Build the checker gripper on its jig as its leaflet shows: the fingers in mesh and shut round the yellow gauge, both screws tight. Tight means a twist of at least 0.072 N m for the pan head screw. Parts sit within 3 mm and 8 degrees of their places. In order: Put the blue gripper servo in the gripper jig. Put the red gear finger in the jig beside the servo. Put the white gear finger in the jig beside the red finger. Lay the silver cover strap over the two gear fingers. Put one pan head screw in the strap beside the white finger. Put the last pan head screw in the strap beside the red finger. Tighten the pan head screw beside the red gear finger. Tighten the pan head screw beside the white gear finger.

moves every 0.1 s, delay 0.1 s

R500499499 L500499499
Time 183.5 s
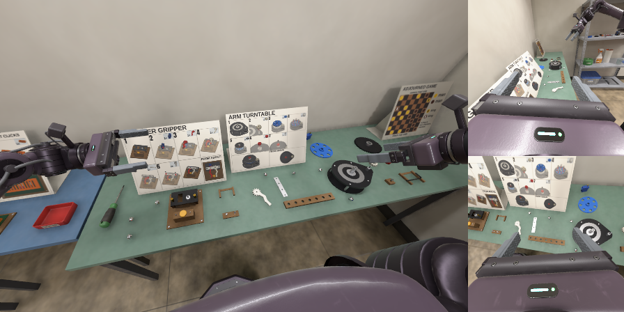C546 R601576324469573561591505541110e622552212 L441573328596507529527516405110e376571226

R500497499 L500497499
R500493499e500493501 L500493499e500493501
R500486499e500486500 L500486498e500486501
R500480498e500481501 L500480498e500481501
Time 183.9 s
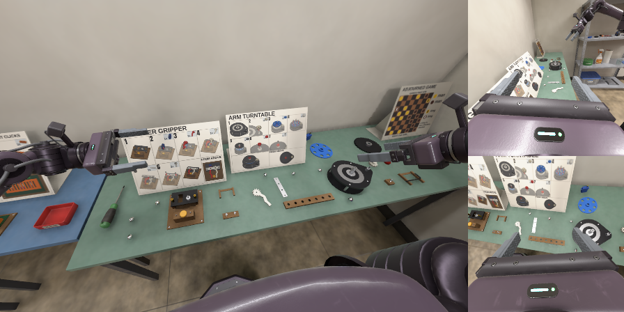C547 R601576324469573561591505541110e622552212 L441573328596507529527516405110e375571226

R500476498e501479502 L500476498e500480501
R500476499e501479503 L500476499e500480502
R500479499e501480502 L500479499e500481502
R500480499e501481501 L500480499e500481501
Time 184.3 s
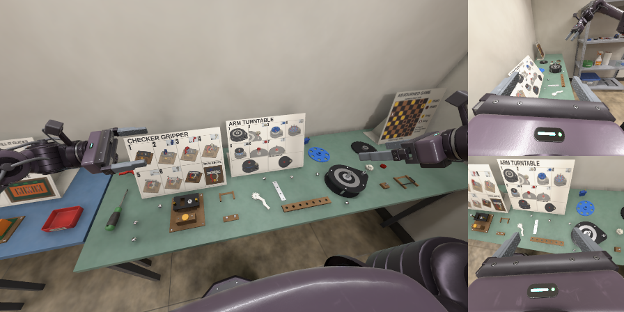C546 R601574324469573561591505541110e622552213 L441572328596507529527516405110e375571227

R499481499e500482501 L500481499e500482501
R499482498e500483501 L499482498e501483501
R500481498e500481501 L499481498e501481501
R500479499e500478501 L500479499e500479501
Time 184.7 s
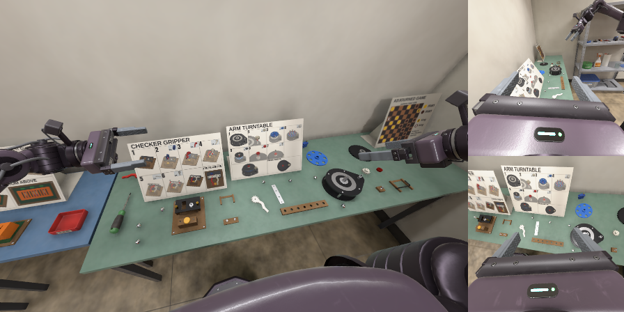C547 R601574324469573561591505541110e622552213 L441572328596507529527516405110e375572226

R500481499e500480501 L500481499e500481501
R500482499e500482501 L500483498e500483501
R500481499e501482501 L500482498e501483501
R500480499e500481501 L500480499e501481501
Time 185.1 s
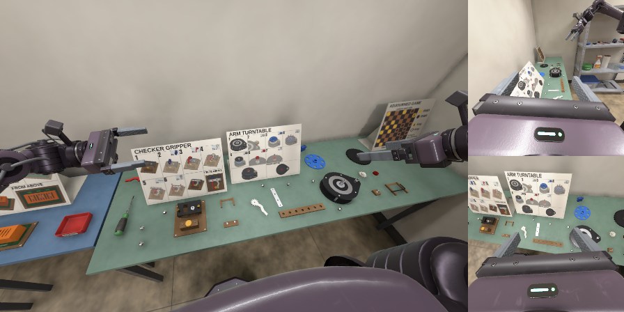C546 R601574324469573561591505541110e622552212 L441572328596507529527516405110e375571226

R500481498e500481501 L500481499e500480501
R500485498e500482500 L500485498e500482501
R500491499e500487500 L500491498e501487501
hold
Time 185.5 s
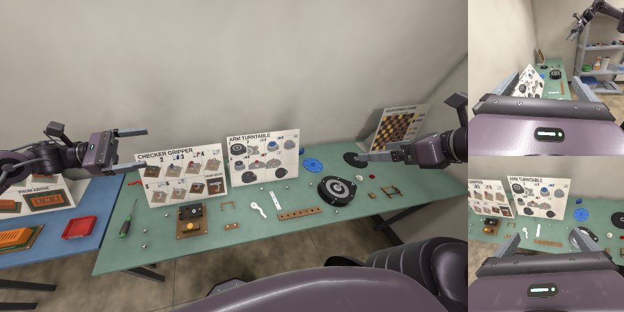C546 R601576324469573561591505541110e622552212 L441573328596507529527516405110e375571226

hold
hold
hold
hold
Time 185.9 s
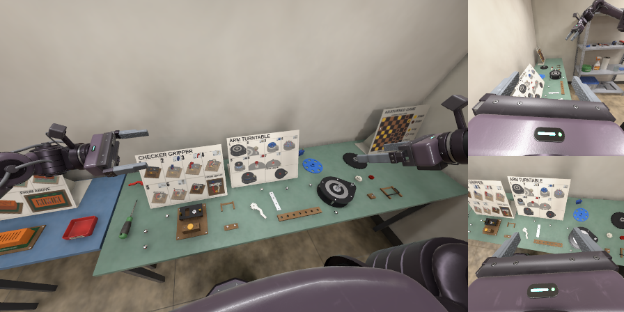C547 R601576324469573561591505541110e622552212 L441574328596507529527516405110e376571226

B501498500
B506492500
B514482500
R502501502 B522472499
B528463499
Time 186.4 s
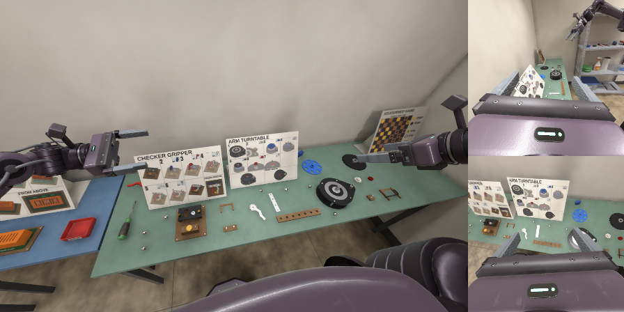C546 R602576325469573561591504541110e623552215 L441574329596507529527516405110e377571229

B533457499
B536452499
B538450498
B538451499
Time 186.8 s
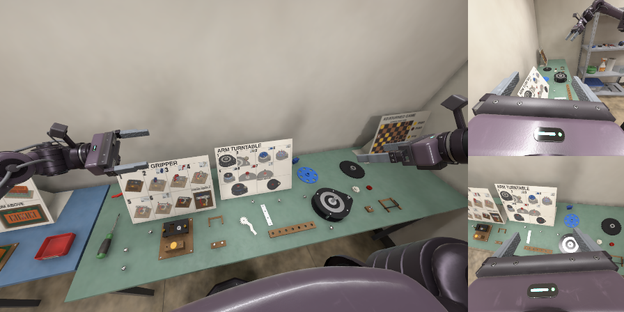C547 R601577325469573560591505541110e622552212 L441574328596507529527516405110e376571227

B535454499
B532458499
B528464499
B522471499
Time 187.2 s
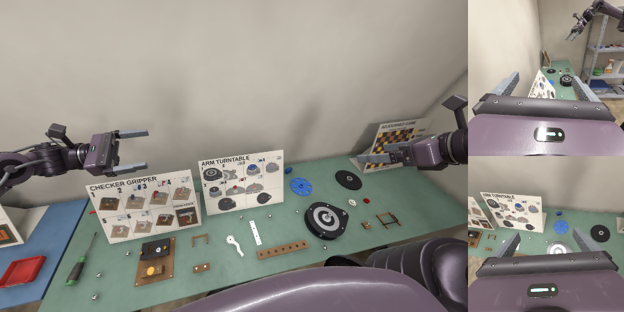C547 R601577324469573560591505541110e621552211 L441574328596507529527516405110e375571225

B514481500
B507491500
hold
hold
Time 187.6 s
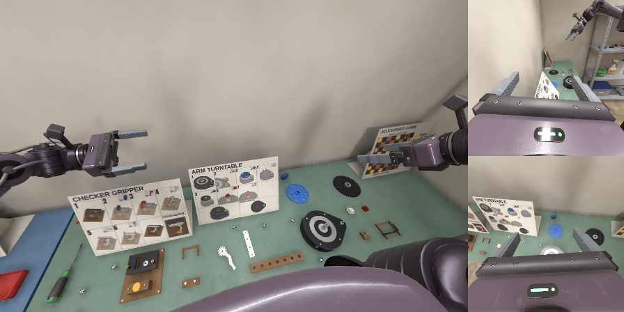C547 R601577323469573560591505541110e620552210 L440574327596507529527516405110e374571224

hold
hold
hold
hold
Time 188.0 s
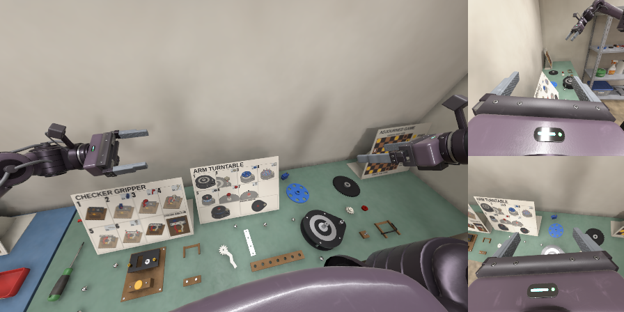C546 R601576325469573561591504541110e622552213 L441574328596507529527516405110e376571227

hold
hold
hold
R498505503500500500485
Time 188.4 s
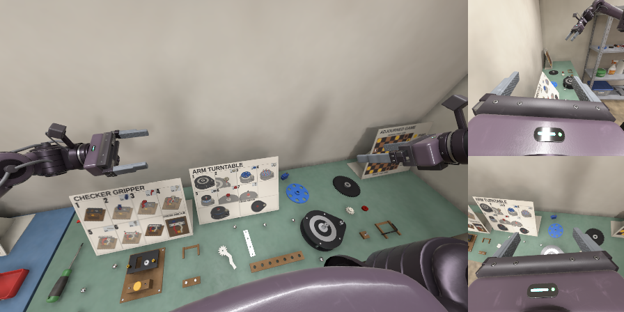C547 R601576324469573561591505541110e622552212 L441574328596507529527516405110e375571226

R497513510499500499470
R495524517499499499500
R492532523499498499460
R490540528498498498472
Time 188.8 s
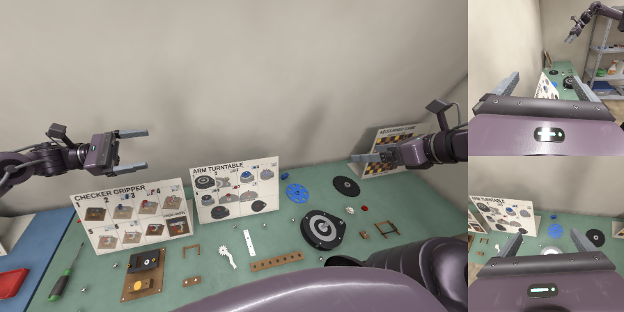C546 R600582329469574560591504542093e624551216 L441574328596507529527516405110e376571227

R489546532497498497474e512498539
R489549534496498496500e513498546
R488549535497498496500e510497548
R488549534497497496500e504499552
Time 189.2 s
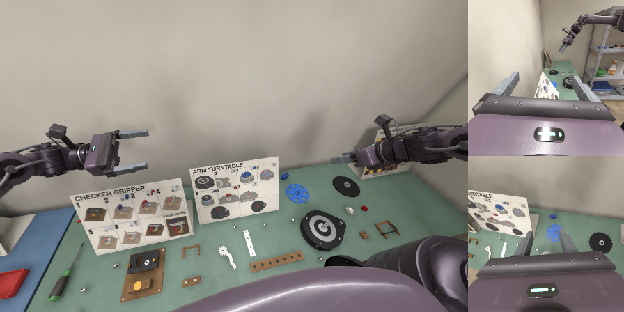C546 R595602343470578555589503545053e628550231 L441574328596507529527516405110e376571226

R488548534496497496500
R488549534496497496500
R488549534496497496500
R488549534496497496500
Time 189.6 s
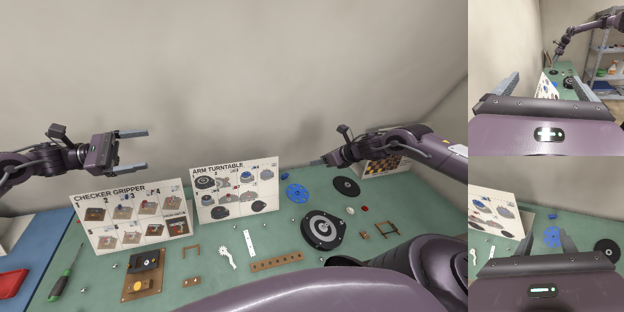C547 R590624359472583548587501549053e629549255 L441574328596507529527516405110e375571226

R488549534496497497500
R488548535497497497500
R488548535497497497500
R488549534497497497500
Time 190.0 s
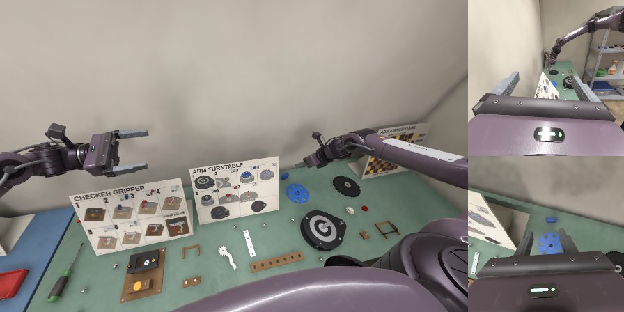C547 R585647375474587541585501553053e622554279 L441574327596507529527516405110e376571225

R489548531497497497500e457523549
R491544525498498498500
R493538518499499498500
R496530508
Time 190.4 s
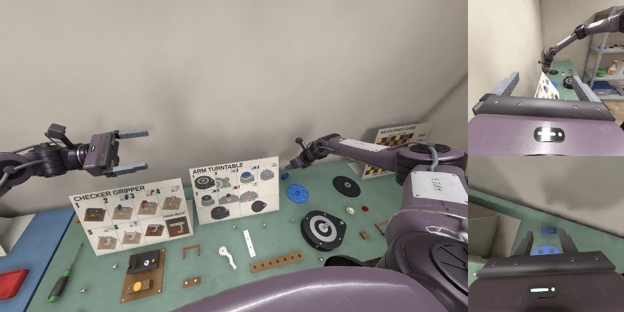C547 R581668388475590535582501557053e605564299 L441574327596507529527516405110e376571225

R499519501
R501509498501500500500
hold
hold
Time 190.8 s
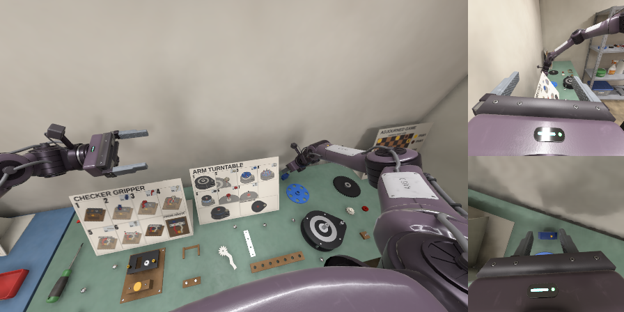C547 R580678391476591535582500557053e598570303 L441574327596507529527516405110e376571225

hold
hold
hold
R500498498
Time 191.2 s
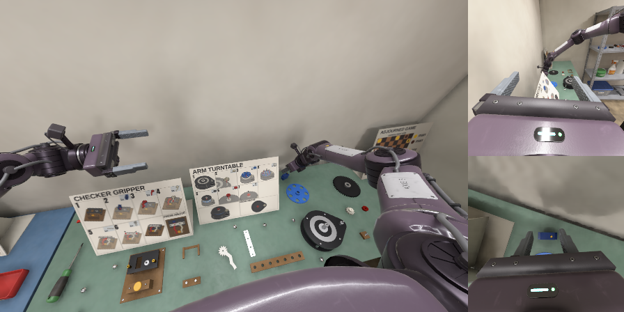C547 R580678391476591535582500557053e598571303 L441574327596507529527516405110e376571225

R500497498
hold
hold
hold
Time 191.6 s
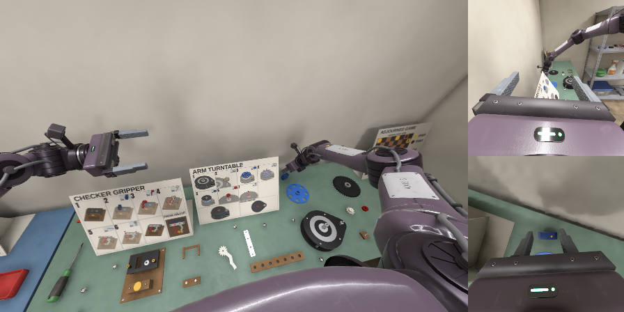C547 R580678391476591535582500557053e598570303 L441574327596507529527516405110e376571225

R500503498500501500500
R501507498500502500500
R502512498500504500500
R502516498500506500500
R500518498500505500500
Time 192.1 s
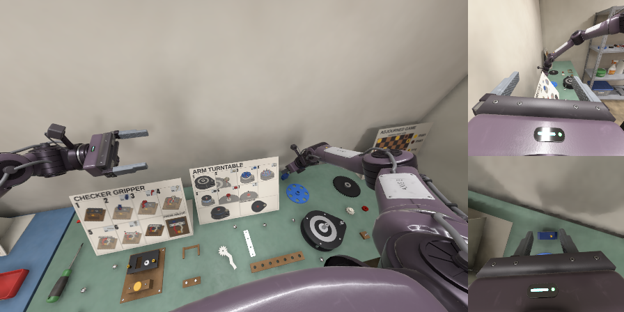C547 R581681391477591535584500554053e597573303 L441574327596507529527516405110e376571225

R500517499
R500513499
R500509498
R500504498
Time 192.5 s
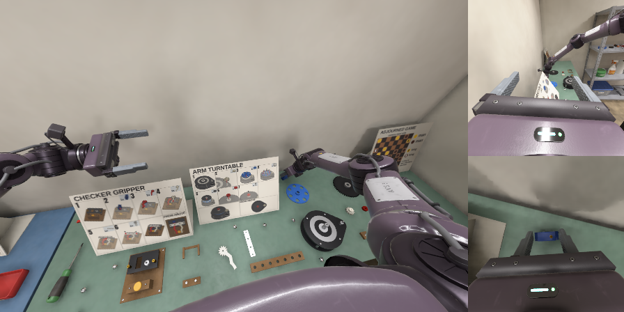C547 R581689391478591536586500551053e592578304 L441574327596507529527516405110e376571225

hold
hold
R500498499500500500460
R500498499500500500460
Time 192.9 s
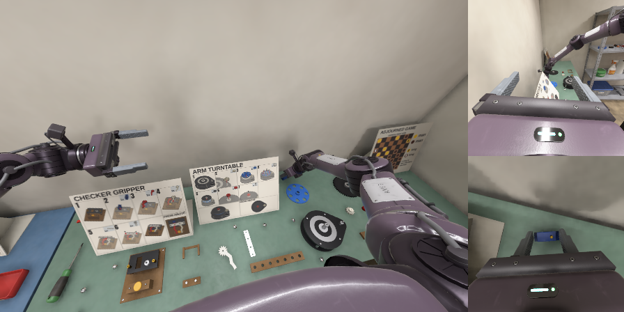C547 R581691390479591536586500551053e590580304 L441574327596507529527516405110e376571225

R500499498500500500460
R500499498
R500498498500500500460
R500498498500500500490
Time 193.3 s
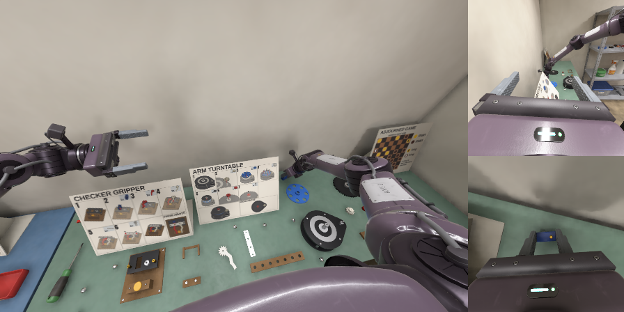C547 R581691390478591536586500551039e590580304 L441574327596507529527516405110e376571225

R500498499500500500490
R500499499500500500490
hold
R499498498
hold
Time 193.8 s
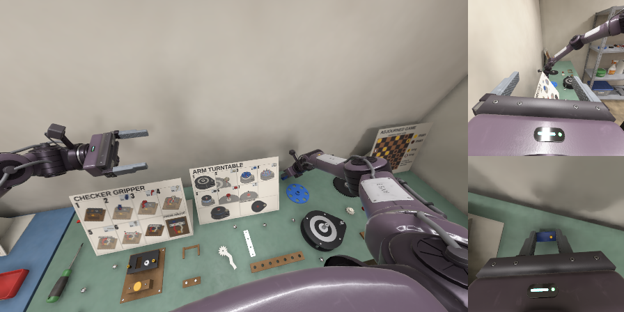C547 R581691391479591536586500551039e590580305 L441574327596507529527516405110e376571225

hold
hold
R500494498
R500488498501501500500
R501478497501503500500
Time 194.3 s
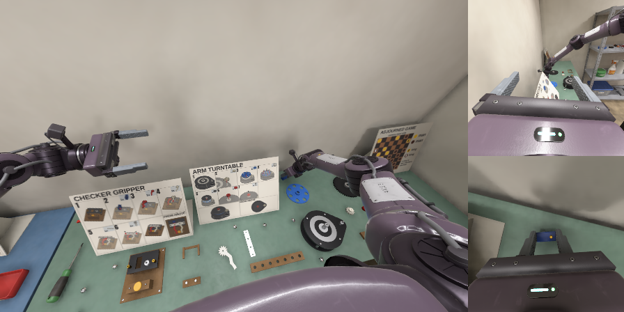C547 R581690390478591536586500551039e591579304 L441574327596507529527516405110e376571225

R501468495500506500500
R503458489499510500500
R505453479499512500500
R509460464500514500500
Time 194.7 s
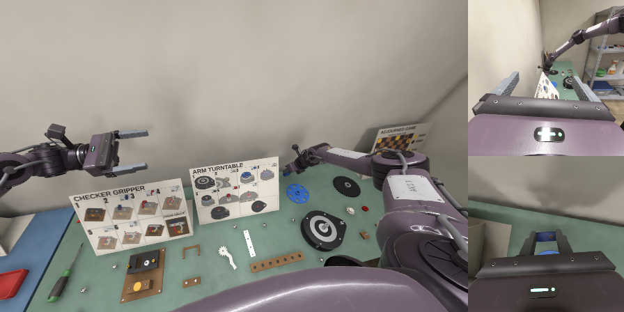C547 R582677388482591538591500542039e603569300 L441574327596507529527516405110e376571225

R512473450500517500500
R513487442500519501500
R513497439500519501500
R512501438500520500500
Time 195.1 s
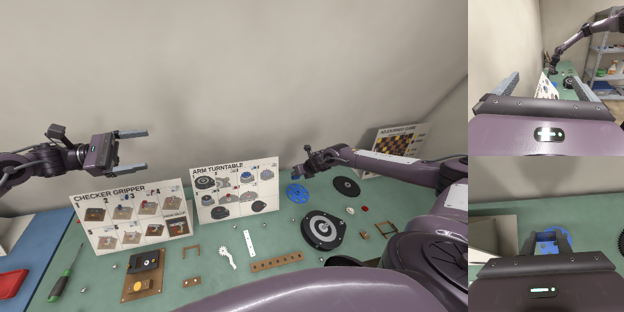C547 R586664369493591542598500518039e619559283 L441574327596507529527516405110e376571225

R507500439500521500500
R495500440499522500500
R481500444499522500500
R466500453500523500500
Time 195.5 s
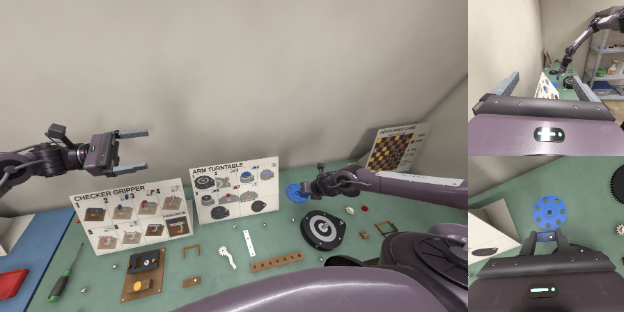C547 R588664342506591542599500486039e626553270 L441574327596507529527516405110e375571226

R455500463500523500500
R453500473499520500500e476525545
R455501480499518499500e466530554
R460500485500516499500
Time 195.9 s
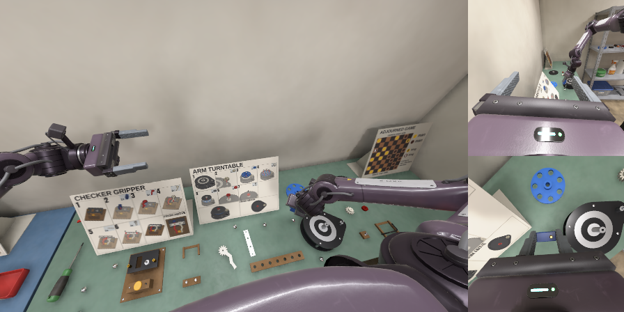C546 R571664325518591537589501454039e621559280 L441574328596507529527516405110e376571226

R468499487500513499500
R474499488500511499500
R474500488499510500500e459507536
R474500489499510500500e450489543
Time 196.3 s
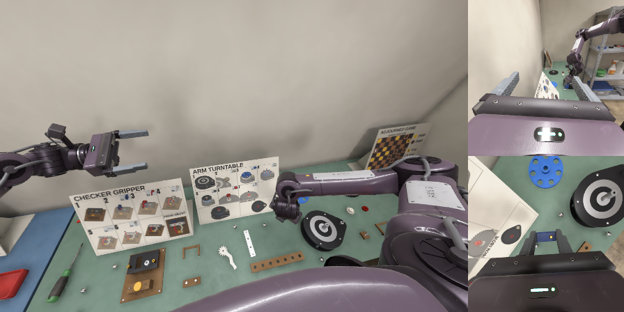C547 R557664319526591533577500437039e606570297 L441574327596507529527516405110e376571225

R469499488500512500500e434478546
R462499484500515499500e423478542
R457498482500517499500e418484529
R450499478500518499500e417486518
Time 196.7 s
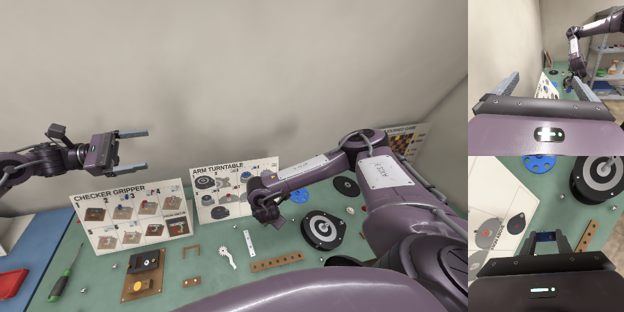C547 R542664314532591527565500424039e579564315 L441574327596507529527516405110e376571225

R445499475500518500500e416484507
R444499475500518501500e419483496
R446499476500516501500e428484488
R452500479499513500500e441485484
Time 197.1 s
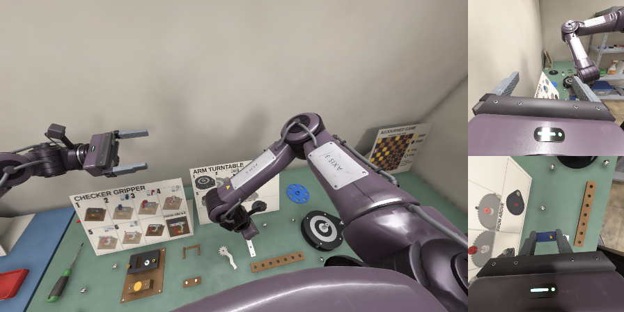C547 R519664304539590518542500409039e543557319 L441574327596507529527516405110e376571225

R461500483499510501500e453487483
R473499488500506501500e470494487
R484499493500503501500
R494500496
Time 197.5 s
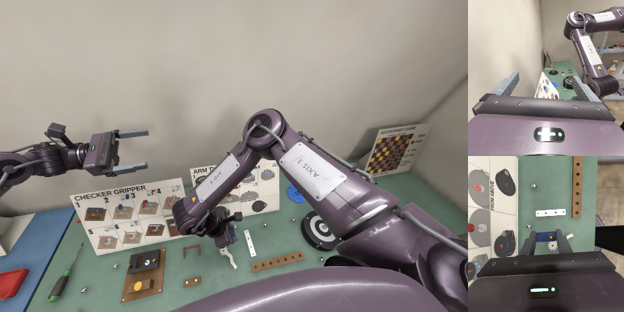C547 R502664297541591512527500404039e522552313 L441574327596507529527516405110e377571226

hold
R502499499500500500500
hold
R501500499
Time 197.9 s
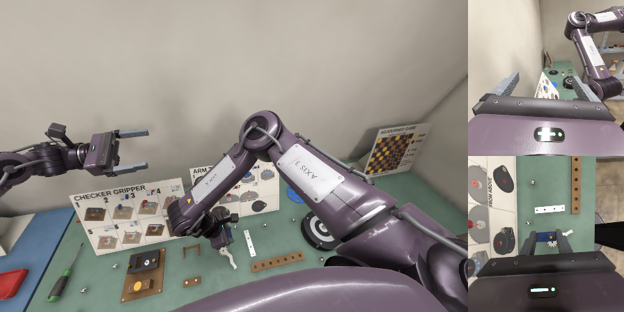C547 R500664296541591511526500403039e521552312 L441574327596507529527516405110e376571225

B500505500
B501512499
B502519498
B502526498
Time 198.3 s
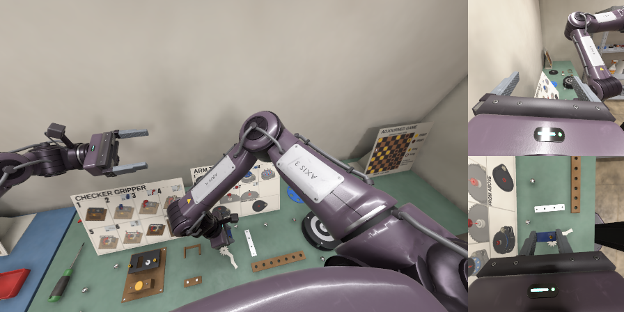C547 R499664296540591511526500403039e519552312 L441573327596507529527516405110e375571225

B502532498
B503538497
B504543497
B504548496
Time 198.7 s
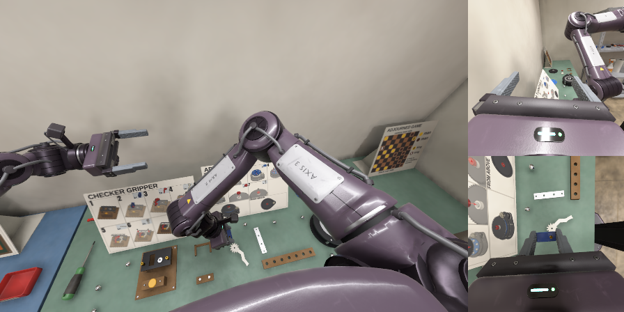C547 R499664296541591511526500403039e520552312 L441574327596507529527516405110e376571225

B504551496
B504554496
B504555496
B505557495
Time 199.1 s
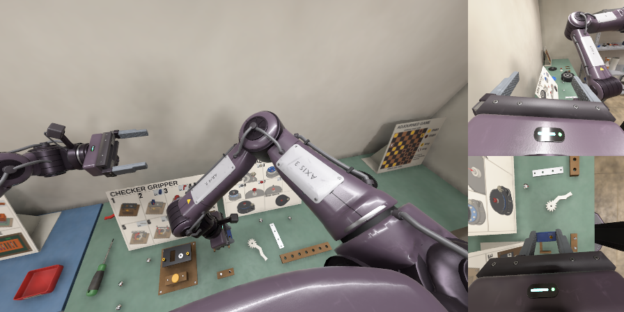C547 R499664296541591511526500403039e520552312 L441574327596507529527516405110e376571225

B505557495
B504556496
R501499500 B504554496
B504551496
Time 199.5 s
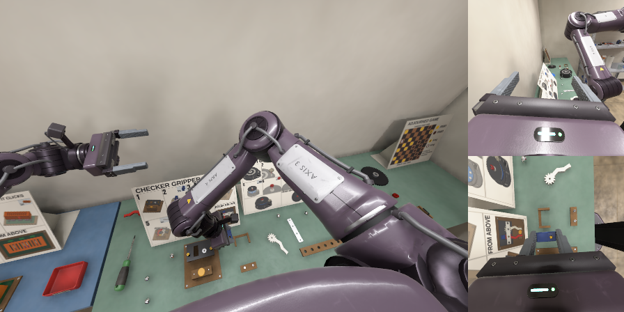C547 R500664296541591511526500403039e521552312 L441574327596507529527516405110e377571225

B504548496
B504543497
B503538497
B502532498
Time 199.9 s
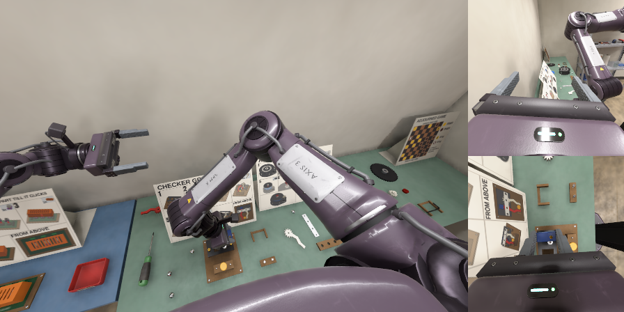C547 R500664297541591511526500403039e521552312 L442574327596507529527516405110e377571226

B502527498
B502520498
B501513499
hold
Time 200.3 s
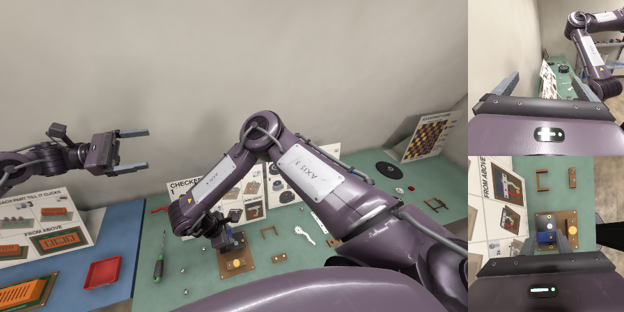C547 R500664297541591511526500403039e522552312 L442573327596507529527516405110e378571226

hold
hold
hold
hold
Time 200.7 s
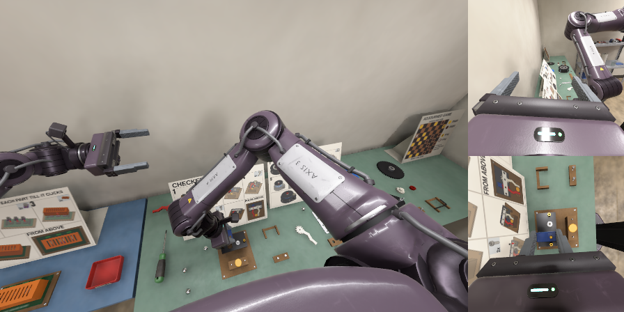C547 R500664296541591511526500403039e521552312 L442573327596507529527516405110e376571226

hold
hold
hold
hold
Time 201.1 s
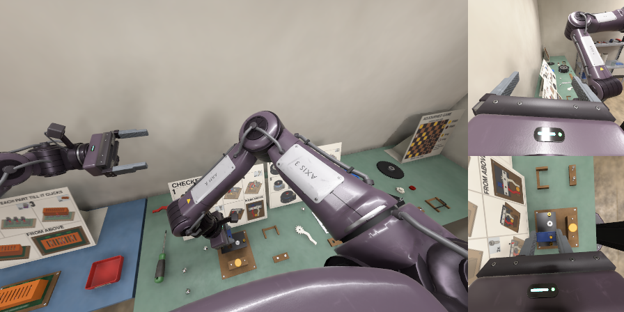C547 R500664296541591511526500403039e521552312 L441574327596507529527516405110e377571225

hold
R501504499
R499511498
R499518498
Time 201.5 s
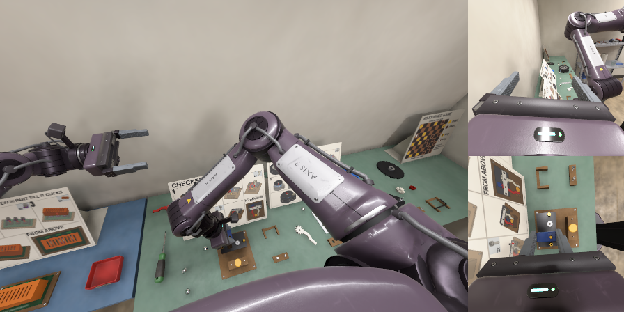C547 R499665296541591511526500403039e520553312 L441573327596507529527516405110e376571225

R500523499
R501526499
R500525499
R501520499
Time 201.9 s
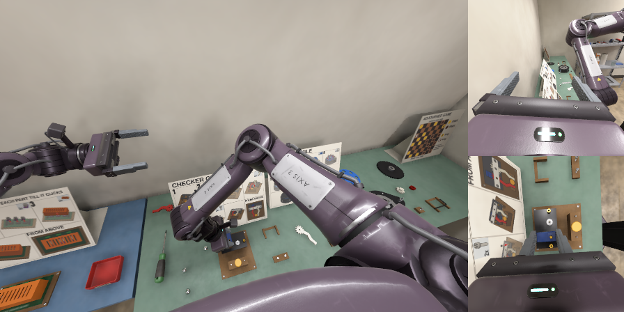C547 R499675296541591511526500403039e518560310 L441574327596507529527516405110e377571225

R501514499
R501508499e503511499
R501504499e504510500
R501502500e503506500
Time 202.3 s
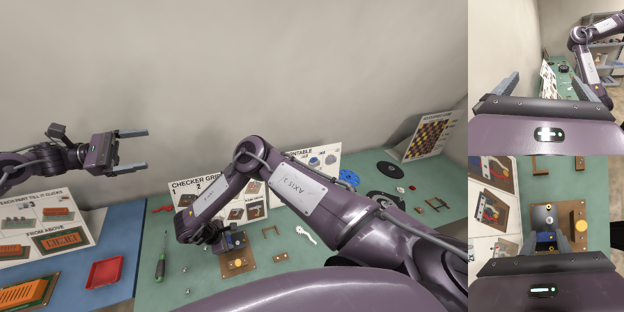C547 R499682296541591511526500403039e518566308 L441573327596507529527516405110e377571226

hold
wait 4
R502500500
hold
R502500500
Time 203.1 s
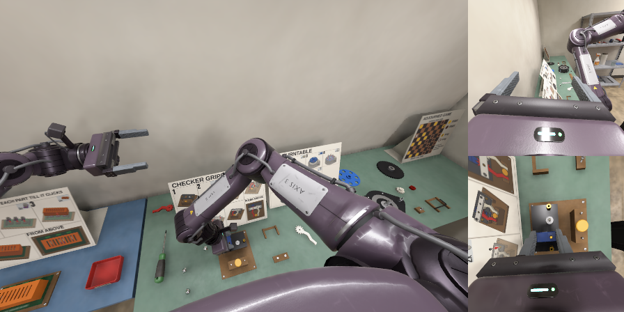C547 R499683296541591511526500403039e518568308 L441574327596507529527516405110e377571225

hold
hold
R502502499
R502506499
R502508499
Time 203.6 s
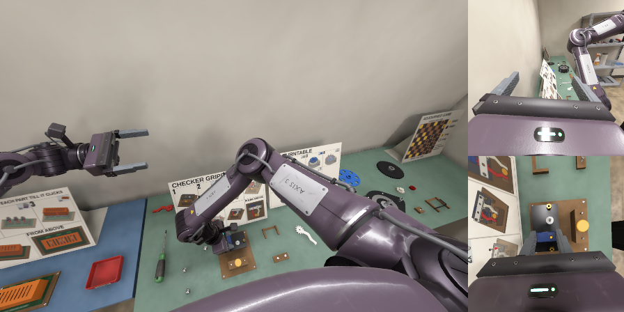C547 R499683296541591511526500403039e519568308 L441574327596507529527516405110e377571226

R502508499e501511497
R502507499e501512497
R502506500e502509498
R502504500e501507498
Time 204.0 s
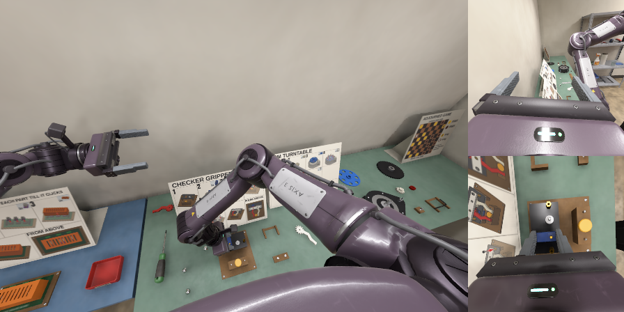C547 R499687296541591511526500403039e519572307 L441574327596507529527516405110e377571226

R502503500
R502502499
R502502499
hold
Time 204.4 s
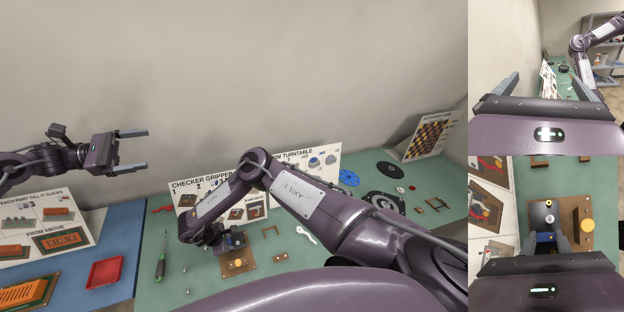C547 R499688296541591511526500403039e520574307 L441574327596507529527516405110e377571226

hold
R502501499500499500510
R502501499500499500506
hold
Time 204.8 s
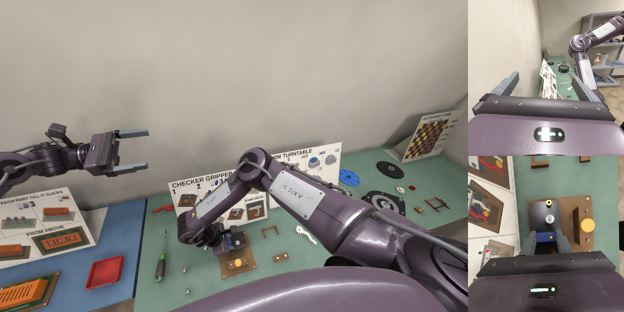C547 R499688296541591511526500404039e519574307 L441574327596507529527516405110e377571226

hold
hold
hold
hold
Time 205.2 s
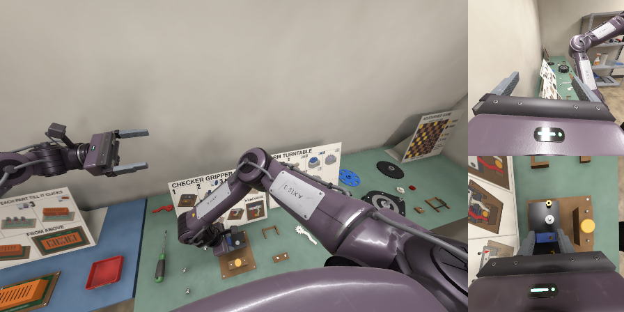C547 R499689296541591511526500404045e519574307 L441574327596507529527516405110e377571226

hold
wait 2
R501493500 L500507500496500501487
R501485500 L498517501492499503473
R504474500 L497530503485497505500
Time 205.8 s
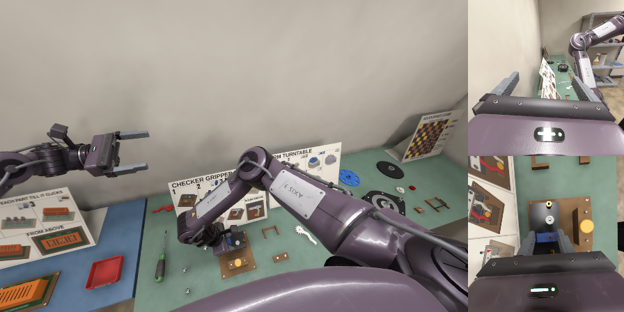C547 R499687296541591511527500404045e519573307 L441576328595509528527512405110e377571226

R511467500501500501500 L495541504477496507460
R528468502503500502500 L493549505471493509500
R544472504504499503500 L492553506467490511460
R553479505504499504500e543475519 L492553506465486512500
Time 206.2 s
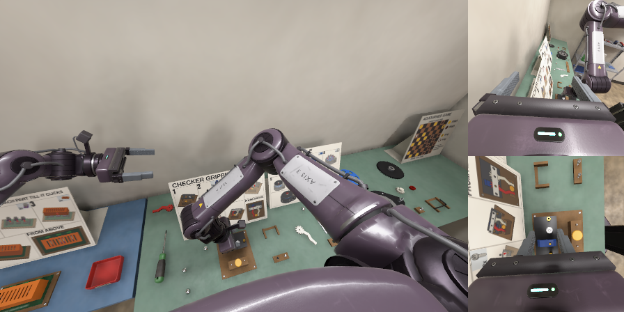C547 R508674297539591514527504404045e527565313 L438596330591531529536480409110e378570230

R557485505504499504500e546478515 L491550505465483513500
R557488505504499504500e548481510 L490548504467481513460
R557489505505499504500e550481507 L490546504469479512471
R557489505505498504500e553480502 L490545504471477513500
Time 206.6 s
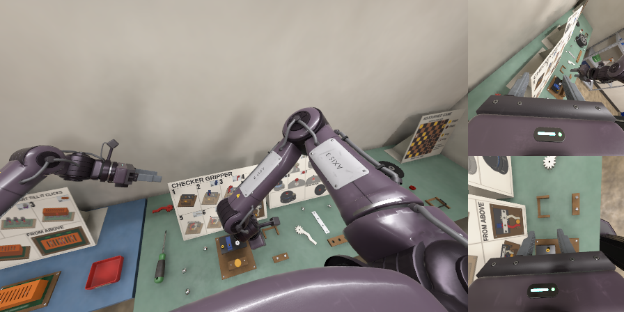C547 R531667299532592521528512405045e547555320 L432618333575561527563449442061e379570237

R555488505505498504500 L489544503473475513500
R546490504504499504500e560484491 L491534503480477511500
R538493502503500503500e565496485 L494528502485481510500
R533493501503500502500e574505473 L494525502487483509500
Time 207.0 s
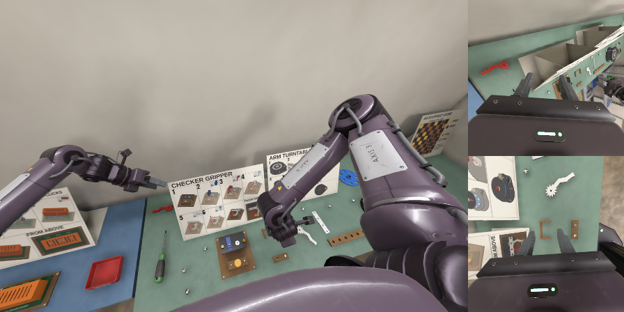C547 R553662301526593528529520406045e572546318 L427636334553581523585448488054e382572244

R531493502503499502500e575505463 L495523502489484508500
R527495503e567507454 L495528500490485508500
R523495503502500501500e562509447 L495519503493486507500
R523495502502500502500e557507434 L495516501493487506500
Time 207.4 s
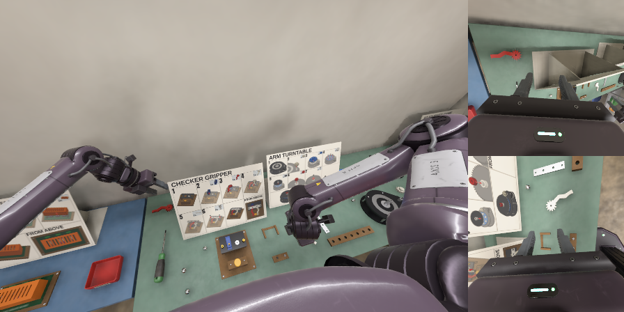C547 R565660303523592531529524407045e604549302 L425646336538590520589458516054e385575249

R523495500502499502500e551510424 L495518499493487506500
R522495499502499502500e541515415 L494521500493484508500
R523495500e527514418 L492525502493481509500
R525495501502499501500e513504429 L491529502493479510500
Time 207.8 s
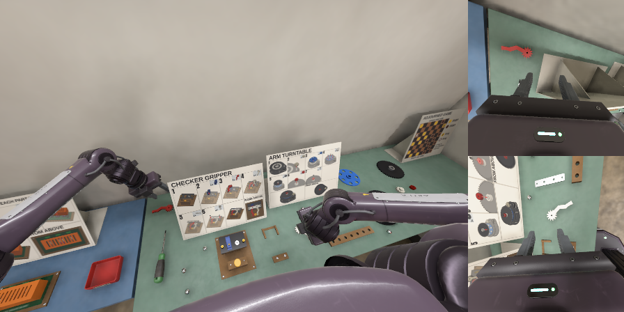C547 R575658304521592534529527408045e626554269 L422655337524596517587471541054e389577254

R522495503e506497449 L490535503493476512500
R521495501501499500500e503491468 L487545505494471514500
R513496501e501492484 L487549505496469515500
R506499499501500500500e500495495 L489547503498473514500
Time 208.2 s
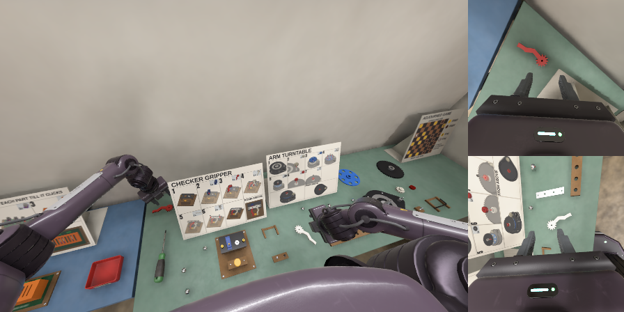C547 R584656305519592535529529409045e630553245 L417673339499599511566492575054e398582262

L493538500499482510500
L497527498500491505500
R499499498 L499515498
L499506498
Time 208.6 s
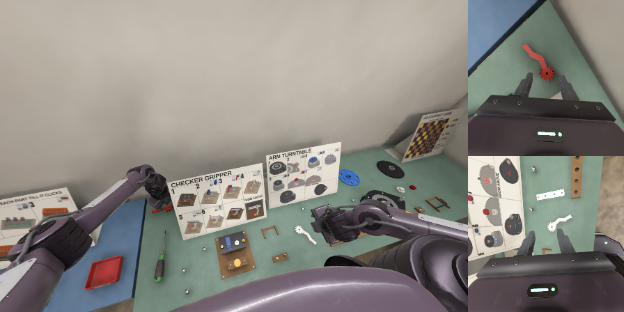C547 R585656305519591536529530409045e629552242 L415688339485599508547500588054e409588267

hold
hold
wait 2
L499499499
R498499498 L499498498
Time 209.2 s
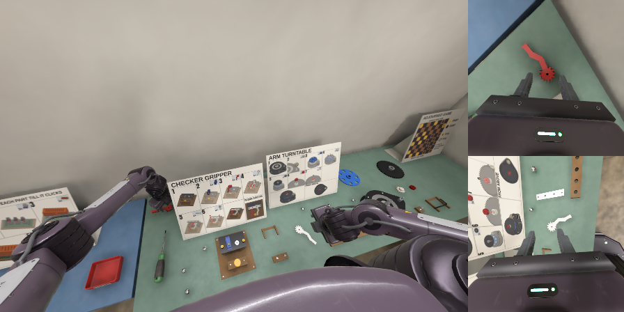C547 R585656305519591536529530409045e630552242 L415689340485599508548500588054e410588267

hold
hold
hold
L499504500500501500500
L499509502500502500500
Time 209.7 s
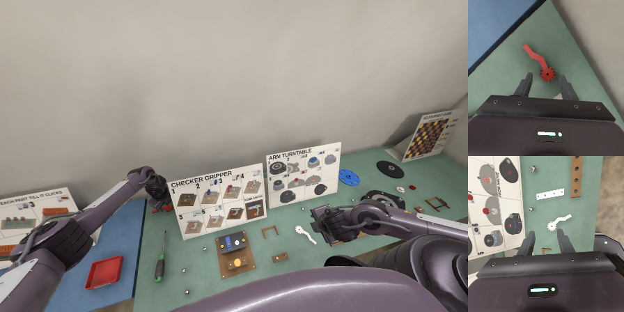C547 R585656305519591536529530409045e630552243 L414688340485599508548500588054e410588267

L499515502500502500500
L500518501501502501500
L500516500
L499512498
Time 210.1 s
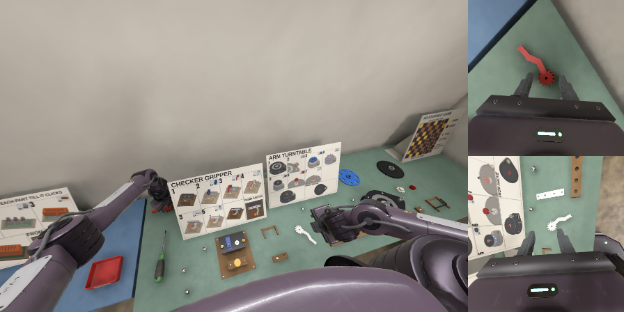C547 R585656305519591536529530409045e630552243 L414695341485598509550500586054e415590269

L499506498
hold
hold
hold
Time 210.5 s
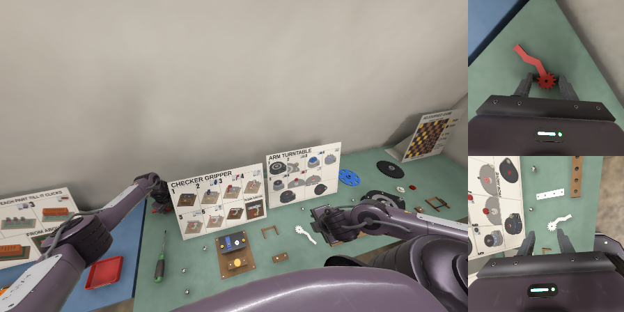C547 R585656305519591536529530409045e630552243 L414698341484598509551500586054e418591270

L500499499500500500460
L500499499500500500460
L500499498500500499460
hold
L499499498500500500500
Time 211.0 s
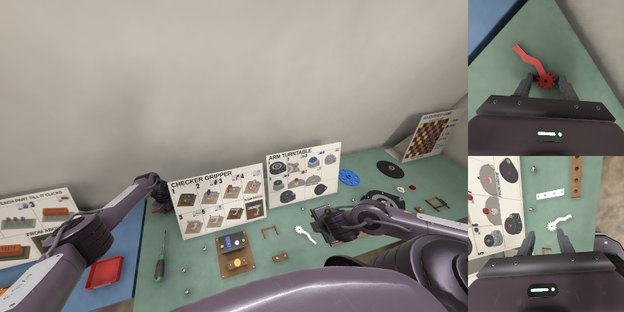C547 R585656305519591536529530409045e630552243 L414698341485598509551500586054e418591270

L500499498500500500460
L500499499500500500490
L500499499500500500490
L500499498500500500490
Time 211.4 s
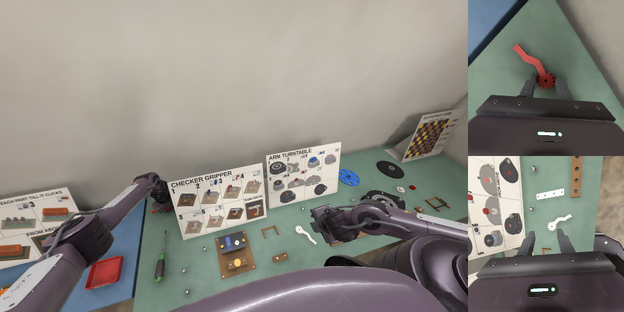C547 R585656305519591536529530409045e630552243 L414698341485598509551500586039e419591270

hold
L499499498
hold
hold
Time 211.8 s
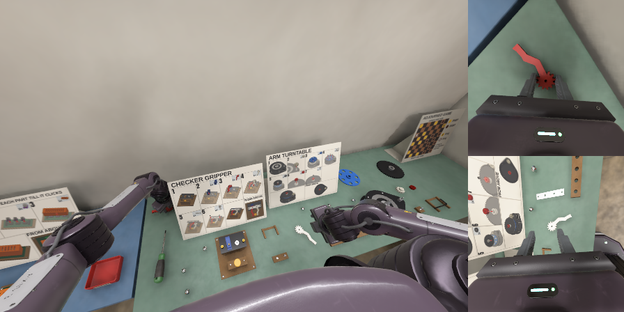C547 R585656305519591536529530409045e630552243 L414698341485598508551500586039e419591270

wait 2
L500494499
L500488498
L499479497500498500500
L499471495500495500500
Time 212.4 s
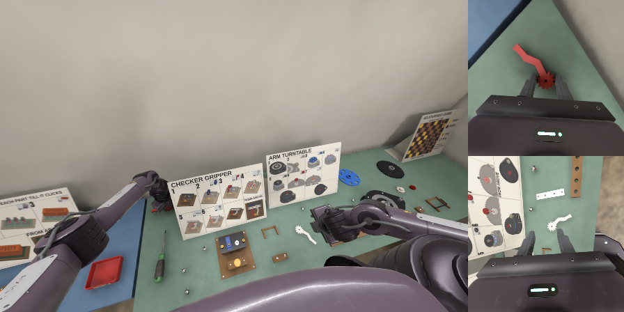C547 R585656305519591536529530409045e630552243 L414695341485598508550500586039e416590270

L499461488500492500500
L497455479500489500500
L495460465500487499500
L494472451499485499500
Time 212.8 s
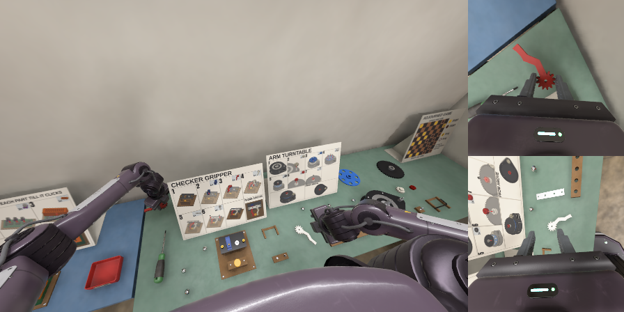C547 R585656305519591536529530409045e630552243 L414678334483598507538499593039e404587263

L493486442499484500500e470495467
L493495439500483500500e470485470
L493500438499482500500e471477473
L495502437499481499500e475479472
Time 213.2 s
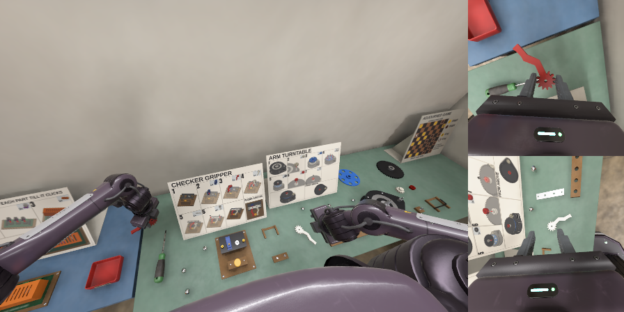C547 R585656305519591536529530409045e630552243 L411672310482598504514499599039e389583249

L501502437499480499500e481488469
L510501440499480499500e488495473
L529500455499480500500e498496499
L547500472499480500500e508497526
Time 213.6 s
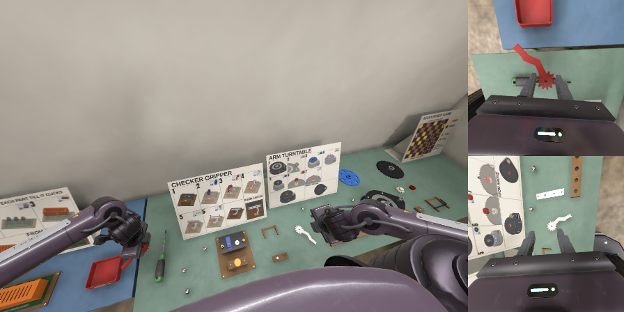C546 R585656305519591536529530409045e630552244 L413672285483598498484499599039e380577236

L556500491499480500500e519497547
R501501500 L560500503499481500500e529495559
L560500509499481500500e537492561
L559500510500481500500e543489557
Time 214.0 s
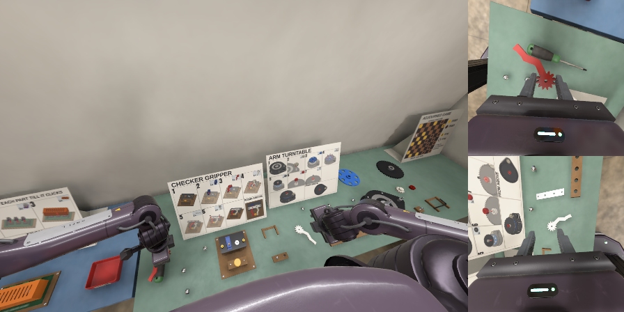C547 R585656305519591536529530409045e630552244 L438672281484598492456500590039e387575253

L559499510500481500500e548486552
L559499510500482499500e552483546
L558499510500483499500e555486538
L558499510500483500500e552498526
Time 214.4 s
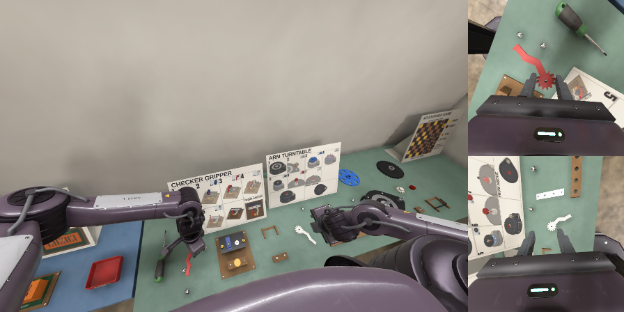C547 R585656305519591536529530409045e630552243 L464673286487598488433500574039e408570276

L558501510500485500500e552503519
L556504509501487499500e552504514
L545512508501489500500e544510506
L533518506501492500500
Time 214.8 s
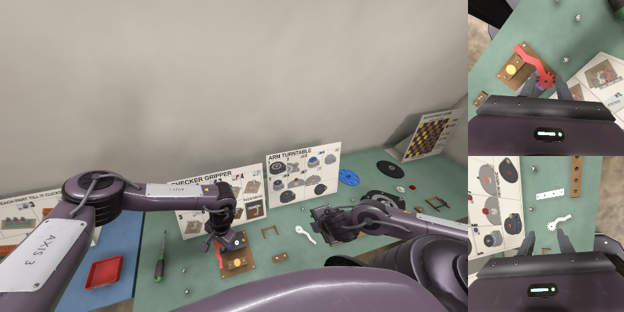C547 R584656305519591536529530409045e629552243 L489674291490598485418500557039e432569285

L517520502500495499500
L505516500
L499509499
L499502499501500500500
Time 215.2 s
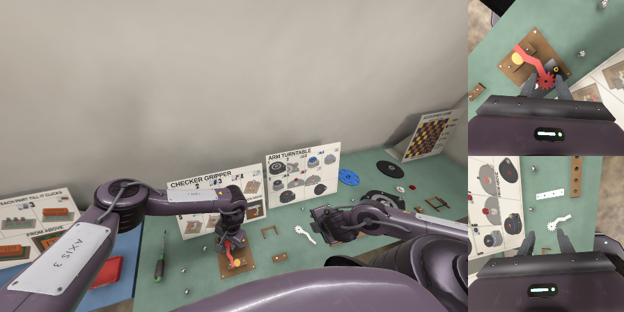C547 R584656305519591536529530409045e629552243 L496682292491598484414500552039e442576285

hold
hold
L499502499
L499504499500499500500
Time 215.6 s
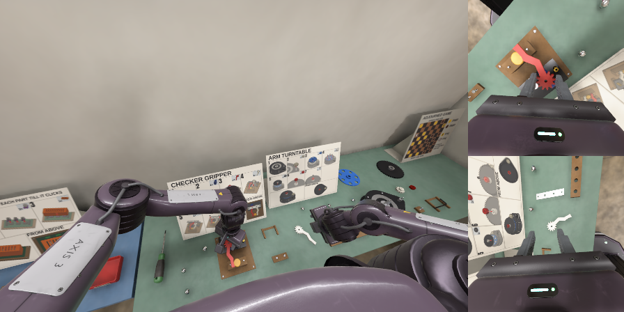C547 R584656305519591536529530409045e629552243 L496682292491598485414500552039e442576284

L499504498
L499503498
L500502499
L500501499
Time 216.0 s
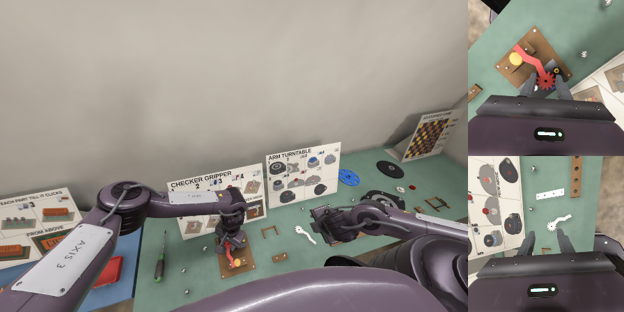C547 R584656305519591536529530409045e629552243 L496685292491598485414500551039e442577284

hold
L499500499
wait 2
L499501499
L499502499
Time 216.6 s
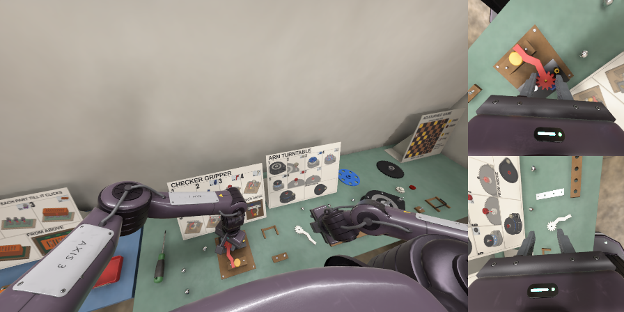C547 R584656305519591536529530409045e629552243 L496685292491598485414500551039e443577284

L499503499
L499504499
L500503499
L500502499
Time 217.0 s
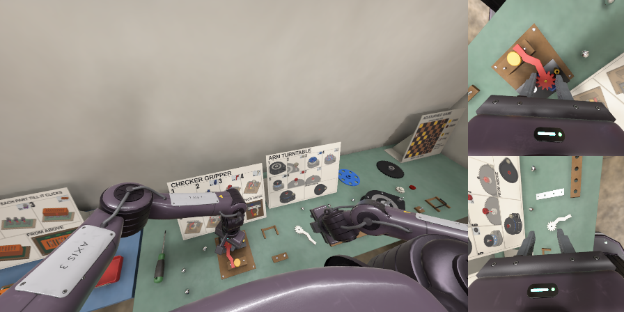C547 R584656305519591536529530409045e629552243 L496687292491598485414500551039e443578284

L499502498
L499502498
L499501499
hold
hold
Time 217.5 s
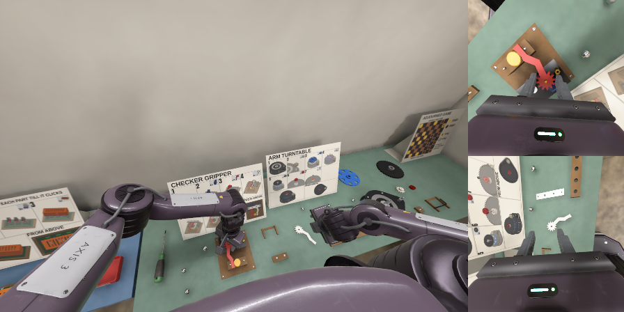C547 R584656305519591536529530409045e629552243 L496687292491598485414500551039e443579284

L499501499500500500510
L499501499500500500506
hold
hold
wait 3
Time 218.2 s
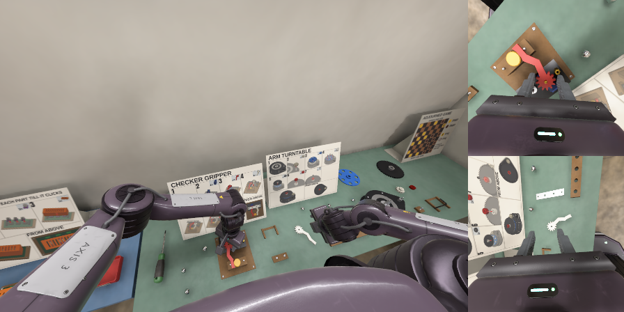C547 R584656305519591536529530409045e629552243 L496688292491598485414500551045e443579283

hold
R499501499499496499503 L499492499
R499505500497491497504e500495518 L498484499501499500500
R499508501495485495500e499492527 L492474497502496501500
R498511502493479494506e498494527 L482468495504492502500e475481504
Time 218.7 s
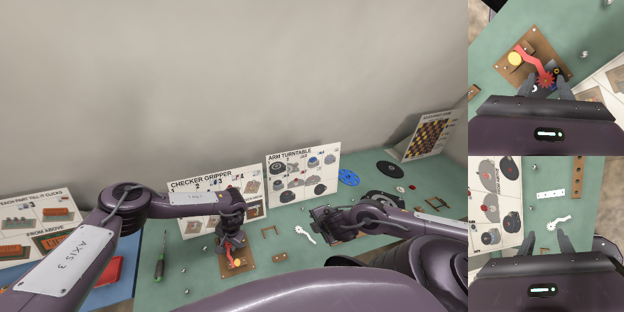C547 R584657305518592535536527411045e629551247 L495684292491598485414500550045e442577284

R498512502491473492500 L465471490506487503500e462481500
R498513501491468491500 L451477485508483504500
R497513501491465491500 L444484483510481504500
R498512501490465492503 L442488483511479504500
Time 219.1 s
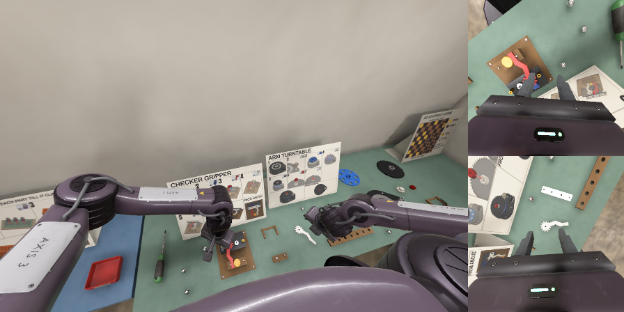C547 R584663306516594530571511430051e628550256 L481672288489599492406492533045e425570283

R499512501490465492500 L441490484512478504500e453489478
R499511502491464493500 L442491484513477504500e455487475
R499511501492465494500 L445491484513477502500e453493465
R499510500492467494500 L447491485513478501500e447514444
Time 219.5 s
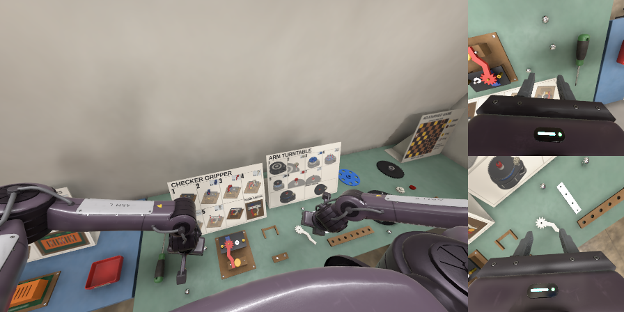C547 R583668308512596524597493477054e628551263 L456667282483598506401483497045e403565273

R498510500492466495500 L445491484513479501500e447514432
R498510501492464495500 L440490483513479500500e454495426
R499510501493465496500 L443490484513481499500e463482421
R499510501493466497500 L446491485512483499500e472477415
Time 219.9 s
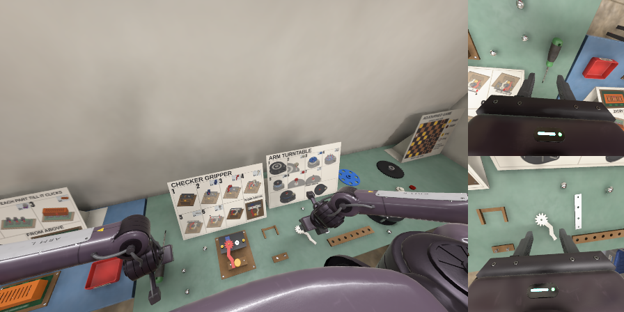C547 R583673308509598517594486531054e626553269 L432663276479596520408487462045e380566245

R499511501493466497500 L451491486510485499500
R499511501494464498500 L456492486508488499500
R499511502494463499500 L465493489507491499500
R499512502494463499500 L476495493505495499500
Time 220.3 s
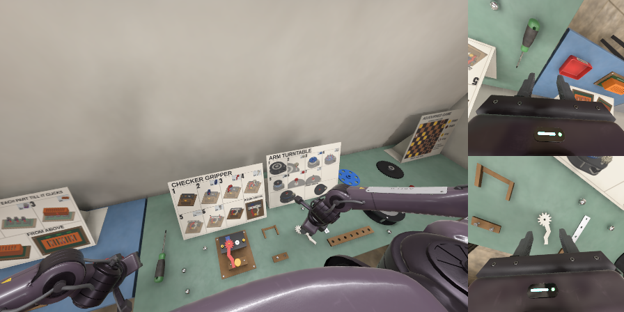C546 R583679310506599511564488576054e624555274 L410659270475592529420496441045e372557209

R499513503494463499500 L487497497502498500500
R499514503495463500500 L495499499501499500500
R499513503495467501500
R499512501496472501500e492504514
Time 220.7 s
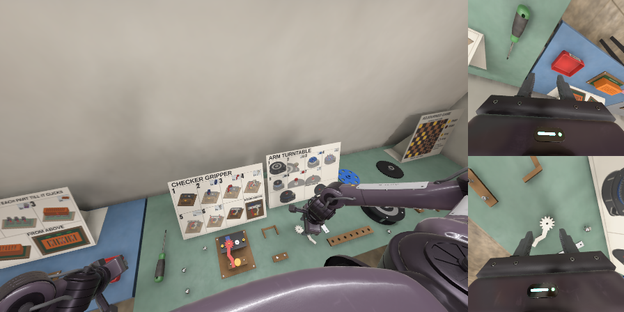C546 R582685311502600504512495599054e621558280 L403658268474591531423500437045e374554198

R500509500498478501500e492502513
R500506501499485501500e494503509
R500503500499492500500
R500501499
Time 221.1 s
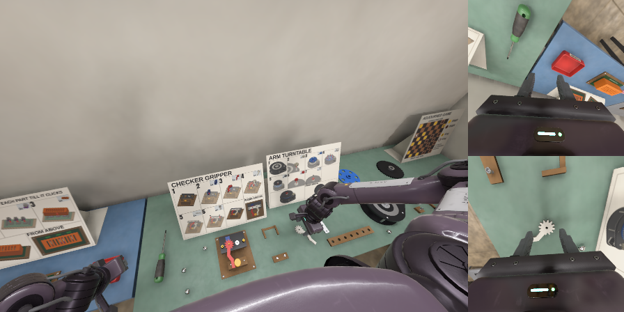C546 R582689312500600500478500598054e619559285 L403658268474591531423500436045e374554197

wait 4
L500500499
hold
hold
R501504500
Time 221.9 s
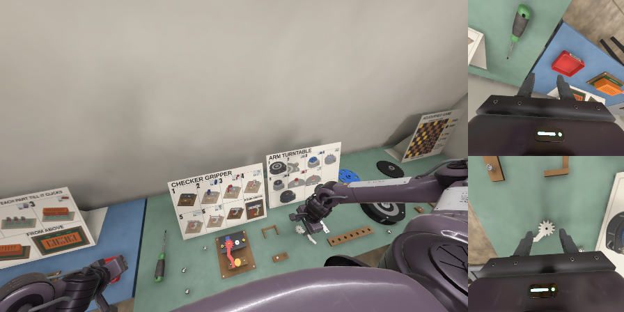C546 R582689312500600500476500597054e618559285 L403658268474591532423500437045e374554197

R501509501 L500500499
R501515500500501500500
R500518500
R500515499
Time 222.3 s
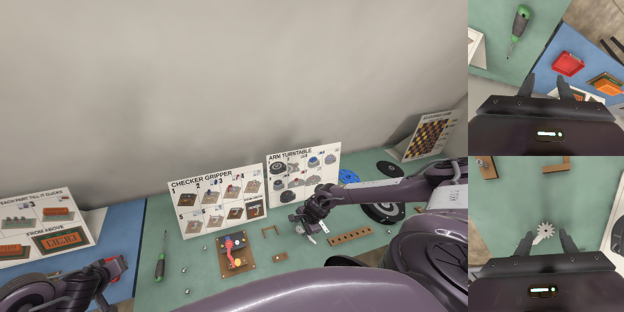C546 R583695312500600499477501597054e616561287 L403658268474591532423500437045e374554198

R500510499
R500505499
hold
hold
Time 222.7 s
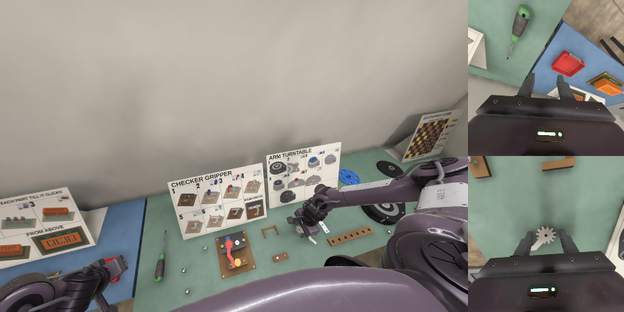C547 R582699312500600500477500597054e614564290 L403658268474591532423500437045e374554197

R500500500500500501460
R500500500500500501460
R500500500501500500460
hold
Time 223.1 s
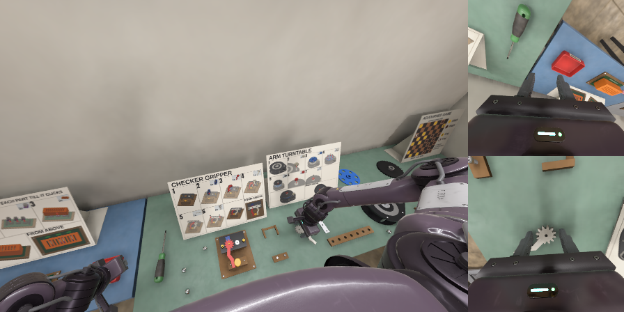C546 R582699312499600500477500597053e614564290 L403658268474591532423500436045e374554198

R500500499500500500460
R500500500500500500490
R500499499500500500490
R500499500500500500490
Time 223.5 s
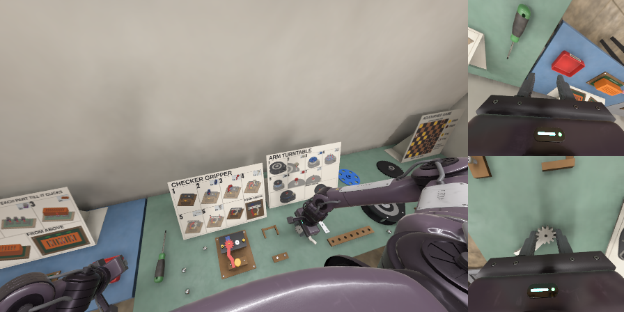C547 R582699312500600500477500597039e614564290 L403658268474591531423500437045e374554198

hold
R500500499
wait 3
R500493499
R500486499500501500500
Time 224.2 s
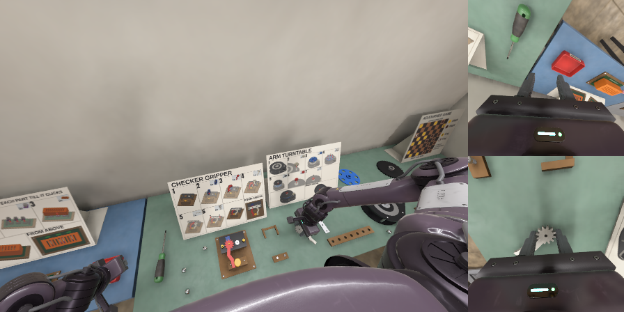C547 R582699312500600500477500597039e614564290 L403658268474591532423500436045e374554198

R499476499500502500500
R496466498500503500500
R487458496500505500500
R475456494500508500500
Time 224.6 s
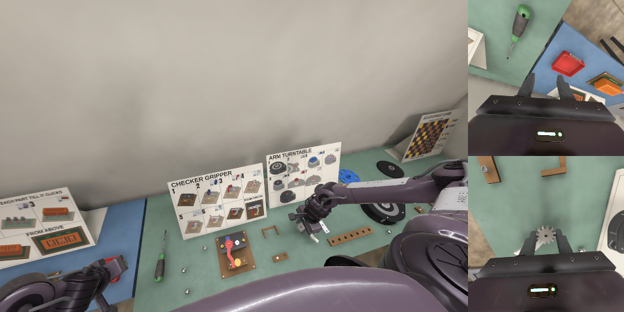C547 R581689312500600500479500598039e619559284 L403658268474591531423500437045e374554197

R461467490500509500500
R450481488499509500500
R444491487499510499500e477508536
R443497487500510499500e468510542
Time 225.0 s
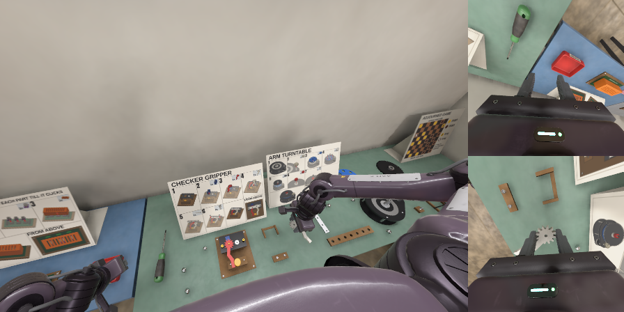C546 R565674309499600500492500600039e619557285 L403658268474591532423500436045e373554198

R443499486500510500500
R443500485500510501500
R444500485500510501500
R444499486500510500500
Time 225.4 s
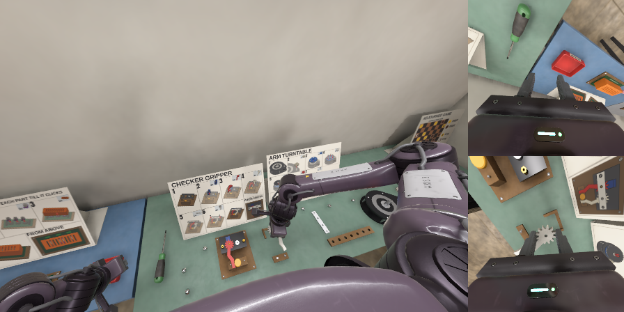C547 R540674303500600500507500600039e603564302 L403658268474591531423500437045e374554197

R444501487500510500500
R446504488500508500500e444518520
R455510490500506500500e452516513
R467516491500505501500
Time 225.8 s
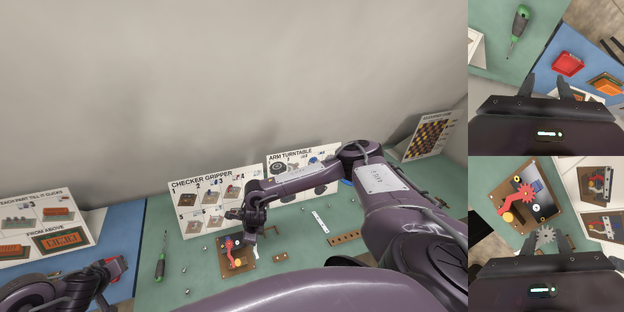C547 R516675298500600500521500598039e580572313 L403658268474591531423500436045e374554197

R484517495
R497514498
R501508500
R502503500500501500500
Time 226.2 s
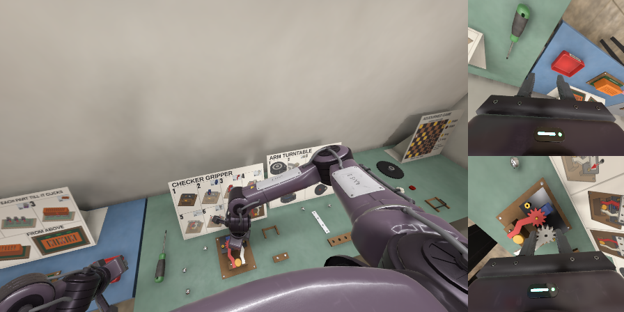C547 R507682296500600500526500597039e571578314 L404658268474591532423500436045e375554197

hold
R500499499
hold
R501501499
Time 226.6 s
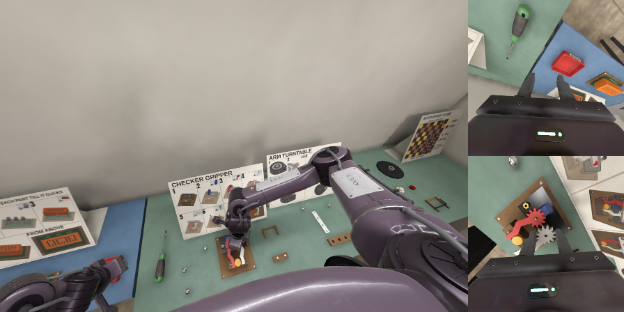C547 R506683296500600500527500596039e570579314 L404658268474591532423500437045e374554197

R501503500501500500500
R501504500
R501503499
R501502499
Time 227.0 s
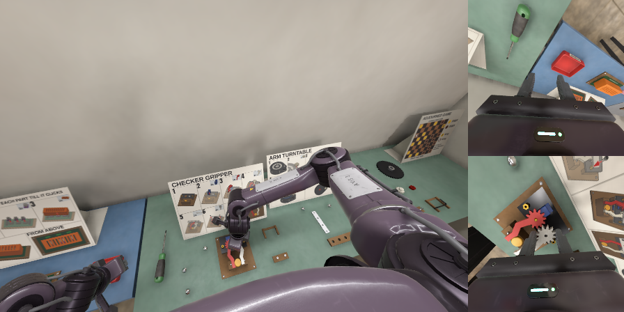C547 R506684296500600501527499596039e570579313 L404658268474591532423500436045e374554197

R501502499
hold
hold
R501500499
R501499499
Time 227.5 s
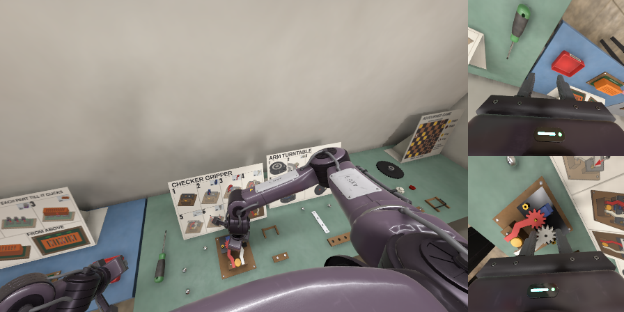C546 R506684296500600501527499596039e569580314 L403658268474591532423500437045e374554198

R501498500
R501496500
R502496499
R502497499
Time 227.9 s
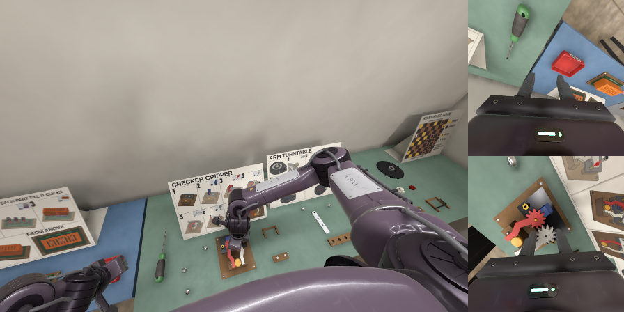C547 R506683296500600501526499596039e570579313 L404658268474591532423500437045e374554197

hold
hold
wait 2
R501501500499500500500
R501502500
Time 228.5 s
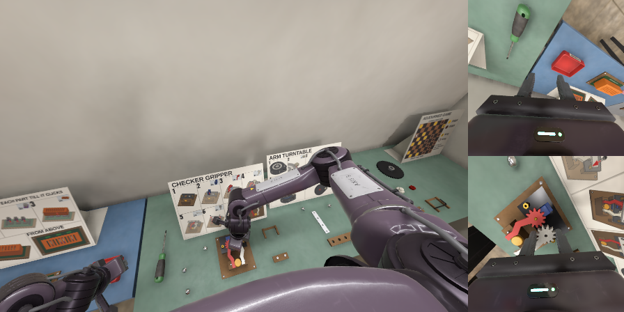C547 R506683296500600501527499596039e570579314 L404658268474591532423500437045e374554197

R501503499
R501503499
R501502500
R501501500
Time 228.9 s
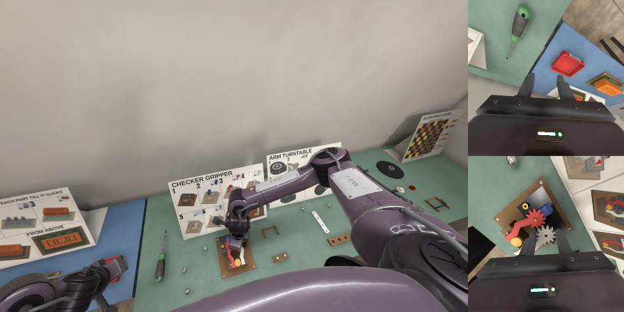C547 R506684296500600500527500596039e570579313 L404658268474591532423500437045e374554197

hold
hold
R501503500
R502505500
R501504500
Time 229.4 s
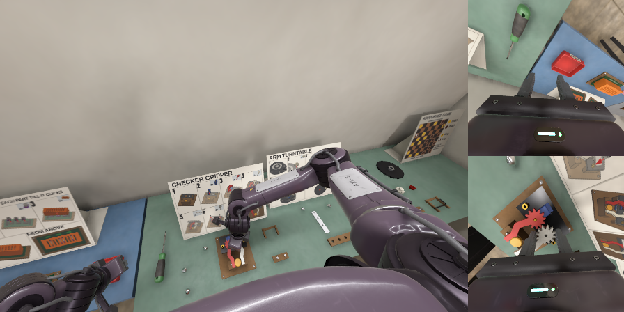C546 R506685296500600500526500596039e570580313 L404658268474591532423500437045e374554198

R501504499
R501503499
R501502499
R501502500
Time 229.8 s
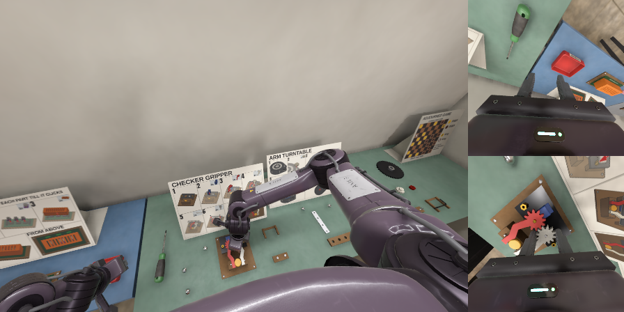C547 R507687296500600500527500596039e570581313 L404658268474591532423500437045e374554198

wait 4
R501500500
R502500500
hold
hold
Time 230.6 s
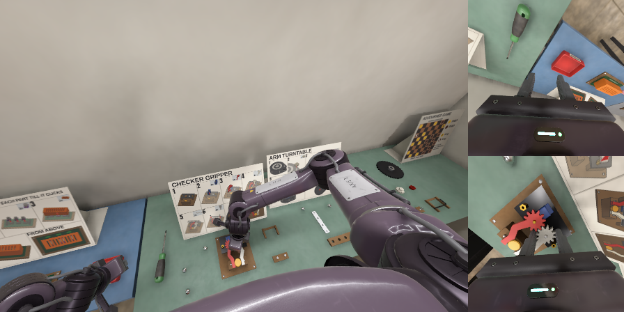C546 R507688296500600500526500596039e570581313 L404658268474591532423500437045e374554198

R502500500500500499510
R502500500500500499505
hold
hold
hold
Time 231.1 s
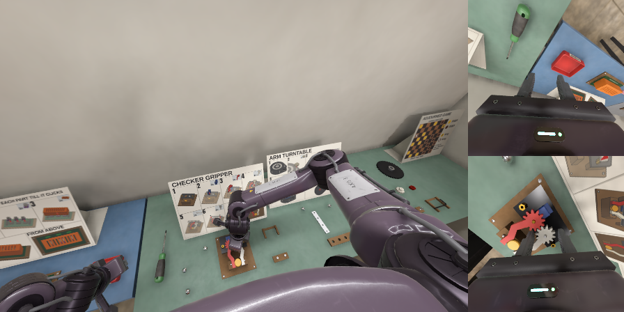C547 R507688296501600499527500596049e569581313 L404658268474591532423500437045e374554198

hold
hold
hold
hold
R501493500
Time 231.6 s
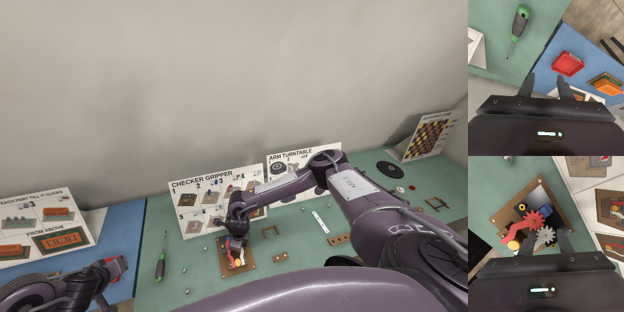C547 R507688296501600500527500596044e569581313 L404658268474591532423500437045e374554197

R502484500
R507474501501503501500
R515469503502506501500
R532473508503508501500
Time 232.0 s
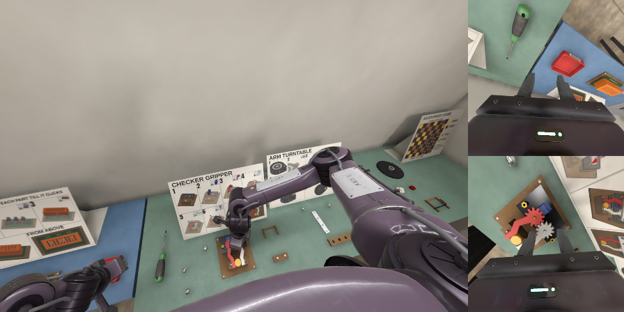C547 R508681296500600500528500596044e572578313 L404658268474591532423500437045e374554197

R547481512504510501497
R556491513504513502500 L502499499
R558497514504514503500
R558500514504514503500
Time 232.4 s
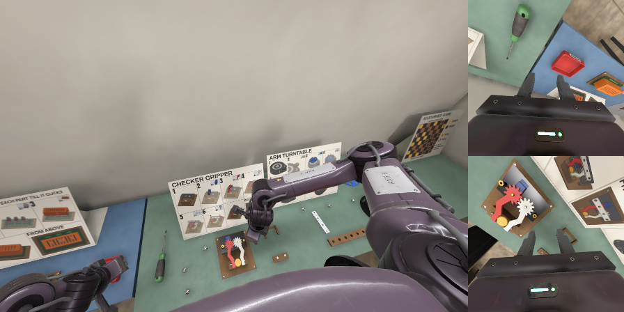C547 R526672301499600506543495590044e593570308 L404658268474591532423500437045e374554197

R557500515505515503500
R557500515505516504500
R558499515505516504500
R558499514505516504500
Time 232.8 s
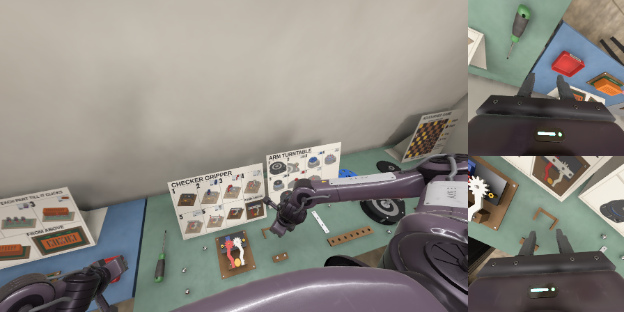C547 R551672308495599513563493577041e616561288 L403658268474591532423500436045e374554197

R557500514505516505500
R557500515504515505500
R557499515504515505500
R557499515504515505500e509488470
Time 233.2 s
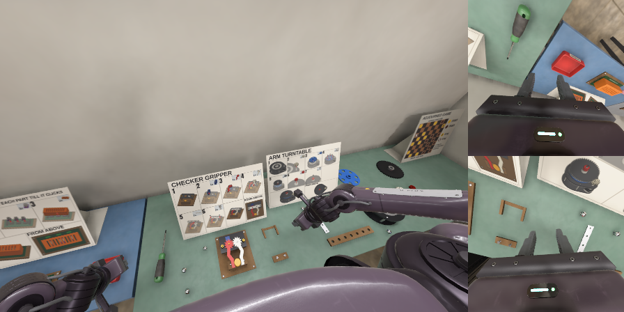C546 R576672315493597521580493560041e627553268 L403658268474591532423500437045e374554198

R556501515504513505500e506492477
R554508514504512505500e503498490
R549517512503511505500
R534526508502509504500
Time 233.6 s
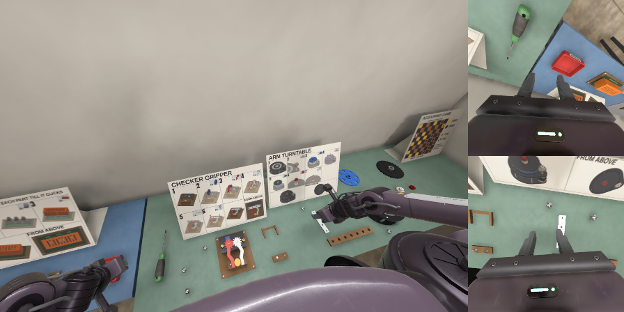C546 R601674322490595529591497541041e629549259 L403658269474591532423500436045e374554198

R518531504502506502500
R506527501502503501500
R500518499
R499508498
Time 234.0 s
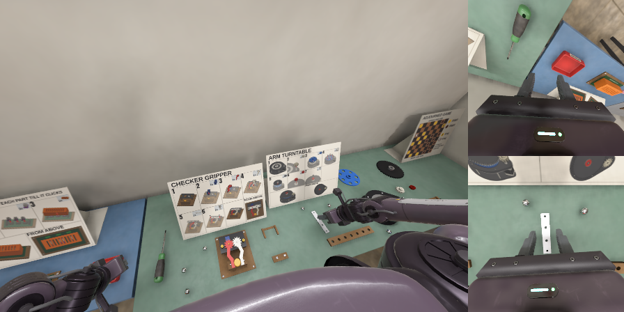C547 R611686324489594532595500532041e626553267 L403658268474591531423500437045e373554198

hold
hold
hold
hold
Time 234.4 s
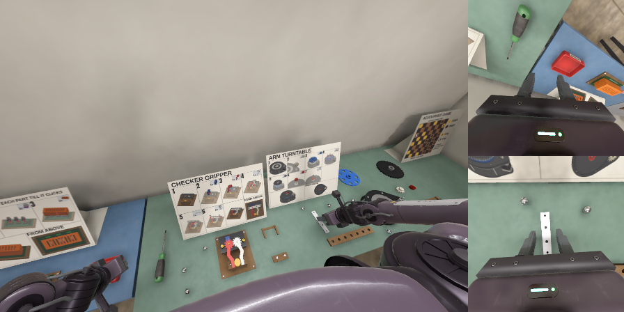C546 R611689324489594532595500532041e626555270 L403658268474591532423500437045e373554198

hold
R499499500
R498499500
hold
hold
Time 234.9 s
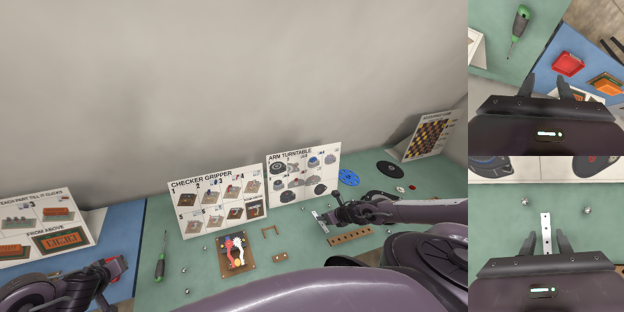C546 R611689324489594532595500532041e626555270 L403658268474591531423500437045e373554198

hold
R500503498500501500500
R500509497
R501515497500501500500
R501518498
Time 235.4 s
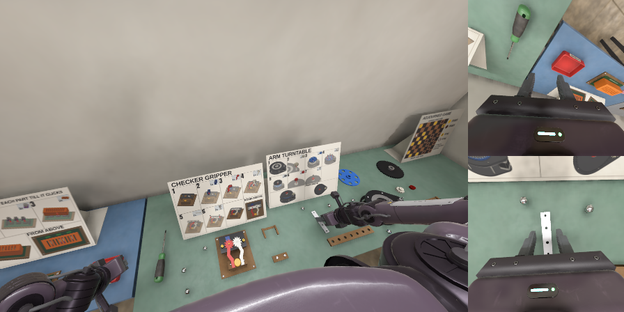C546 R611691324489594532595500531041e625556271 L403658268474591532423500437045e373554198

R500515498
R500511498
R500505499
hold
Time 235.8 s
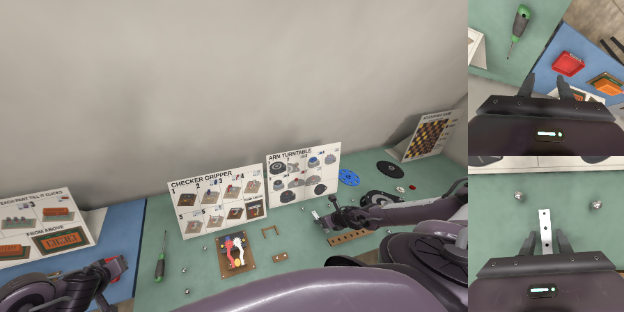C547 R611698323489594532595500531041e623560276 L403658268474591531423500437045e373554198

hold
R499499499500500500460
hold
hold
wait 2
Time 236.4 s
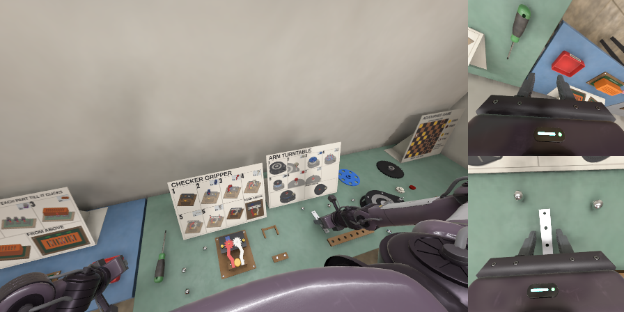C546 R611698324489594532595500531039e622561277 L403658268474591531423500436045e373554198

hold
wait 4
R501499499
hold
hold
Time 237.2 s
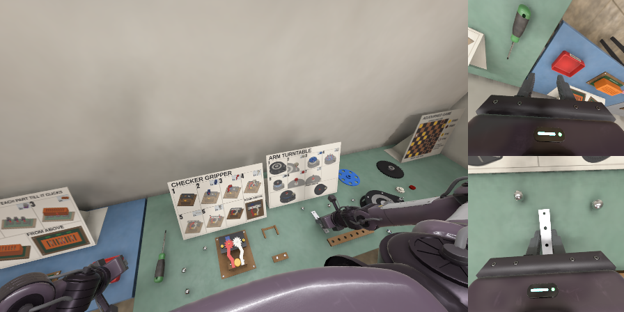C546 R611698324489594532595500531021e622561277 L403658268474591531423500437045e373554198

hold
R500493499
R499486499
R497475498500496500500
R494465497500492500500
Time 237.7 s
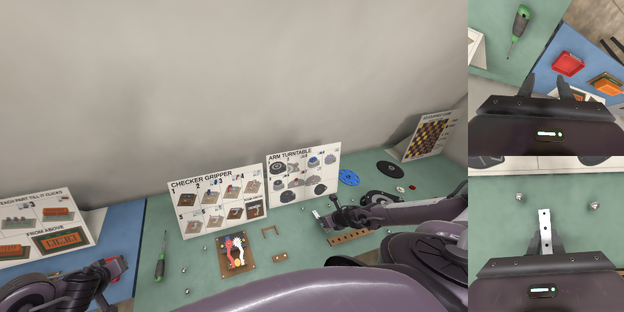C547 R611695324489594532595500531021e624559274 L403658268474591531423500437045e373554198

R485456495500488500500
R473453492500484500500e509477468 Le501500501
R458464489500482500500e504485481
R445480485499480500500e501496495
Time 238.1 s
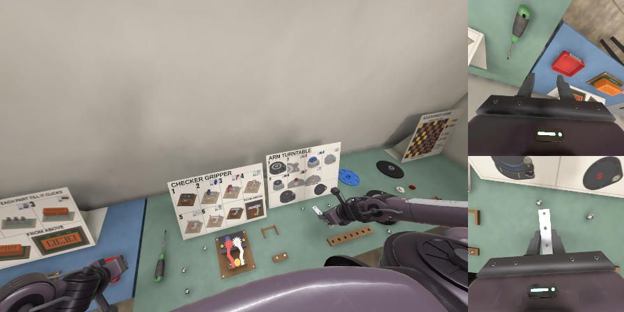C546 R604677322484594530588500547021e628549261 L403658268474591532423500436045e373554198

R438492485500478500500
R437498483500476500500
R437500482499476501500
R438499482500476501500
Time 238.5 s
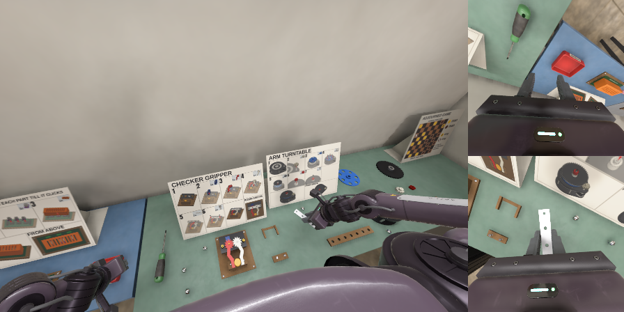C546 R579672315476594523568499573021e628549262 L403659268474591531423500436045e374554198

R438500481500475500500
R438499482500475500500
R438499482500476500500
R438499482500476500500
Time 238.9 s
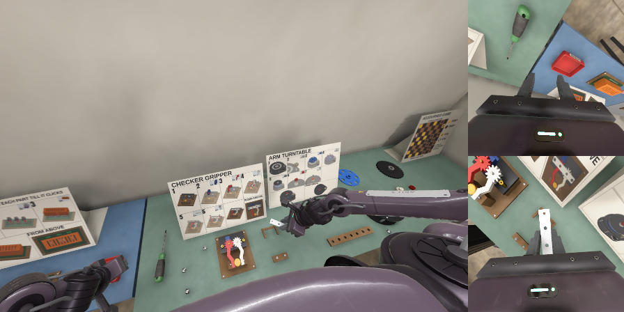C546 R551672308469594512536500593021e624557275 L403658268474591532423500437045e374554198

R439500482500477500500e469523544
R440499483500479501500
R440500483500480500500
R442503483499482500500
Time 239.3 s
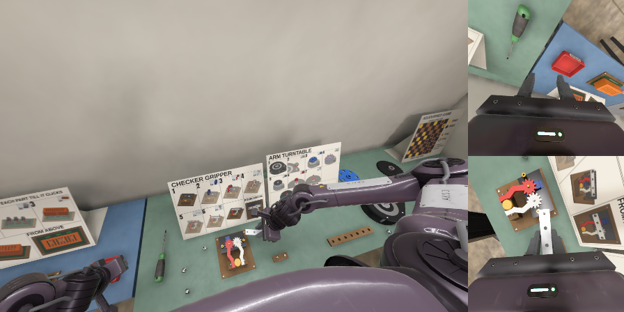C547 R524672300466594501501500600021e611566293 L403658268474591531423500436045e374554198

R451510486500485500500
R464518488500489500500
R481519493500494501500
R494516497500497501500
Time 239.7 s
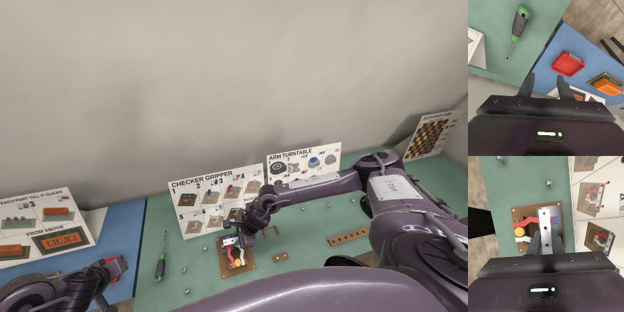C547 R503677294468594492478500598021e592577305 L404658268474591532423500437045e374554197

R501509499
R502503500
hold
hold
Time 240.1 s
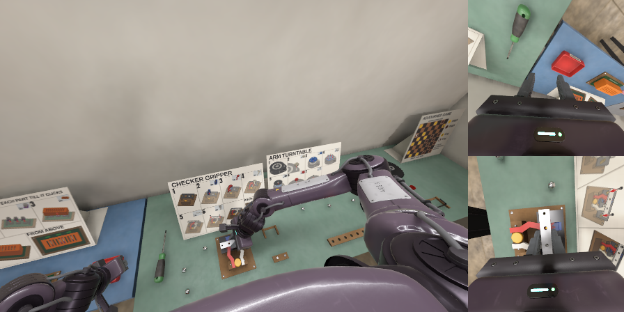C547 R500681294467594491475500597021e589579306 L404658268474591532423500436045e374554197

hold
hold
hold
R502499499
hold
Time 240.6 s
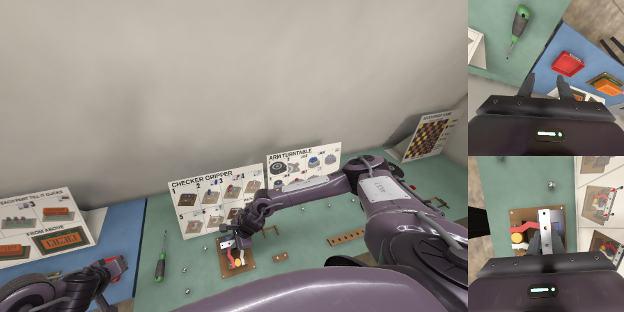C547 R501682294467594491475500597021e589579306 L404658268474591532423500437045e374554197

hold
hold
R500501501
R499503501
R500503500
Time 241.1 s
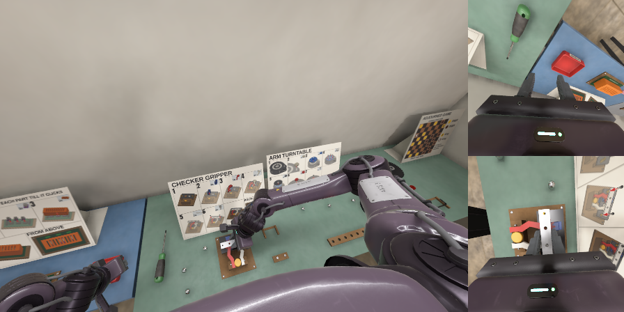C546 R501682294467594491475500597021e589579306 L404658268474591532423500437045e374554197

R501502500
R501502500
R501502499
R501502499
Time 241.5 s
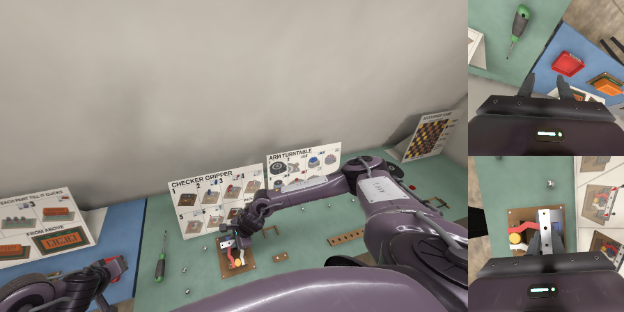C547 R500683295467594491475500597021e589580306 L404658268474591532423500437045e374554197

R501502499
R501502499
hold
R501501500
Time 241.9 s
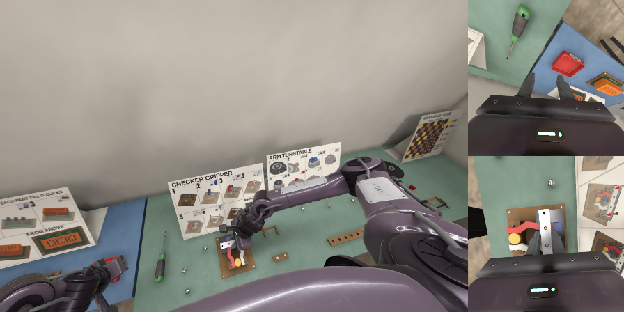C547 R500684294467594491475500597021e589581306 L404658268474591532423500437045e374554197

hold
hold
R501501500500500500510
R501501500500500500506
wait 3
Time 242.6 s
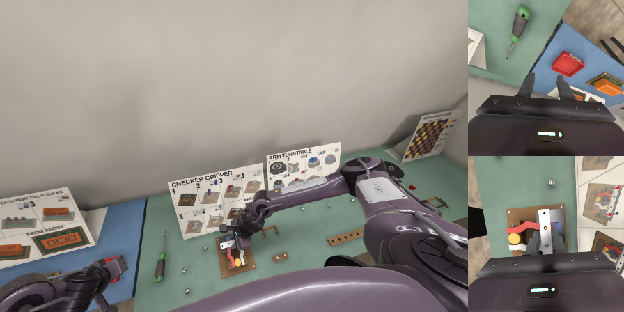C546 R500684295467594491475500597027e588581306 L404658268474591532423500437045e374554198

hold
hold
hold
R502493499
R504487499501500499497
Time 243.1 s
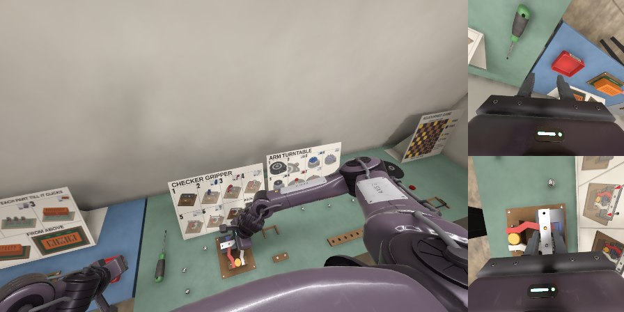C547 R501684294467594491475500597027e588581306 L404658268474591532423500437045e374554197

R515484497501499498500
R528485492501498496500e516484497
R542490489503498493500
R552495487504497490500
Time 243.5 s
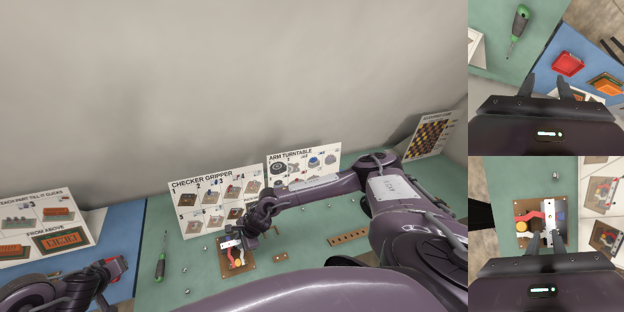C547 R509678292472596493473499596024e594576305 L404658268474591532423500437045e374554197

R557499486503497489500
R558501486503497488500
R557504487503497488500
R552508488503497490500
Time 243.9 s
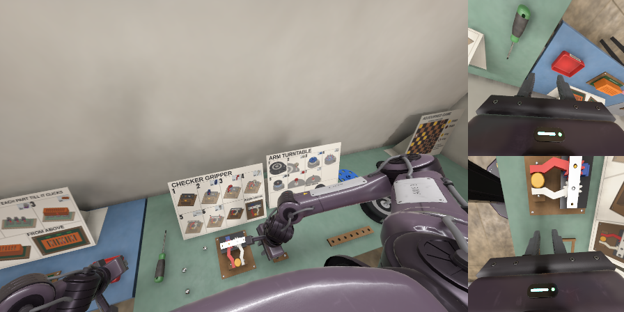C546 R534678287489599497469499595024e605570298 L403658268474591532423500437045e374554198

R540516489502497492500
R526522492502498494500
R513521497
R504516499
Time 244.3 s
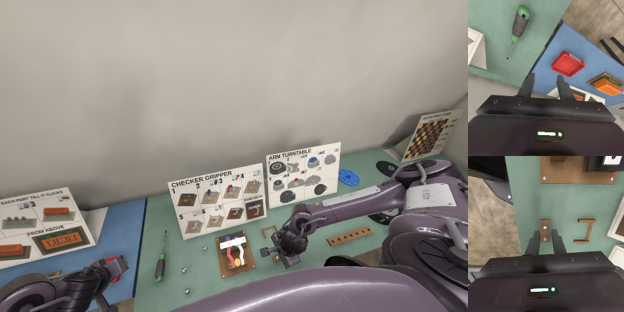C546 R549686283500600500466500594024e610570293 L403658268474591532423500436045e374554198

R500508499
R500502499
R500500499500500500500
hold
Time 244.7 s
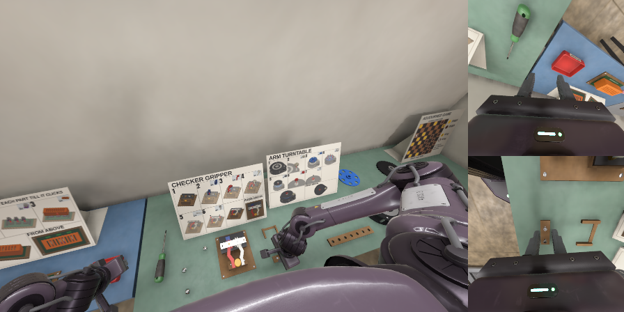C546 R549689283500600500466500594024e609571293 L403658268474591532423500437045e374554198

hold
R501503499
R501506498
R500510498
R500513499e492506506
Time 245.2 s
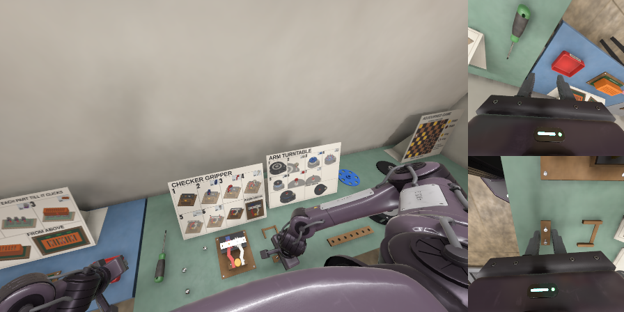C546 R549690283500600500466500594024e609572294 L403658268474591531423500436045e374554198

R501511499
R501508500
hold
hold
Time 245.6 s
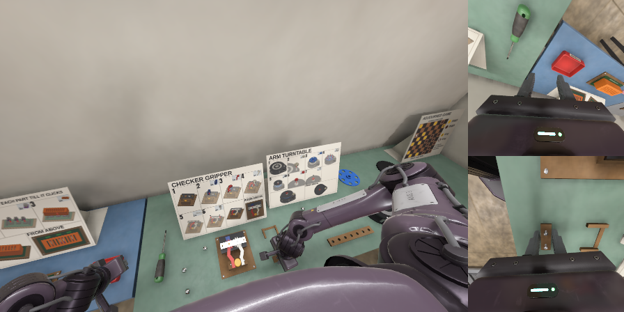C546 R549695282500600500466500594024e606574295 L403658268474591532423500437045e374554198

hold
R500500500500500500476
hold
hold
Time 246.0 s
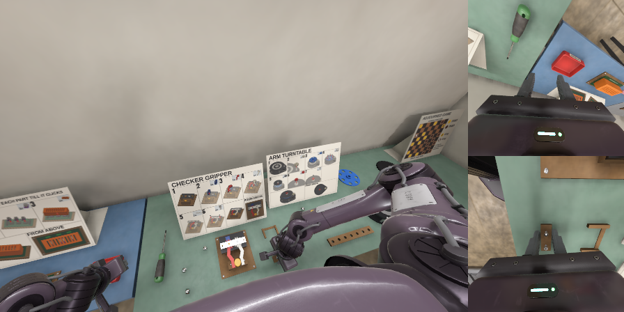C546 R549695283500600500466500594024e606575295 L403658268474591532423500436045e374554198

hold
hold
hold
hold
hold
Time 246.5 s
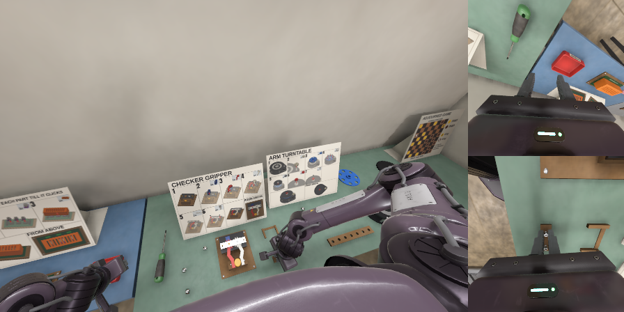C546 R549695283500600500466500594008e606575295 L403658268474591532423500437045e374554198

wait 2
R501494499
R501488499
R499480500500498500500
R496473501500494500500
R488466505500490500500
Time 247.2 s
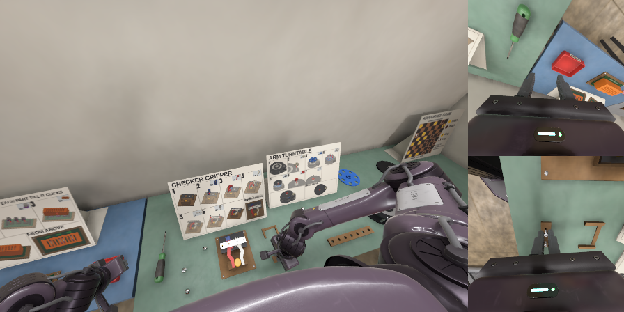C546 R549690283500600500464500593008e608572294 L403658268474591532423500437045e374554198

R477464509500486500500
R464472514500483499500
R454482519500482499500
R450491521500482499500e449507535
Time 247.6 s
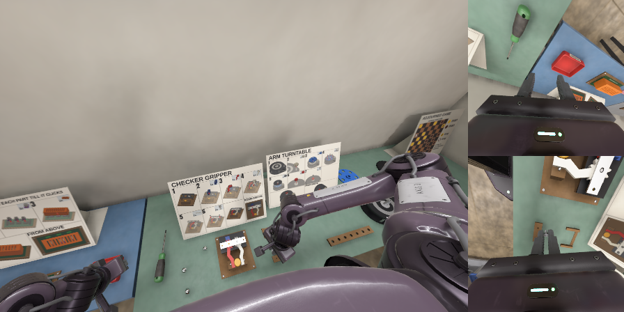C546 R539676287500600500446500584008e603569300 L403658268474591532423500436045e373554198

R451497520500483500500e449505529
R458503516500486500500
R468508512500490500500
R482511506500494501500
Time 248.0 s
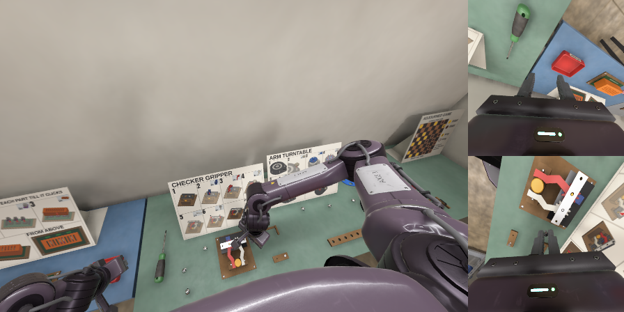C547 R519675296501600500427501568008e583572312 L404658268474591531423500437045e374554197

R494512502
R500508500
hold
hold
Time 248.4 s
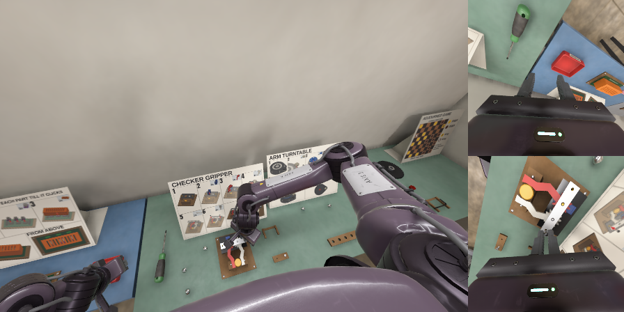C547 R513679298500600500423500564008e577574313 L404658268474591532423500436045e374554197

hold
R501501500
R502503500
R502503499
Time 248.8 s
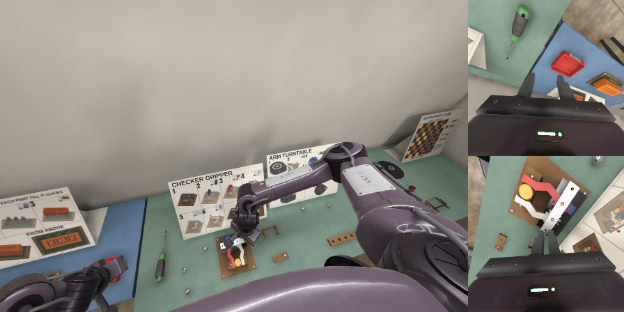C547 R513680298500600500423500564008e577575313 L404658268474591532423500437045e374554197

R501503499
R501502499
R501501500
hold
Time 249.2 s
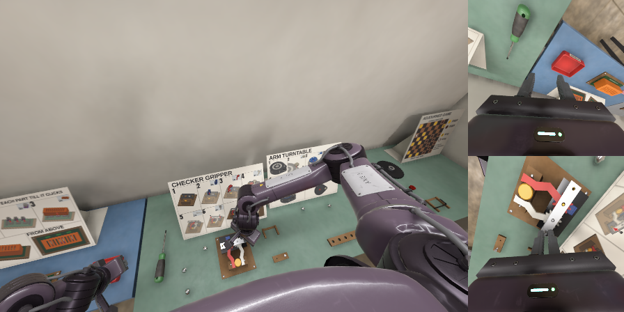C547 R513681298500600500423500564008e577575313 L404658268474591532423500437045e374554197

R501500499
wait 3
R502501500
R502502500
R501502499
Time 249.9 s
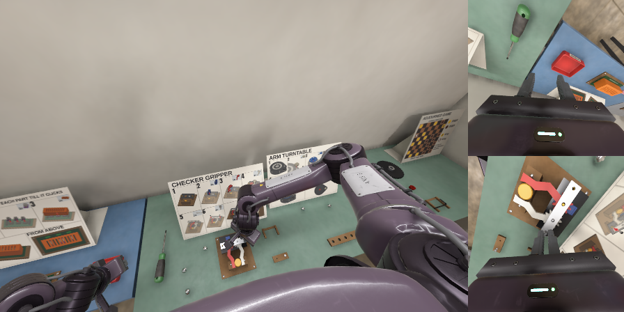C547 R514681298500600500423500564008e577575313 L404658268474591532423500437045e374554197

R501502499
hold
R501500500
hold
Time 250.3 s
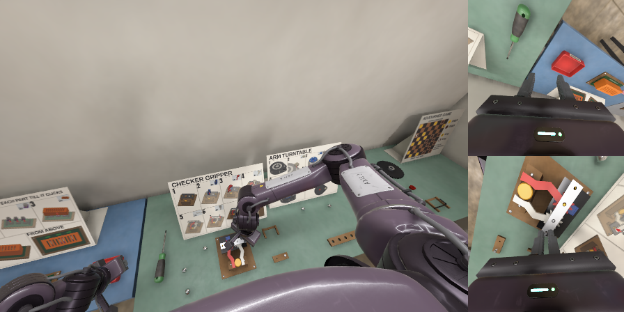C547 R514682298500600500423500564008e577576313 L404658268474591532423500437045e374554197

hold
R501501500
R501503499
R501504499
R501503499500503500500
R501501499500521500500
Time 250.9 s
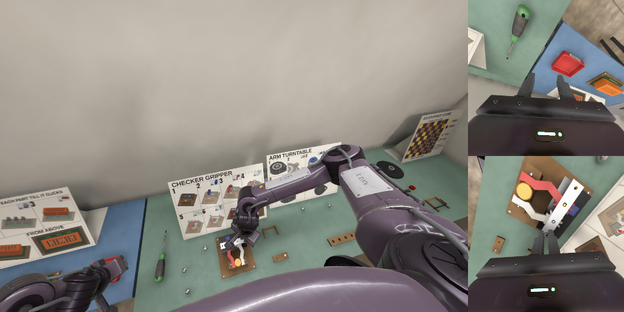C547 R514683298500600500423500564008e577576313 L404658268474591532423500436045e374554197

R501501499500541500500
R501501499500550500500
R501501500500551500500
R501501500501551500500
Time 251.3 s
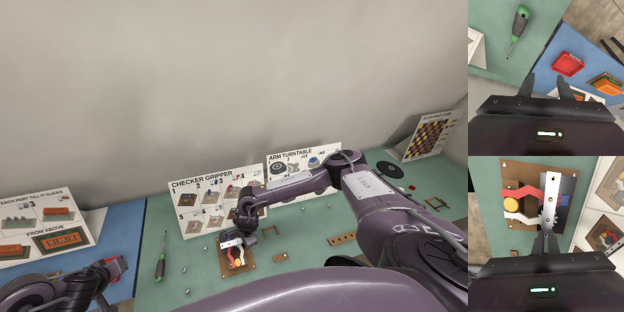C546 R514684298500600500465500594008e579580311 L404658268474591532423500437045e374554198

R501501500501552500500
R501501500500552500500
R501501500500551500500
R501501500501552500500
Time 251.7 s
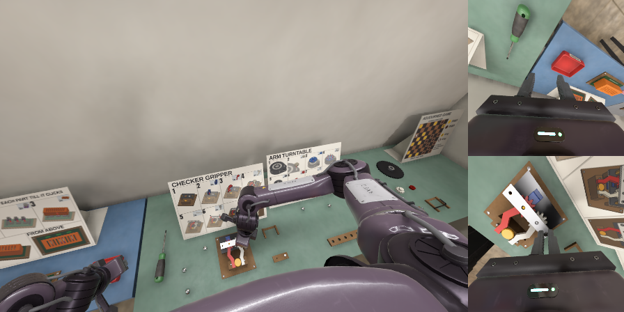C546 R514684298500600500541500591008e582585307 L404658268474591532423500437045e374554198

R501501500501552500500
R501501500501552500500
R501501500500552500500e503508493
R501501500500551500500
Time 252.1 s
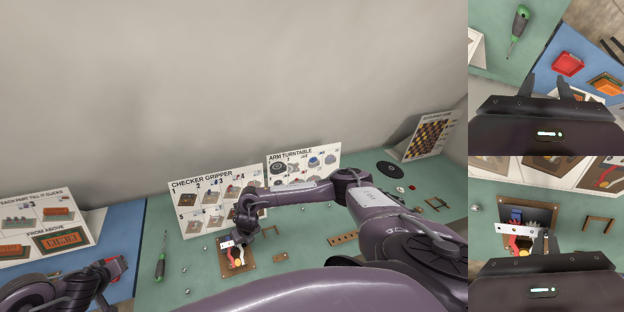C546 R514684298500600500593500536008e584590303 L404658268474591532423500437045e374554198

R501501500501551500500
R501501500501552500500
R502501500500552500500
R502501500500552500500
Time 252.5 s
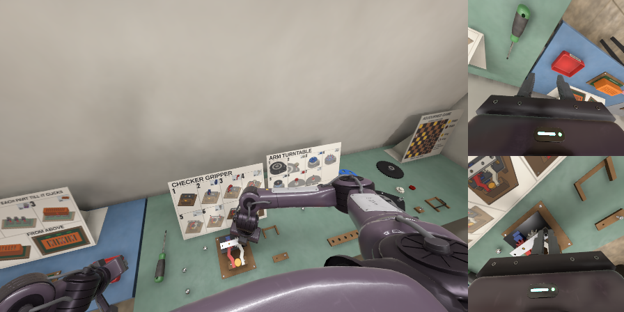C546 R513684298500600500592500460008e585594300 L404658268474591532423500437045e374554198

R502501500500552500500
R502501500500552500500
R502501500500551500500e500507493
R502501500500551500500
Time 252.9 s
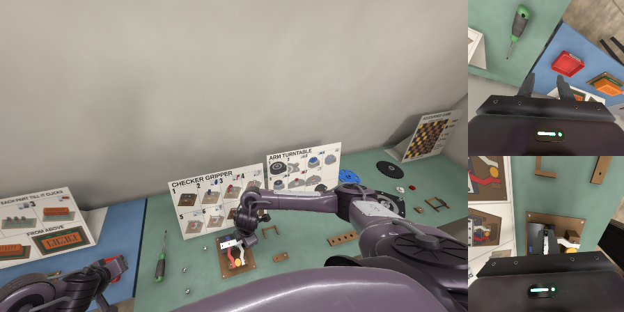C546 R514684298500600500537500407008e586598295 L404658268474591532423500437045e374554198

R502501500500552500500e499501500
R502501500500552499500
R502501500500552500500e498499501
R502500500500552500500
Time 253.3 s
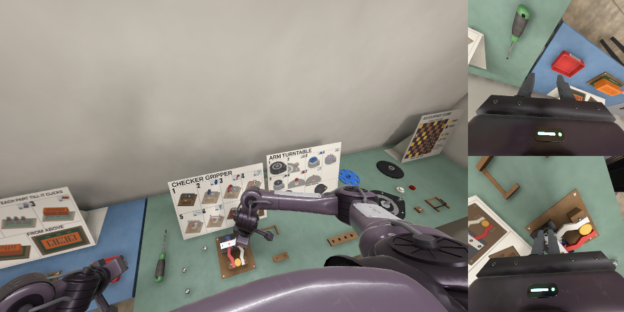C546 R513684298500600500461500408008e586599294 L404658268474591532423500437045e374554198

R502500499500551500500e500500500
R502500499500551500500e499499501
R502500499500551500500
R502500499500551500500
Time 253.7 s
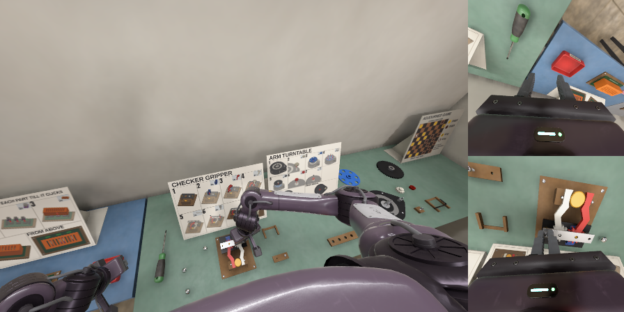C547 R514684298500600500407500463008e586599294 L404658268474591532423500437045e374554198

R501500499500547500500
R501500499500529500500e499509491
R501500499500510500500
hold
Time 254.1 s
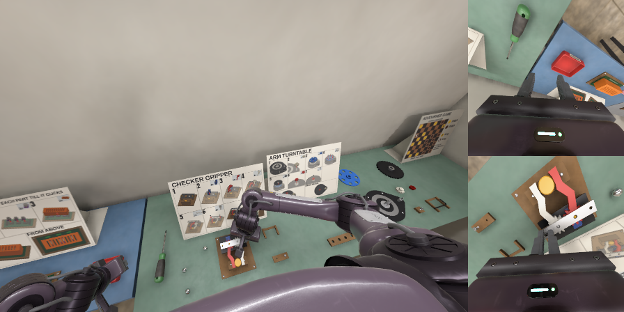C546 R514684298500600500403500526008e587602290 L404658268474591531423500437045e374554198

hold
R501500499500500500510
R501500499500500500506
hold
hold
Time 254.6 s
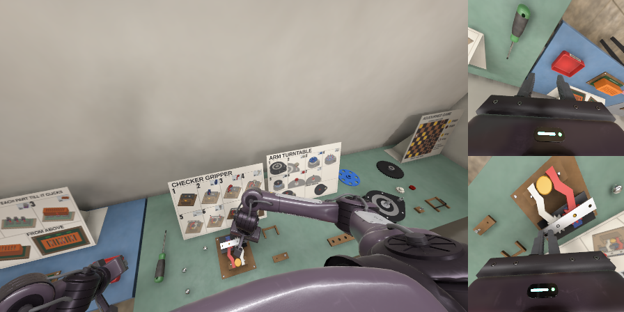C546 R514684298500600500404500527012e586603289 L404658268474591532423500436045e374554197

R501500500
hold
hold
hold
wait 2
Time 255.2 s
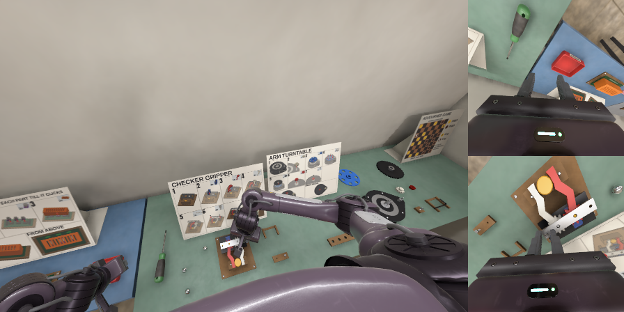C546 R514684298500600500404500527014e586603289 L404658268474591532423500437045e374554198

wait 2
R501493499500497500500
R503487499500491500500
R507486498500479501500e506482515
R513489496500467500503e511473520
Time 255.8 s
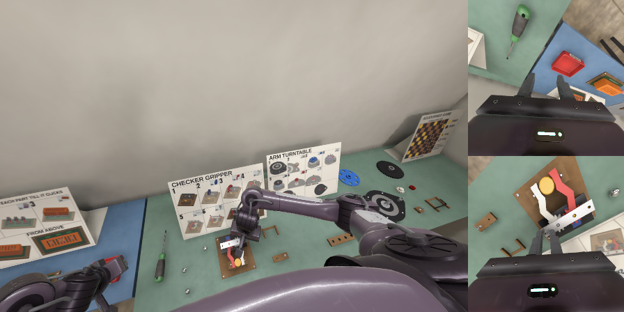C546 R514681298500600500402500521014e587602290 L404658268474591532423500437045e374554198

R519492495500456500500e514475514
R521495493500449500505e516475510
R521497493500447500500e516478506
R520498494500446500500e515483501
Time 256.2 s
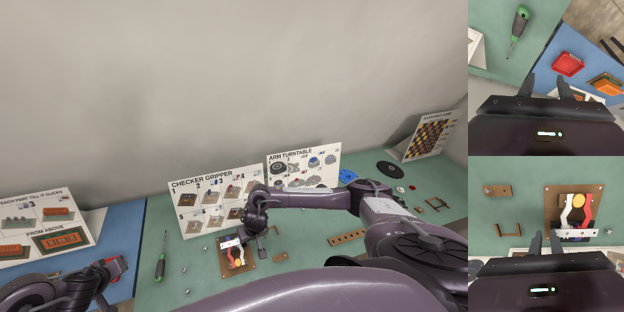C547 R521678296500600500409500459019e593591297 L404658268474591532423500437045e374554197

R519499494499446500500e514486499
R518499494500446500503
R517499494500446500500
R517500495500446500500
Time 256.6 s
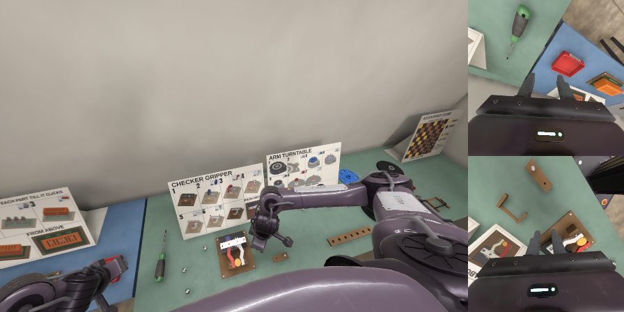C546 R529677293500600500469500405022e600584296 L404658268474591532423500437045e374554198

R517500495500446500500
R517500495500445500500
R517500495500445500500e511486497
R517500494500446500500e510486497
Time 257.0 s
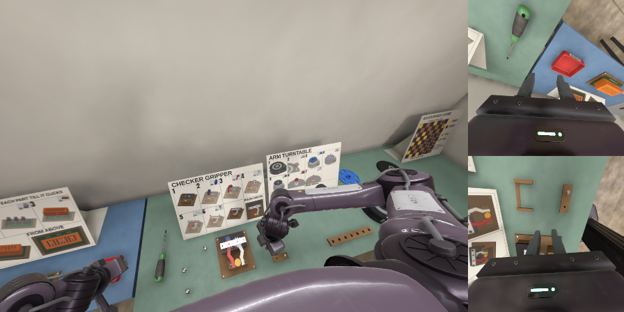C546 R536677291500600500549500413022e605578294 L403658268474591532423500437045e374554198

R516500495500446500500e510487496
R517501495500445500500
R517501494500445500500
R518501494500446500500
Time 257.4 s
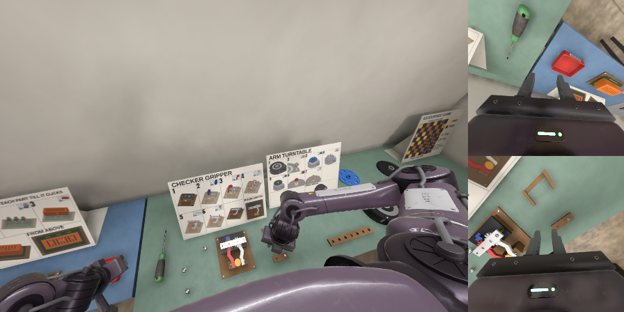C546 R543678289500600500598500478022e610573292 L403658268474591532423500437045e374554198

R519502494500446500500
R519503494500446501500
R519506494500446501500
R518509494500447500500
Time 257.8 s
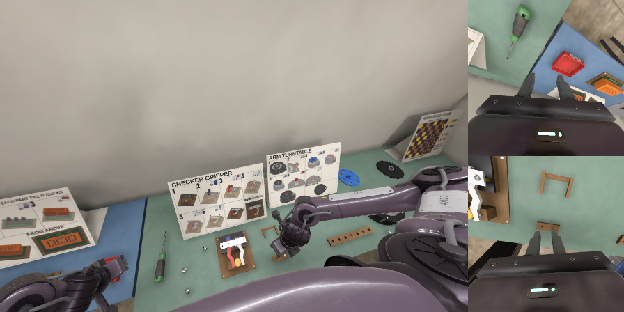C546 R551679287500600500582500557022e615568287 L403658268474591532423500437045e374554198

R515512494500452500500e502496497
R511515496500460500500
R505517499500476500500
R502516498
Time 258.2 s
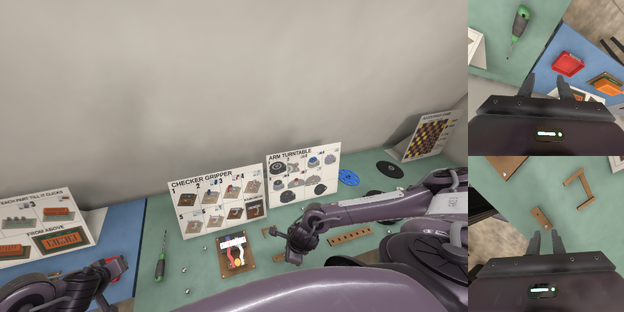C546 R558684285500600500524500597022e617566285 L403658268474591532423500437045e374554198

R501509499
hold
R500500499
hold
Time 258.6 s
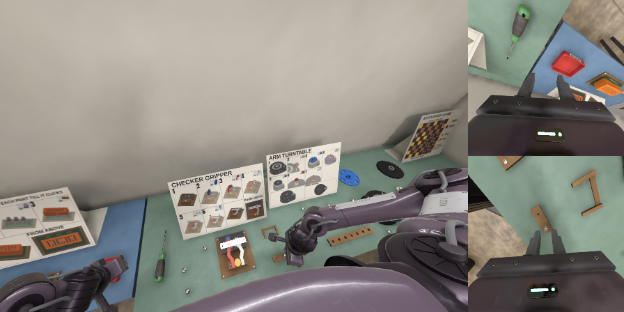C546 R558689285500600500517500599022e616568286 L403658268474591532423500437045e374554198

hold
R500499500500499500500
R500501500
R499505499
R500509499
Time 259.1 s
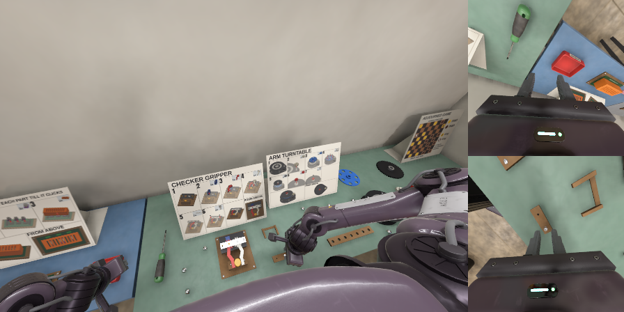C546 R558689285500600500516500599022e616568286 L403658268474591532423500436045e374554198

R501512499
R500512499
R500509500
R500506499
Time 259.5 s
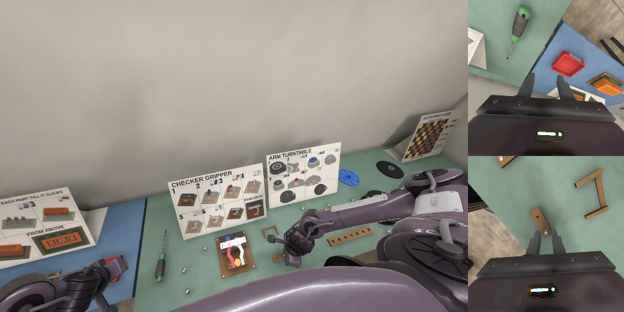C546 R558694285500600500516500599022e614571288 L403658268474591532423500437045e374554198

hold
hold
R501499499501500501478
hold
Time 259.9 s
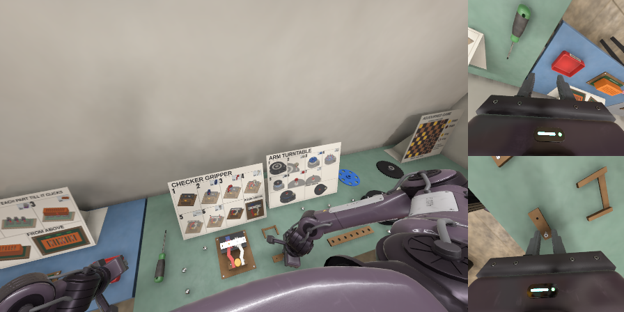C546 R558695285500600500516500599022e613572288 L403658268474591532423500437045e374554198

R501500499500500500500
hold
hold
hold
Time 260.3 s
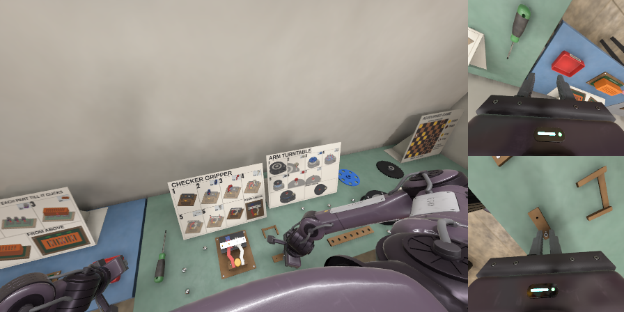C546 R558695285500600500516500599008e613572288 L403658268474591532423500436045e374554198

hold
hold
R500494499
R500487499
R499477500500497500500
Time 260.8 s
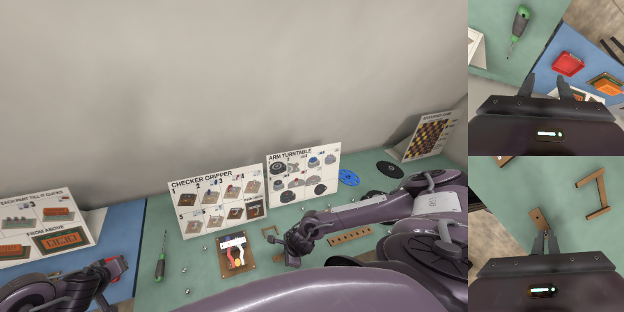C546 R558694285500600500516500599008e614571287 L403658268474591531423500437045e374554198

R496469500500493500500
R486461501500487500500
R475458501500483500500
R461468503500480499500e476506531
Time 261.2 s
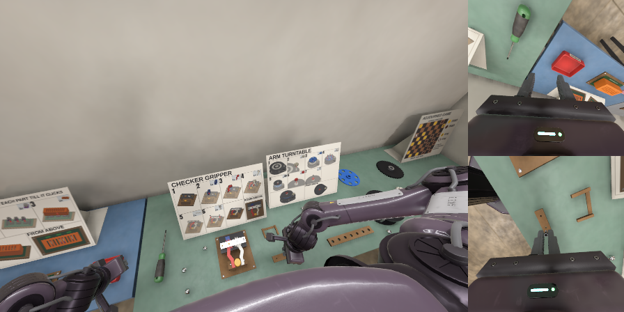C546 R553679286499600501502499600008e617566286 L403658268474591532423500436045e374554198

R448481505500477499500e456516547
R442492506500475499500
R440498505500474499500
R440499505500475500500
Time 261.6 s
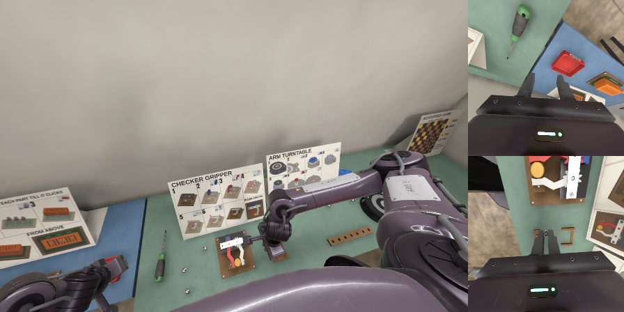C547 R531672288500600500467500594008e601571301 L403658268474591531423500436045e374554198

R441499504500476500500
R441500505500477501500
R443502505500479501500
R451508504500483500500
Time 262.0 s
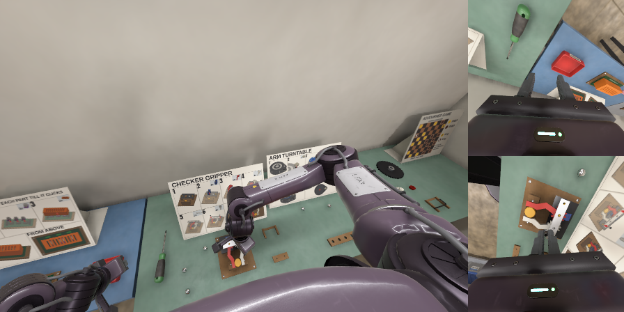C546 R504672291500600500435500576008e573577314 L404658268474591532423500437045e374554198

R463514503500487500500
R480516501500492501500
R494514500
R500508500500499501500
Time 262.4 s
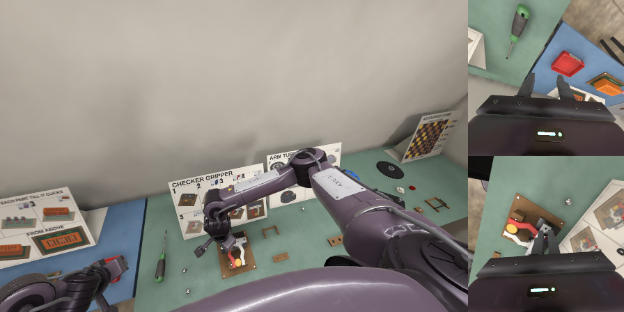C547 R491678292500600500423500564008e556581314 L404659268474591531423500436045e375554198

hold
R501500499
hold
hold
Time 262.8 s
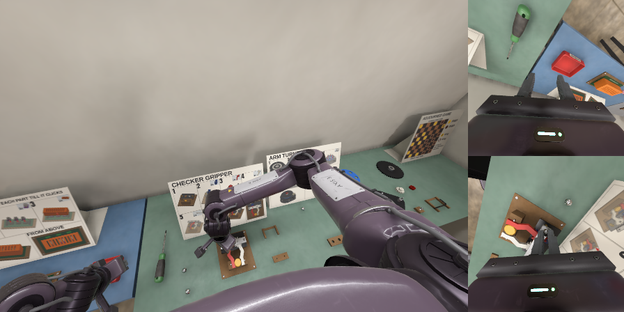C547 R490679292500600500423500564008e555582314 L404658268474591532423500437045e374554198

R502500499501500500500
R502501499
R502501499
R502501499
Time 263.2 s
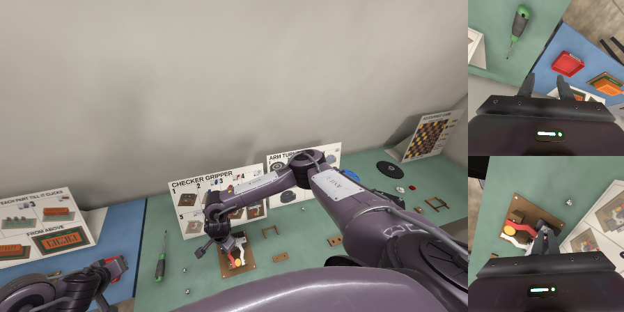C547 R490680292500600500423500564008e555582314 L404658268474591532423500436045e374554198

R501502499
R501503499
R501502499
R501501500
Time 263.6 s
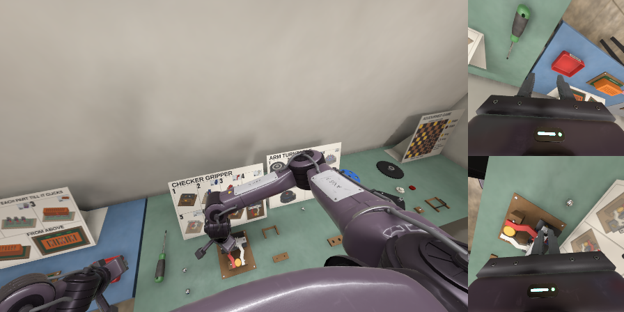C547 R490681292500600500423500563008e555582314 L404658268474591532423500437045e374554198

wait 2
R501500499
R501501499
R502502499
R502502500
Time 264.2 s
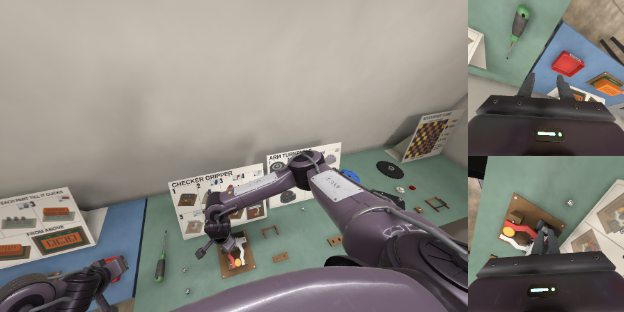C547 R490682292500600500423500564008e555583314 L404658268474591532423500437045e374554198

R501502500
hold
hold
hold
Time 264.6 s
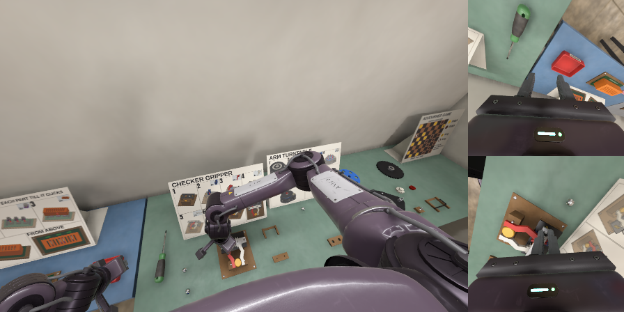C547 R491683292500600500423500564008e555583313 L404658268474591532423500437045e374554198

R501501499
R501503499
R501503499
R501502499500504500500
R501501499500522500500
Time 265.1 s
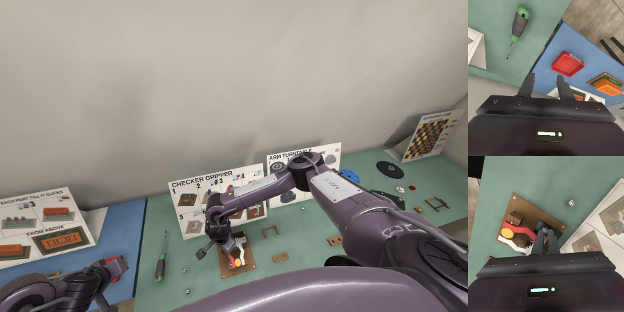C547 R491684292500600500423500564008e555583313 L404658268474591532423500437045e374554198

R501501499500540500500
R501501499500549500500
R501501499500551500500
R501501499500551501500
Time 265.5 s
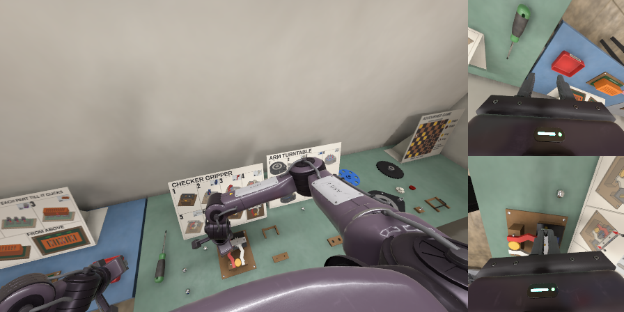C546 R491684292501600500464500593008e557588311 L404658268474591532423500437045e374554198

R501501499500551501500
R501501499500552500500
R501501499500552500500
R501501500500551500500e501504497
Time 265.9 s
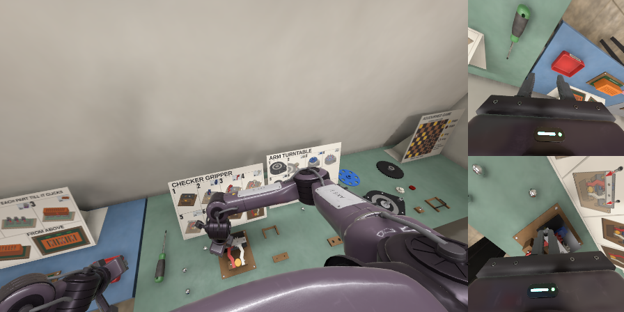C546 R490684292500600500539500592008e560594307 L404658268474591532423500436045e374554198

R501501500500551500500
R501501500500551500500e500500500
R501501500500551500500
R501501500500551500500e499500501
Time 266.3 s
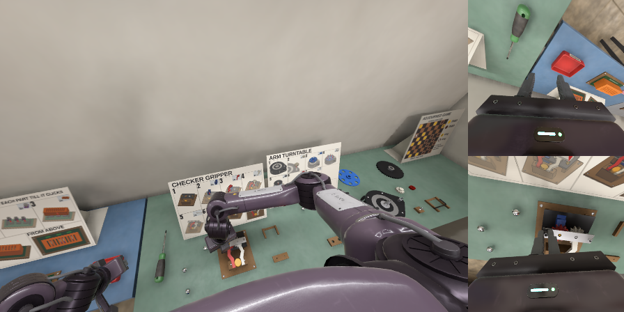C546 R490684292500600500592500538008e560595306 L404658268474591532423500437045e374554198

R501501500501551500500
R502501500501551500500e499499500
R502501500500551500500
R502501500500551500500e500500500
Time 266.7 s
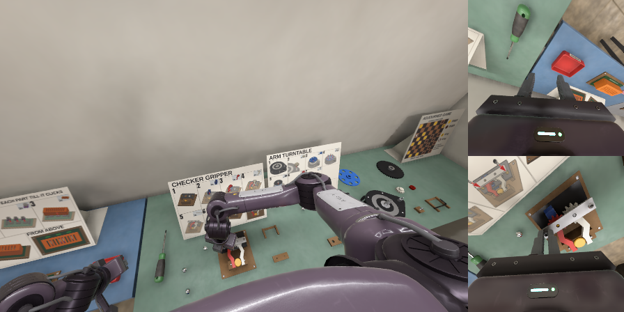C546 R490684292500600500593500463008e561596305 L404658268474591532423500436045e374554198

R502501500500548500500e500500500
R502501500500530500500
hold
hold
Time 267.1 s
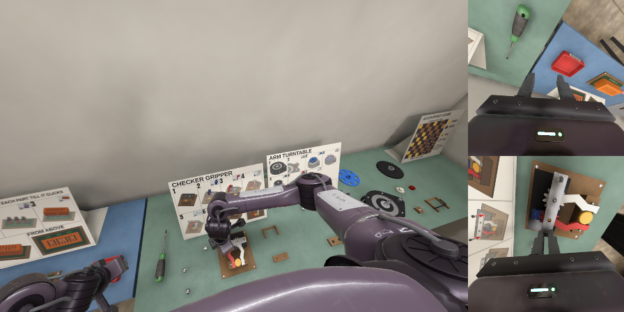C546 R490684292500600500552500414008e561596305 L404659268474591532423500437045e374554198

hold
R502501500500500500510
R502501500500500500506
hold
hold
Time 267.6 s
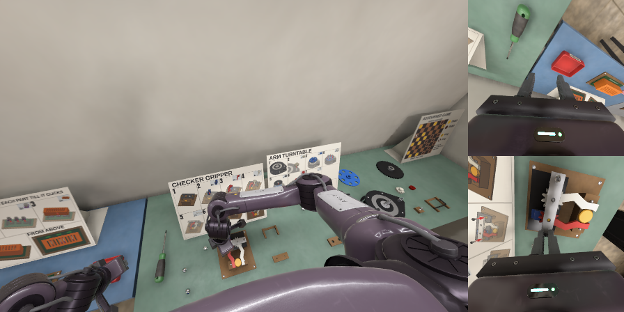C546 R490684292500600500550500414008e561596305 L404659268474591532423500437045e374554198

hold
hold
R501500499500488500500
R501500499500467500500
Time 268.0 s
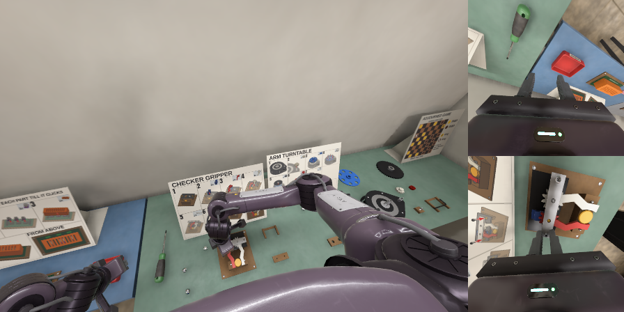C546 R491684292500600500550500414014e561596305 L404659268474591532423500437045e374554198

R501500499500453500500
R501500499500448500500
R501500499500448500500
R501500500500449501500
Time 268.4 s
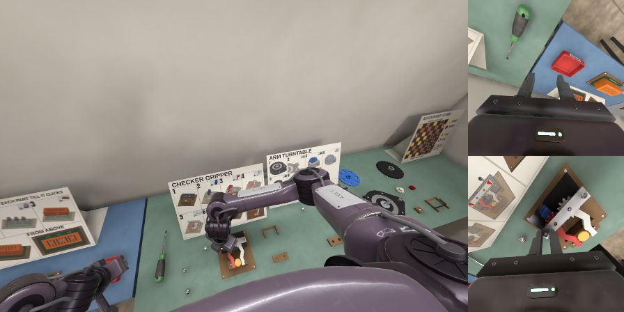C546 R491684292501600500592499460014e559592308 L404659268474591532423500437045e374554198

R501500499500449500500e491485510
R501500499500448500500
R501500500500448500500
R501500499500448500500
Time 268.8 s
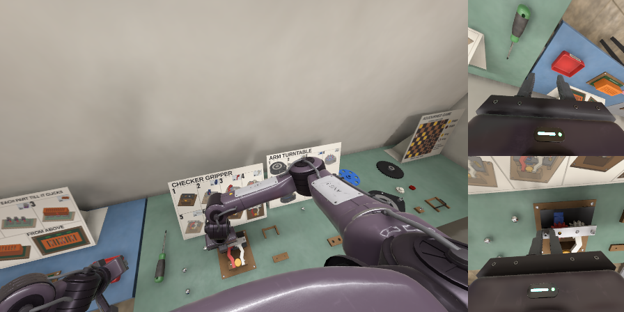C546 R491684292501600500593499537014e556586312 L404658268474591532423500436045e374554198

R501499499500449500500
R501499499500449500500
R501499500500448501500e487481507
R501500500499449500500
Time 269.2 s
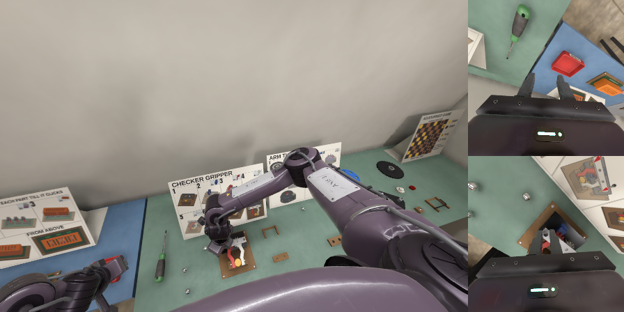C547 R491684292501600501539499592014e551579315 L404658268474591532423500437045e374554198

R501499499499449500500
R501499499500449500500
R501500499500448500500
R501500500500448500500
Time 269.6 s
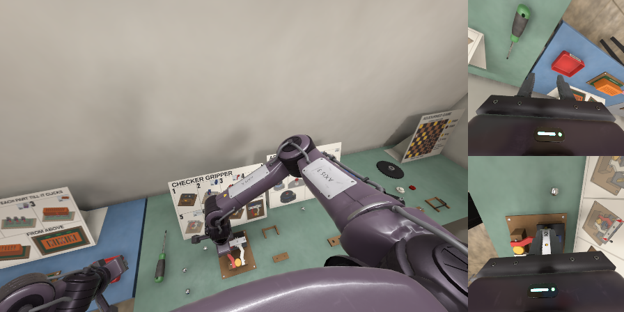C547 R491684291500600500462500593014e545571317 L404658268474591532423500436045e374554197

R501499500500449501500e494491501
R501499499500449500500
R502500499500461500486
R501499500500481500500
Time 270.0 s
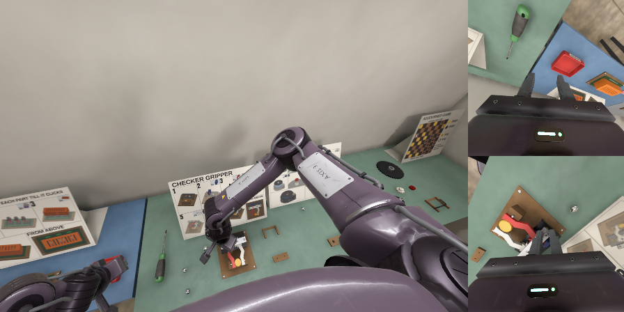C547 R491684292500600501408500538014e541566318 L404658268474591532423500437045e374554198

hold
R501500499
R501500499
hold
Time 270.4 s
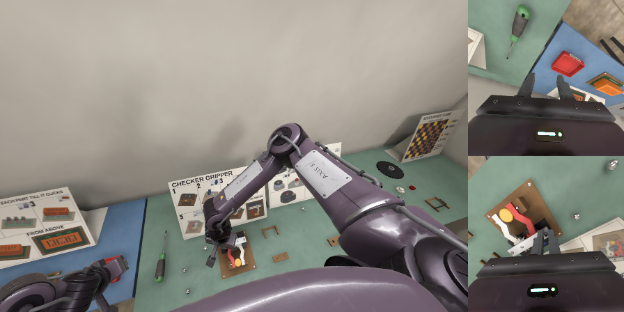C547 R491684292500600501402500522008e539564318 L404658268474591532423500437045e375554198

R501500499500512500500
R501500499500533500500
R501500499500547501500
R501500499500551501500
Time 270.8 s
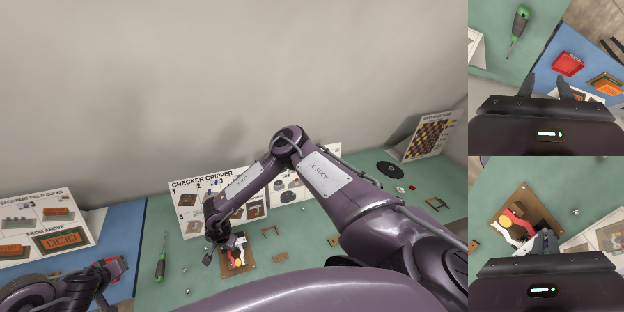C547 R491684292500600501410500544008e541566318 L404658268474591532423500437045e375554198

R501500499500552500500
R501500499500551500500
R501500499500551500500
R501500499500552500500
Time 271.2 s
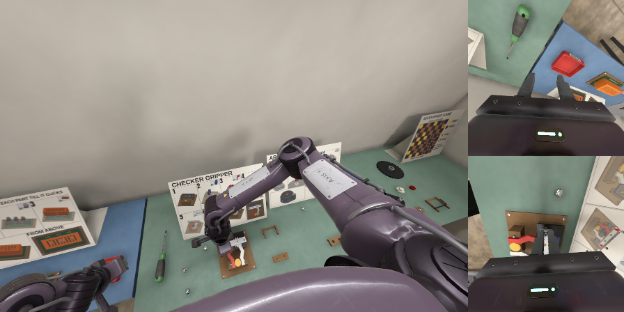C547 R491684292501600500468500595008e548574316 L404658268474591532423500437045e374554197

R501500499500552501500
R501500499500551501500
R501500499500551500500
R501500500500551500500
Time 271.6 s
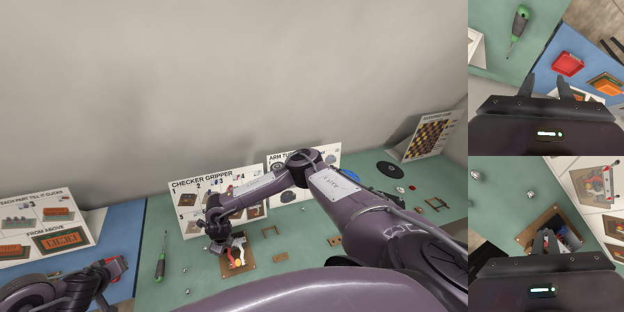C547 R491684291500600500545500589008e554582314 L404658268474591532423500436045e374554197

R501500500500551500500
R501500500500551500500
R501500500500552500500
R501499500500552500500
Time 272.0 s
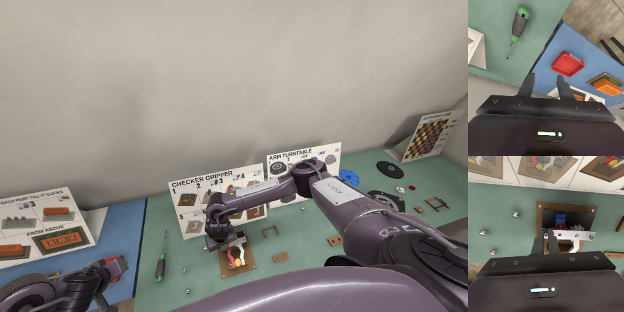C546 R491684292500600500595500531008e558589310 L404658268474591532423500437045e374554198

R501499500500551500500
R502499500500551500500
R502499500500551500500e501505496
R502499500500551499500e498500500
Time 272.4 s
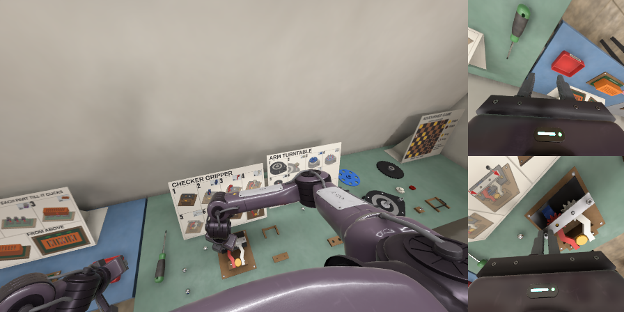C547 R491684292500600499589500454008e561595306 L404658268474591532423500437045e374554198

R502499500500540499500
R502499500501519500500
hold
R502499499500500500500
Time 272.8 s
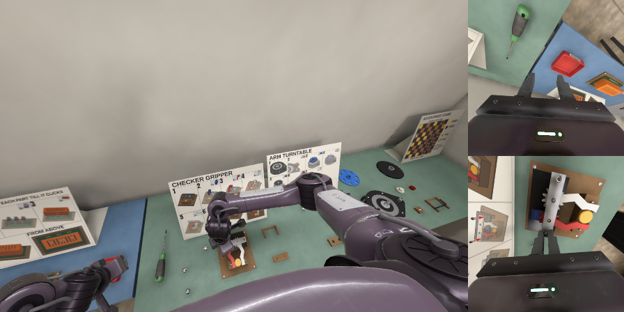C546 R491684292500600500551500414008e562596305 L404658268474591532423500437045e375554198

hold
R502499499500499499510
R502499500500499499506
R502499500500499500500
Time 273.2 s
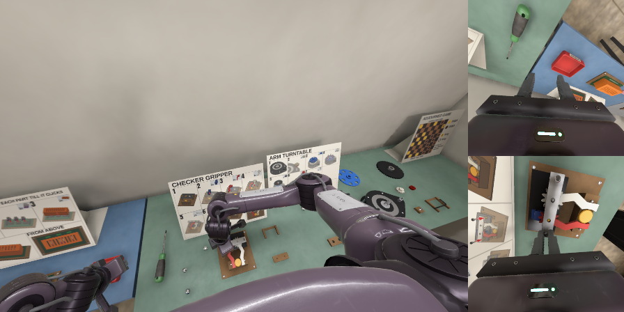C547 R491684292500600500550500414008e561596305 L404658268474591532423500437045e374554198

hold
R501500498500488500500
R500500498500467500500
R500499499500453500500
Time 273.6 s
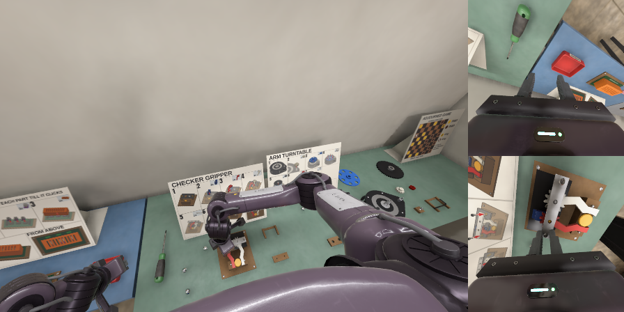C547 R491684292500600500562500422014e561596305 L404658268474591532423500437045e374554198

R501499500500449500500
R501500499500448500500e492484511
R501500499500448501500
R501499499500449500500
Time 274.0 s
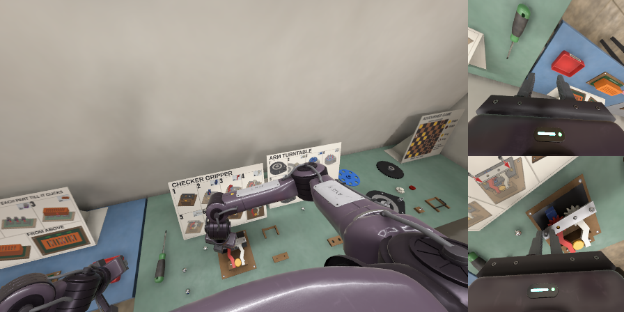C547 R490684292500600500599500489014e558590309 L404658268474591532423500436045e374554198

R502499499500449500500
R501499499500448500500
R501499500500448500500
R501500500500449500500
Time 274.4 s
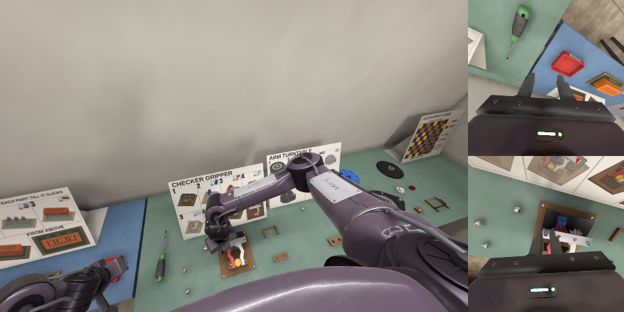C547 R491684291501600500578499563014e554584313 L404659268474591532423500437045e374554198

R501500499499449500500
R501499499499448500500e487481507
R501499500500449501500
R501499500500449501500
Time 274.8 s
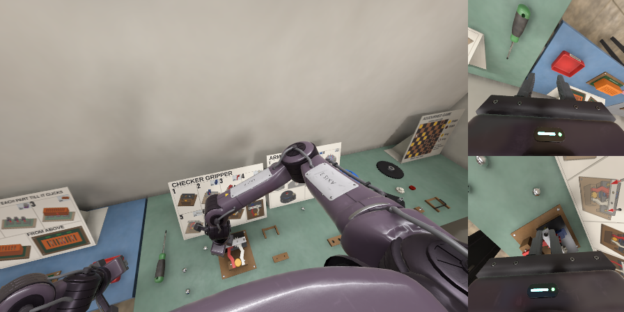C547 R491684292501600500510500600014e549577316 L404658268474591532423500437045e374554198

R501499499500449500500
R501499499500449500500
R501500500500449500500
R501500500500449500500e492491501
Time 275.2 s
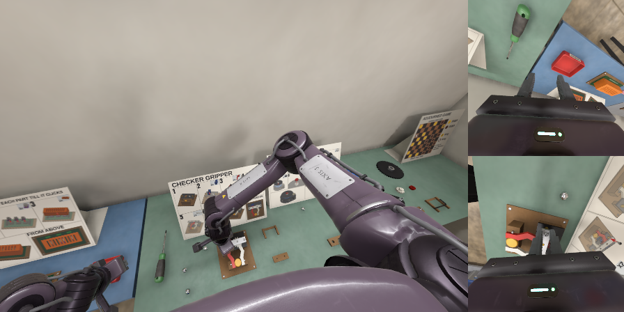C547 R491684292500600500437500577014e544569318 L404658268474591532423500437045e374554198

R501499499500448500500
R502499499500460500500
R501499500500481500500
hold
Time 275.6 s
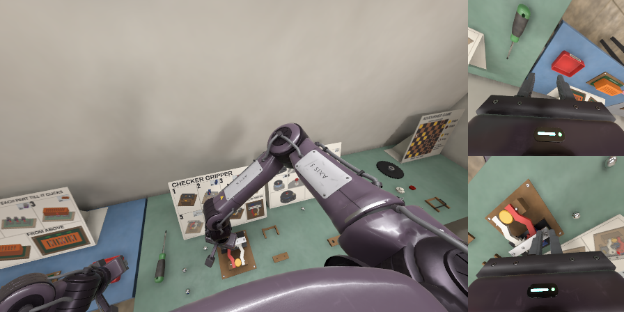C547 R491684292500600501403500523014e539564318 L404658268474591532423500436045e374554198

hold
R501500499500501501486
hold
R501499499500500500500
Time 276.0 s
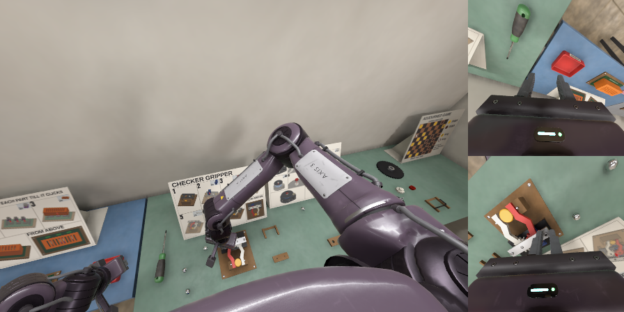C547 R491684292500600500403500522014e539563318 L404658268474591532423500437045e374554198

hold
hold
hold
R501499499500512500500
R501499499500533500500
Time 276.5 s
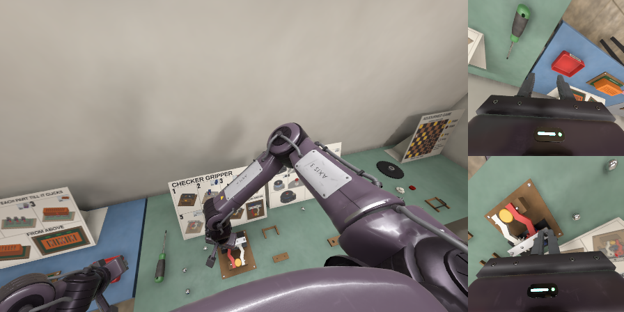C547 R491684292500600500402500522008e539564318 L404658268474591532423500437045e375554197

R501499499500547500500
R501499499500551500500
R501499499500551500500
R501499499500551500500
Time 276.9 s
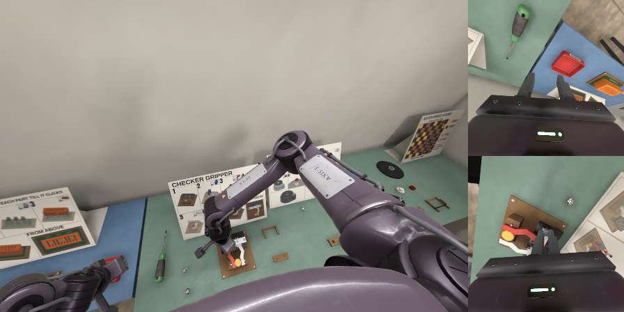C547 R491684291500600500434500575008e544570317 L404658268474591531423500437045e374554197

R501499499500551500500
R501499499500551500500
R501499499501552500500
R501499499501552500500
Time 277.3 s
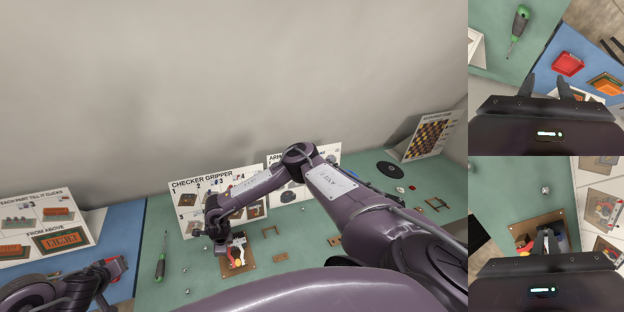C547 R491684291501600500507500600008e551578315 L404658268474591532423500437045e374554197

R501499499500551501500
R501499499500551501500
R502499499500551500500
R502499499500551500500
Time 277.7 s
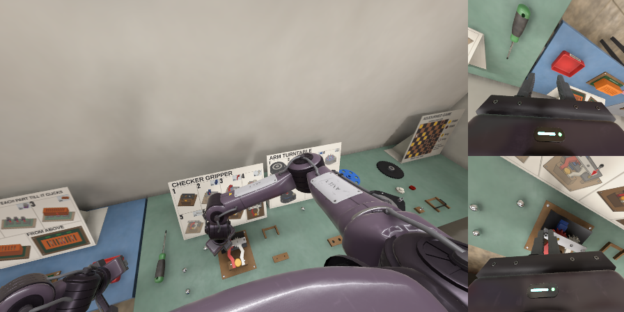C547 R491684291500600500576500565008e556585312 L404658268474591532423500437045e374554197

R501499499500552500500
R501499499500552500500
R501499499500551500500
R501499499500551500500e504510493
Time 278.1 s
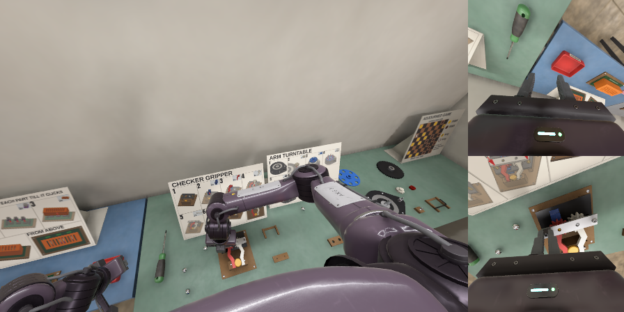C547 R491684292500600500600500492008e559592308 L404658268474591532423500437045e374554197

R502499499500552500500
R502499499500552500500e501503498
R502499499500540500500
R502499499500518500500
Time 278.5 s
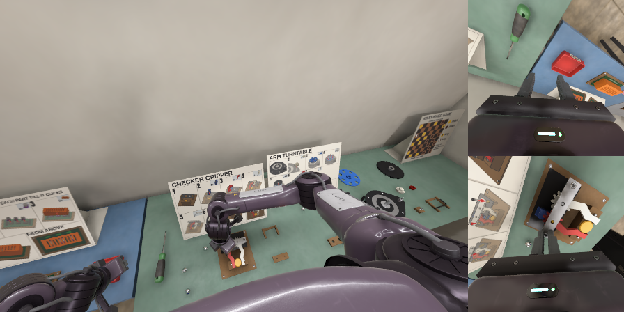C547 R491684292500600500564500423008e561595305 L404658268474591532423500437045e374554197

hold
hold
R502499499500500500510
R502499499500500500506
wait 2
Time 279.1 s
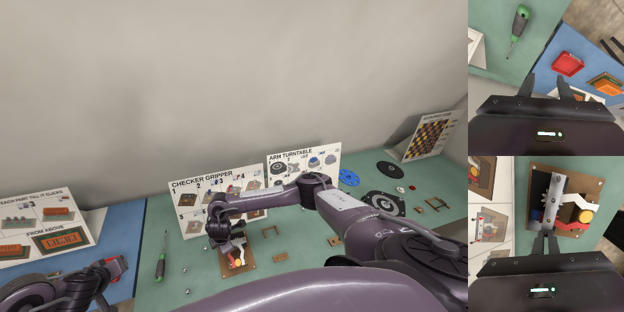C547 R491684292500600500550500414008e562596305 L404658268474591532423500437045e375554197

hold
hold
R500500500500496500500
R500500500500478500500
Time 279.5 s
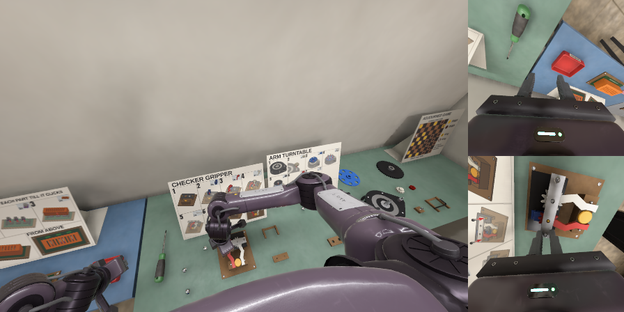C546 R491684292500600500551500414014e561596305 L404658268474591532423500437045e374554198

R501499499500458500500
R501499499500450500500e492485511
R501499499500449500500
R501499500500448500500
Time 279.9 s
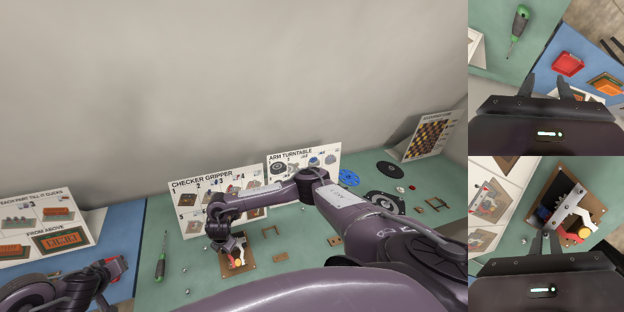C547 R491684292500600500587500451014e559592308 L404658268474591532423500437045e374554198

R501500499500448500500
R501500499500449500500
R501499499499449500500
R501499500499449500500
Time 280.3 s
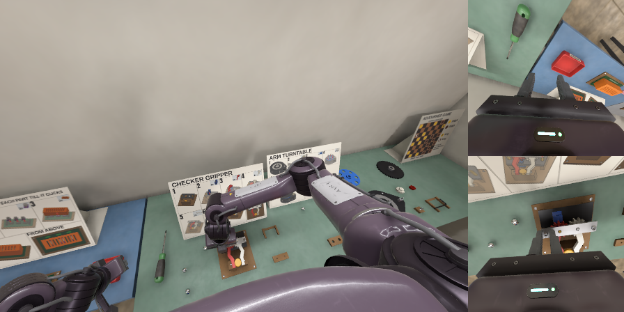C547 R491684292501600500596499528014e556586312 L404658268474591532423500437045e374554198

R501499500500449501500e489482508
R501499500500448501500
R501499499500448500500
R501500499500449500500
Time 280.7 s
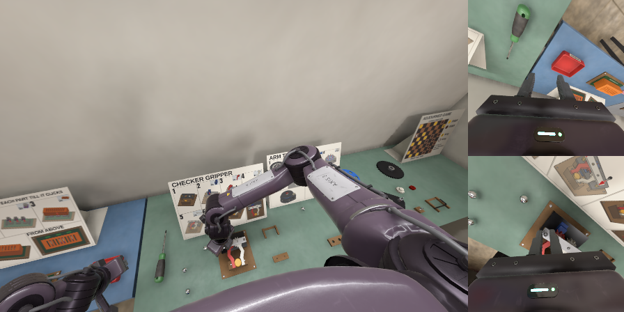C547 R491684292500600500548500588014e551578315 L404658268474591532423500437045e374554197

R501500499500449500500
R501499500500449500500
R501499499500448500500
R501499500500449500500
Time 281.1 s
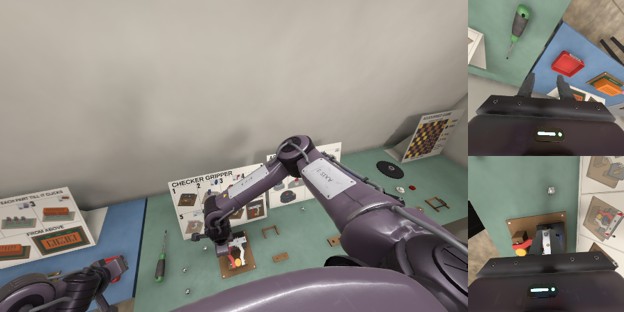C546 R491684292501600500471500596014e545571317 L404658268474591532423500436045e374554198

R501499500500449500500e493491501
R501499499499449500500
R502500499499452500500
R501500500500470501500
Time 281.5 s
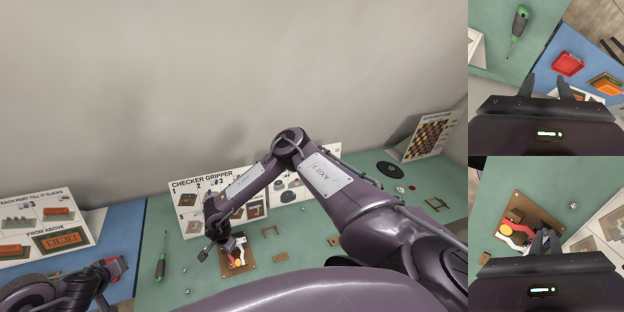C547 R491684292500600500412500547014e541566318 L404658268474591532423500437045e374554198

hold
R501499499500499500500
R501499499500500500486
hold
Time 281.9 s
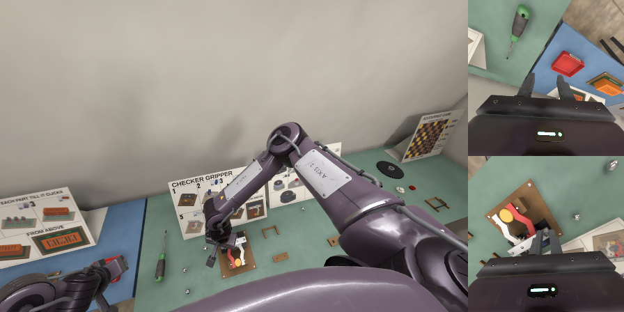C547 R491684292500600500402500522014e539563318 L404658268474591532423500436045e374554198

hold
hold
hold
hold
R502500500500504500500
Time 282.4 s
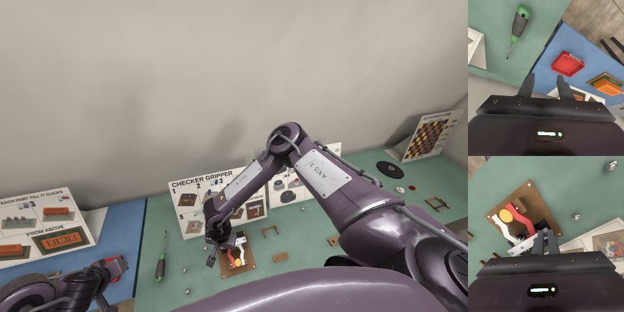C547 R491684292500600500402500522008e538563318 L404658268474591532423500437045e374554198

R501500500500522500500
R501500500500542500500
R501500500500550500500
R502500500500551500500
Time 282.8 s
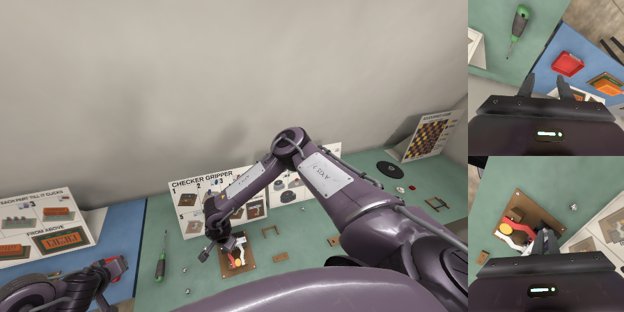C546 R491684292500600500421500561008e542567318 L404658268474591532423500436045e375554198

R502500500501551500500
R502500500501551500500
R502499499500552500500
R502499499500552500500
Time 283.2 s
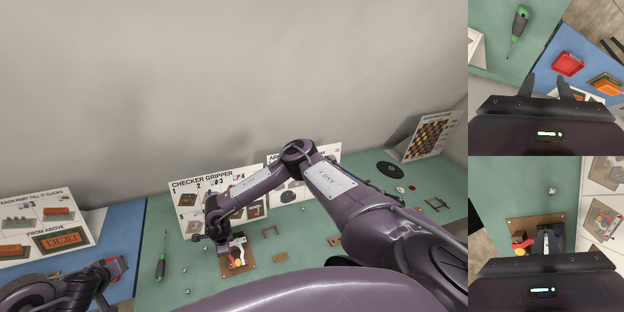C546 R491684292500600500487500599008e549575316 L404658268474591532423500437045e375554198

R502499499500551500500
R502499499500551500500
R502499499500551500500
R502499499500551500500
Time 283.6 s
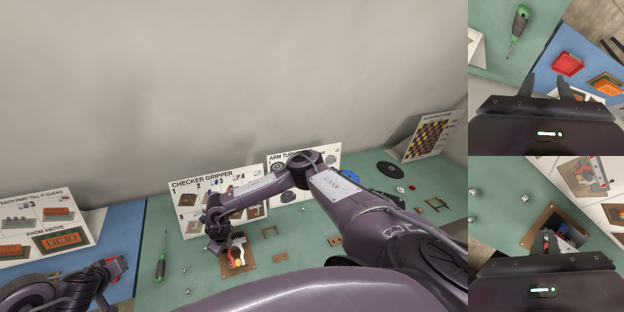C547 R491684292500600500562500579008e554582313 L404658268474591532423500437045e375554197

R502499499500551500500
R502499499500552500500e505512493
R502499499500552500500
R501499499500551500500
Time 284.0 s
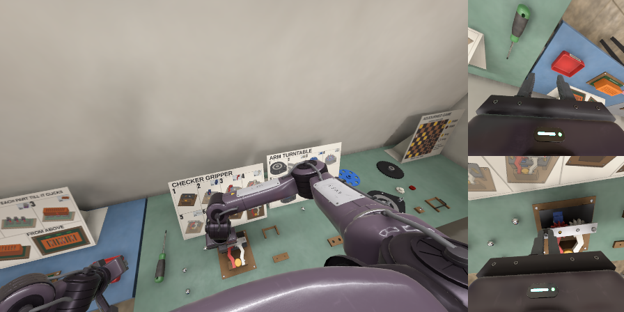C547 R491684292500600500599500511008e558589310 L404658268474591532423500437045e375554197

R501499499500551500500
R501499499500551500500
R501499499500551500500e502509493
R502499499500548500500e499501499
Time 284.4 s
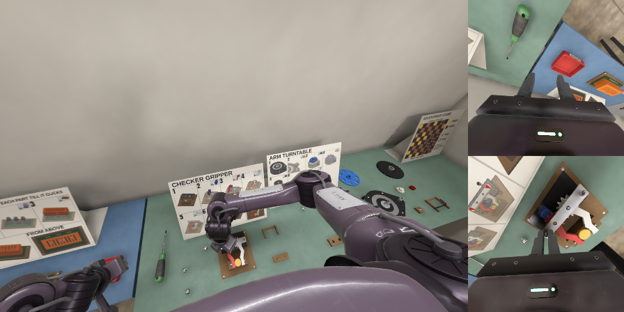C547 R491684292500600500578500438008e561595306 L404658268474591532423500437045e374554197

R502499499499530500500
hold
R502499499500501500500
hold
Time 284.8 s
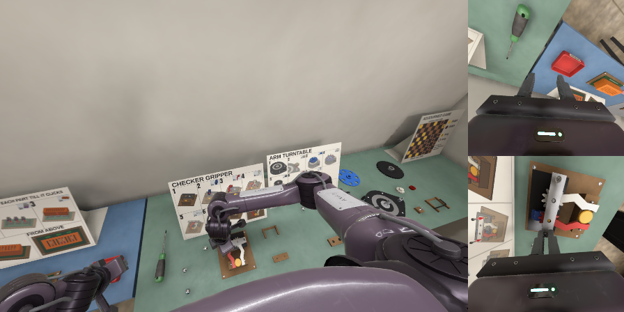C547 R491684292500600500551500414008e561595305 L404658268474591532423500436045e375554198

R501499499500500500510
R501499499500500500506
hold
hold
hold
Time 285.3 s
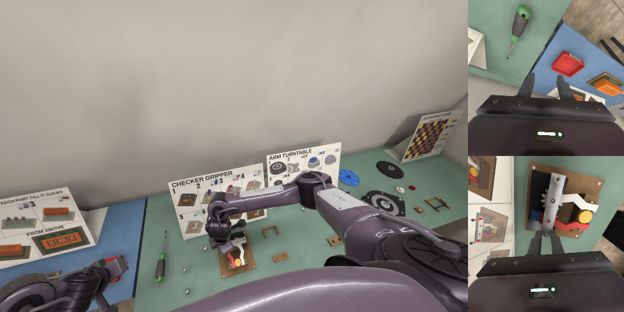C546 R491684292500600500550500414018e561595305 L404658268474591532423500437045e374554198

hold
R501500500500496500500
R501500500500478500500
R501499499500458500500
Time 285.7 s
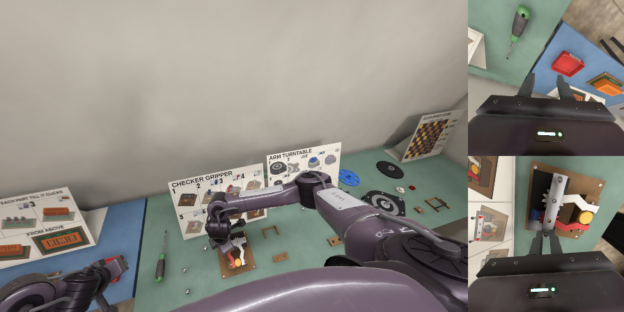C546 R491684292500600499556500417014e561595306 L404658268474591532423500437045e374554198

R501499499500450500500
R501499499500449500500e492484511
R501499499500449500500
R501499500500448500500
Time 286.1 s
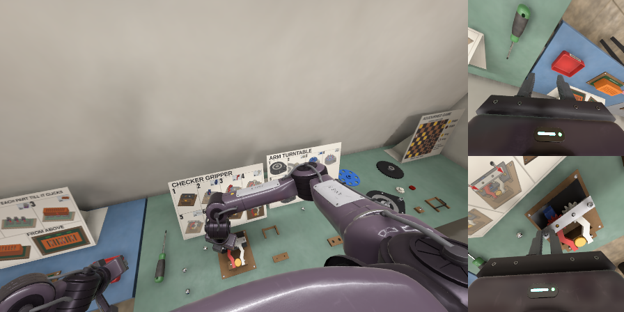C547 R491684292501600500598499479014e558590309 L404658268474591532423500436045e374554198

R502500499500448501500
R501500499500449501500
R501499499500449500500
R501499500500449500500
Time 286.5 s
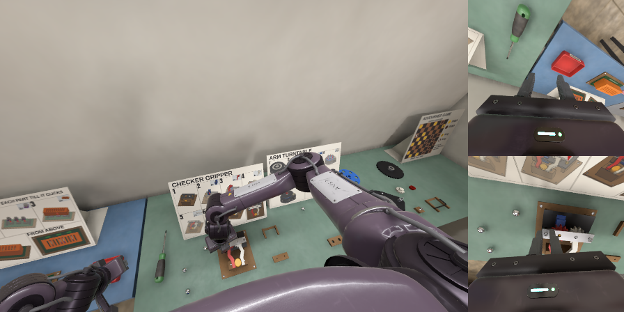C547 R491684292500600500584500555014e555584313 L404658268474591532423500436045e374554198

R501499500500449500500e487482507
R501500499500448500500
R501500499500448500500
R501499499500449500500
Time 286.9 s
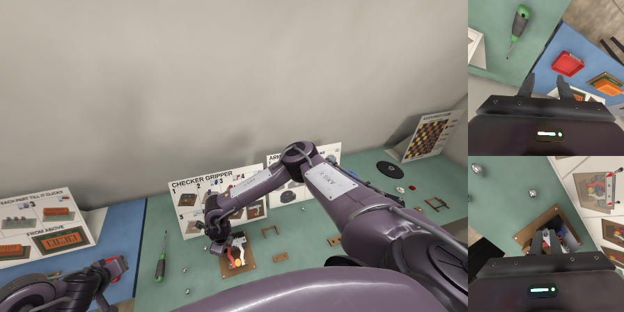C547 R491684292501600501520499598014e549576316 L404658268474591532423500437045e374554198

R502499499499449500500
R501499500499449500500
R501499500500448500500e489487502
R501499500500448501500e492490501
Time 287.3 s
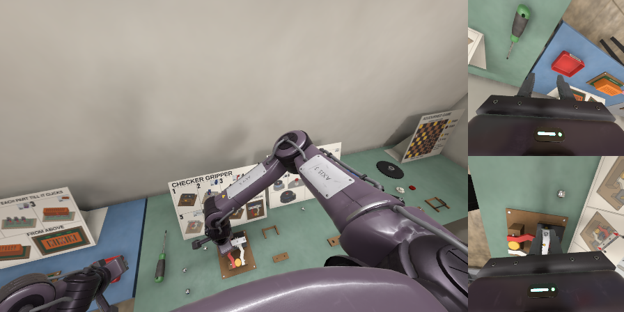C547 R491684292500600500445500583014e543569317 L404658268474591531423500437045e374554198

R501500499500449501500
R501500499500453500500
R501499499500470500500
R501499500500490500486
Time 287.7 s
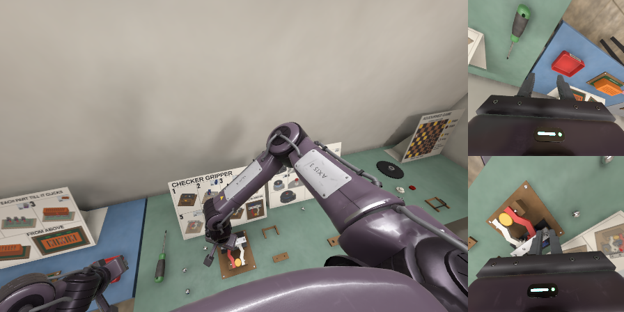C547 R491684292500600500403500526014e538563318 L404658268474591532423500436045e374554198

hold
hold
hold
R501500499
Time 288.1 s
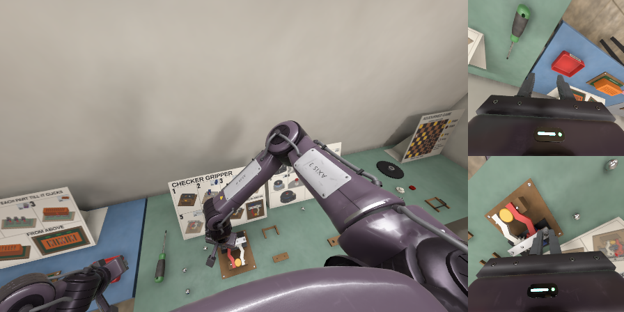C547 R491684292500600500403500522008e538562318 L404658268474591532423500436045e374554198

hold
R501500499500512500500
R501500499500533500500
R501500499500547500500
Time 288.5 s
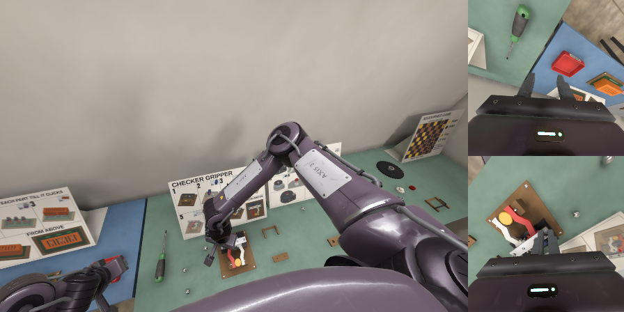C547 R491684292500600500407500536008e538563318 L404658268474591532423500437045e375554198

R501500499500551500500
R501500499500552500500
R501500499500552501500
R501500499500551501500
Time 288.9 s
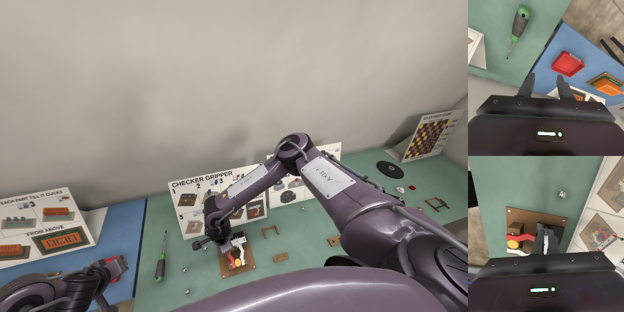C547 R491684292501600500459500591008e545571317 L404658268474591532423500437045e374554197

R501500499500551500500
R501500499500552500500
R501500499500551500500
R501500500500551500500
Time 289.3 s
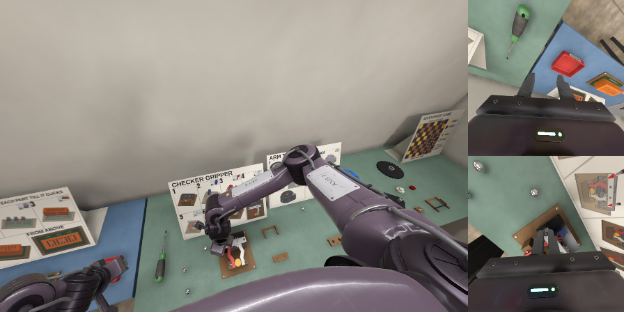C547 R491684292500600500536500593008e551579315 L404658268474591532423500437045e374554197

R501500500500552500500
R501500500500552500500
R501500500501551500500
R501500500501551500500
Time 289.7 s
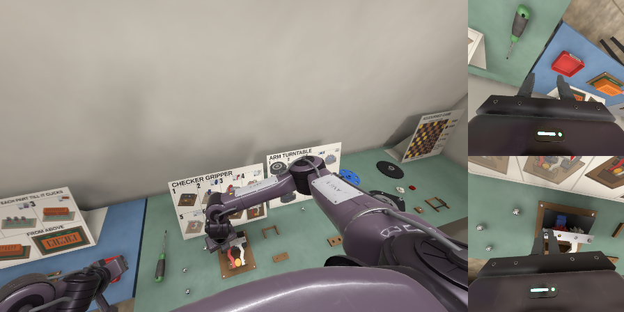C546 R491684292500600499592500540008e556586312 L404658268474591532423500437045e374554198

R501500500500551500500
R501500500500551500500e505511493
R502500500500552500500
R502500500500552500500
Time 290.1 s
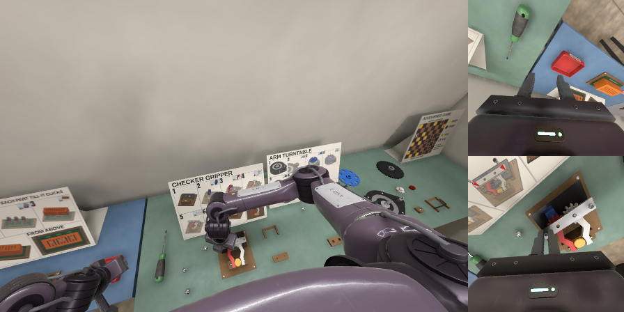C546 R491684292500600499593500463008e559592308 L404658268474591532423500437045e374554198

R502500500500551500500e503508494
R502499500500539500500e499499500
R502499500500519500500
hold
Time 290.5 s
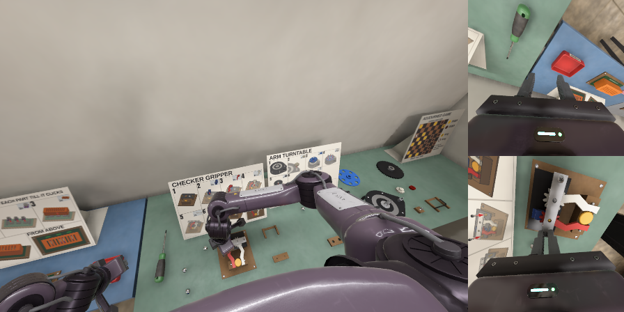C546 R490684292499600499552500415008e561595306 L404658268474591532423500436045e374554198

hold
hold
R502499500501499499510
R502499500501499499506
hold
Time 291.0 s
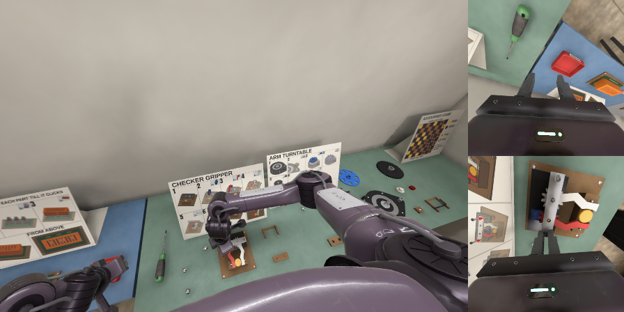C546 R490684292500600499550500413008e561595306 L404658268474591532423500437045e374554198

hold
hold
hold
R500500499500488500500
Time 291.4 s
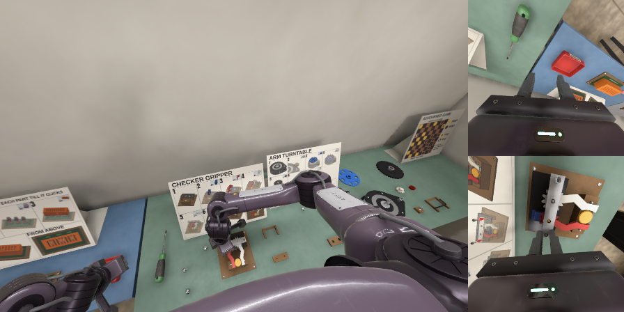C547 R491684292500600500550500414014e561595306 L404658268474591532423500437045e374554198

R501500499500467500500
R501499499500453500500
R501500499500449500500
R501500499499448501500e491484511
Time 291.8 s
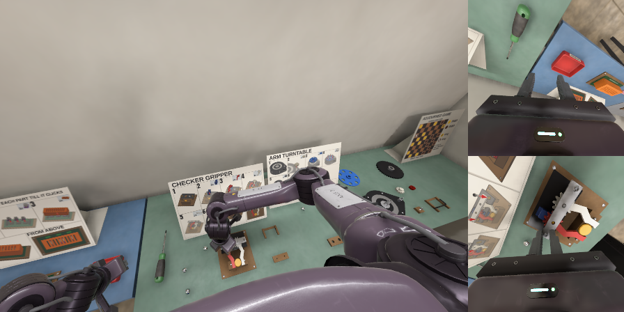C546 R491684292501600500582500443014e559592308 L404658268474591532423500436045e374554198

R501499499499448500500
R501499499500449500500
R501500499500449501500
R501500499500449501500
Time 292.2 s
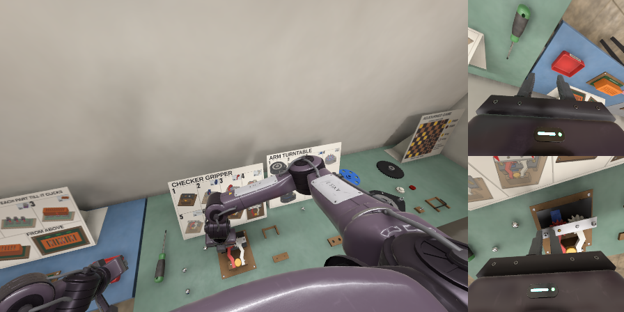C547 R491684292501600500598499518014e555585312 L404658268474591532423500436045e374554197

R501499499500448500500
R501499499500448500500
R501500500500449500500e487482506
R501500500500449500500
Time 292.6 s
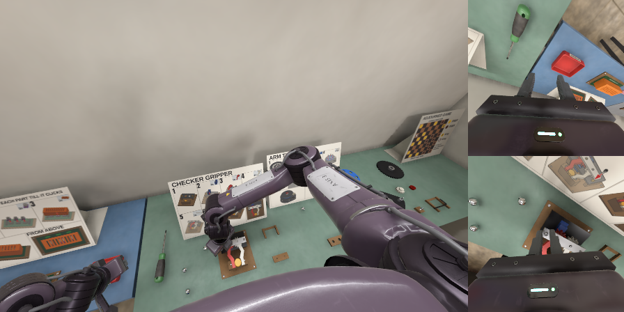C547 R490684291500600500556500583014e551579315 L404658268474591532423500436045e374554197

R501499499500448500500
R502499499500449500500
R501500500500449501500
R501499500500449500500
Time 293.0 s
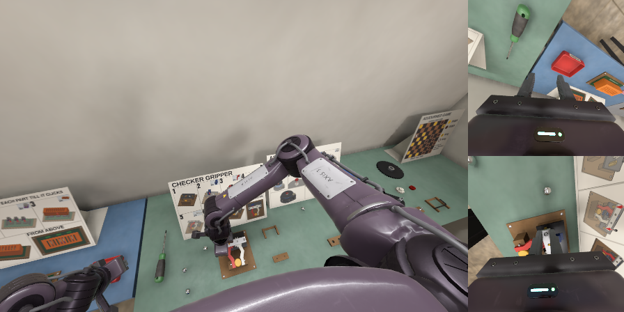C547 R491684292501600501481500598014e545571317 L404658268474591531423500437045e374554198

R502499499500449500500e491490501
R500499499499449500500e499499500
R501500499499448500500e497497500
R502500500500460500500
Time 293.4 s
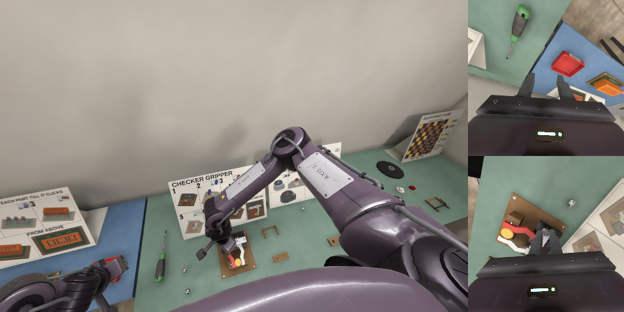C547 R491684292500600500417500556014e542567318 L404658268474591532423500436045e375554198

R501499500500482500500
R501500499500496500486
hold
hold
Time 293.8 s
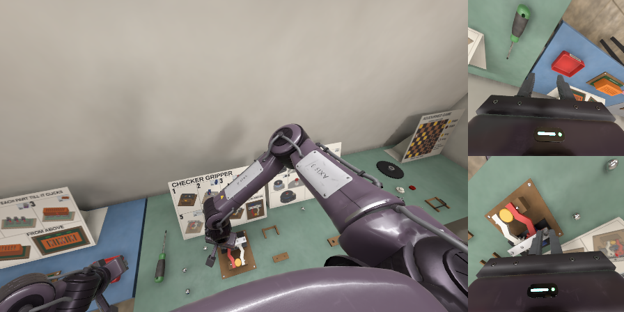C547 R491684292500600500402500522014e540564318 L404658268474591532423500437045e375554198

hold
R501499499500500500500
hold
R501499499500512500500
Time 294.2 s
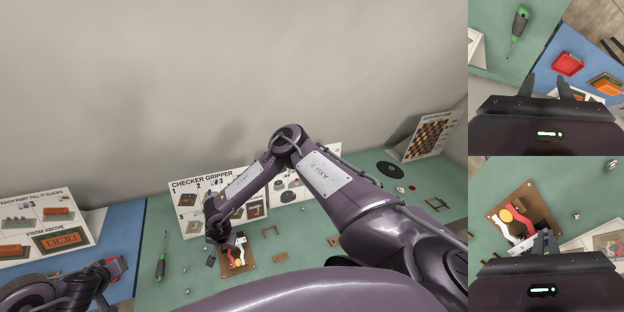C547 R491684292500600500403500522008e540564318 L404658268474591532423500437045e375554197

R501499499500533500500
R501499499500547500500
R501499499500551500500
R501499499500551500500
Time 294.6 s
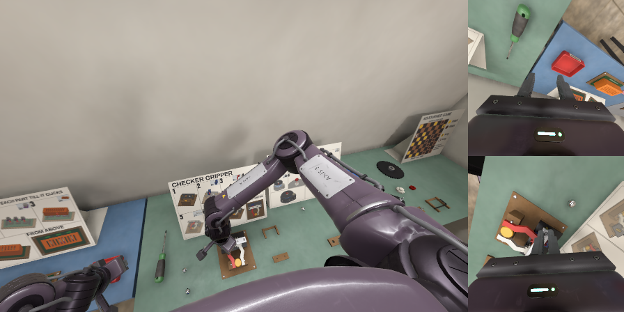C547 R491684291500600500427500569008e544569317 L404658268474591532423500437045e375554197

R501499499500551501500
R501499499500551501500
R501499499500551500500
R501499499500551500500
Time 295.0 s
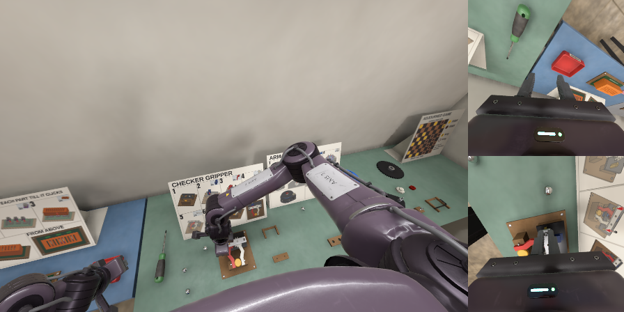C547 R491684291500600500497500600008e550577316 L404658268474591532423500437045e374554197

R501499499500551500500
R501499499500551500500
R501499500500552500500
R501499500500552500500
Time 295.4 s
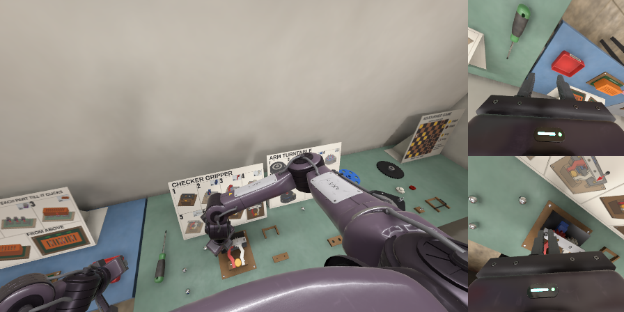C547 R491684291500600500569500572008e555584313 L404658268474591532423500436045e374554197

R501499500500551500500
R501499500500551500500
R501499500501551500500
R501499500501552500500
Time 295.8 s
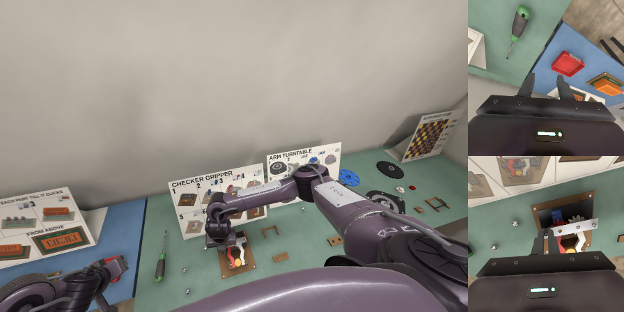C547 R491684292500600499600500502008e559591309 L404658268474591532423500437045e374554198

R502499500500552500500
R502499500500551500500e501505496
R502499500500551500500e499500500
R502499500500540500500
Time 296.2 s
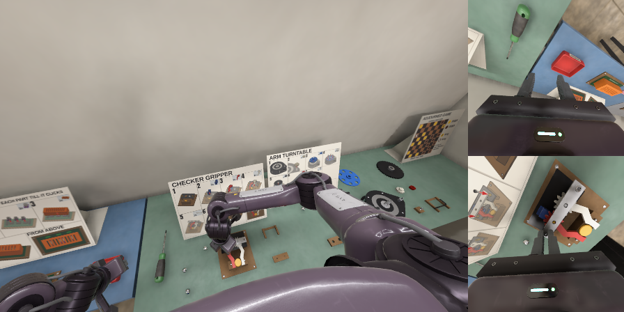C546 R491684292500600500572500430008e561596305 L404658268474591532423500437045e374554198

R502499500500519500500
hold
hold
R502499499500499500510
R502499499500499499506
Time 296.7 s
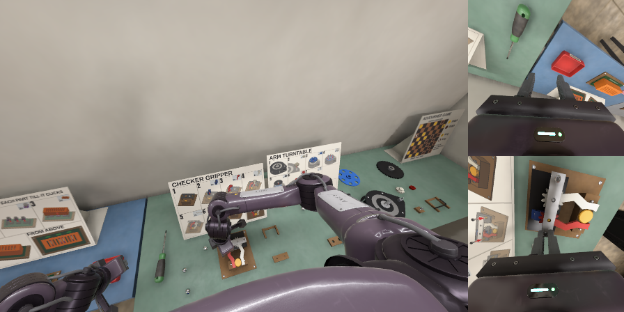C546 R491684292499600500550500413008e562596305 L404658268474591532423500437045e374554198

hold
hold
R501500499
hold
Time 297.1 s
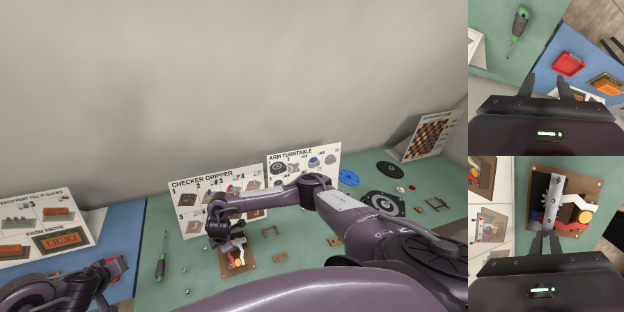C547 R491684292500600500551499414014e561596305 L404658268474591532423500437045e374554198

R501499499500496501500
R501499499500478501500
R501500499500459500500
R500500499500450500500
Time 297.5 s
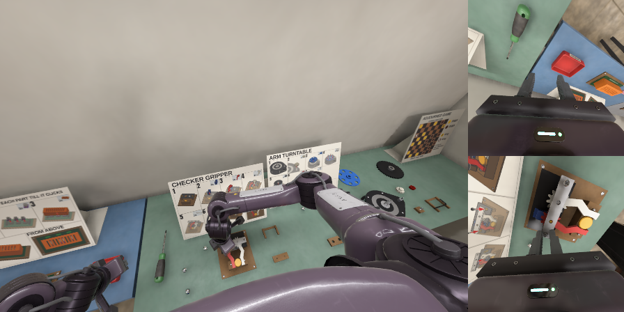C546 R491684292500600500569500428014e561595305 L404658268474591532423500437045e374554198

R501499500500448500500e492484511
R501499500500449500500
R501500500500449500500
R501500499500449500500
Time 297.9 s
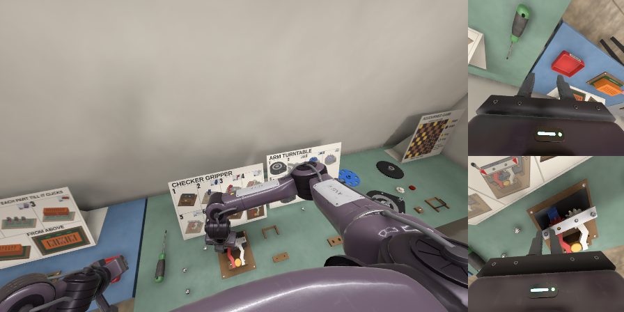C547 R490684292501600500600499498014e558589310 L404659268474591532423500437045e374554198

R502500499500448500500
R501500499500448501500
R501500499499449500500
R502500499500449500500e488482508
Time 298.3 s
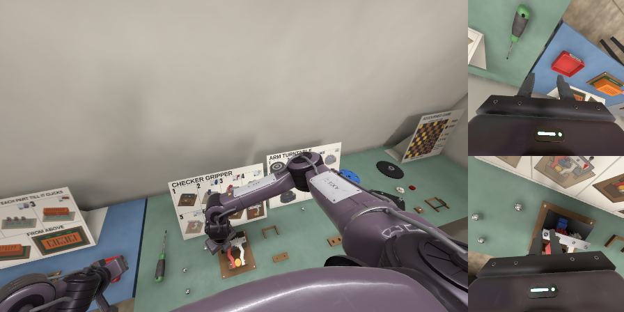C546 R490684292500600500571500570014e554583313 L404658268474591532423500437045e374554198

R502500499500448500500
R502500499500449500500
R501500499500449500500
R501500499500448500500
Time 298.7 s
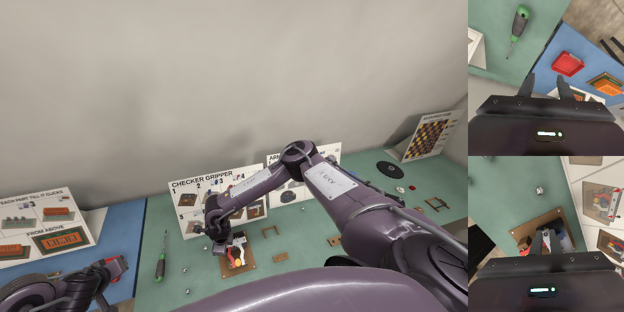C547 R491684292500600501501499600014e549576316 L404658268474591532423500436045e375554198

R501500499500448500500
R502500499499449500500
R501500500500449500500e489488501
R501500500500449500500e492493500
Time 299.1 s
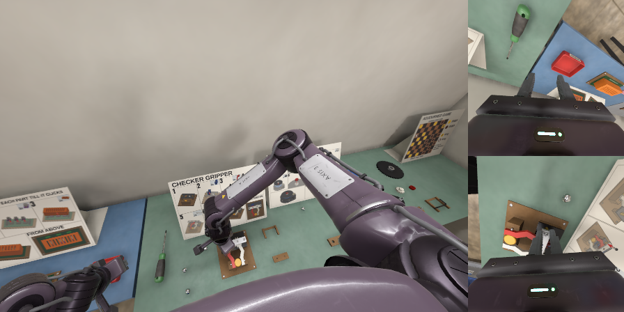C546 R491684292500600500429500571014e543568318 L404658268474591532423500436045e374554198

R501500499500452500486
R501501499500470500500
hold
hold
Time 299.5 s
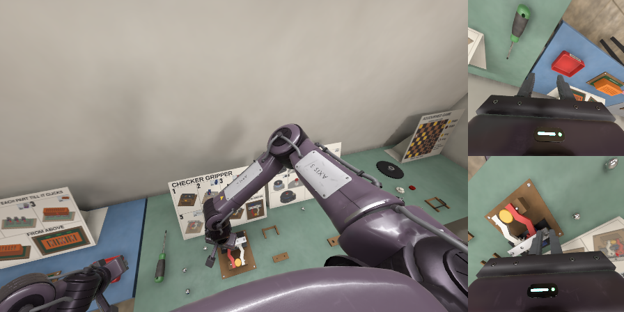C546 R491684292500600501402500522014e539564318 L404658268474591532423500437045e374554198

hold
R502500500500500500500
R502500500500504500500
R501500500500522500500
R501500500500542500500
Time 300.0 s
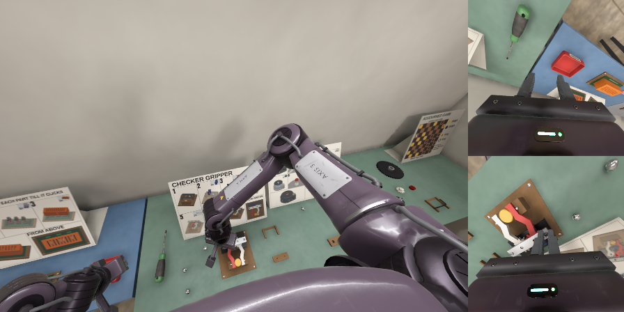C546 R491684292500600500403500524008e539564318 L404658268474591532423500437045e375554198

R501500500500551501500
R501500500500552501500
R502500499500552500500
R502500499500552500500
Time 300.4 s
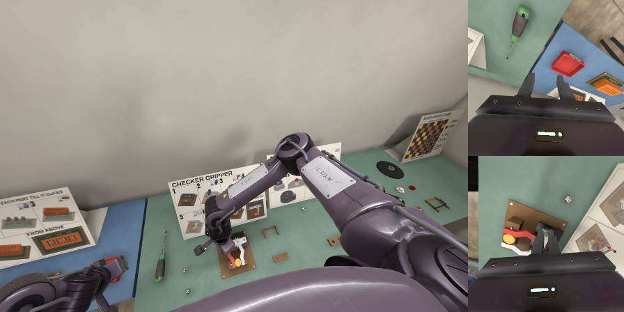C547 R491684292500600500441500581008e546571317 L404658268474591532423500437045e374554198

R502500499500551500500
R502500499500551500500
R502500499500552500500
R502500499500552500500
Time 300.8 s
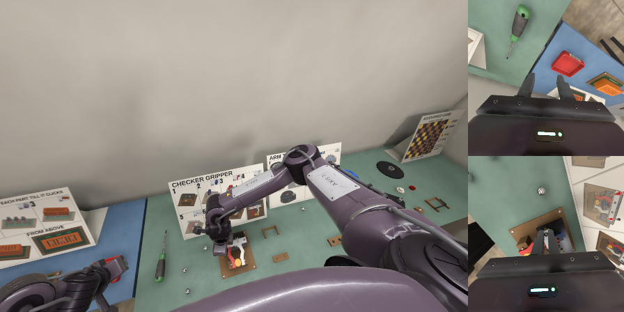C547 R491684292500600500517500599008e552579315 L404658268474591532423500437045e375554197

R502500499500551499500
R502500499500551499500
R501500499500552500500
R501500500500552500500e506512493
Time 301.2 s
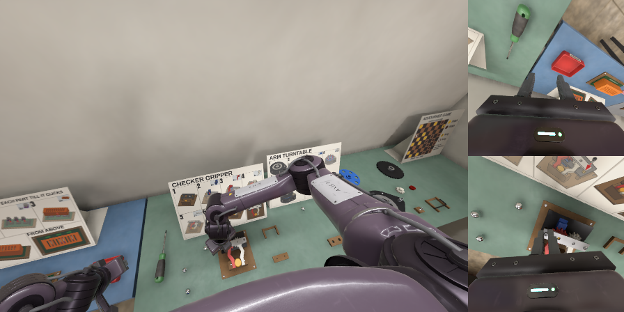C547 R491684292501600500582500558008e556587311 L404658268474591532423500437045e375554198

R501500500500552500500
R501500500500551500500
R502500500500551500500
R502500500500552500500
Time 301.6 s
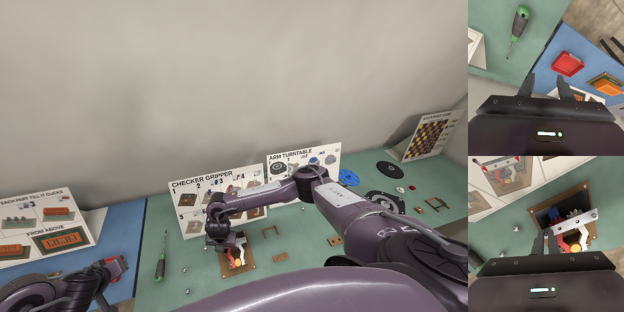C546 R491684292500600499598500482008e560592308 L404658268474591532423500436045e375554198

R502500499501552500500e502510493
R501500499500548500500e499502499
R501500499500529500500
R501500499500510500500
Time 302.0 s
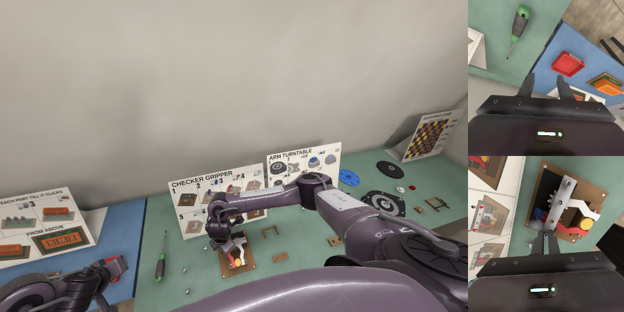C547 R491684292500600500558500419008e561596305 L404658268474591532423500437045e374554198

hold
hold
R501500499500500500510
R501500499500500500506
hold
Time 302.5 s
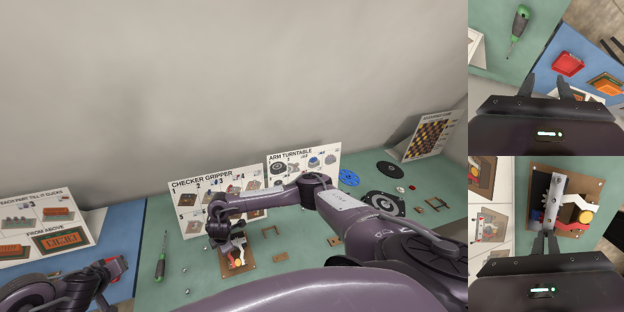C547 R491684292500600500551500414008e561596305 L404658268474591532423500437045e374554198

hold
hold
hold
hold
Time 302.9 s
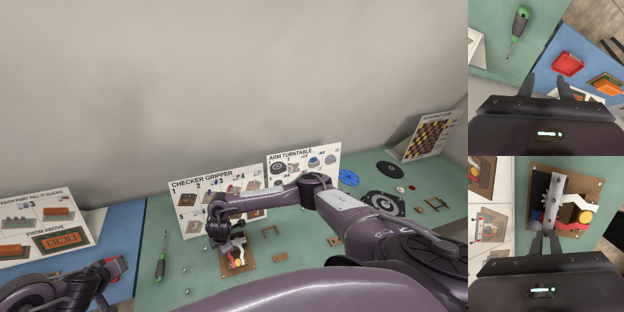C546 R491684292500600500551500414014e561596305 L404658268474591532423500436045e374554198

hold
R501494499500497500500e497491507
R502487500500492500500e495481514
R507484502500481500500e498472518
R515486503500469500503e505473516
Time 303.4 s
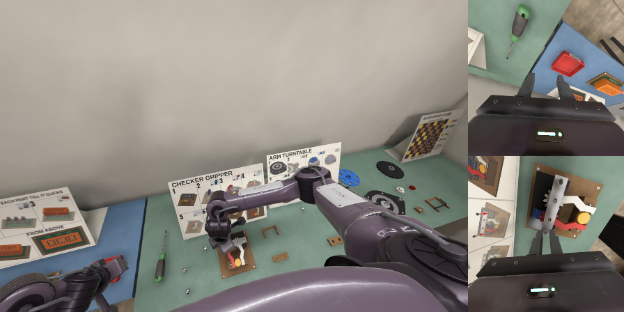C547 R491681292500600500559500419014e560592308 L404658268474591532423500436045e374554198

R521489505500458500500
R523493505500451500500
R523496505500448500500
R523497505500447500500
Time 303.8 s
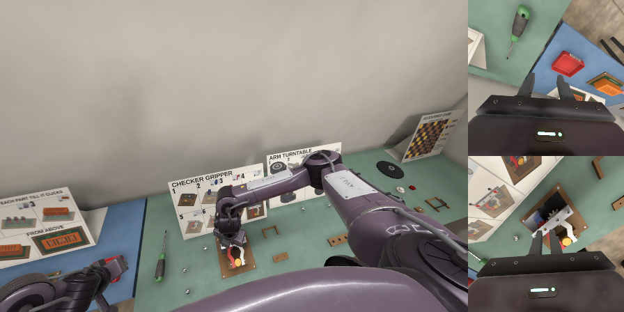C547 R500676294500600500596500473017e565582313 L404658268474591532423500437045e374554198

R524499505500447500500
R524501505500448500500e514481504
R522505505500454500500e511484503
R518508504500462500500e508490501
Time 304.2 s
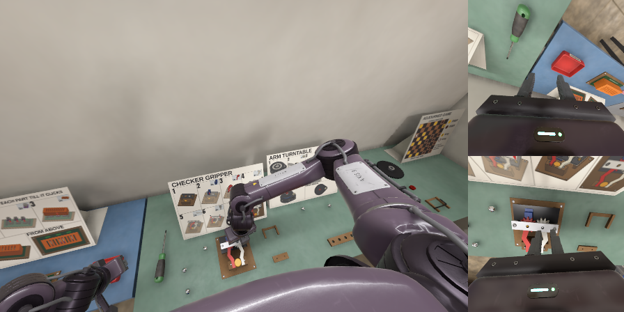C547 R510677296500600500587500550017e572574315 L404658268474591532423500436045e374554197

R512510502500474500500
R506511501500485500500
R502507500500493500500
hold
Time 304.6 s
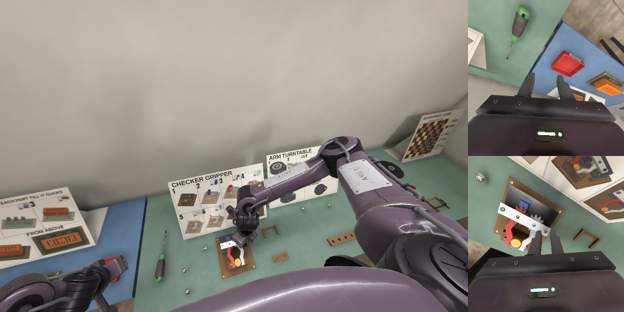C547 R514681297500600500565500576017e574571315 L404658268474591532423500436045e374554197

hold
R501501499
R501503500499500501500
R501504500
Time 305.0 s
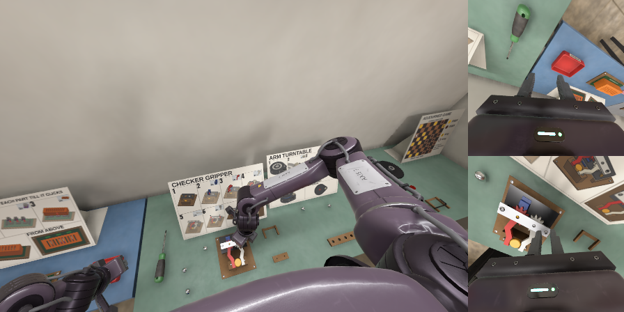C547 R514682298500600500564500577017e574572315 L404658268474591532423500437045e374554197

R501504499
R501503499
R501502499
hold
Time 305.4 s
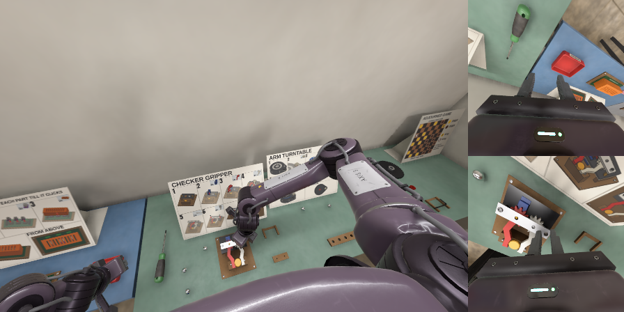C547 R514684298500600499564501577017e574573315 L404658268474591532423500437045e374554197

hold
R501499500501500500483
hold
R501500500500500500500
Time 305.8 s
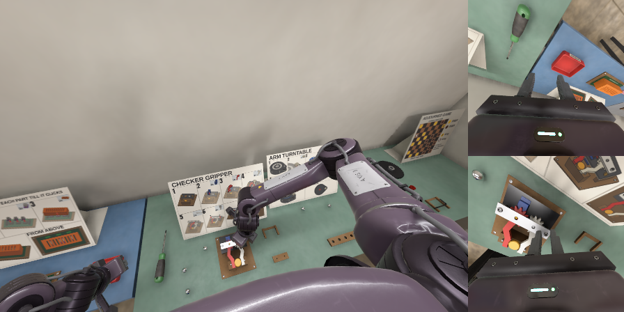C547 R514684297500600500564500577017e574573315 L404658268474591532423500437045e374554197

hold
hold
hold
R501499499500504500500
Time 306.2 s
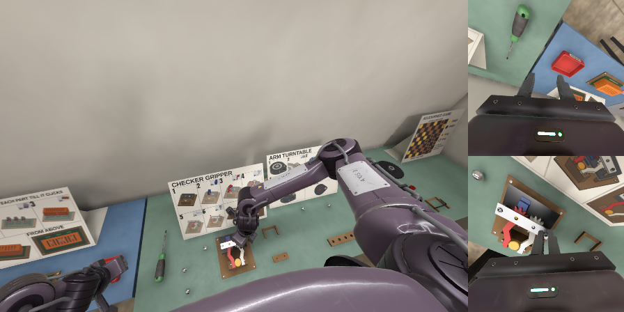C547 R514684298500600500564500577008e574573315 L404658268474591532423500436045e374554197

R501499499500521500500
R501499499500540500500
R501499499500548500500
R501499500500549500500
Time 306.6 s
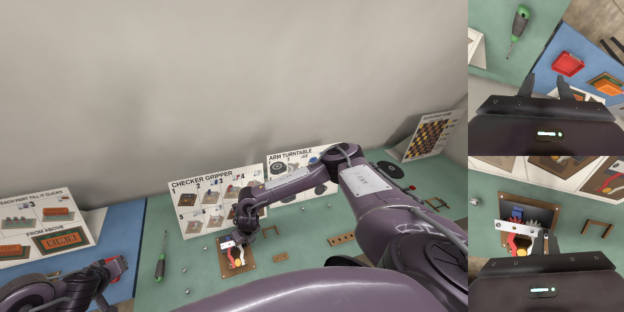C547 R514684297500600499590500544008e576575313 L404658268474591531423500437045e374554197

R501499500500549500500e506509494
R501499500501549500500
R501499500501550500500
R501499500500550500500
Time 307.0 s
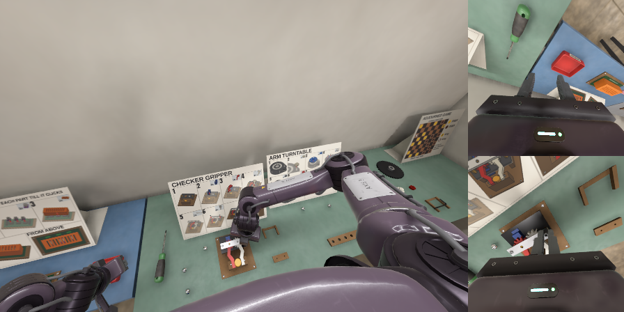C547 R514684298500600500596500471008e579580310 L404658268474591532423500436045e374554197

R501499500500549500500
R501499500500549500500e504508494
R501499500500550500500
R501499500500550500500
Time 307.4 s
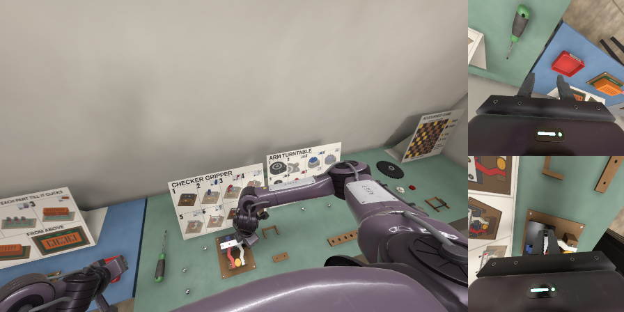C547 R513684298500600500549500413008e582585307 L404658268474591532423500437045e374554197

R501499500500550500500
R502499499500549500500e503508493
R502499499500549500500
R502499499500549500500
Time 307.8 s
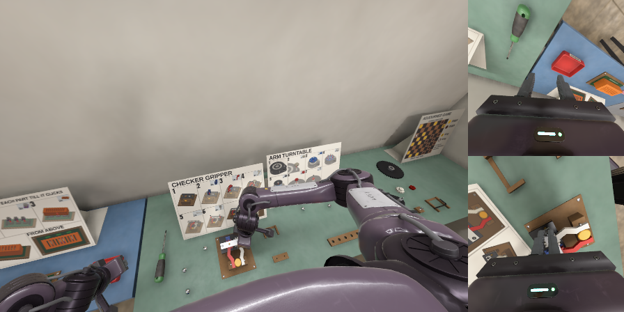C547 R514684298500600500475500403008e584589303 L404658268474591532423500437045e374554197

R502499499500550500500
R501499499500550500500e500507494
R501499499500549500500
R501499499500549500500
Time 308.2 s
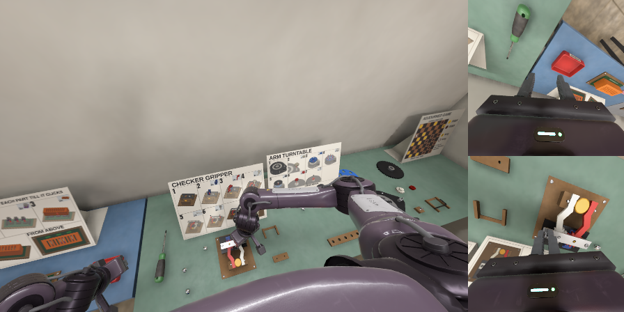C547 R514684298500600500415500448008e585593299 L404658268474591532423500437045e374554197

R501499499500549500500
R501499499500546500500
R502499499500528500500
R502499499500510500500
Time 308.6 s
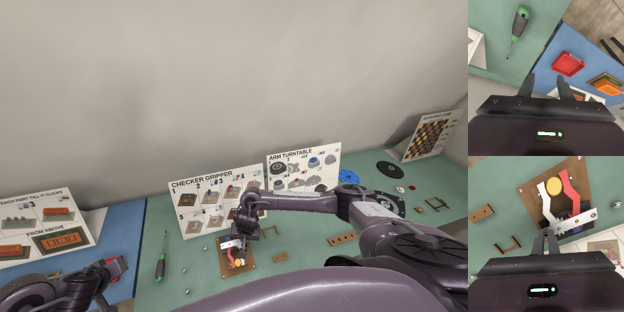C547 R514684298500600500401500514008e586597295 L404658268474591531423500437045e374554197

hold
hold
R501499499500499500510
R501499499500499500506
R501499499500500500500
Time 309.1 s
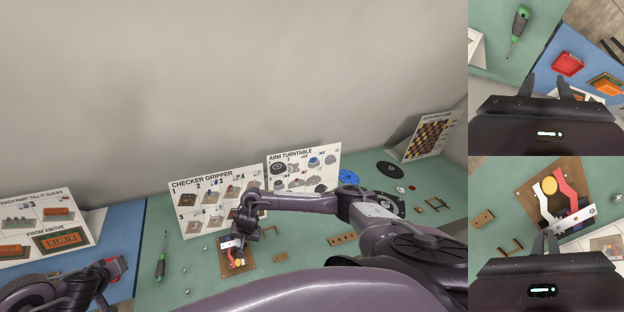C547 R514684298500600500402500517008e586598295 L404658268474591532423500436045e374554197

hold
hold
hold
R501500500500496500500
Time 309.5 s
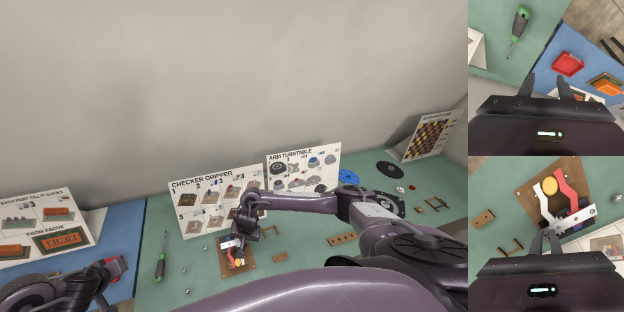C546 R514684298500600500402500517014e586598295 L404658268474591532423500437045e374554198

R501500500500478500500e498494507
R501499499500459500500
R501499500500451500500
R501499499500449500500
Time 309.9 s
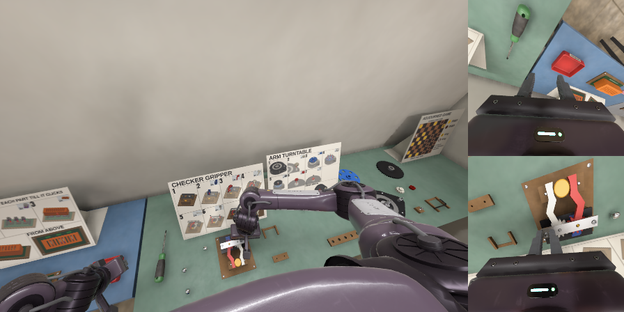C547 R514684298500600500401500484014e585596297 L404658268474591532423500436045e374554198

R501500499500449500500
R501500500500449500500e497489511
R501499500500449500500
R501499500500449500500
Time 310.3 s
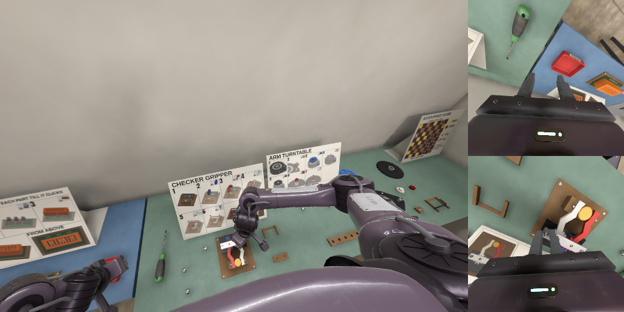C546 R514684298500600500441501419014e584592301 L404658268474591532423500437045e374554198

R501499499500448500500
R501500499500449501500
R501500499500449500500e495488510
R501499499500449500500
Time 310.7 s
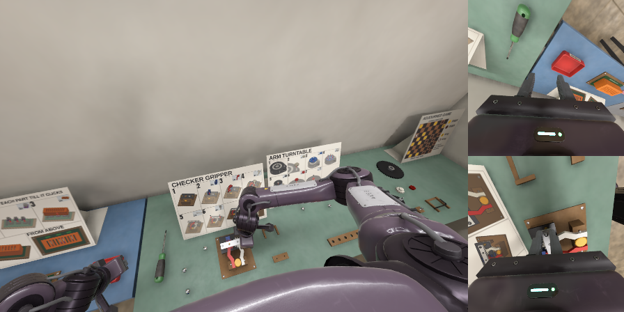C547 R514684298500600500516500401014e583588304 L404658268474591532423500437045e374554197

R500499500500449500500
R500500499500449500500
R501500499500449500500
R501499499500449500500e493488509
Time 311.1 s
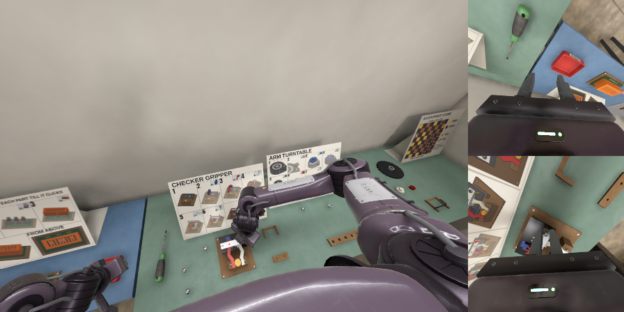C547 R514684298500600500581500441014e581583308 L404658268474591532423500437045e374554197

R501500500500449500500
R501499500500449500500
R501499499500449500500
R501499499500449501500e490486508
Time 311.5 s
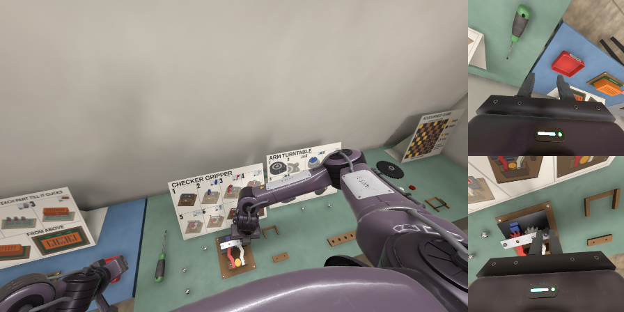C547 R514684298500600500599500516014e578578312 L404658268474591532423500437045e374554197

R501500499499449500500
R501500499500449500500
R501499500500449501500
R501499499500449500500
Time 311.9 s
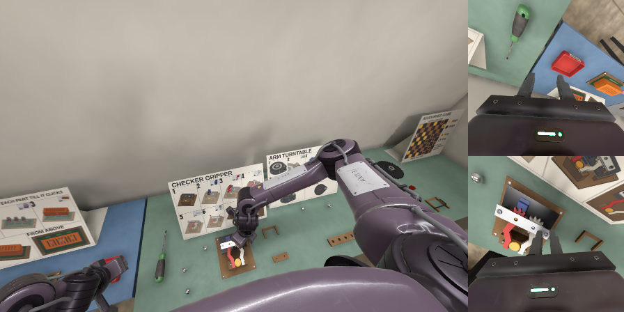C547 R514684298500600500559500581014e573573315 L404658268474591532423500436045e374554197

R501500499500449500500
R501500500500449500500e493492504
R501499500500449500500e499498501
R501499499500448500500e499500500
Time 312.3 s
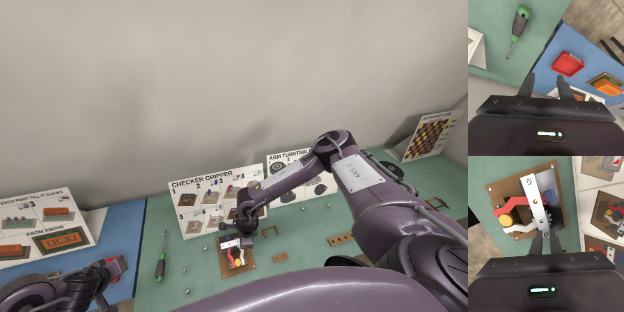C547 R514684298500600500484500599014e569568317 L404658268474591532423500437045e374554197

R502500499500449500500e500501500
R501500500500453500486
R501499500500471500500
R500499499500490500500
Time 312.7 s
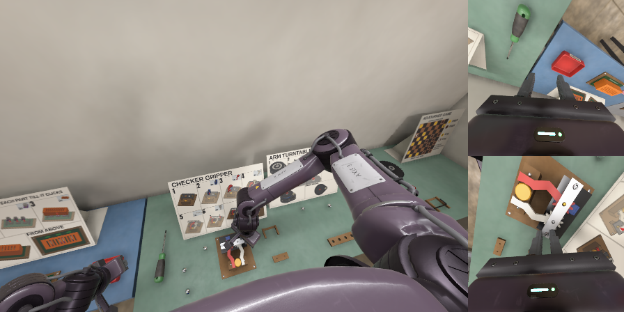C547 R514684298501600500420500560014e568567318 L404658268474591532423500436045e374554197

R501500499
hold
hold
R502500500500503500500
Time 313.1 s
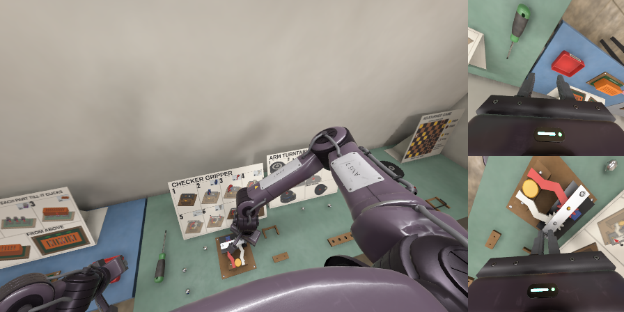C547 R514684298501600500415500553008e568566318 L404658268474591532423500436045e374554197

R502500499500522500500
R501500499500541500500
R501500499500549500500
R501500499500551500500
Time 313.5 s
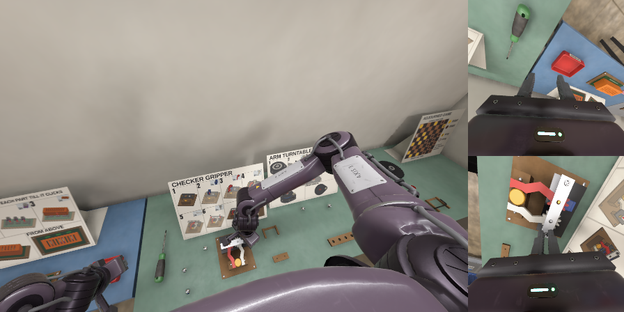C547 R514684297501600500444501583008e570569317 L404658268474591532423500437045e374554197

R501500499500551500500
R501500499500551500500
R501500499500551500500
R501500499500551501500
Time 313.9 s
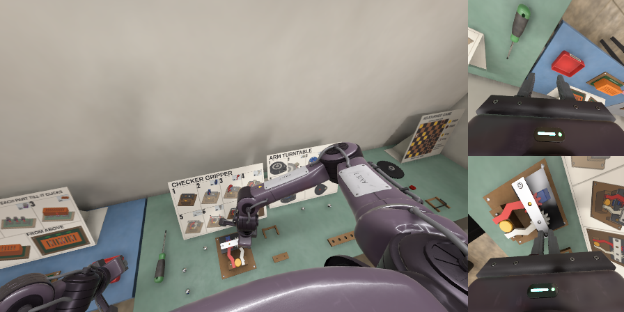C547 R514684298500600499520501598008e575575314 L404658268474591532423500437045e374554197

R501500499501551500500
R501500499500551500500
R501499499500551500500
R501499499500551500500
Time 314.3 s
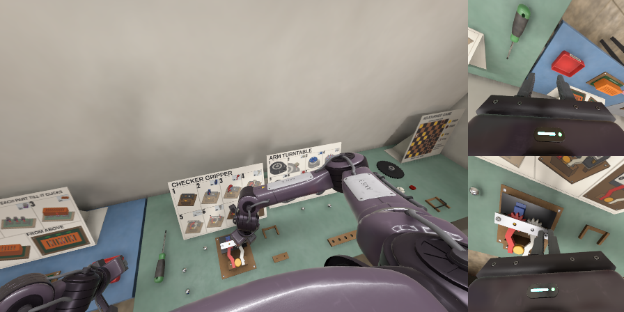C547 R514684298500600500583500555008e580581310 L404658268474591532423500436045e374554197

R501499499500551500500
R501499499500551500500e504508493
R501499499500551500500
R501499499500552500500
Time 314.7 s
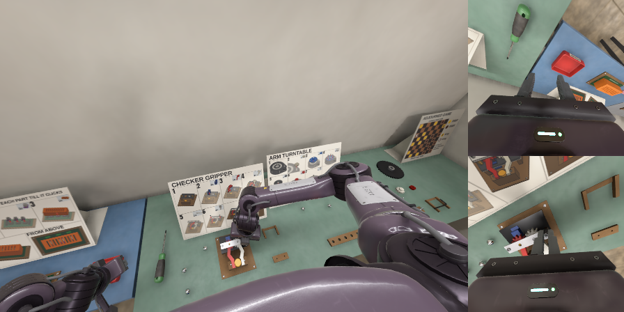C547 R514684297500600500598500480008e582586306 L404658268474591532423500437045e374554197

R501499499500551500500
R501499499500551500500
R501499499500551500500e502508494
R501499499500551500500
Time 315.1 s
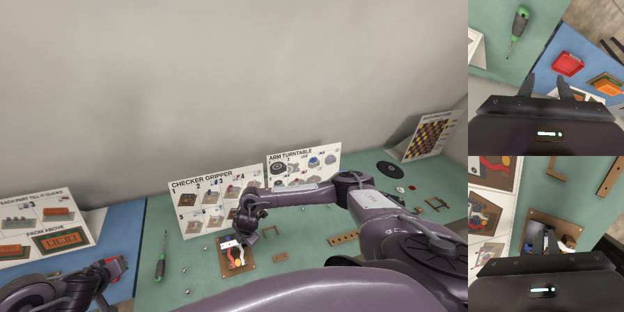C547 R514684298500600500555500416008e584590302 L404658268474591531423500437045e374554197

R501499499500551500500
R501499499500551500500
R501499499500551500500
R501499499500551500500
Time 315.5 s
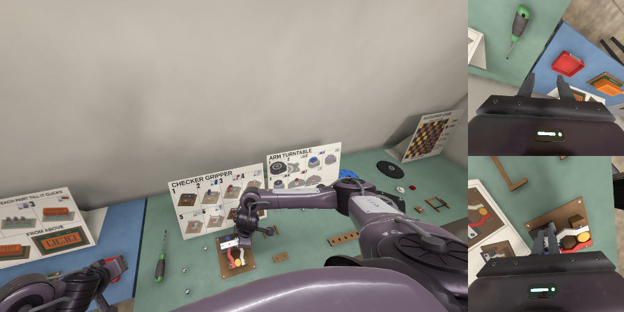C547 R514684298500600500480500402008e586594298 L404658268474591532423500436045e374554197

R501499499500551500500e500507493
R501499499500551500500
R501499500500551500500
R501499500500551500500
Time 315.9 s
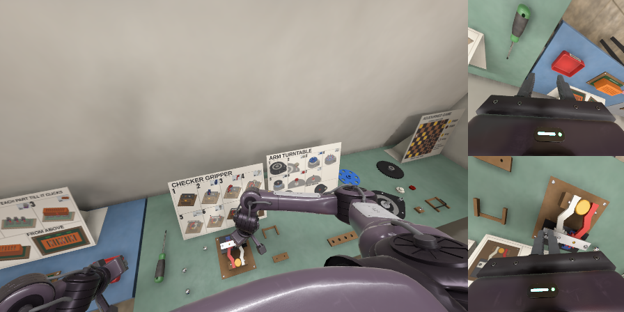C547 R514684298500600500417500445008e586598294 L404658268474591532423500437045e374554197

R501499500500552500500
R501499500500548500500e500506494
R501499500501529500500
R502499500501510500500
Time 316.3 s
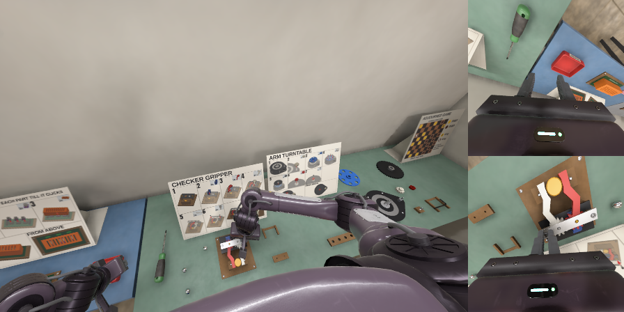C546 R514684298500600500401500514008e586602291 L404658268474591532423500436045e374554198

hold
hold
R502499500500499500510
R501499500500499500506
hold
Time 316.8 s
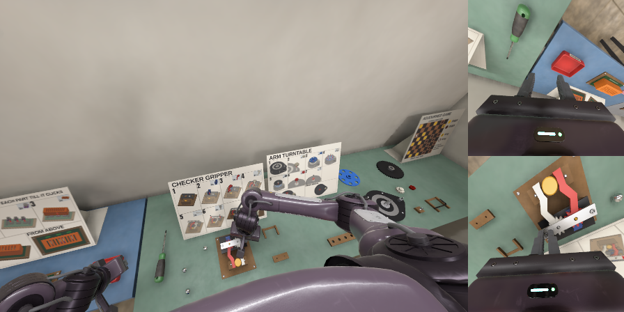C546 R514684298500600500402500517008e586602290 L404658268474591532423500436045e374554198

hold
R501499499500500500500
hold
R501500499500496500500
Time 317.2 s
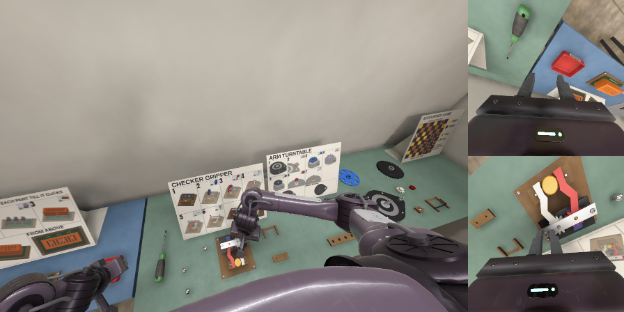C547 R514684298500600500402500517014e586602290 L404658268474591532423500437045e374554198

R501500499500478500500
R501500499500459500500
R501500499500451500500
R501499500500449500500
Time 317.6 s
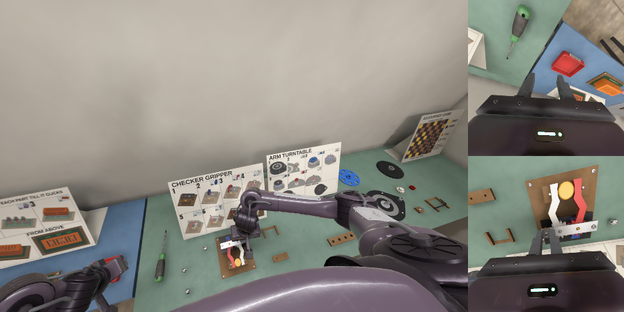C546 R514684298501600500403501475014e586601292 L404658268474591532423500437045e374554198

R501499499500449500500
R501499499500449500500e499489511
R501500500500449500500
R502500500500449500500
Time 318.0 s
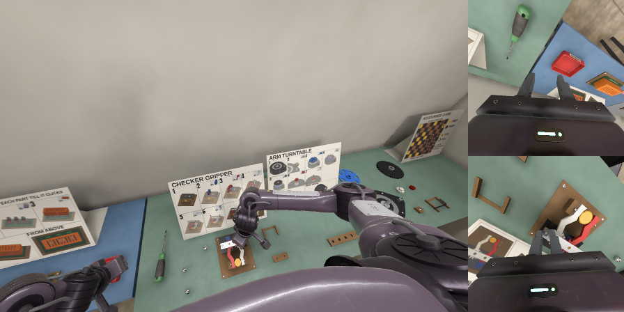C546 R513684298501600501449501414014e586597296 L404658268474591532423500437045e374554198

R502500499500449500500
R501499499500449500500
R501499499500449500500
R500499499499449500500e496489511
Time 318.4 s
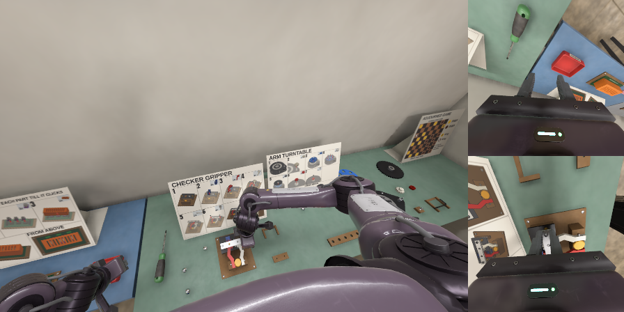C547 R514684298500600501525501403014e585593300 L404658268474591532423500437045e374554198

R500500500500449500500
R501500500500449501500
R501499499500449500500
R501499499500449500500
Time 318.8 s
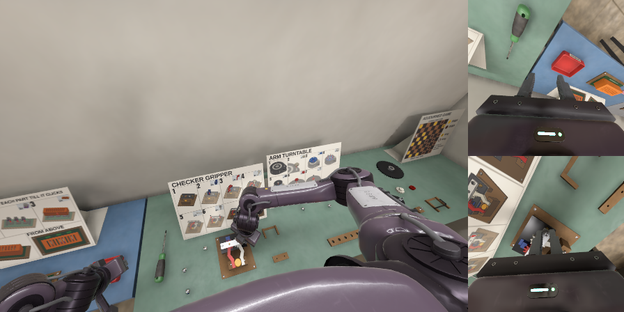C547 R514684298500600500586500449014e584589304 L404658268474591532423500437045e374554198

R501499499500449500500
R501500500500449500500e494488510
R501500499500449500500
R501499500500449500500
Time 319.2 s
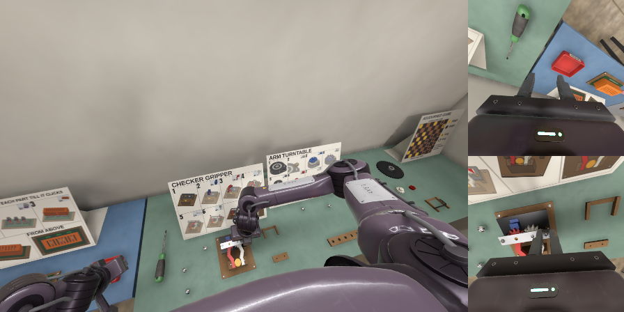C547 R514684298500600500597500525014e581584307 L404658268474591532423500437045e374554198

R501499499499449501500
R501500499500448501500
R501500499500449500500e490488509
R501499500500449500500
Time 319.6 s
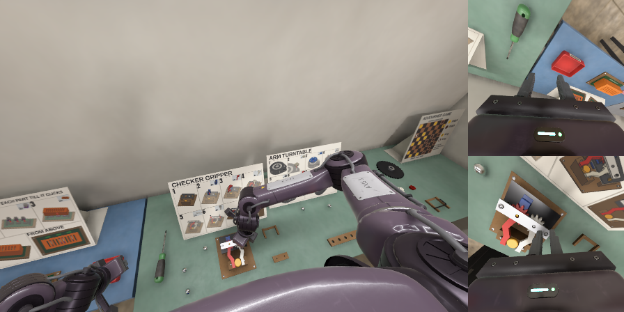C547 R514684297500600500550500587014e579580311 L404658268474591532423500437045e374554198

R500499500500449500500
R501500499500449500500
R501499499500449500500
R502499499500449500500
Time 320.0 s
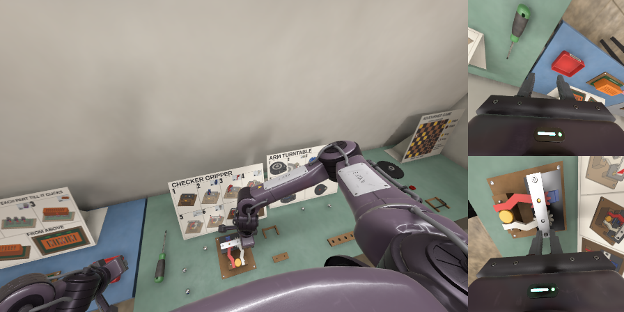C547 R514684298501600500474500597014e574574314 L404658268474591532423500436045e374554197

R501500499500449500500e486485508
R501500500499452500500
R501499500500470500500
hold
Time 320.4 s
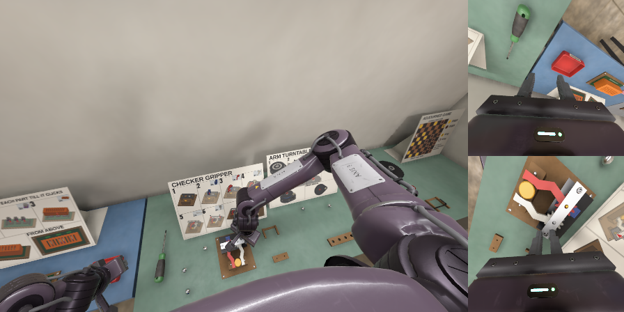C547 R514684298501600500417501555014e569568317 L404658268474591532423500436045e374554197

hold
R501500499500500500486
hold
hold
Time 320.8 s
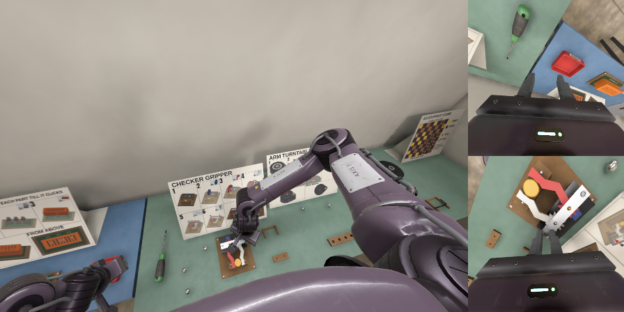C547 R514684297501600500415501552014e568567318 L404658268474591532423500437045e374554197

R501499500
hold
hold
R502499500500504500500
R501499499500522500500
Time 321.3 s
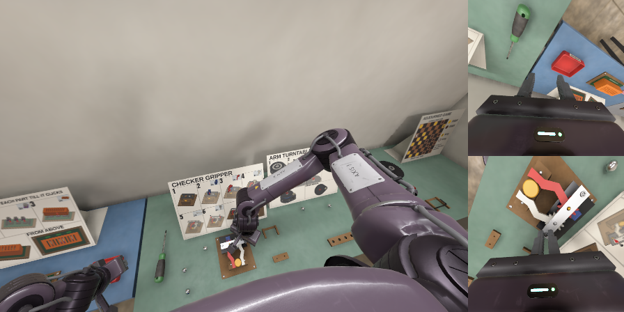C547 R514684298501600500415501553008e568568318 L404658268474591532423500437045e374554197

R501499499500541500500
R501499499500550501500
R501499499500551501500
R501499499500551500500
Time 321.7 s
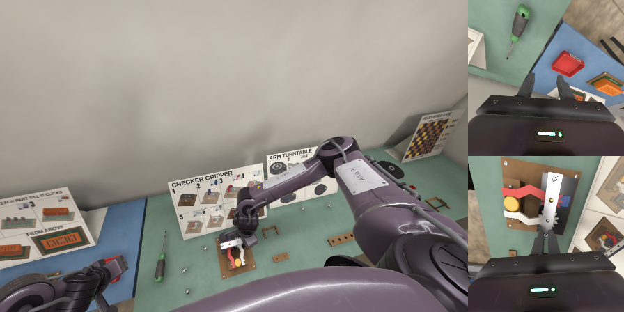C547 R514684297500600500462500593008e573572315 L404658268474591532423500437045e374554197

R501499499500551500500
R501499499500551500500
R501499499500551500500
R501499499500551500500e506509494
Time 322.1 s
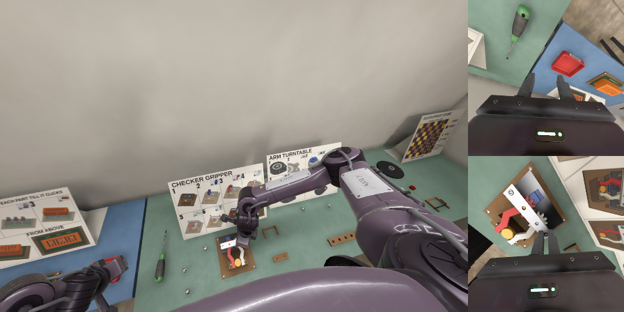C547 R514684297500600500538500592008e577578312 L404658268474591532423500437045e374554197

R501499499500551500500
R501499499500551500500
R501499499500551500500
R501499499500551500500
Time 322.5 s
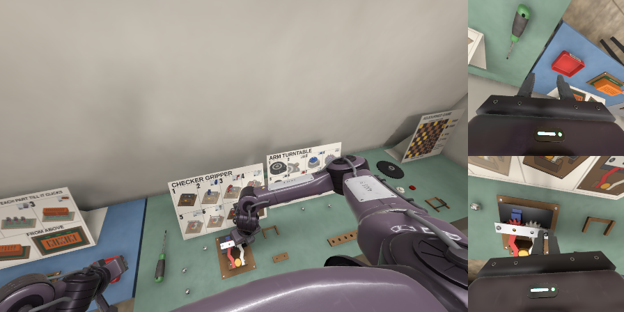C547 R514684297500600500592500538008e580582309 L404658268474591531423500436045e374554197

R501499499500551500500
R501499499500551500500
R501499499500551500500e503507494
R501499499500551500500
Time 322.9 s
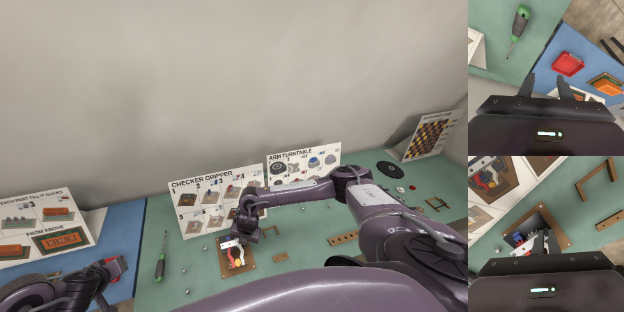C547 R514684298500600500592500461008e583587305 L404658268474591532423500437045e374554197

R501499499500551500500
R501499499500551500500
R501499499500551500500
R501499499500551500500
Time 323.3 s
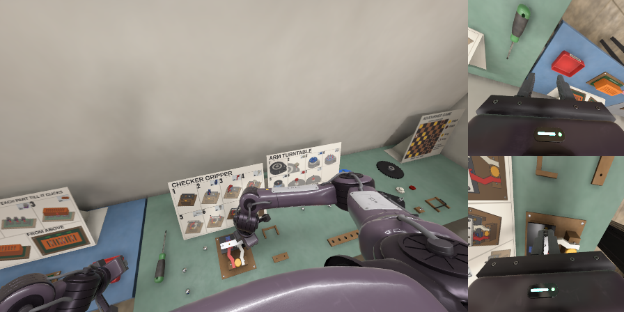C547 R514684298500600500538500408008e585591301 L404658268474591531423500437045e374554197

R501499499500552500500e501507494
R501499499500552500500
R501499499500551500500
R501499500500551500500
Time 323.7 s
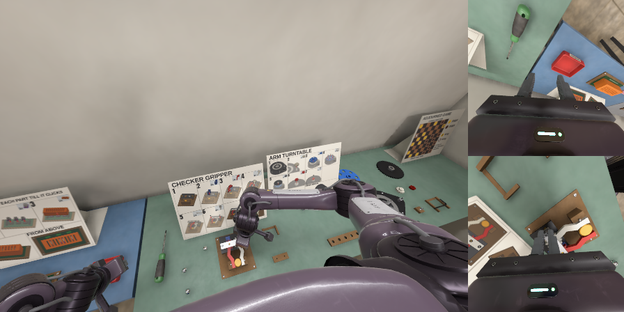C547 R514684298500600500461500408008e586595298 L404658268474591532423500437045e374554197

R501499500500551500500
R501499500500551500500
R501499500501551500500
R501499500501551500500e500506493
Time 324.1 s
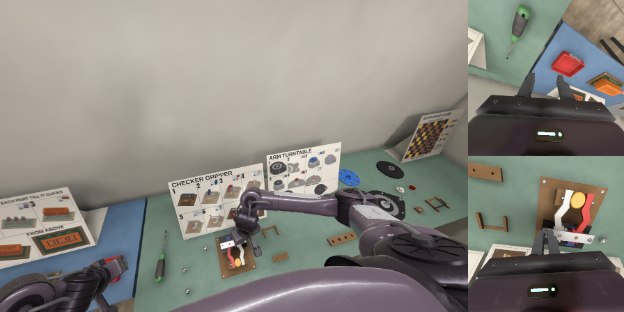C546 R514684298500600500407500462008e586599293 L404658268474591532423500436045e374554198

R501499500500548500500
R501499500500530500500
hold
hold
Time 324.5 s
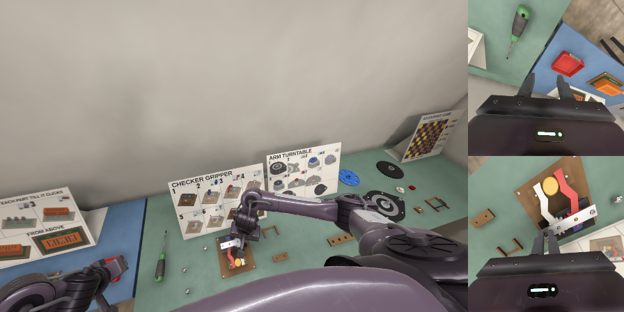C546 R514684298501600500401501517008e586602290 L404659268474591532423500437045e374554198

hold
R502499500500500500510
R502499500500500500506
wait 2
R501500499500488500500
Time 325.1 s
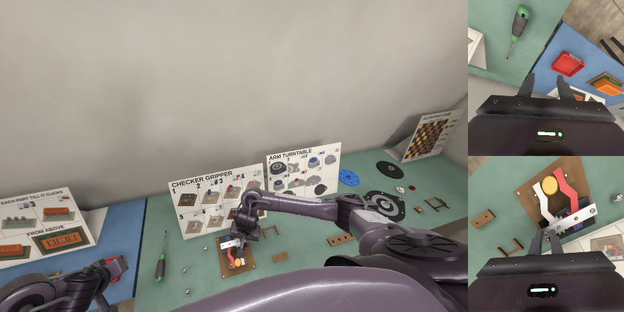C546 R514684298501600500402501517018e586602290 L404659268474591532423500437045e374554198

R500500499500467500500
R500500499500453501500
R501500499500450501500
R501499499500449500500
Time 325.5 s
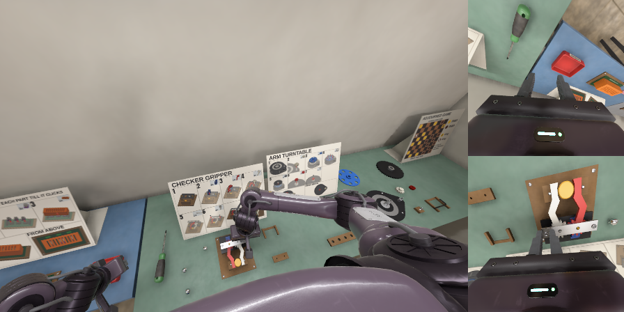C546 R514684298500600500403500475014e586600292 L404659268474591532423500437045e374554198

R501499499500449500500e498490512
R501500499500449500500
R502500500500449500500
R501499499500449500500
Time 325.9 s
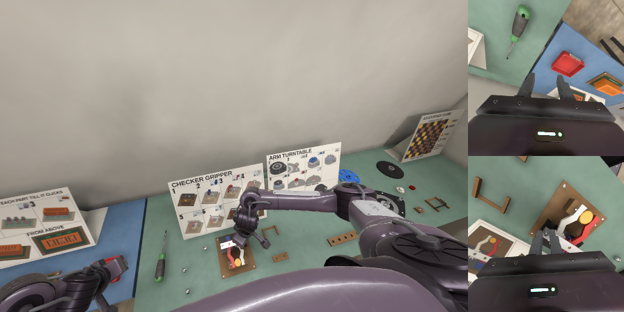C546 R514684298500600500449500414014e586596297 L404658268474591532423500436045e374554198

R501499499500449500500
R501500499500449501500e497489510
R501500499500449501500
R501500500500449500500
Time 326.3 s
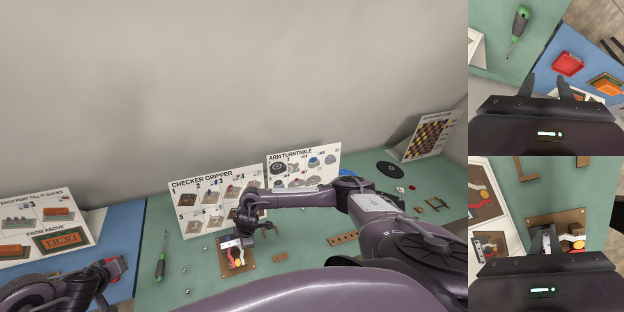C546 R514684298500600500525500403014e585592300 L404658268474591532423500437045e374554198

R501500499500449500500
R500500500500448500500
R501500499500448500500
R501500499500449501500e495488510
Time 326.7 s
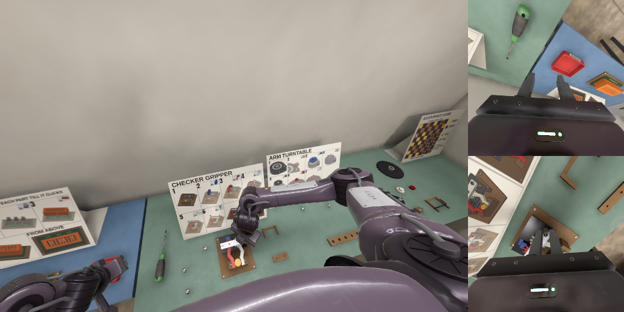C547 R514684298500600500586500450014e583588304 L404658268474591532423500436045e374554198

R501500499500449501500
R501500500500449500500
R501500500500449500500
R501500499500449500500
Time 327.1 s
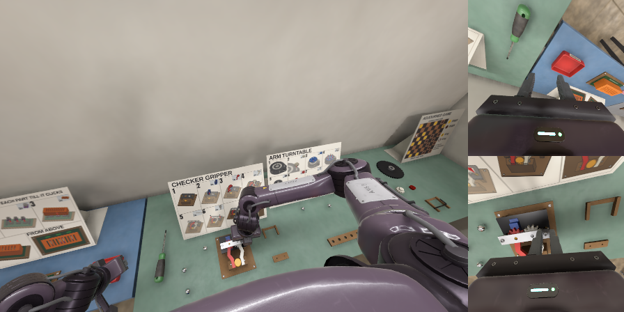C546 R514684298500600500597500526014e581583308 L404658268474591532423500436045e374554198

R500500499500449500500
R500500499500449500500
R501500499500449500500e491487509
R502500499500449500500
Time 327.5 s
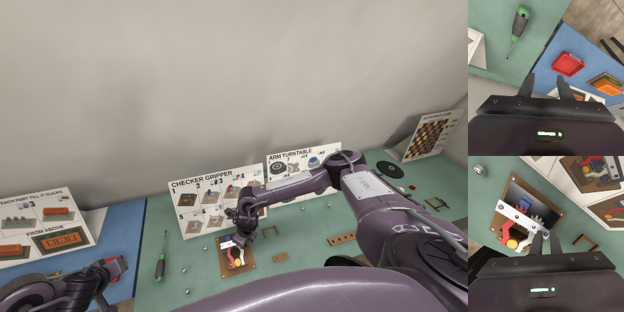C547 R513684298500600500550500586014e578579311 L404658268474591532423500436045e374554197

R502500499499449500500
R502500499499449500500
R501500499500448501500
R500500499500448501500
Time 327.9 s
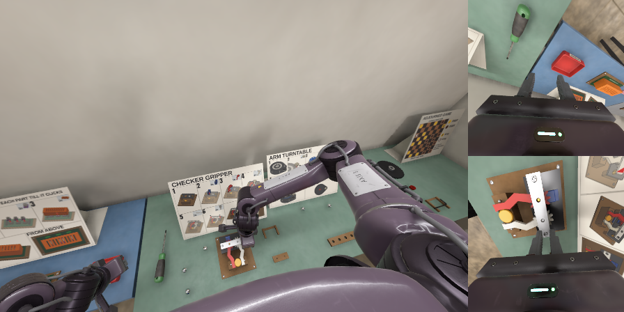C547 R514684298501600500475501597014e574573315 L404658268474591532423500437045e374554197

R500500499500449500500e484484508
R501500499500461500486
R501500500500482500500
R501500499500496500500
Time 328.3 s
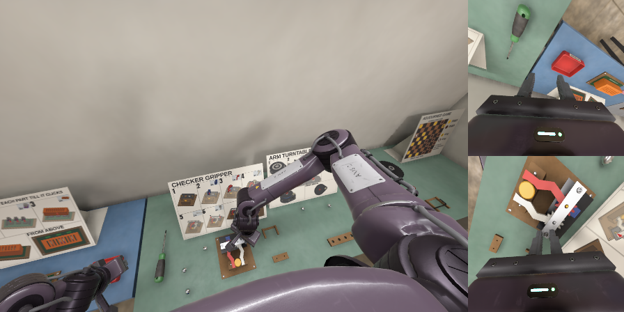C546 R514684298500600500417500556014e569568318 L404658268474591532423500436045e374554198

R501500499
hold
hold
R501500499500512500500
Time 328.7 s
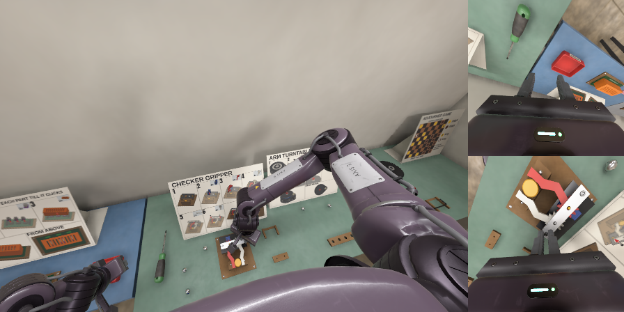C547 R514684298500600500415500553008e568567318 L404658268474591532423500437045e374554197

R501500499500532500500
R501500499500547500500
R501500499500551500500
R501500499500551500500
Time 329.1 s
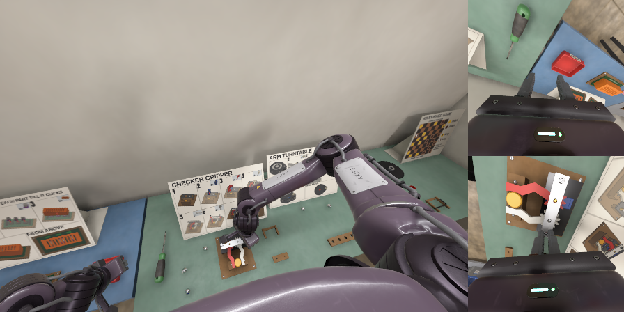C547 R514684297500600500453500588008e572571316 L404658268474591532423500437045e374554197

R501500499500551500500
R501500499500552500500
R501500499500551500500
R501500499500551500500
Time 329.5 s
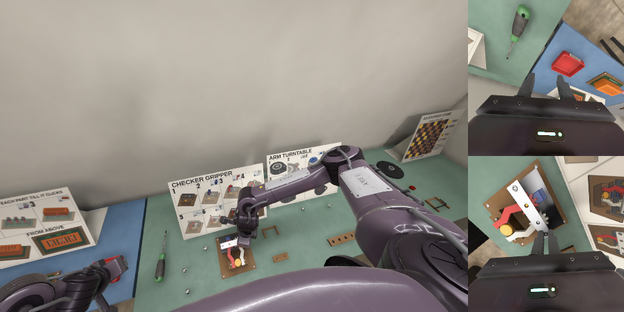C547 R514684298500600499530500596008e577577313 L404658268474591532423500437045e374554197

R501500499500551500500
R501500499500551500500
R501500499500551500500e505509494
R501500499500551500500
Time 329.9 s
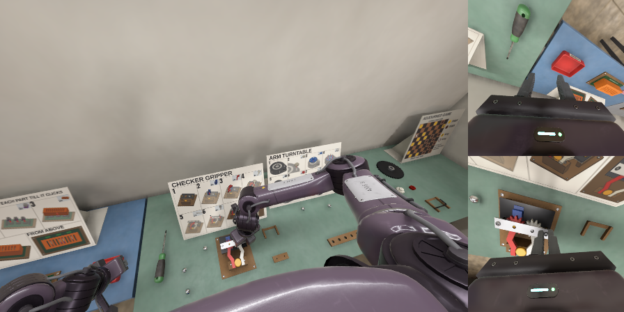C547 R514684297500600499588500547008e580582309 L404658268474591531423500437045e374554197

R501500500500551500500
R501500500500551500500
R501500500500551500500
R501500500500551500500
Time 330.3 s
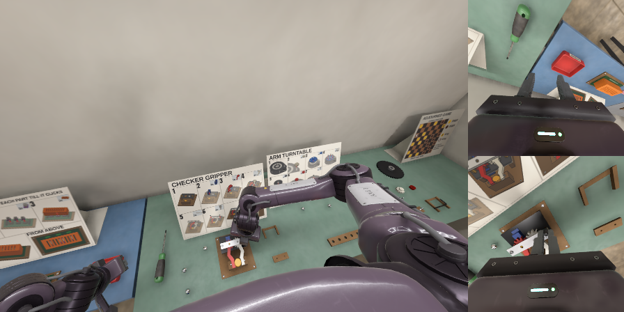C546 R514684298500600500596500471008e583587305 L404658268474591532423500436045e374554197

R501500500500551500500
R501500500500551500500e502507493
R501500499500552500500
R501500499500552500500
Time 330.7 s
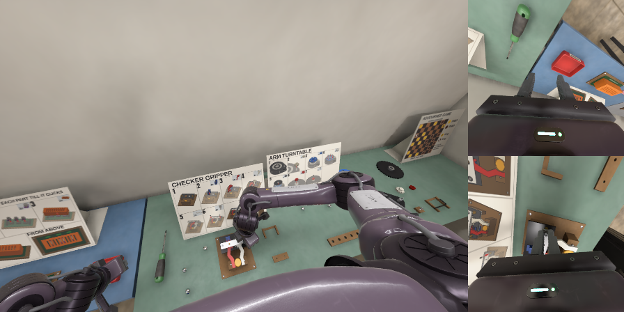C546 R514684298500600500547500412008e585591302 L404658268474591532423500437045e374554198

R501500499500551500500
R501500499500551500500
R501500499500551500500e500508494
R501500500500551500500
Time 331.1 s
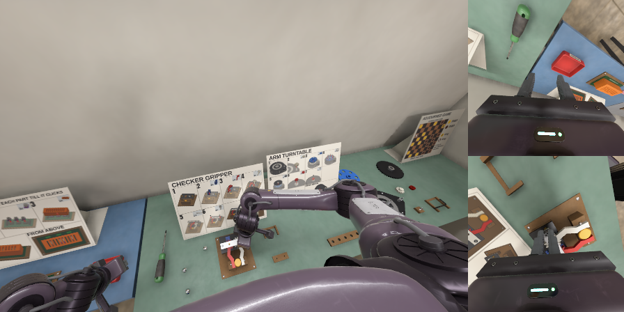C546 R514684298500600500470500404008e586595297 L404658268474591531423500437045e374554198

R500500500500551500500
R501500500500552500500
R501500500500552500500
R501500500500552500500
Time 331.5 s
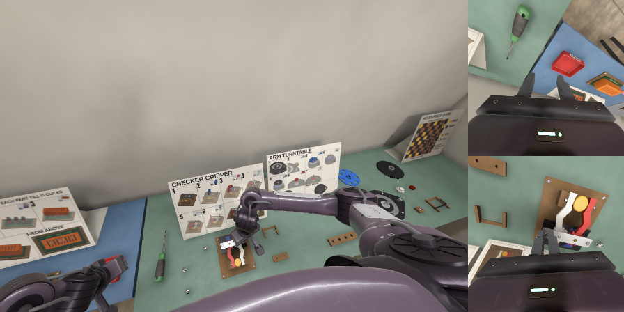C546 R514684298500600500412500453008e586599294 L404658268474591532423500436045e374554198

R501500499500551500500
R502500499500539500500e500504495
R501500499500519500500
hold
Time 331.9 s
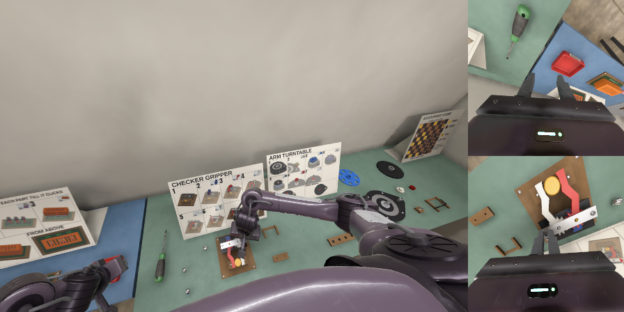C546 R514684298500600500401500516008e586602290 L404658268474591532423500437045e374554198

hold
R501500499500500500510
R501500499500500500506
hold
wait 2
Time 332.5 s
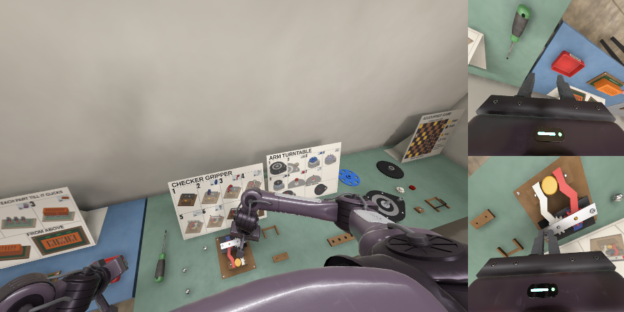C546 R514684298501600500402501517011e586602290 L404658268474591532423500437045e374554198

hold
hold
hold
R501495500500497500500
R501490499500493500505e500494507
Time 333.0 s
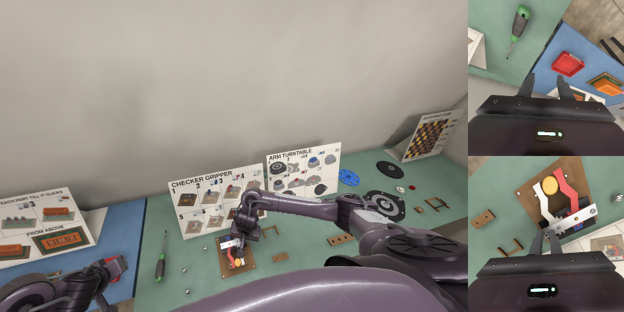C546 R514684298501600500401501517014e586602290 L403658268474591532423500436045e374554198

R501489498501483500500e500487514
R501491497500471500510e499481520
R501493494500460500500e498476524
R502494492500453500505e497477521
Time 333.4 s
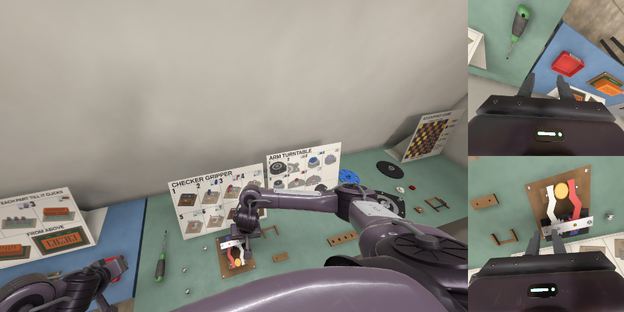C546 R514680297501600500401501483024e586597296 L404658268474591532423500437045e374554198

R502496490500450500500e497484514
R502498489499449500505e498490509
R502500490499449500500e498494506
R502501491500450500500e497494506
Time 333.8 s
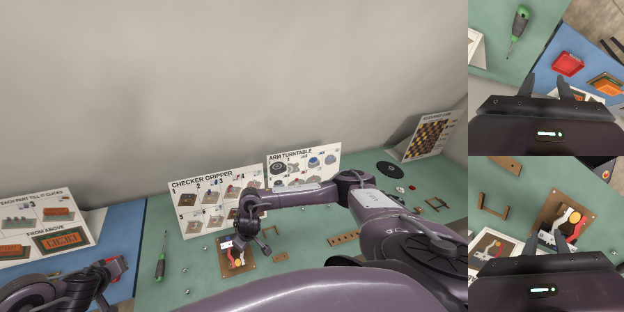C546 R514679293500600500441500419033e585590302 L404658268474591531423500437045e374554198

R502501491500450500500
R501501491500449500500
R501501491500449501500
R502501491500449501500
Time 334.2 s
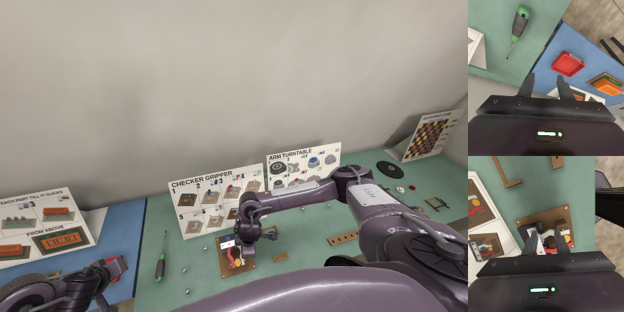C547 R514679289500600500515500401033e583587305 L404658268474591532423500436045e374554198

R502502491500449500500e493492508
R501502490500449500500
R502502490500450500500
R502502490500451500500
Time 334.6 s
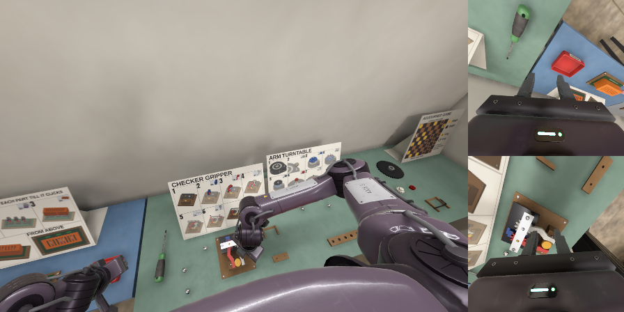C546 R515680285500600500580500440033e581584308 L404658268474591532423500436045e374554198

R502502491500457500500
R502501491500464500500e492494506
R502501492500474500500e494494506
R501501495500484501500
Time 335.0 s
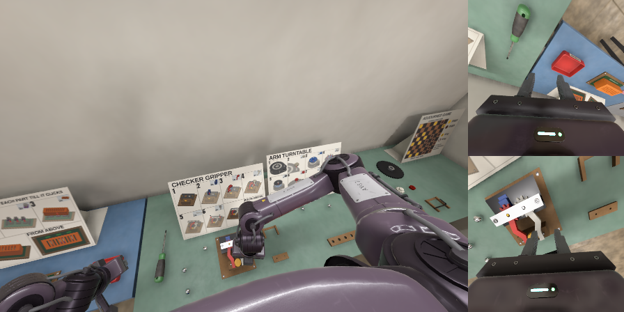C546 R515681281500600500600500498033e578582310 L404658268474591532423500436045e374554198

R501500497500492501500
hold
R501500500500500500500
R501500500
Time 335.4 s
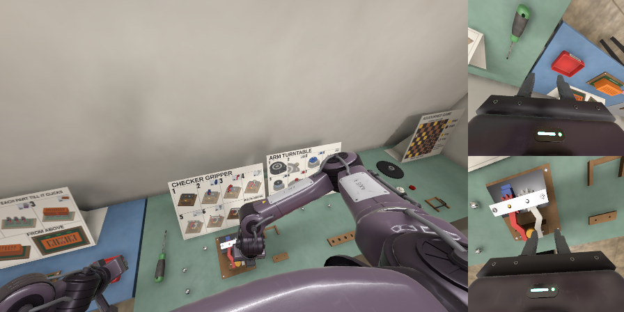C546 R515681280499600500600501509033e577581311 L404658268474591532423500436045e374554198

R501498500500500500508
R501493499502500502500
R501487499504500505511
R502478498508500509500
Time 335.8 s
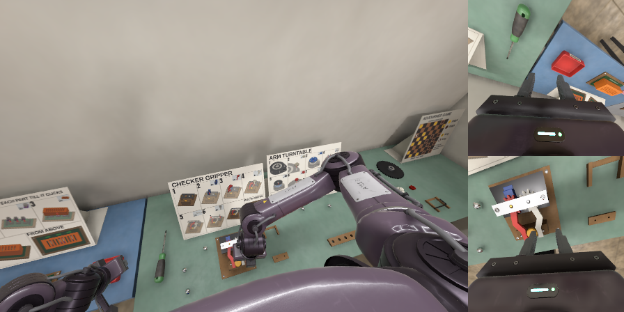C547 R515679280497600502600502509044e578581310 L404658268474591532423500437045e374554197

R502471499512500513500
R502470499512500514500
R502473498510500513500
R501477498509500511500
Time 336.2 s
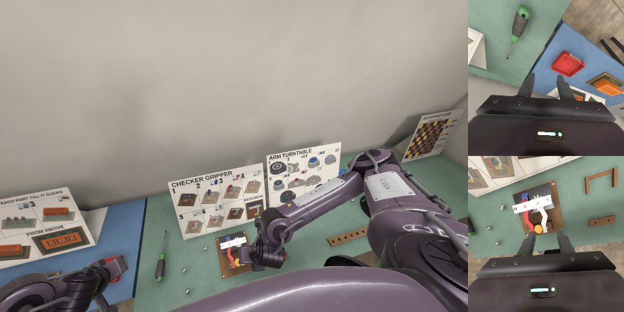C546 R515667280479596517598519511044e592575307 L404658268474591532423500437045e374554198

R500480499507500508500e529487482
R501484500505500505500e521491485
R501492500503500503500e511495492
hold
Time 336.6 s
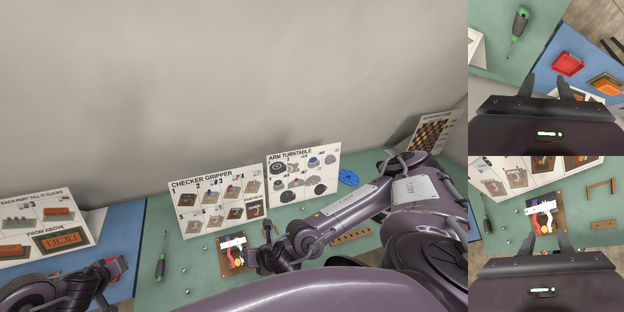C546 R516660280470592526595528513044e605569299 L403658268474591532423500436045e374554198

hold
hold
hold
hold
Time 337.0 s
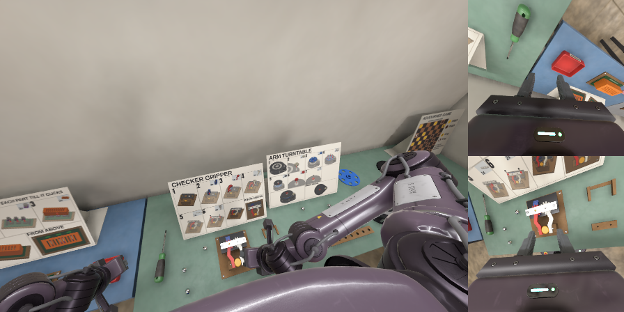C546 R516659280469591527595528513044e606569298 L403658268474591532423500437045e374554198

hold
hold
hold
hold
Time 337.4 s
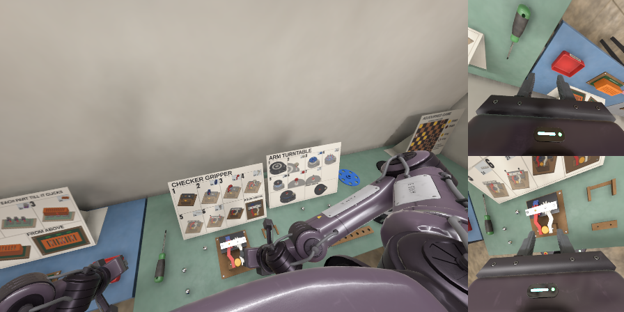C546 R515659280469591527595528513044e606569299 L403658268474591532423500437045e374554198

hold
hold
hold
hold
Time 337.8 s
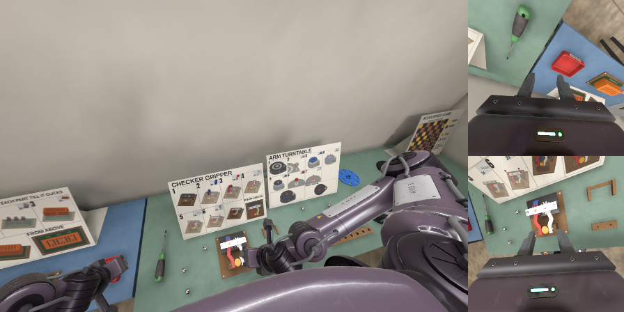C546 R515659280469591527595528513044e606569299 L403658268474591532423500436045e374554198

done
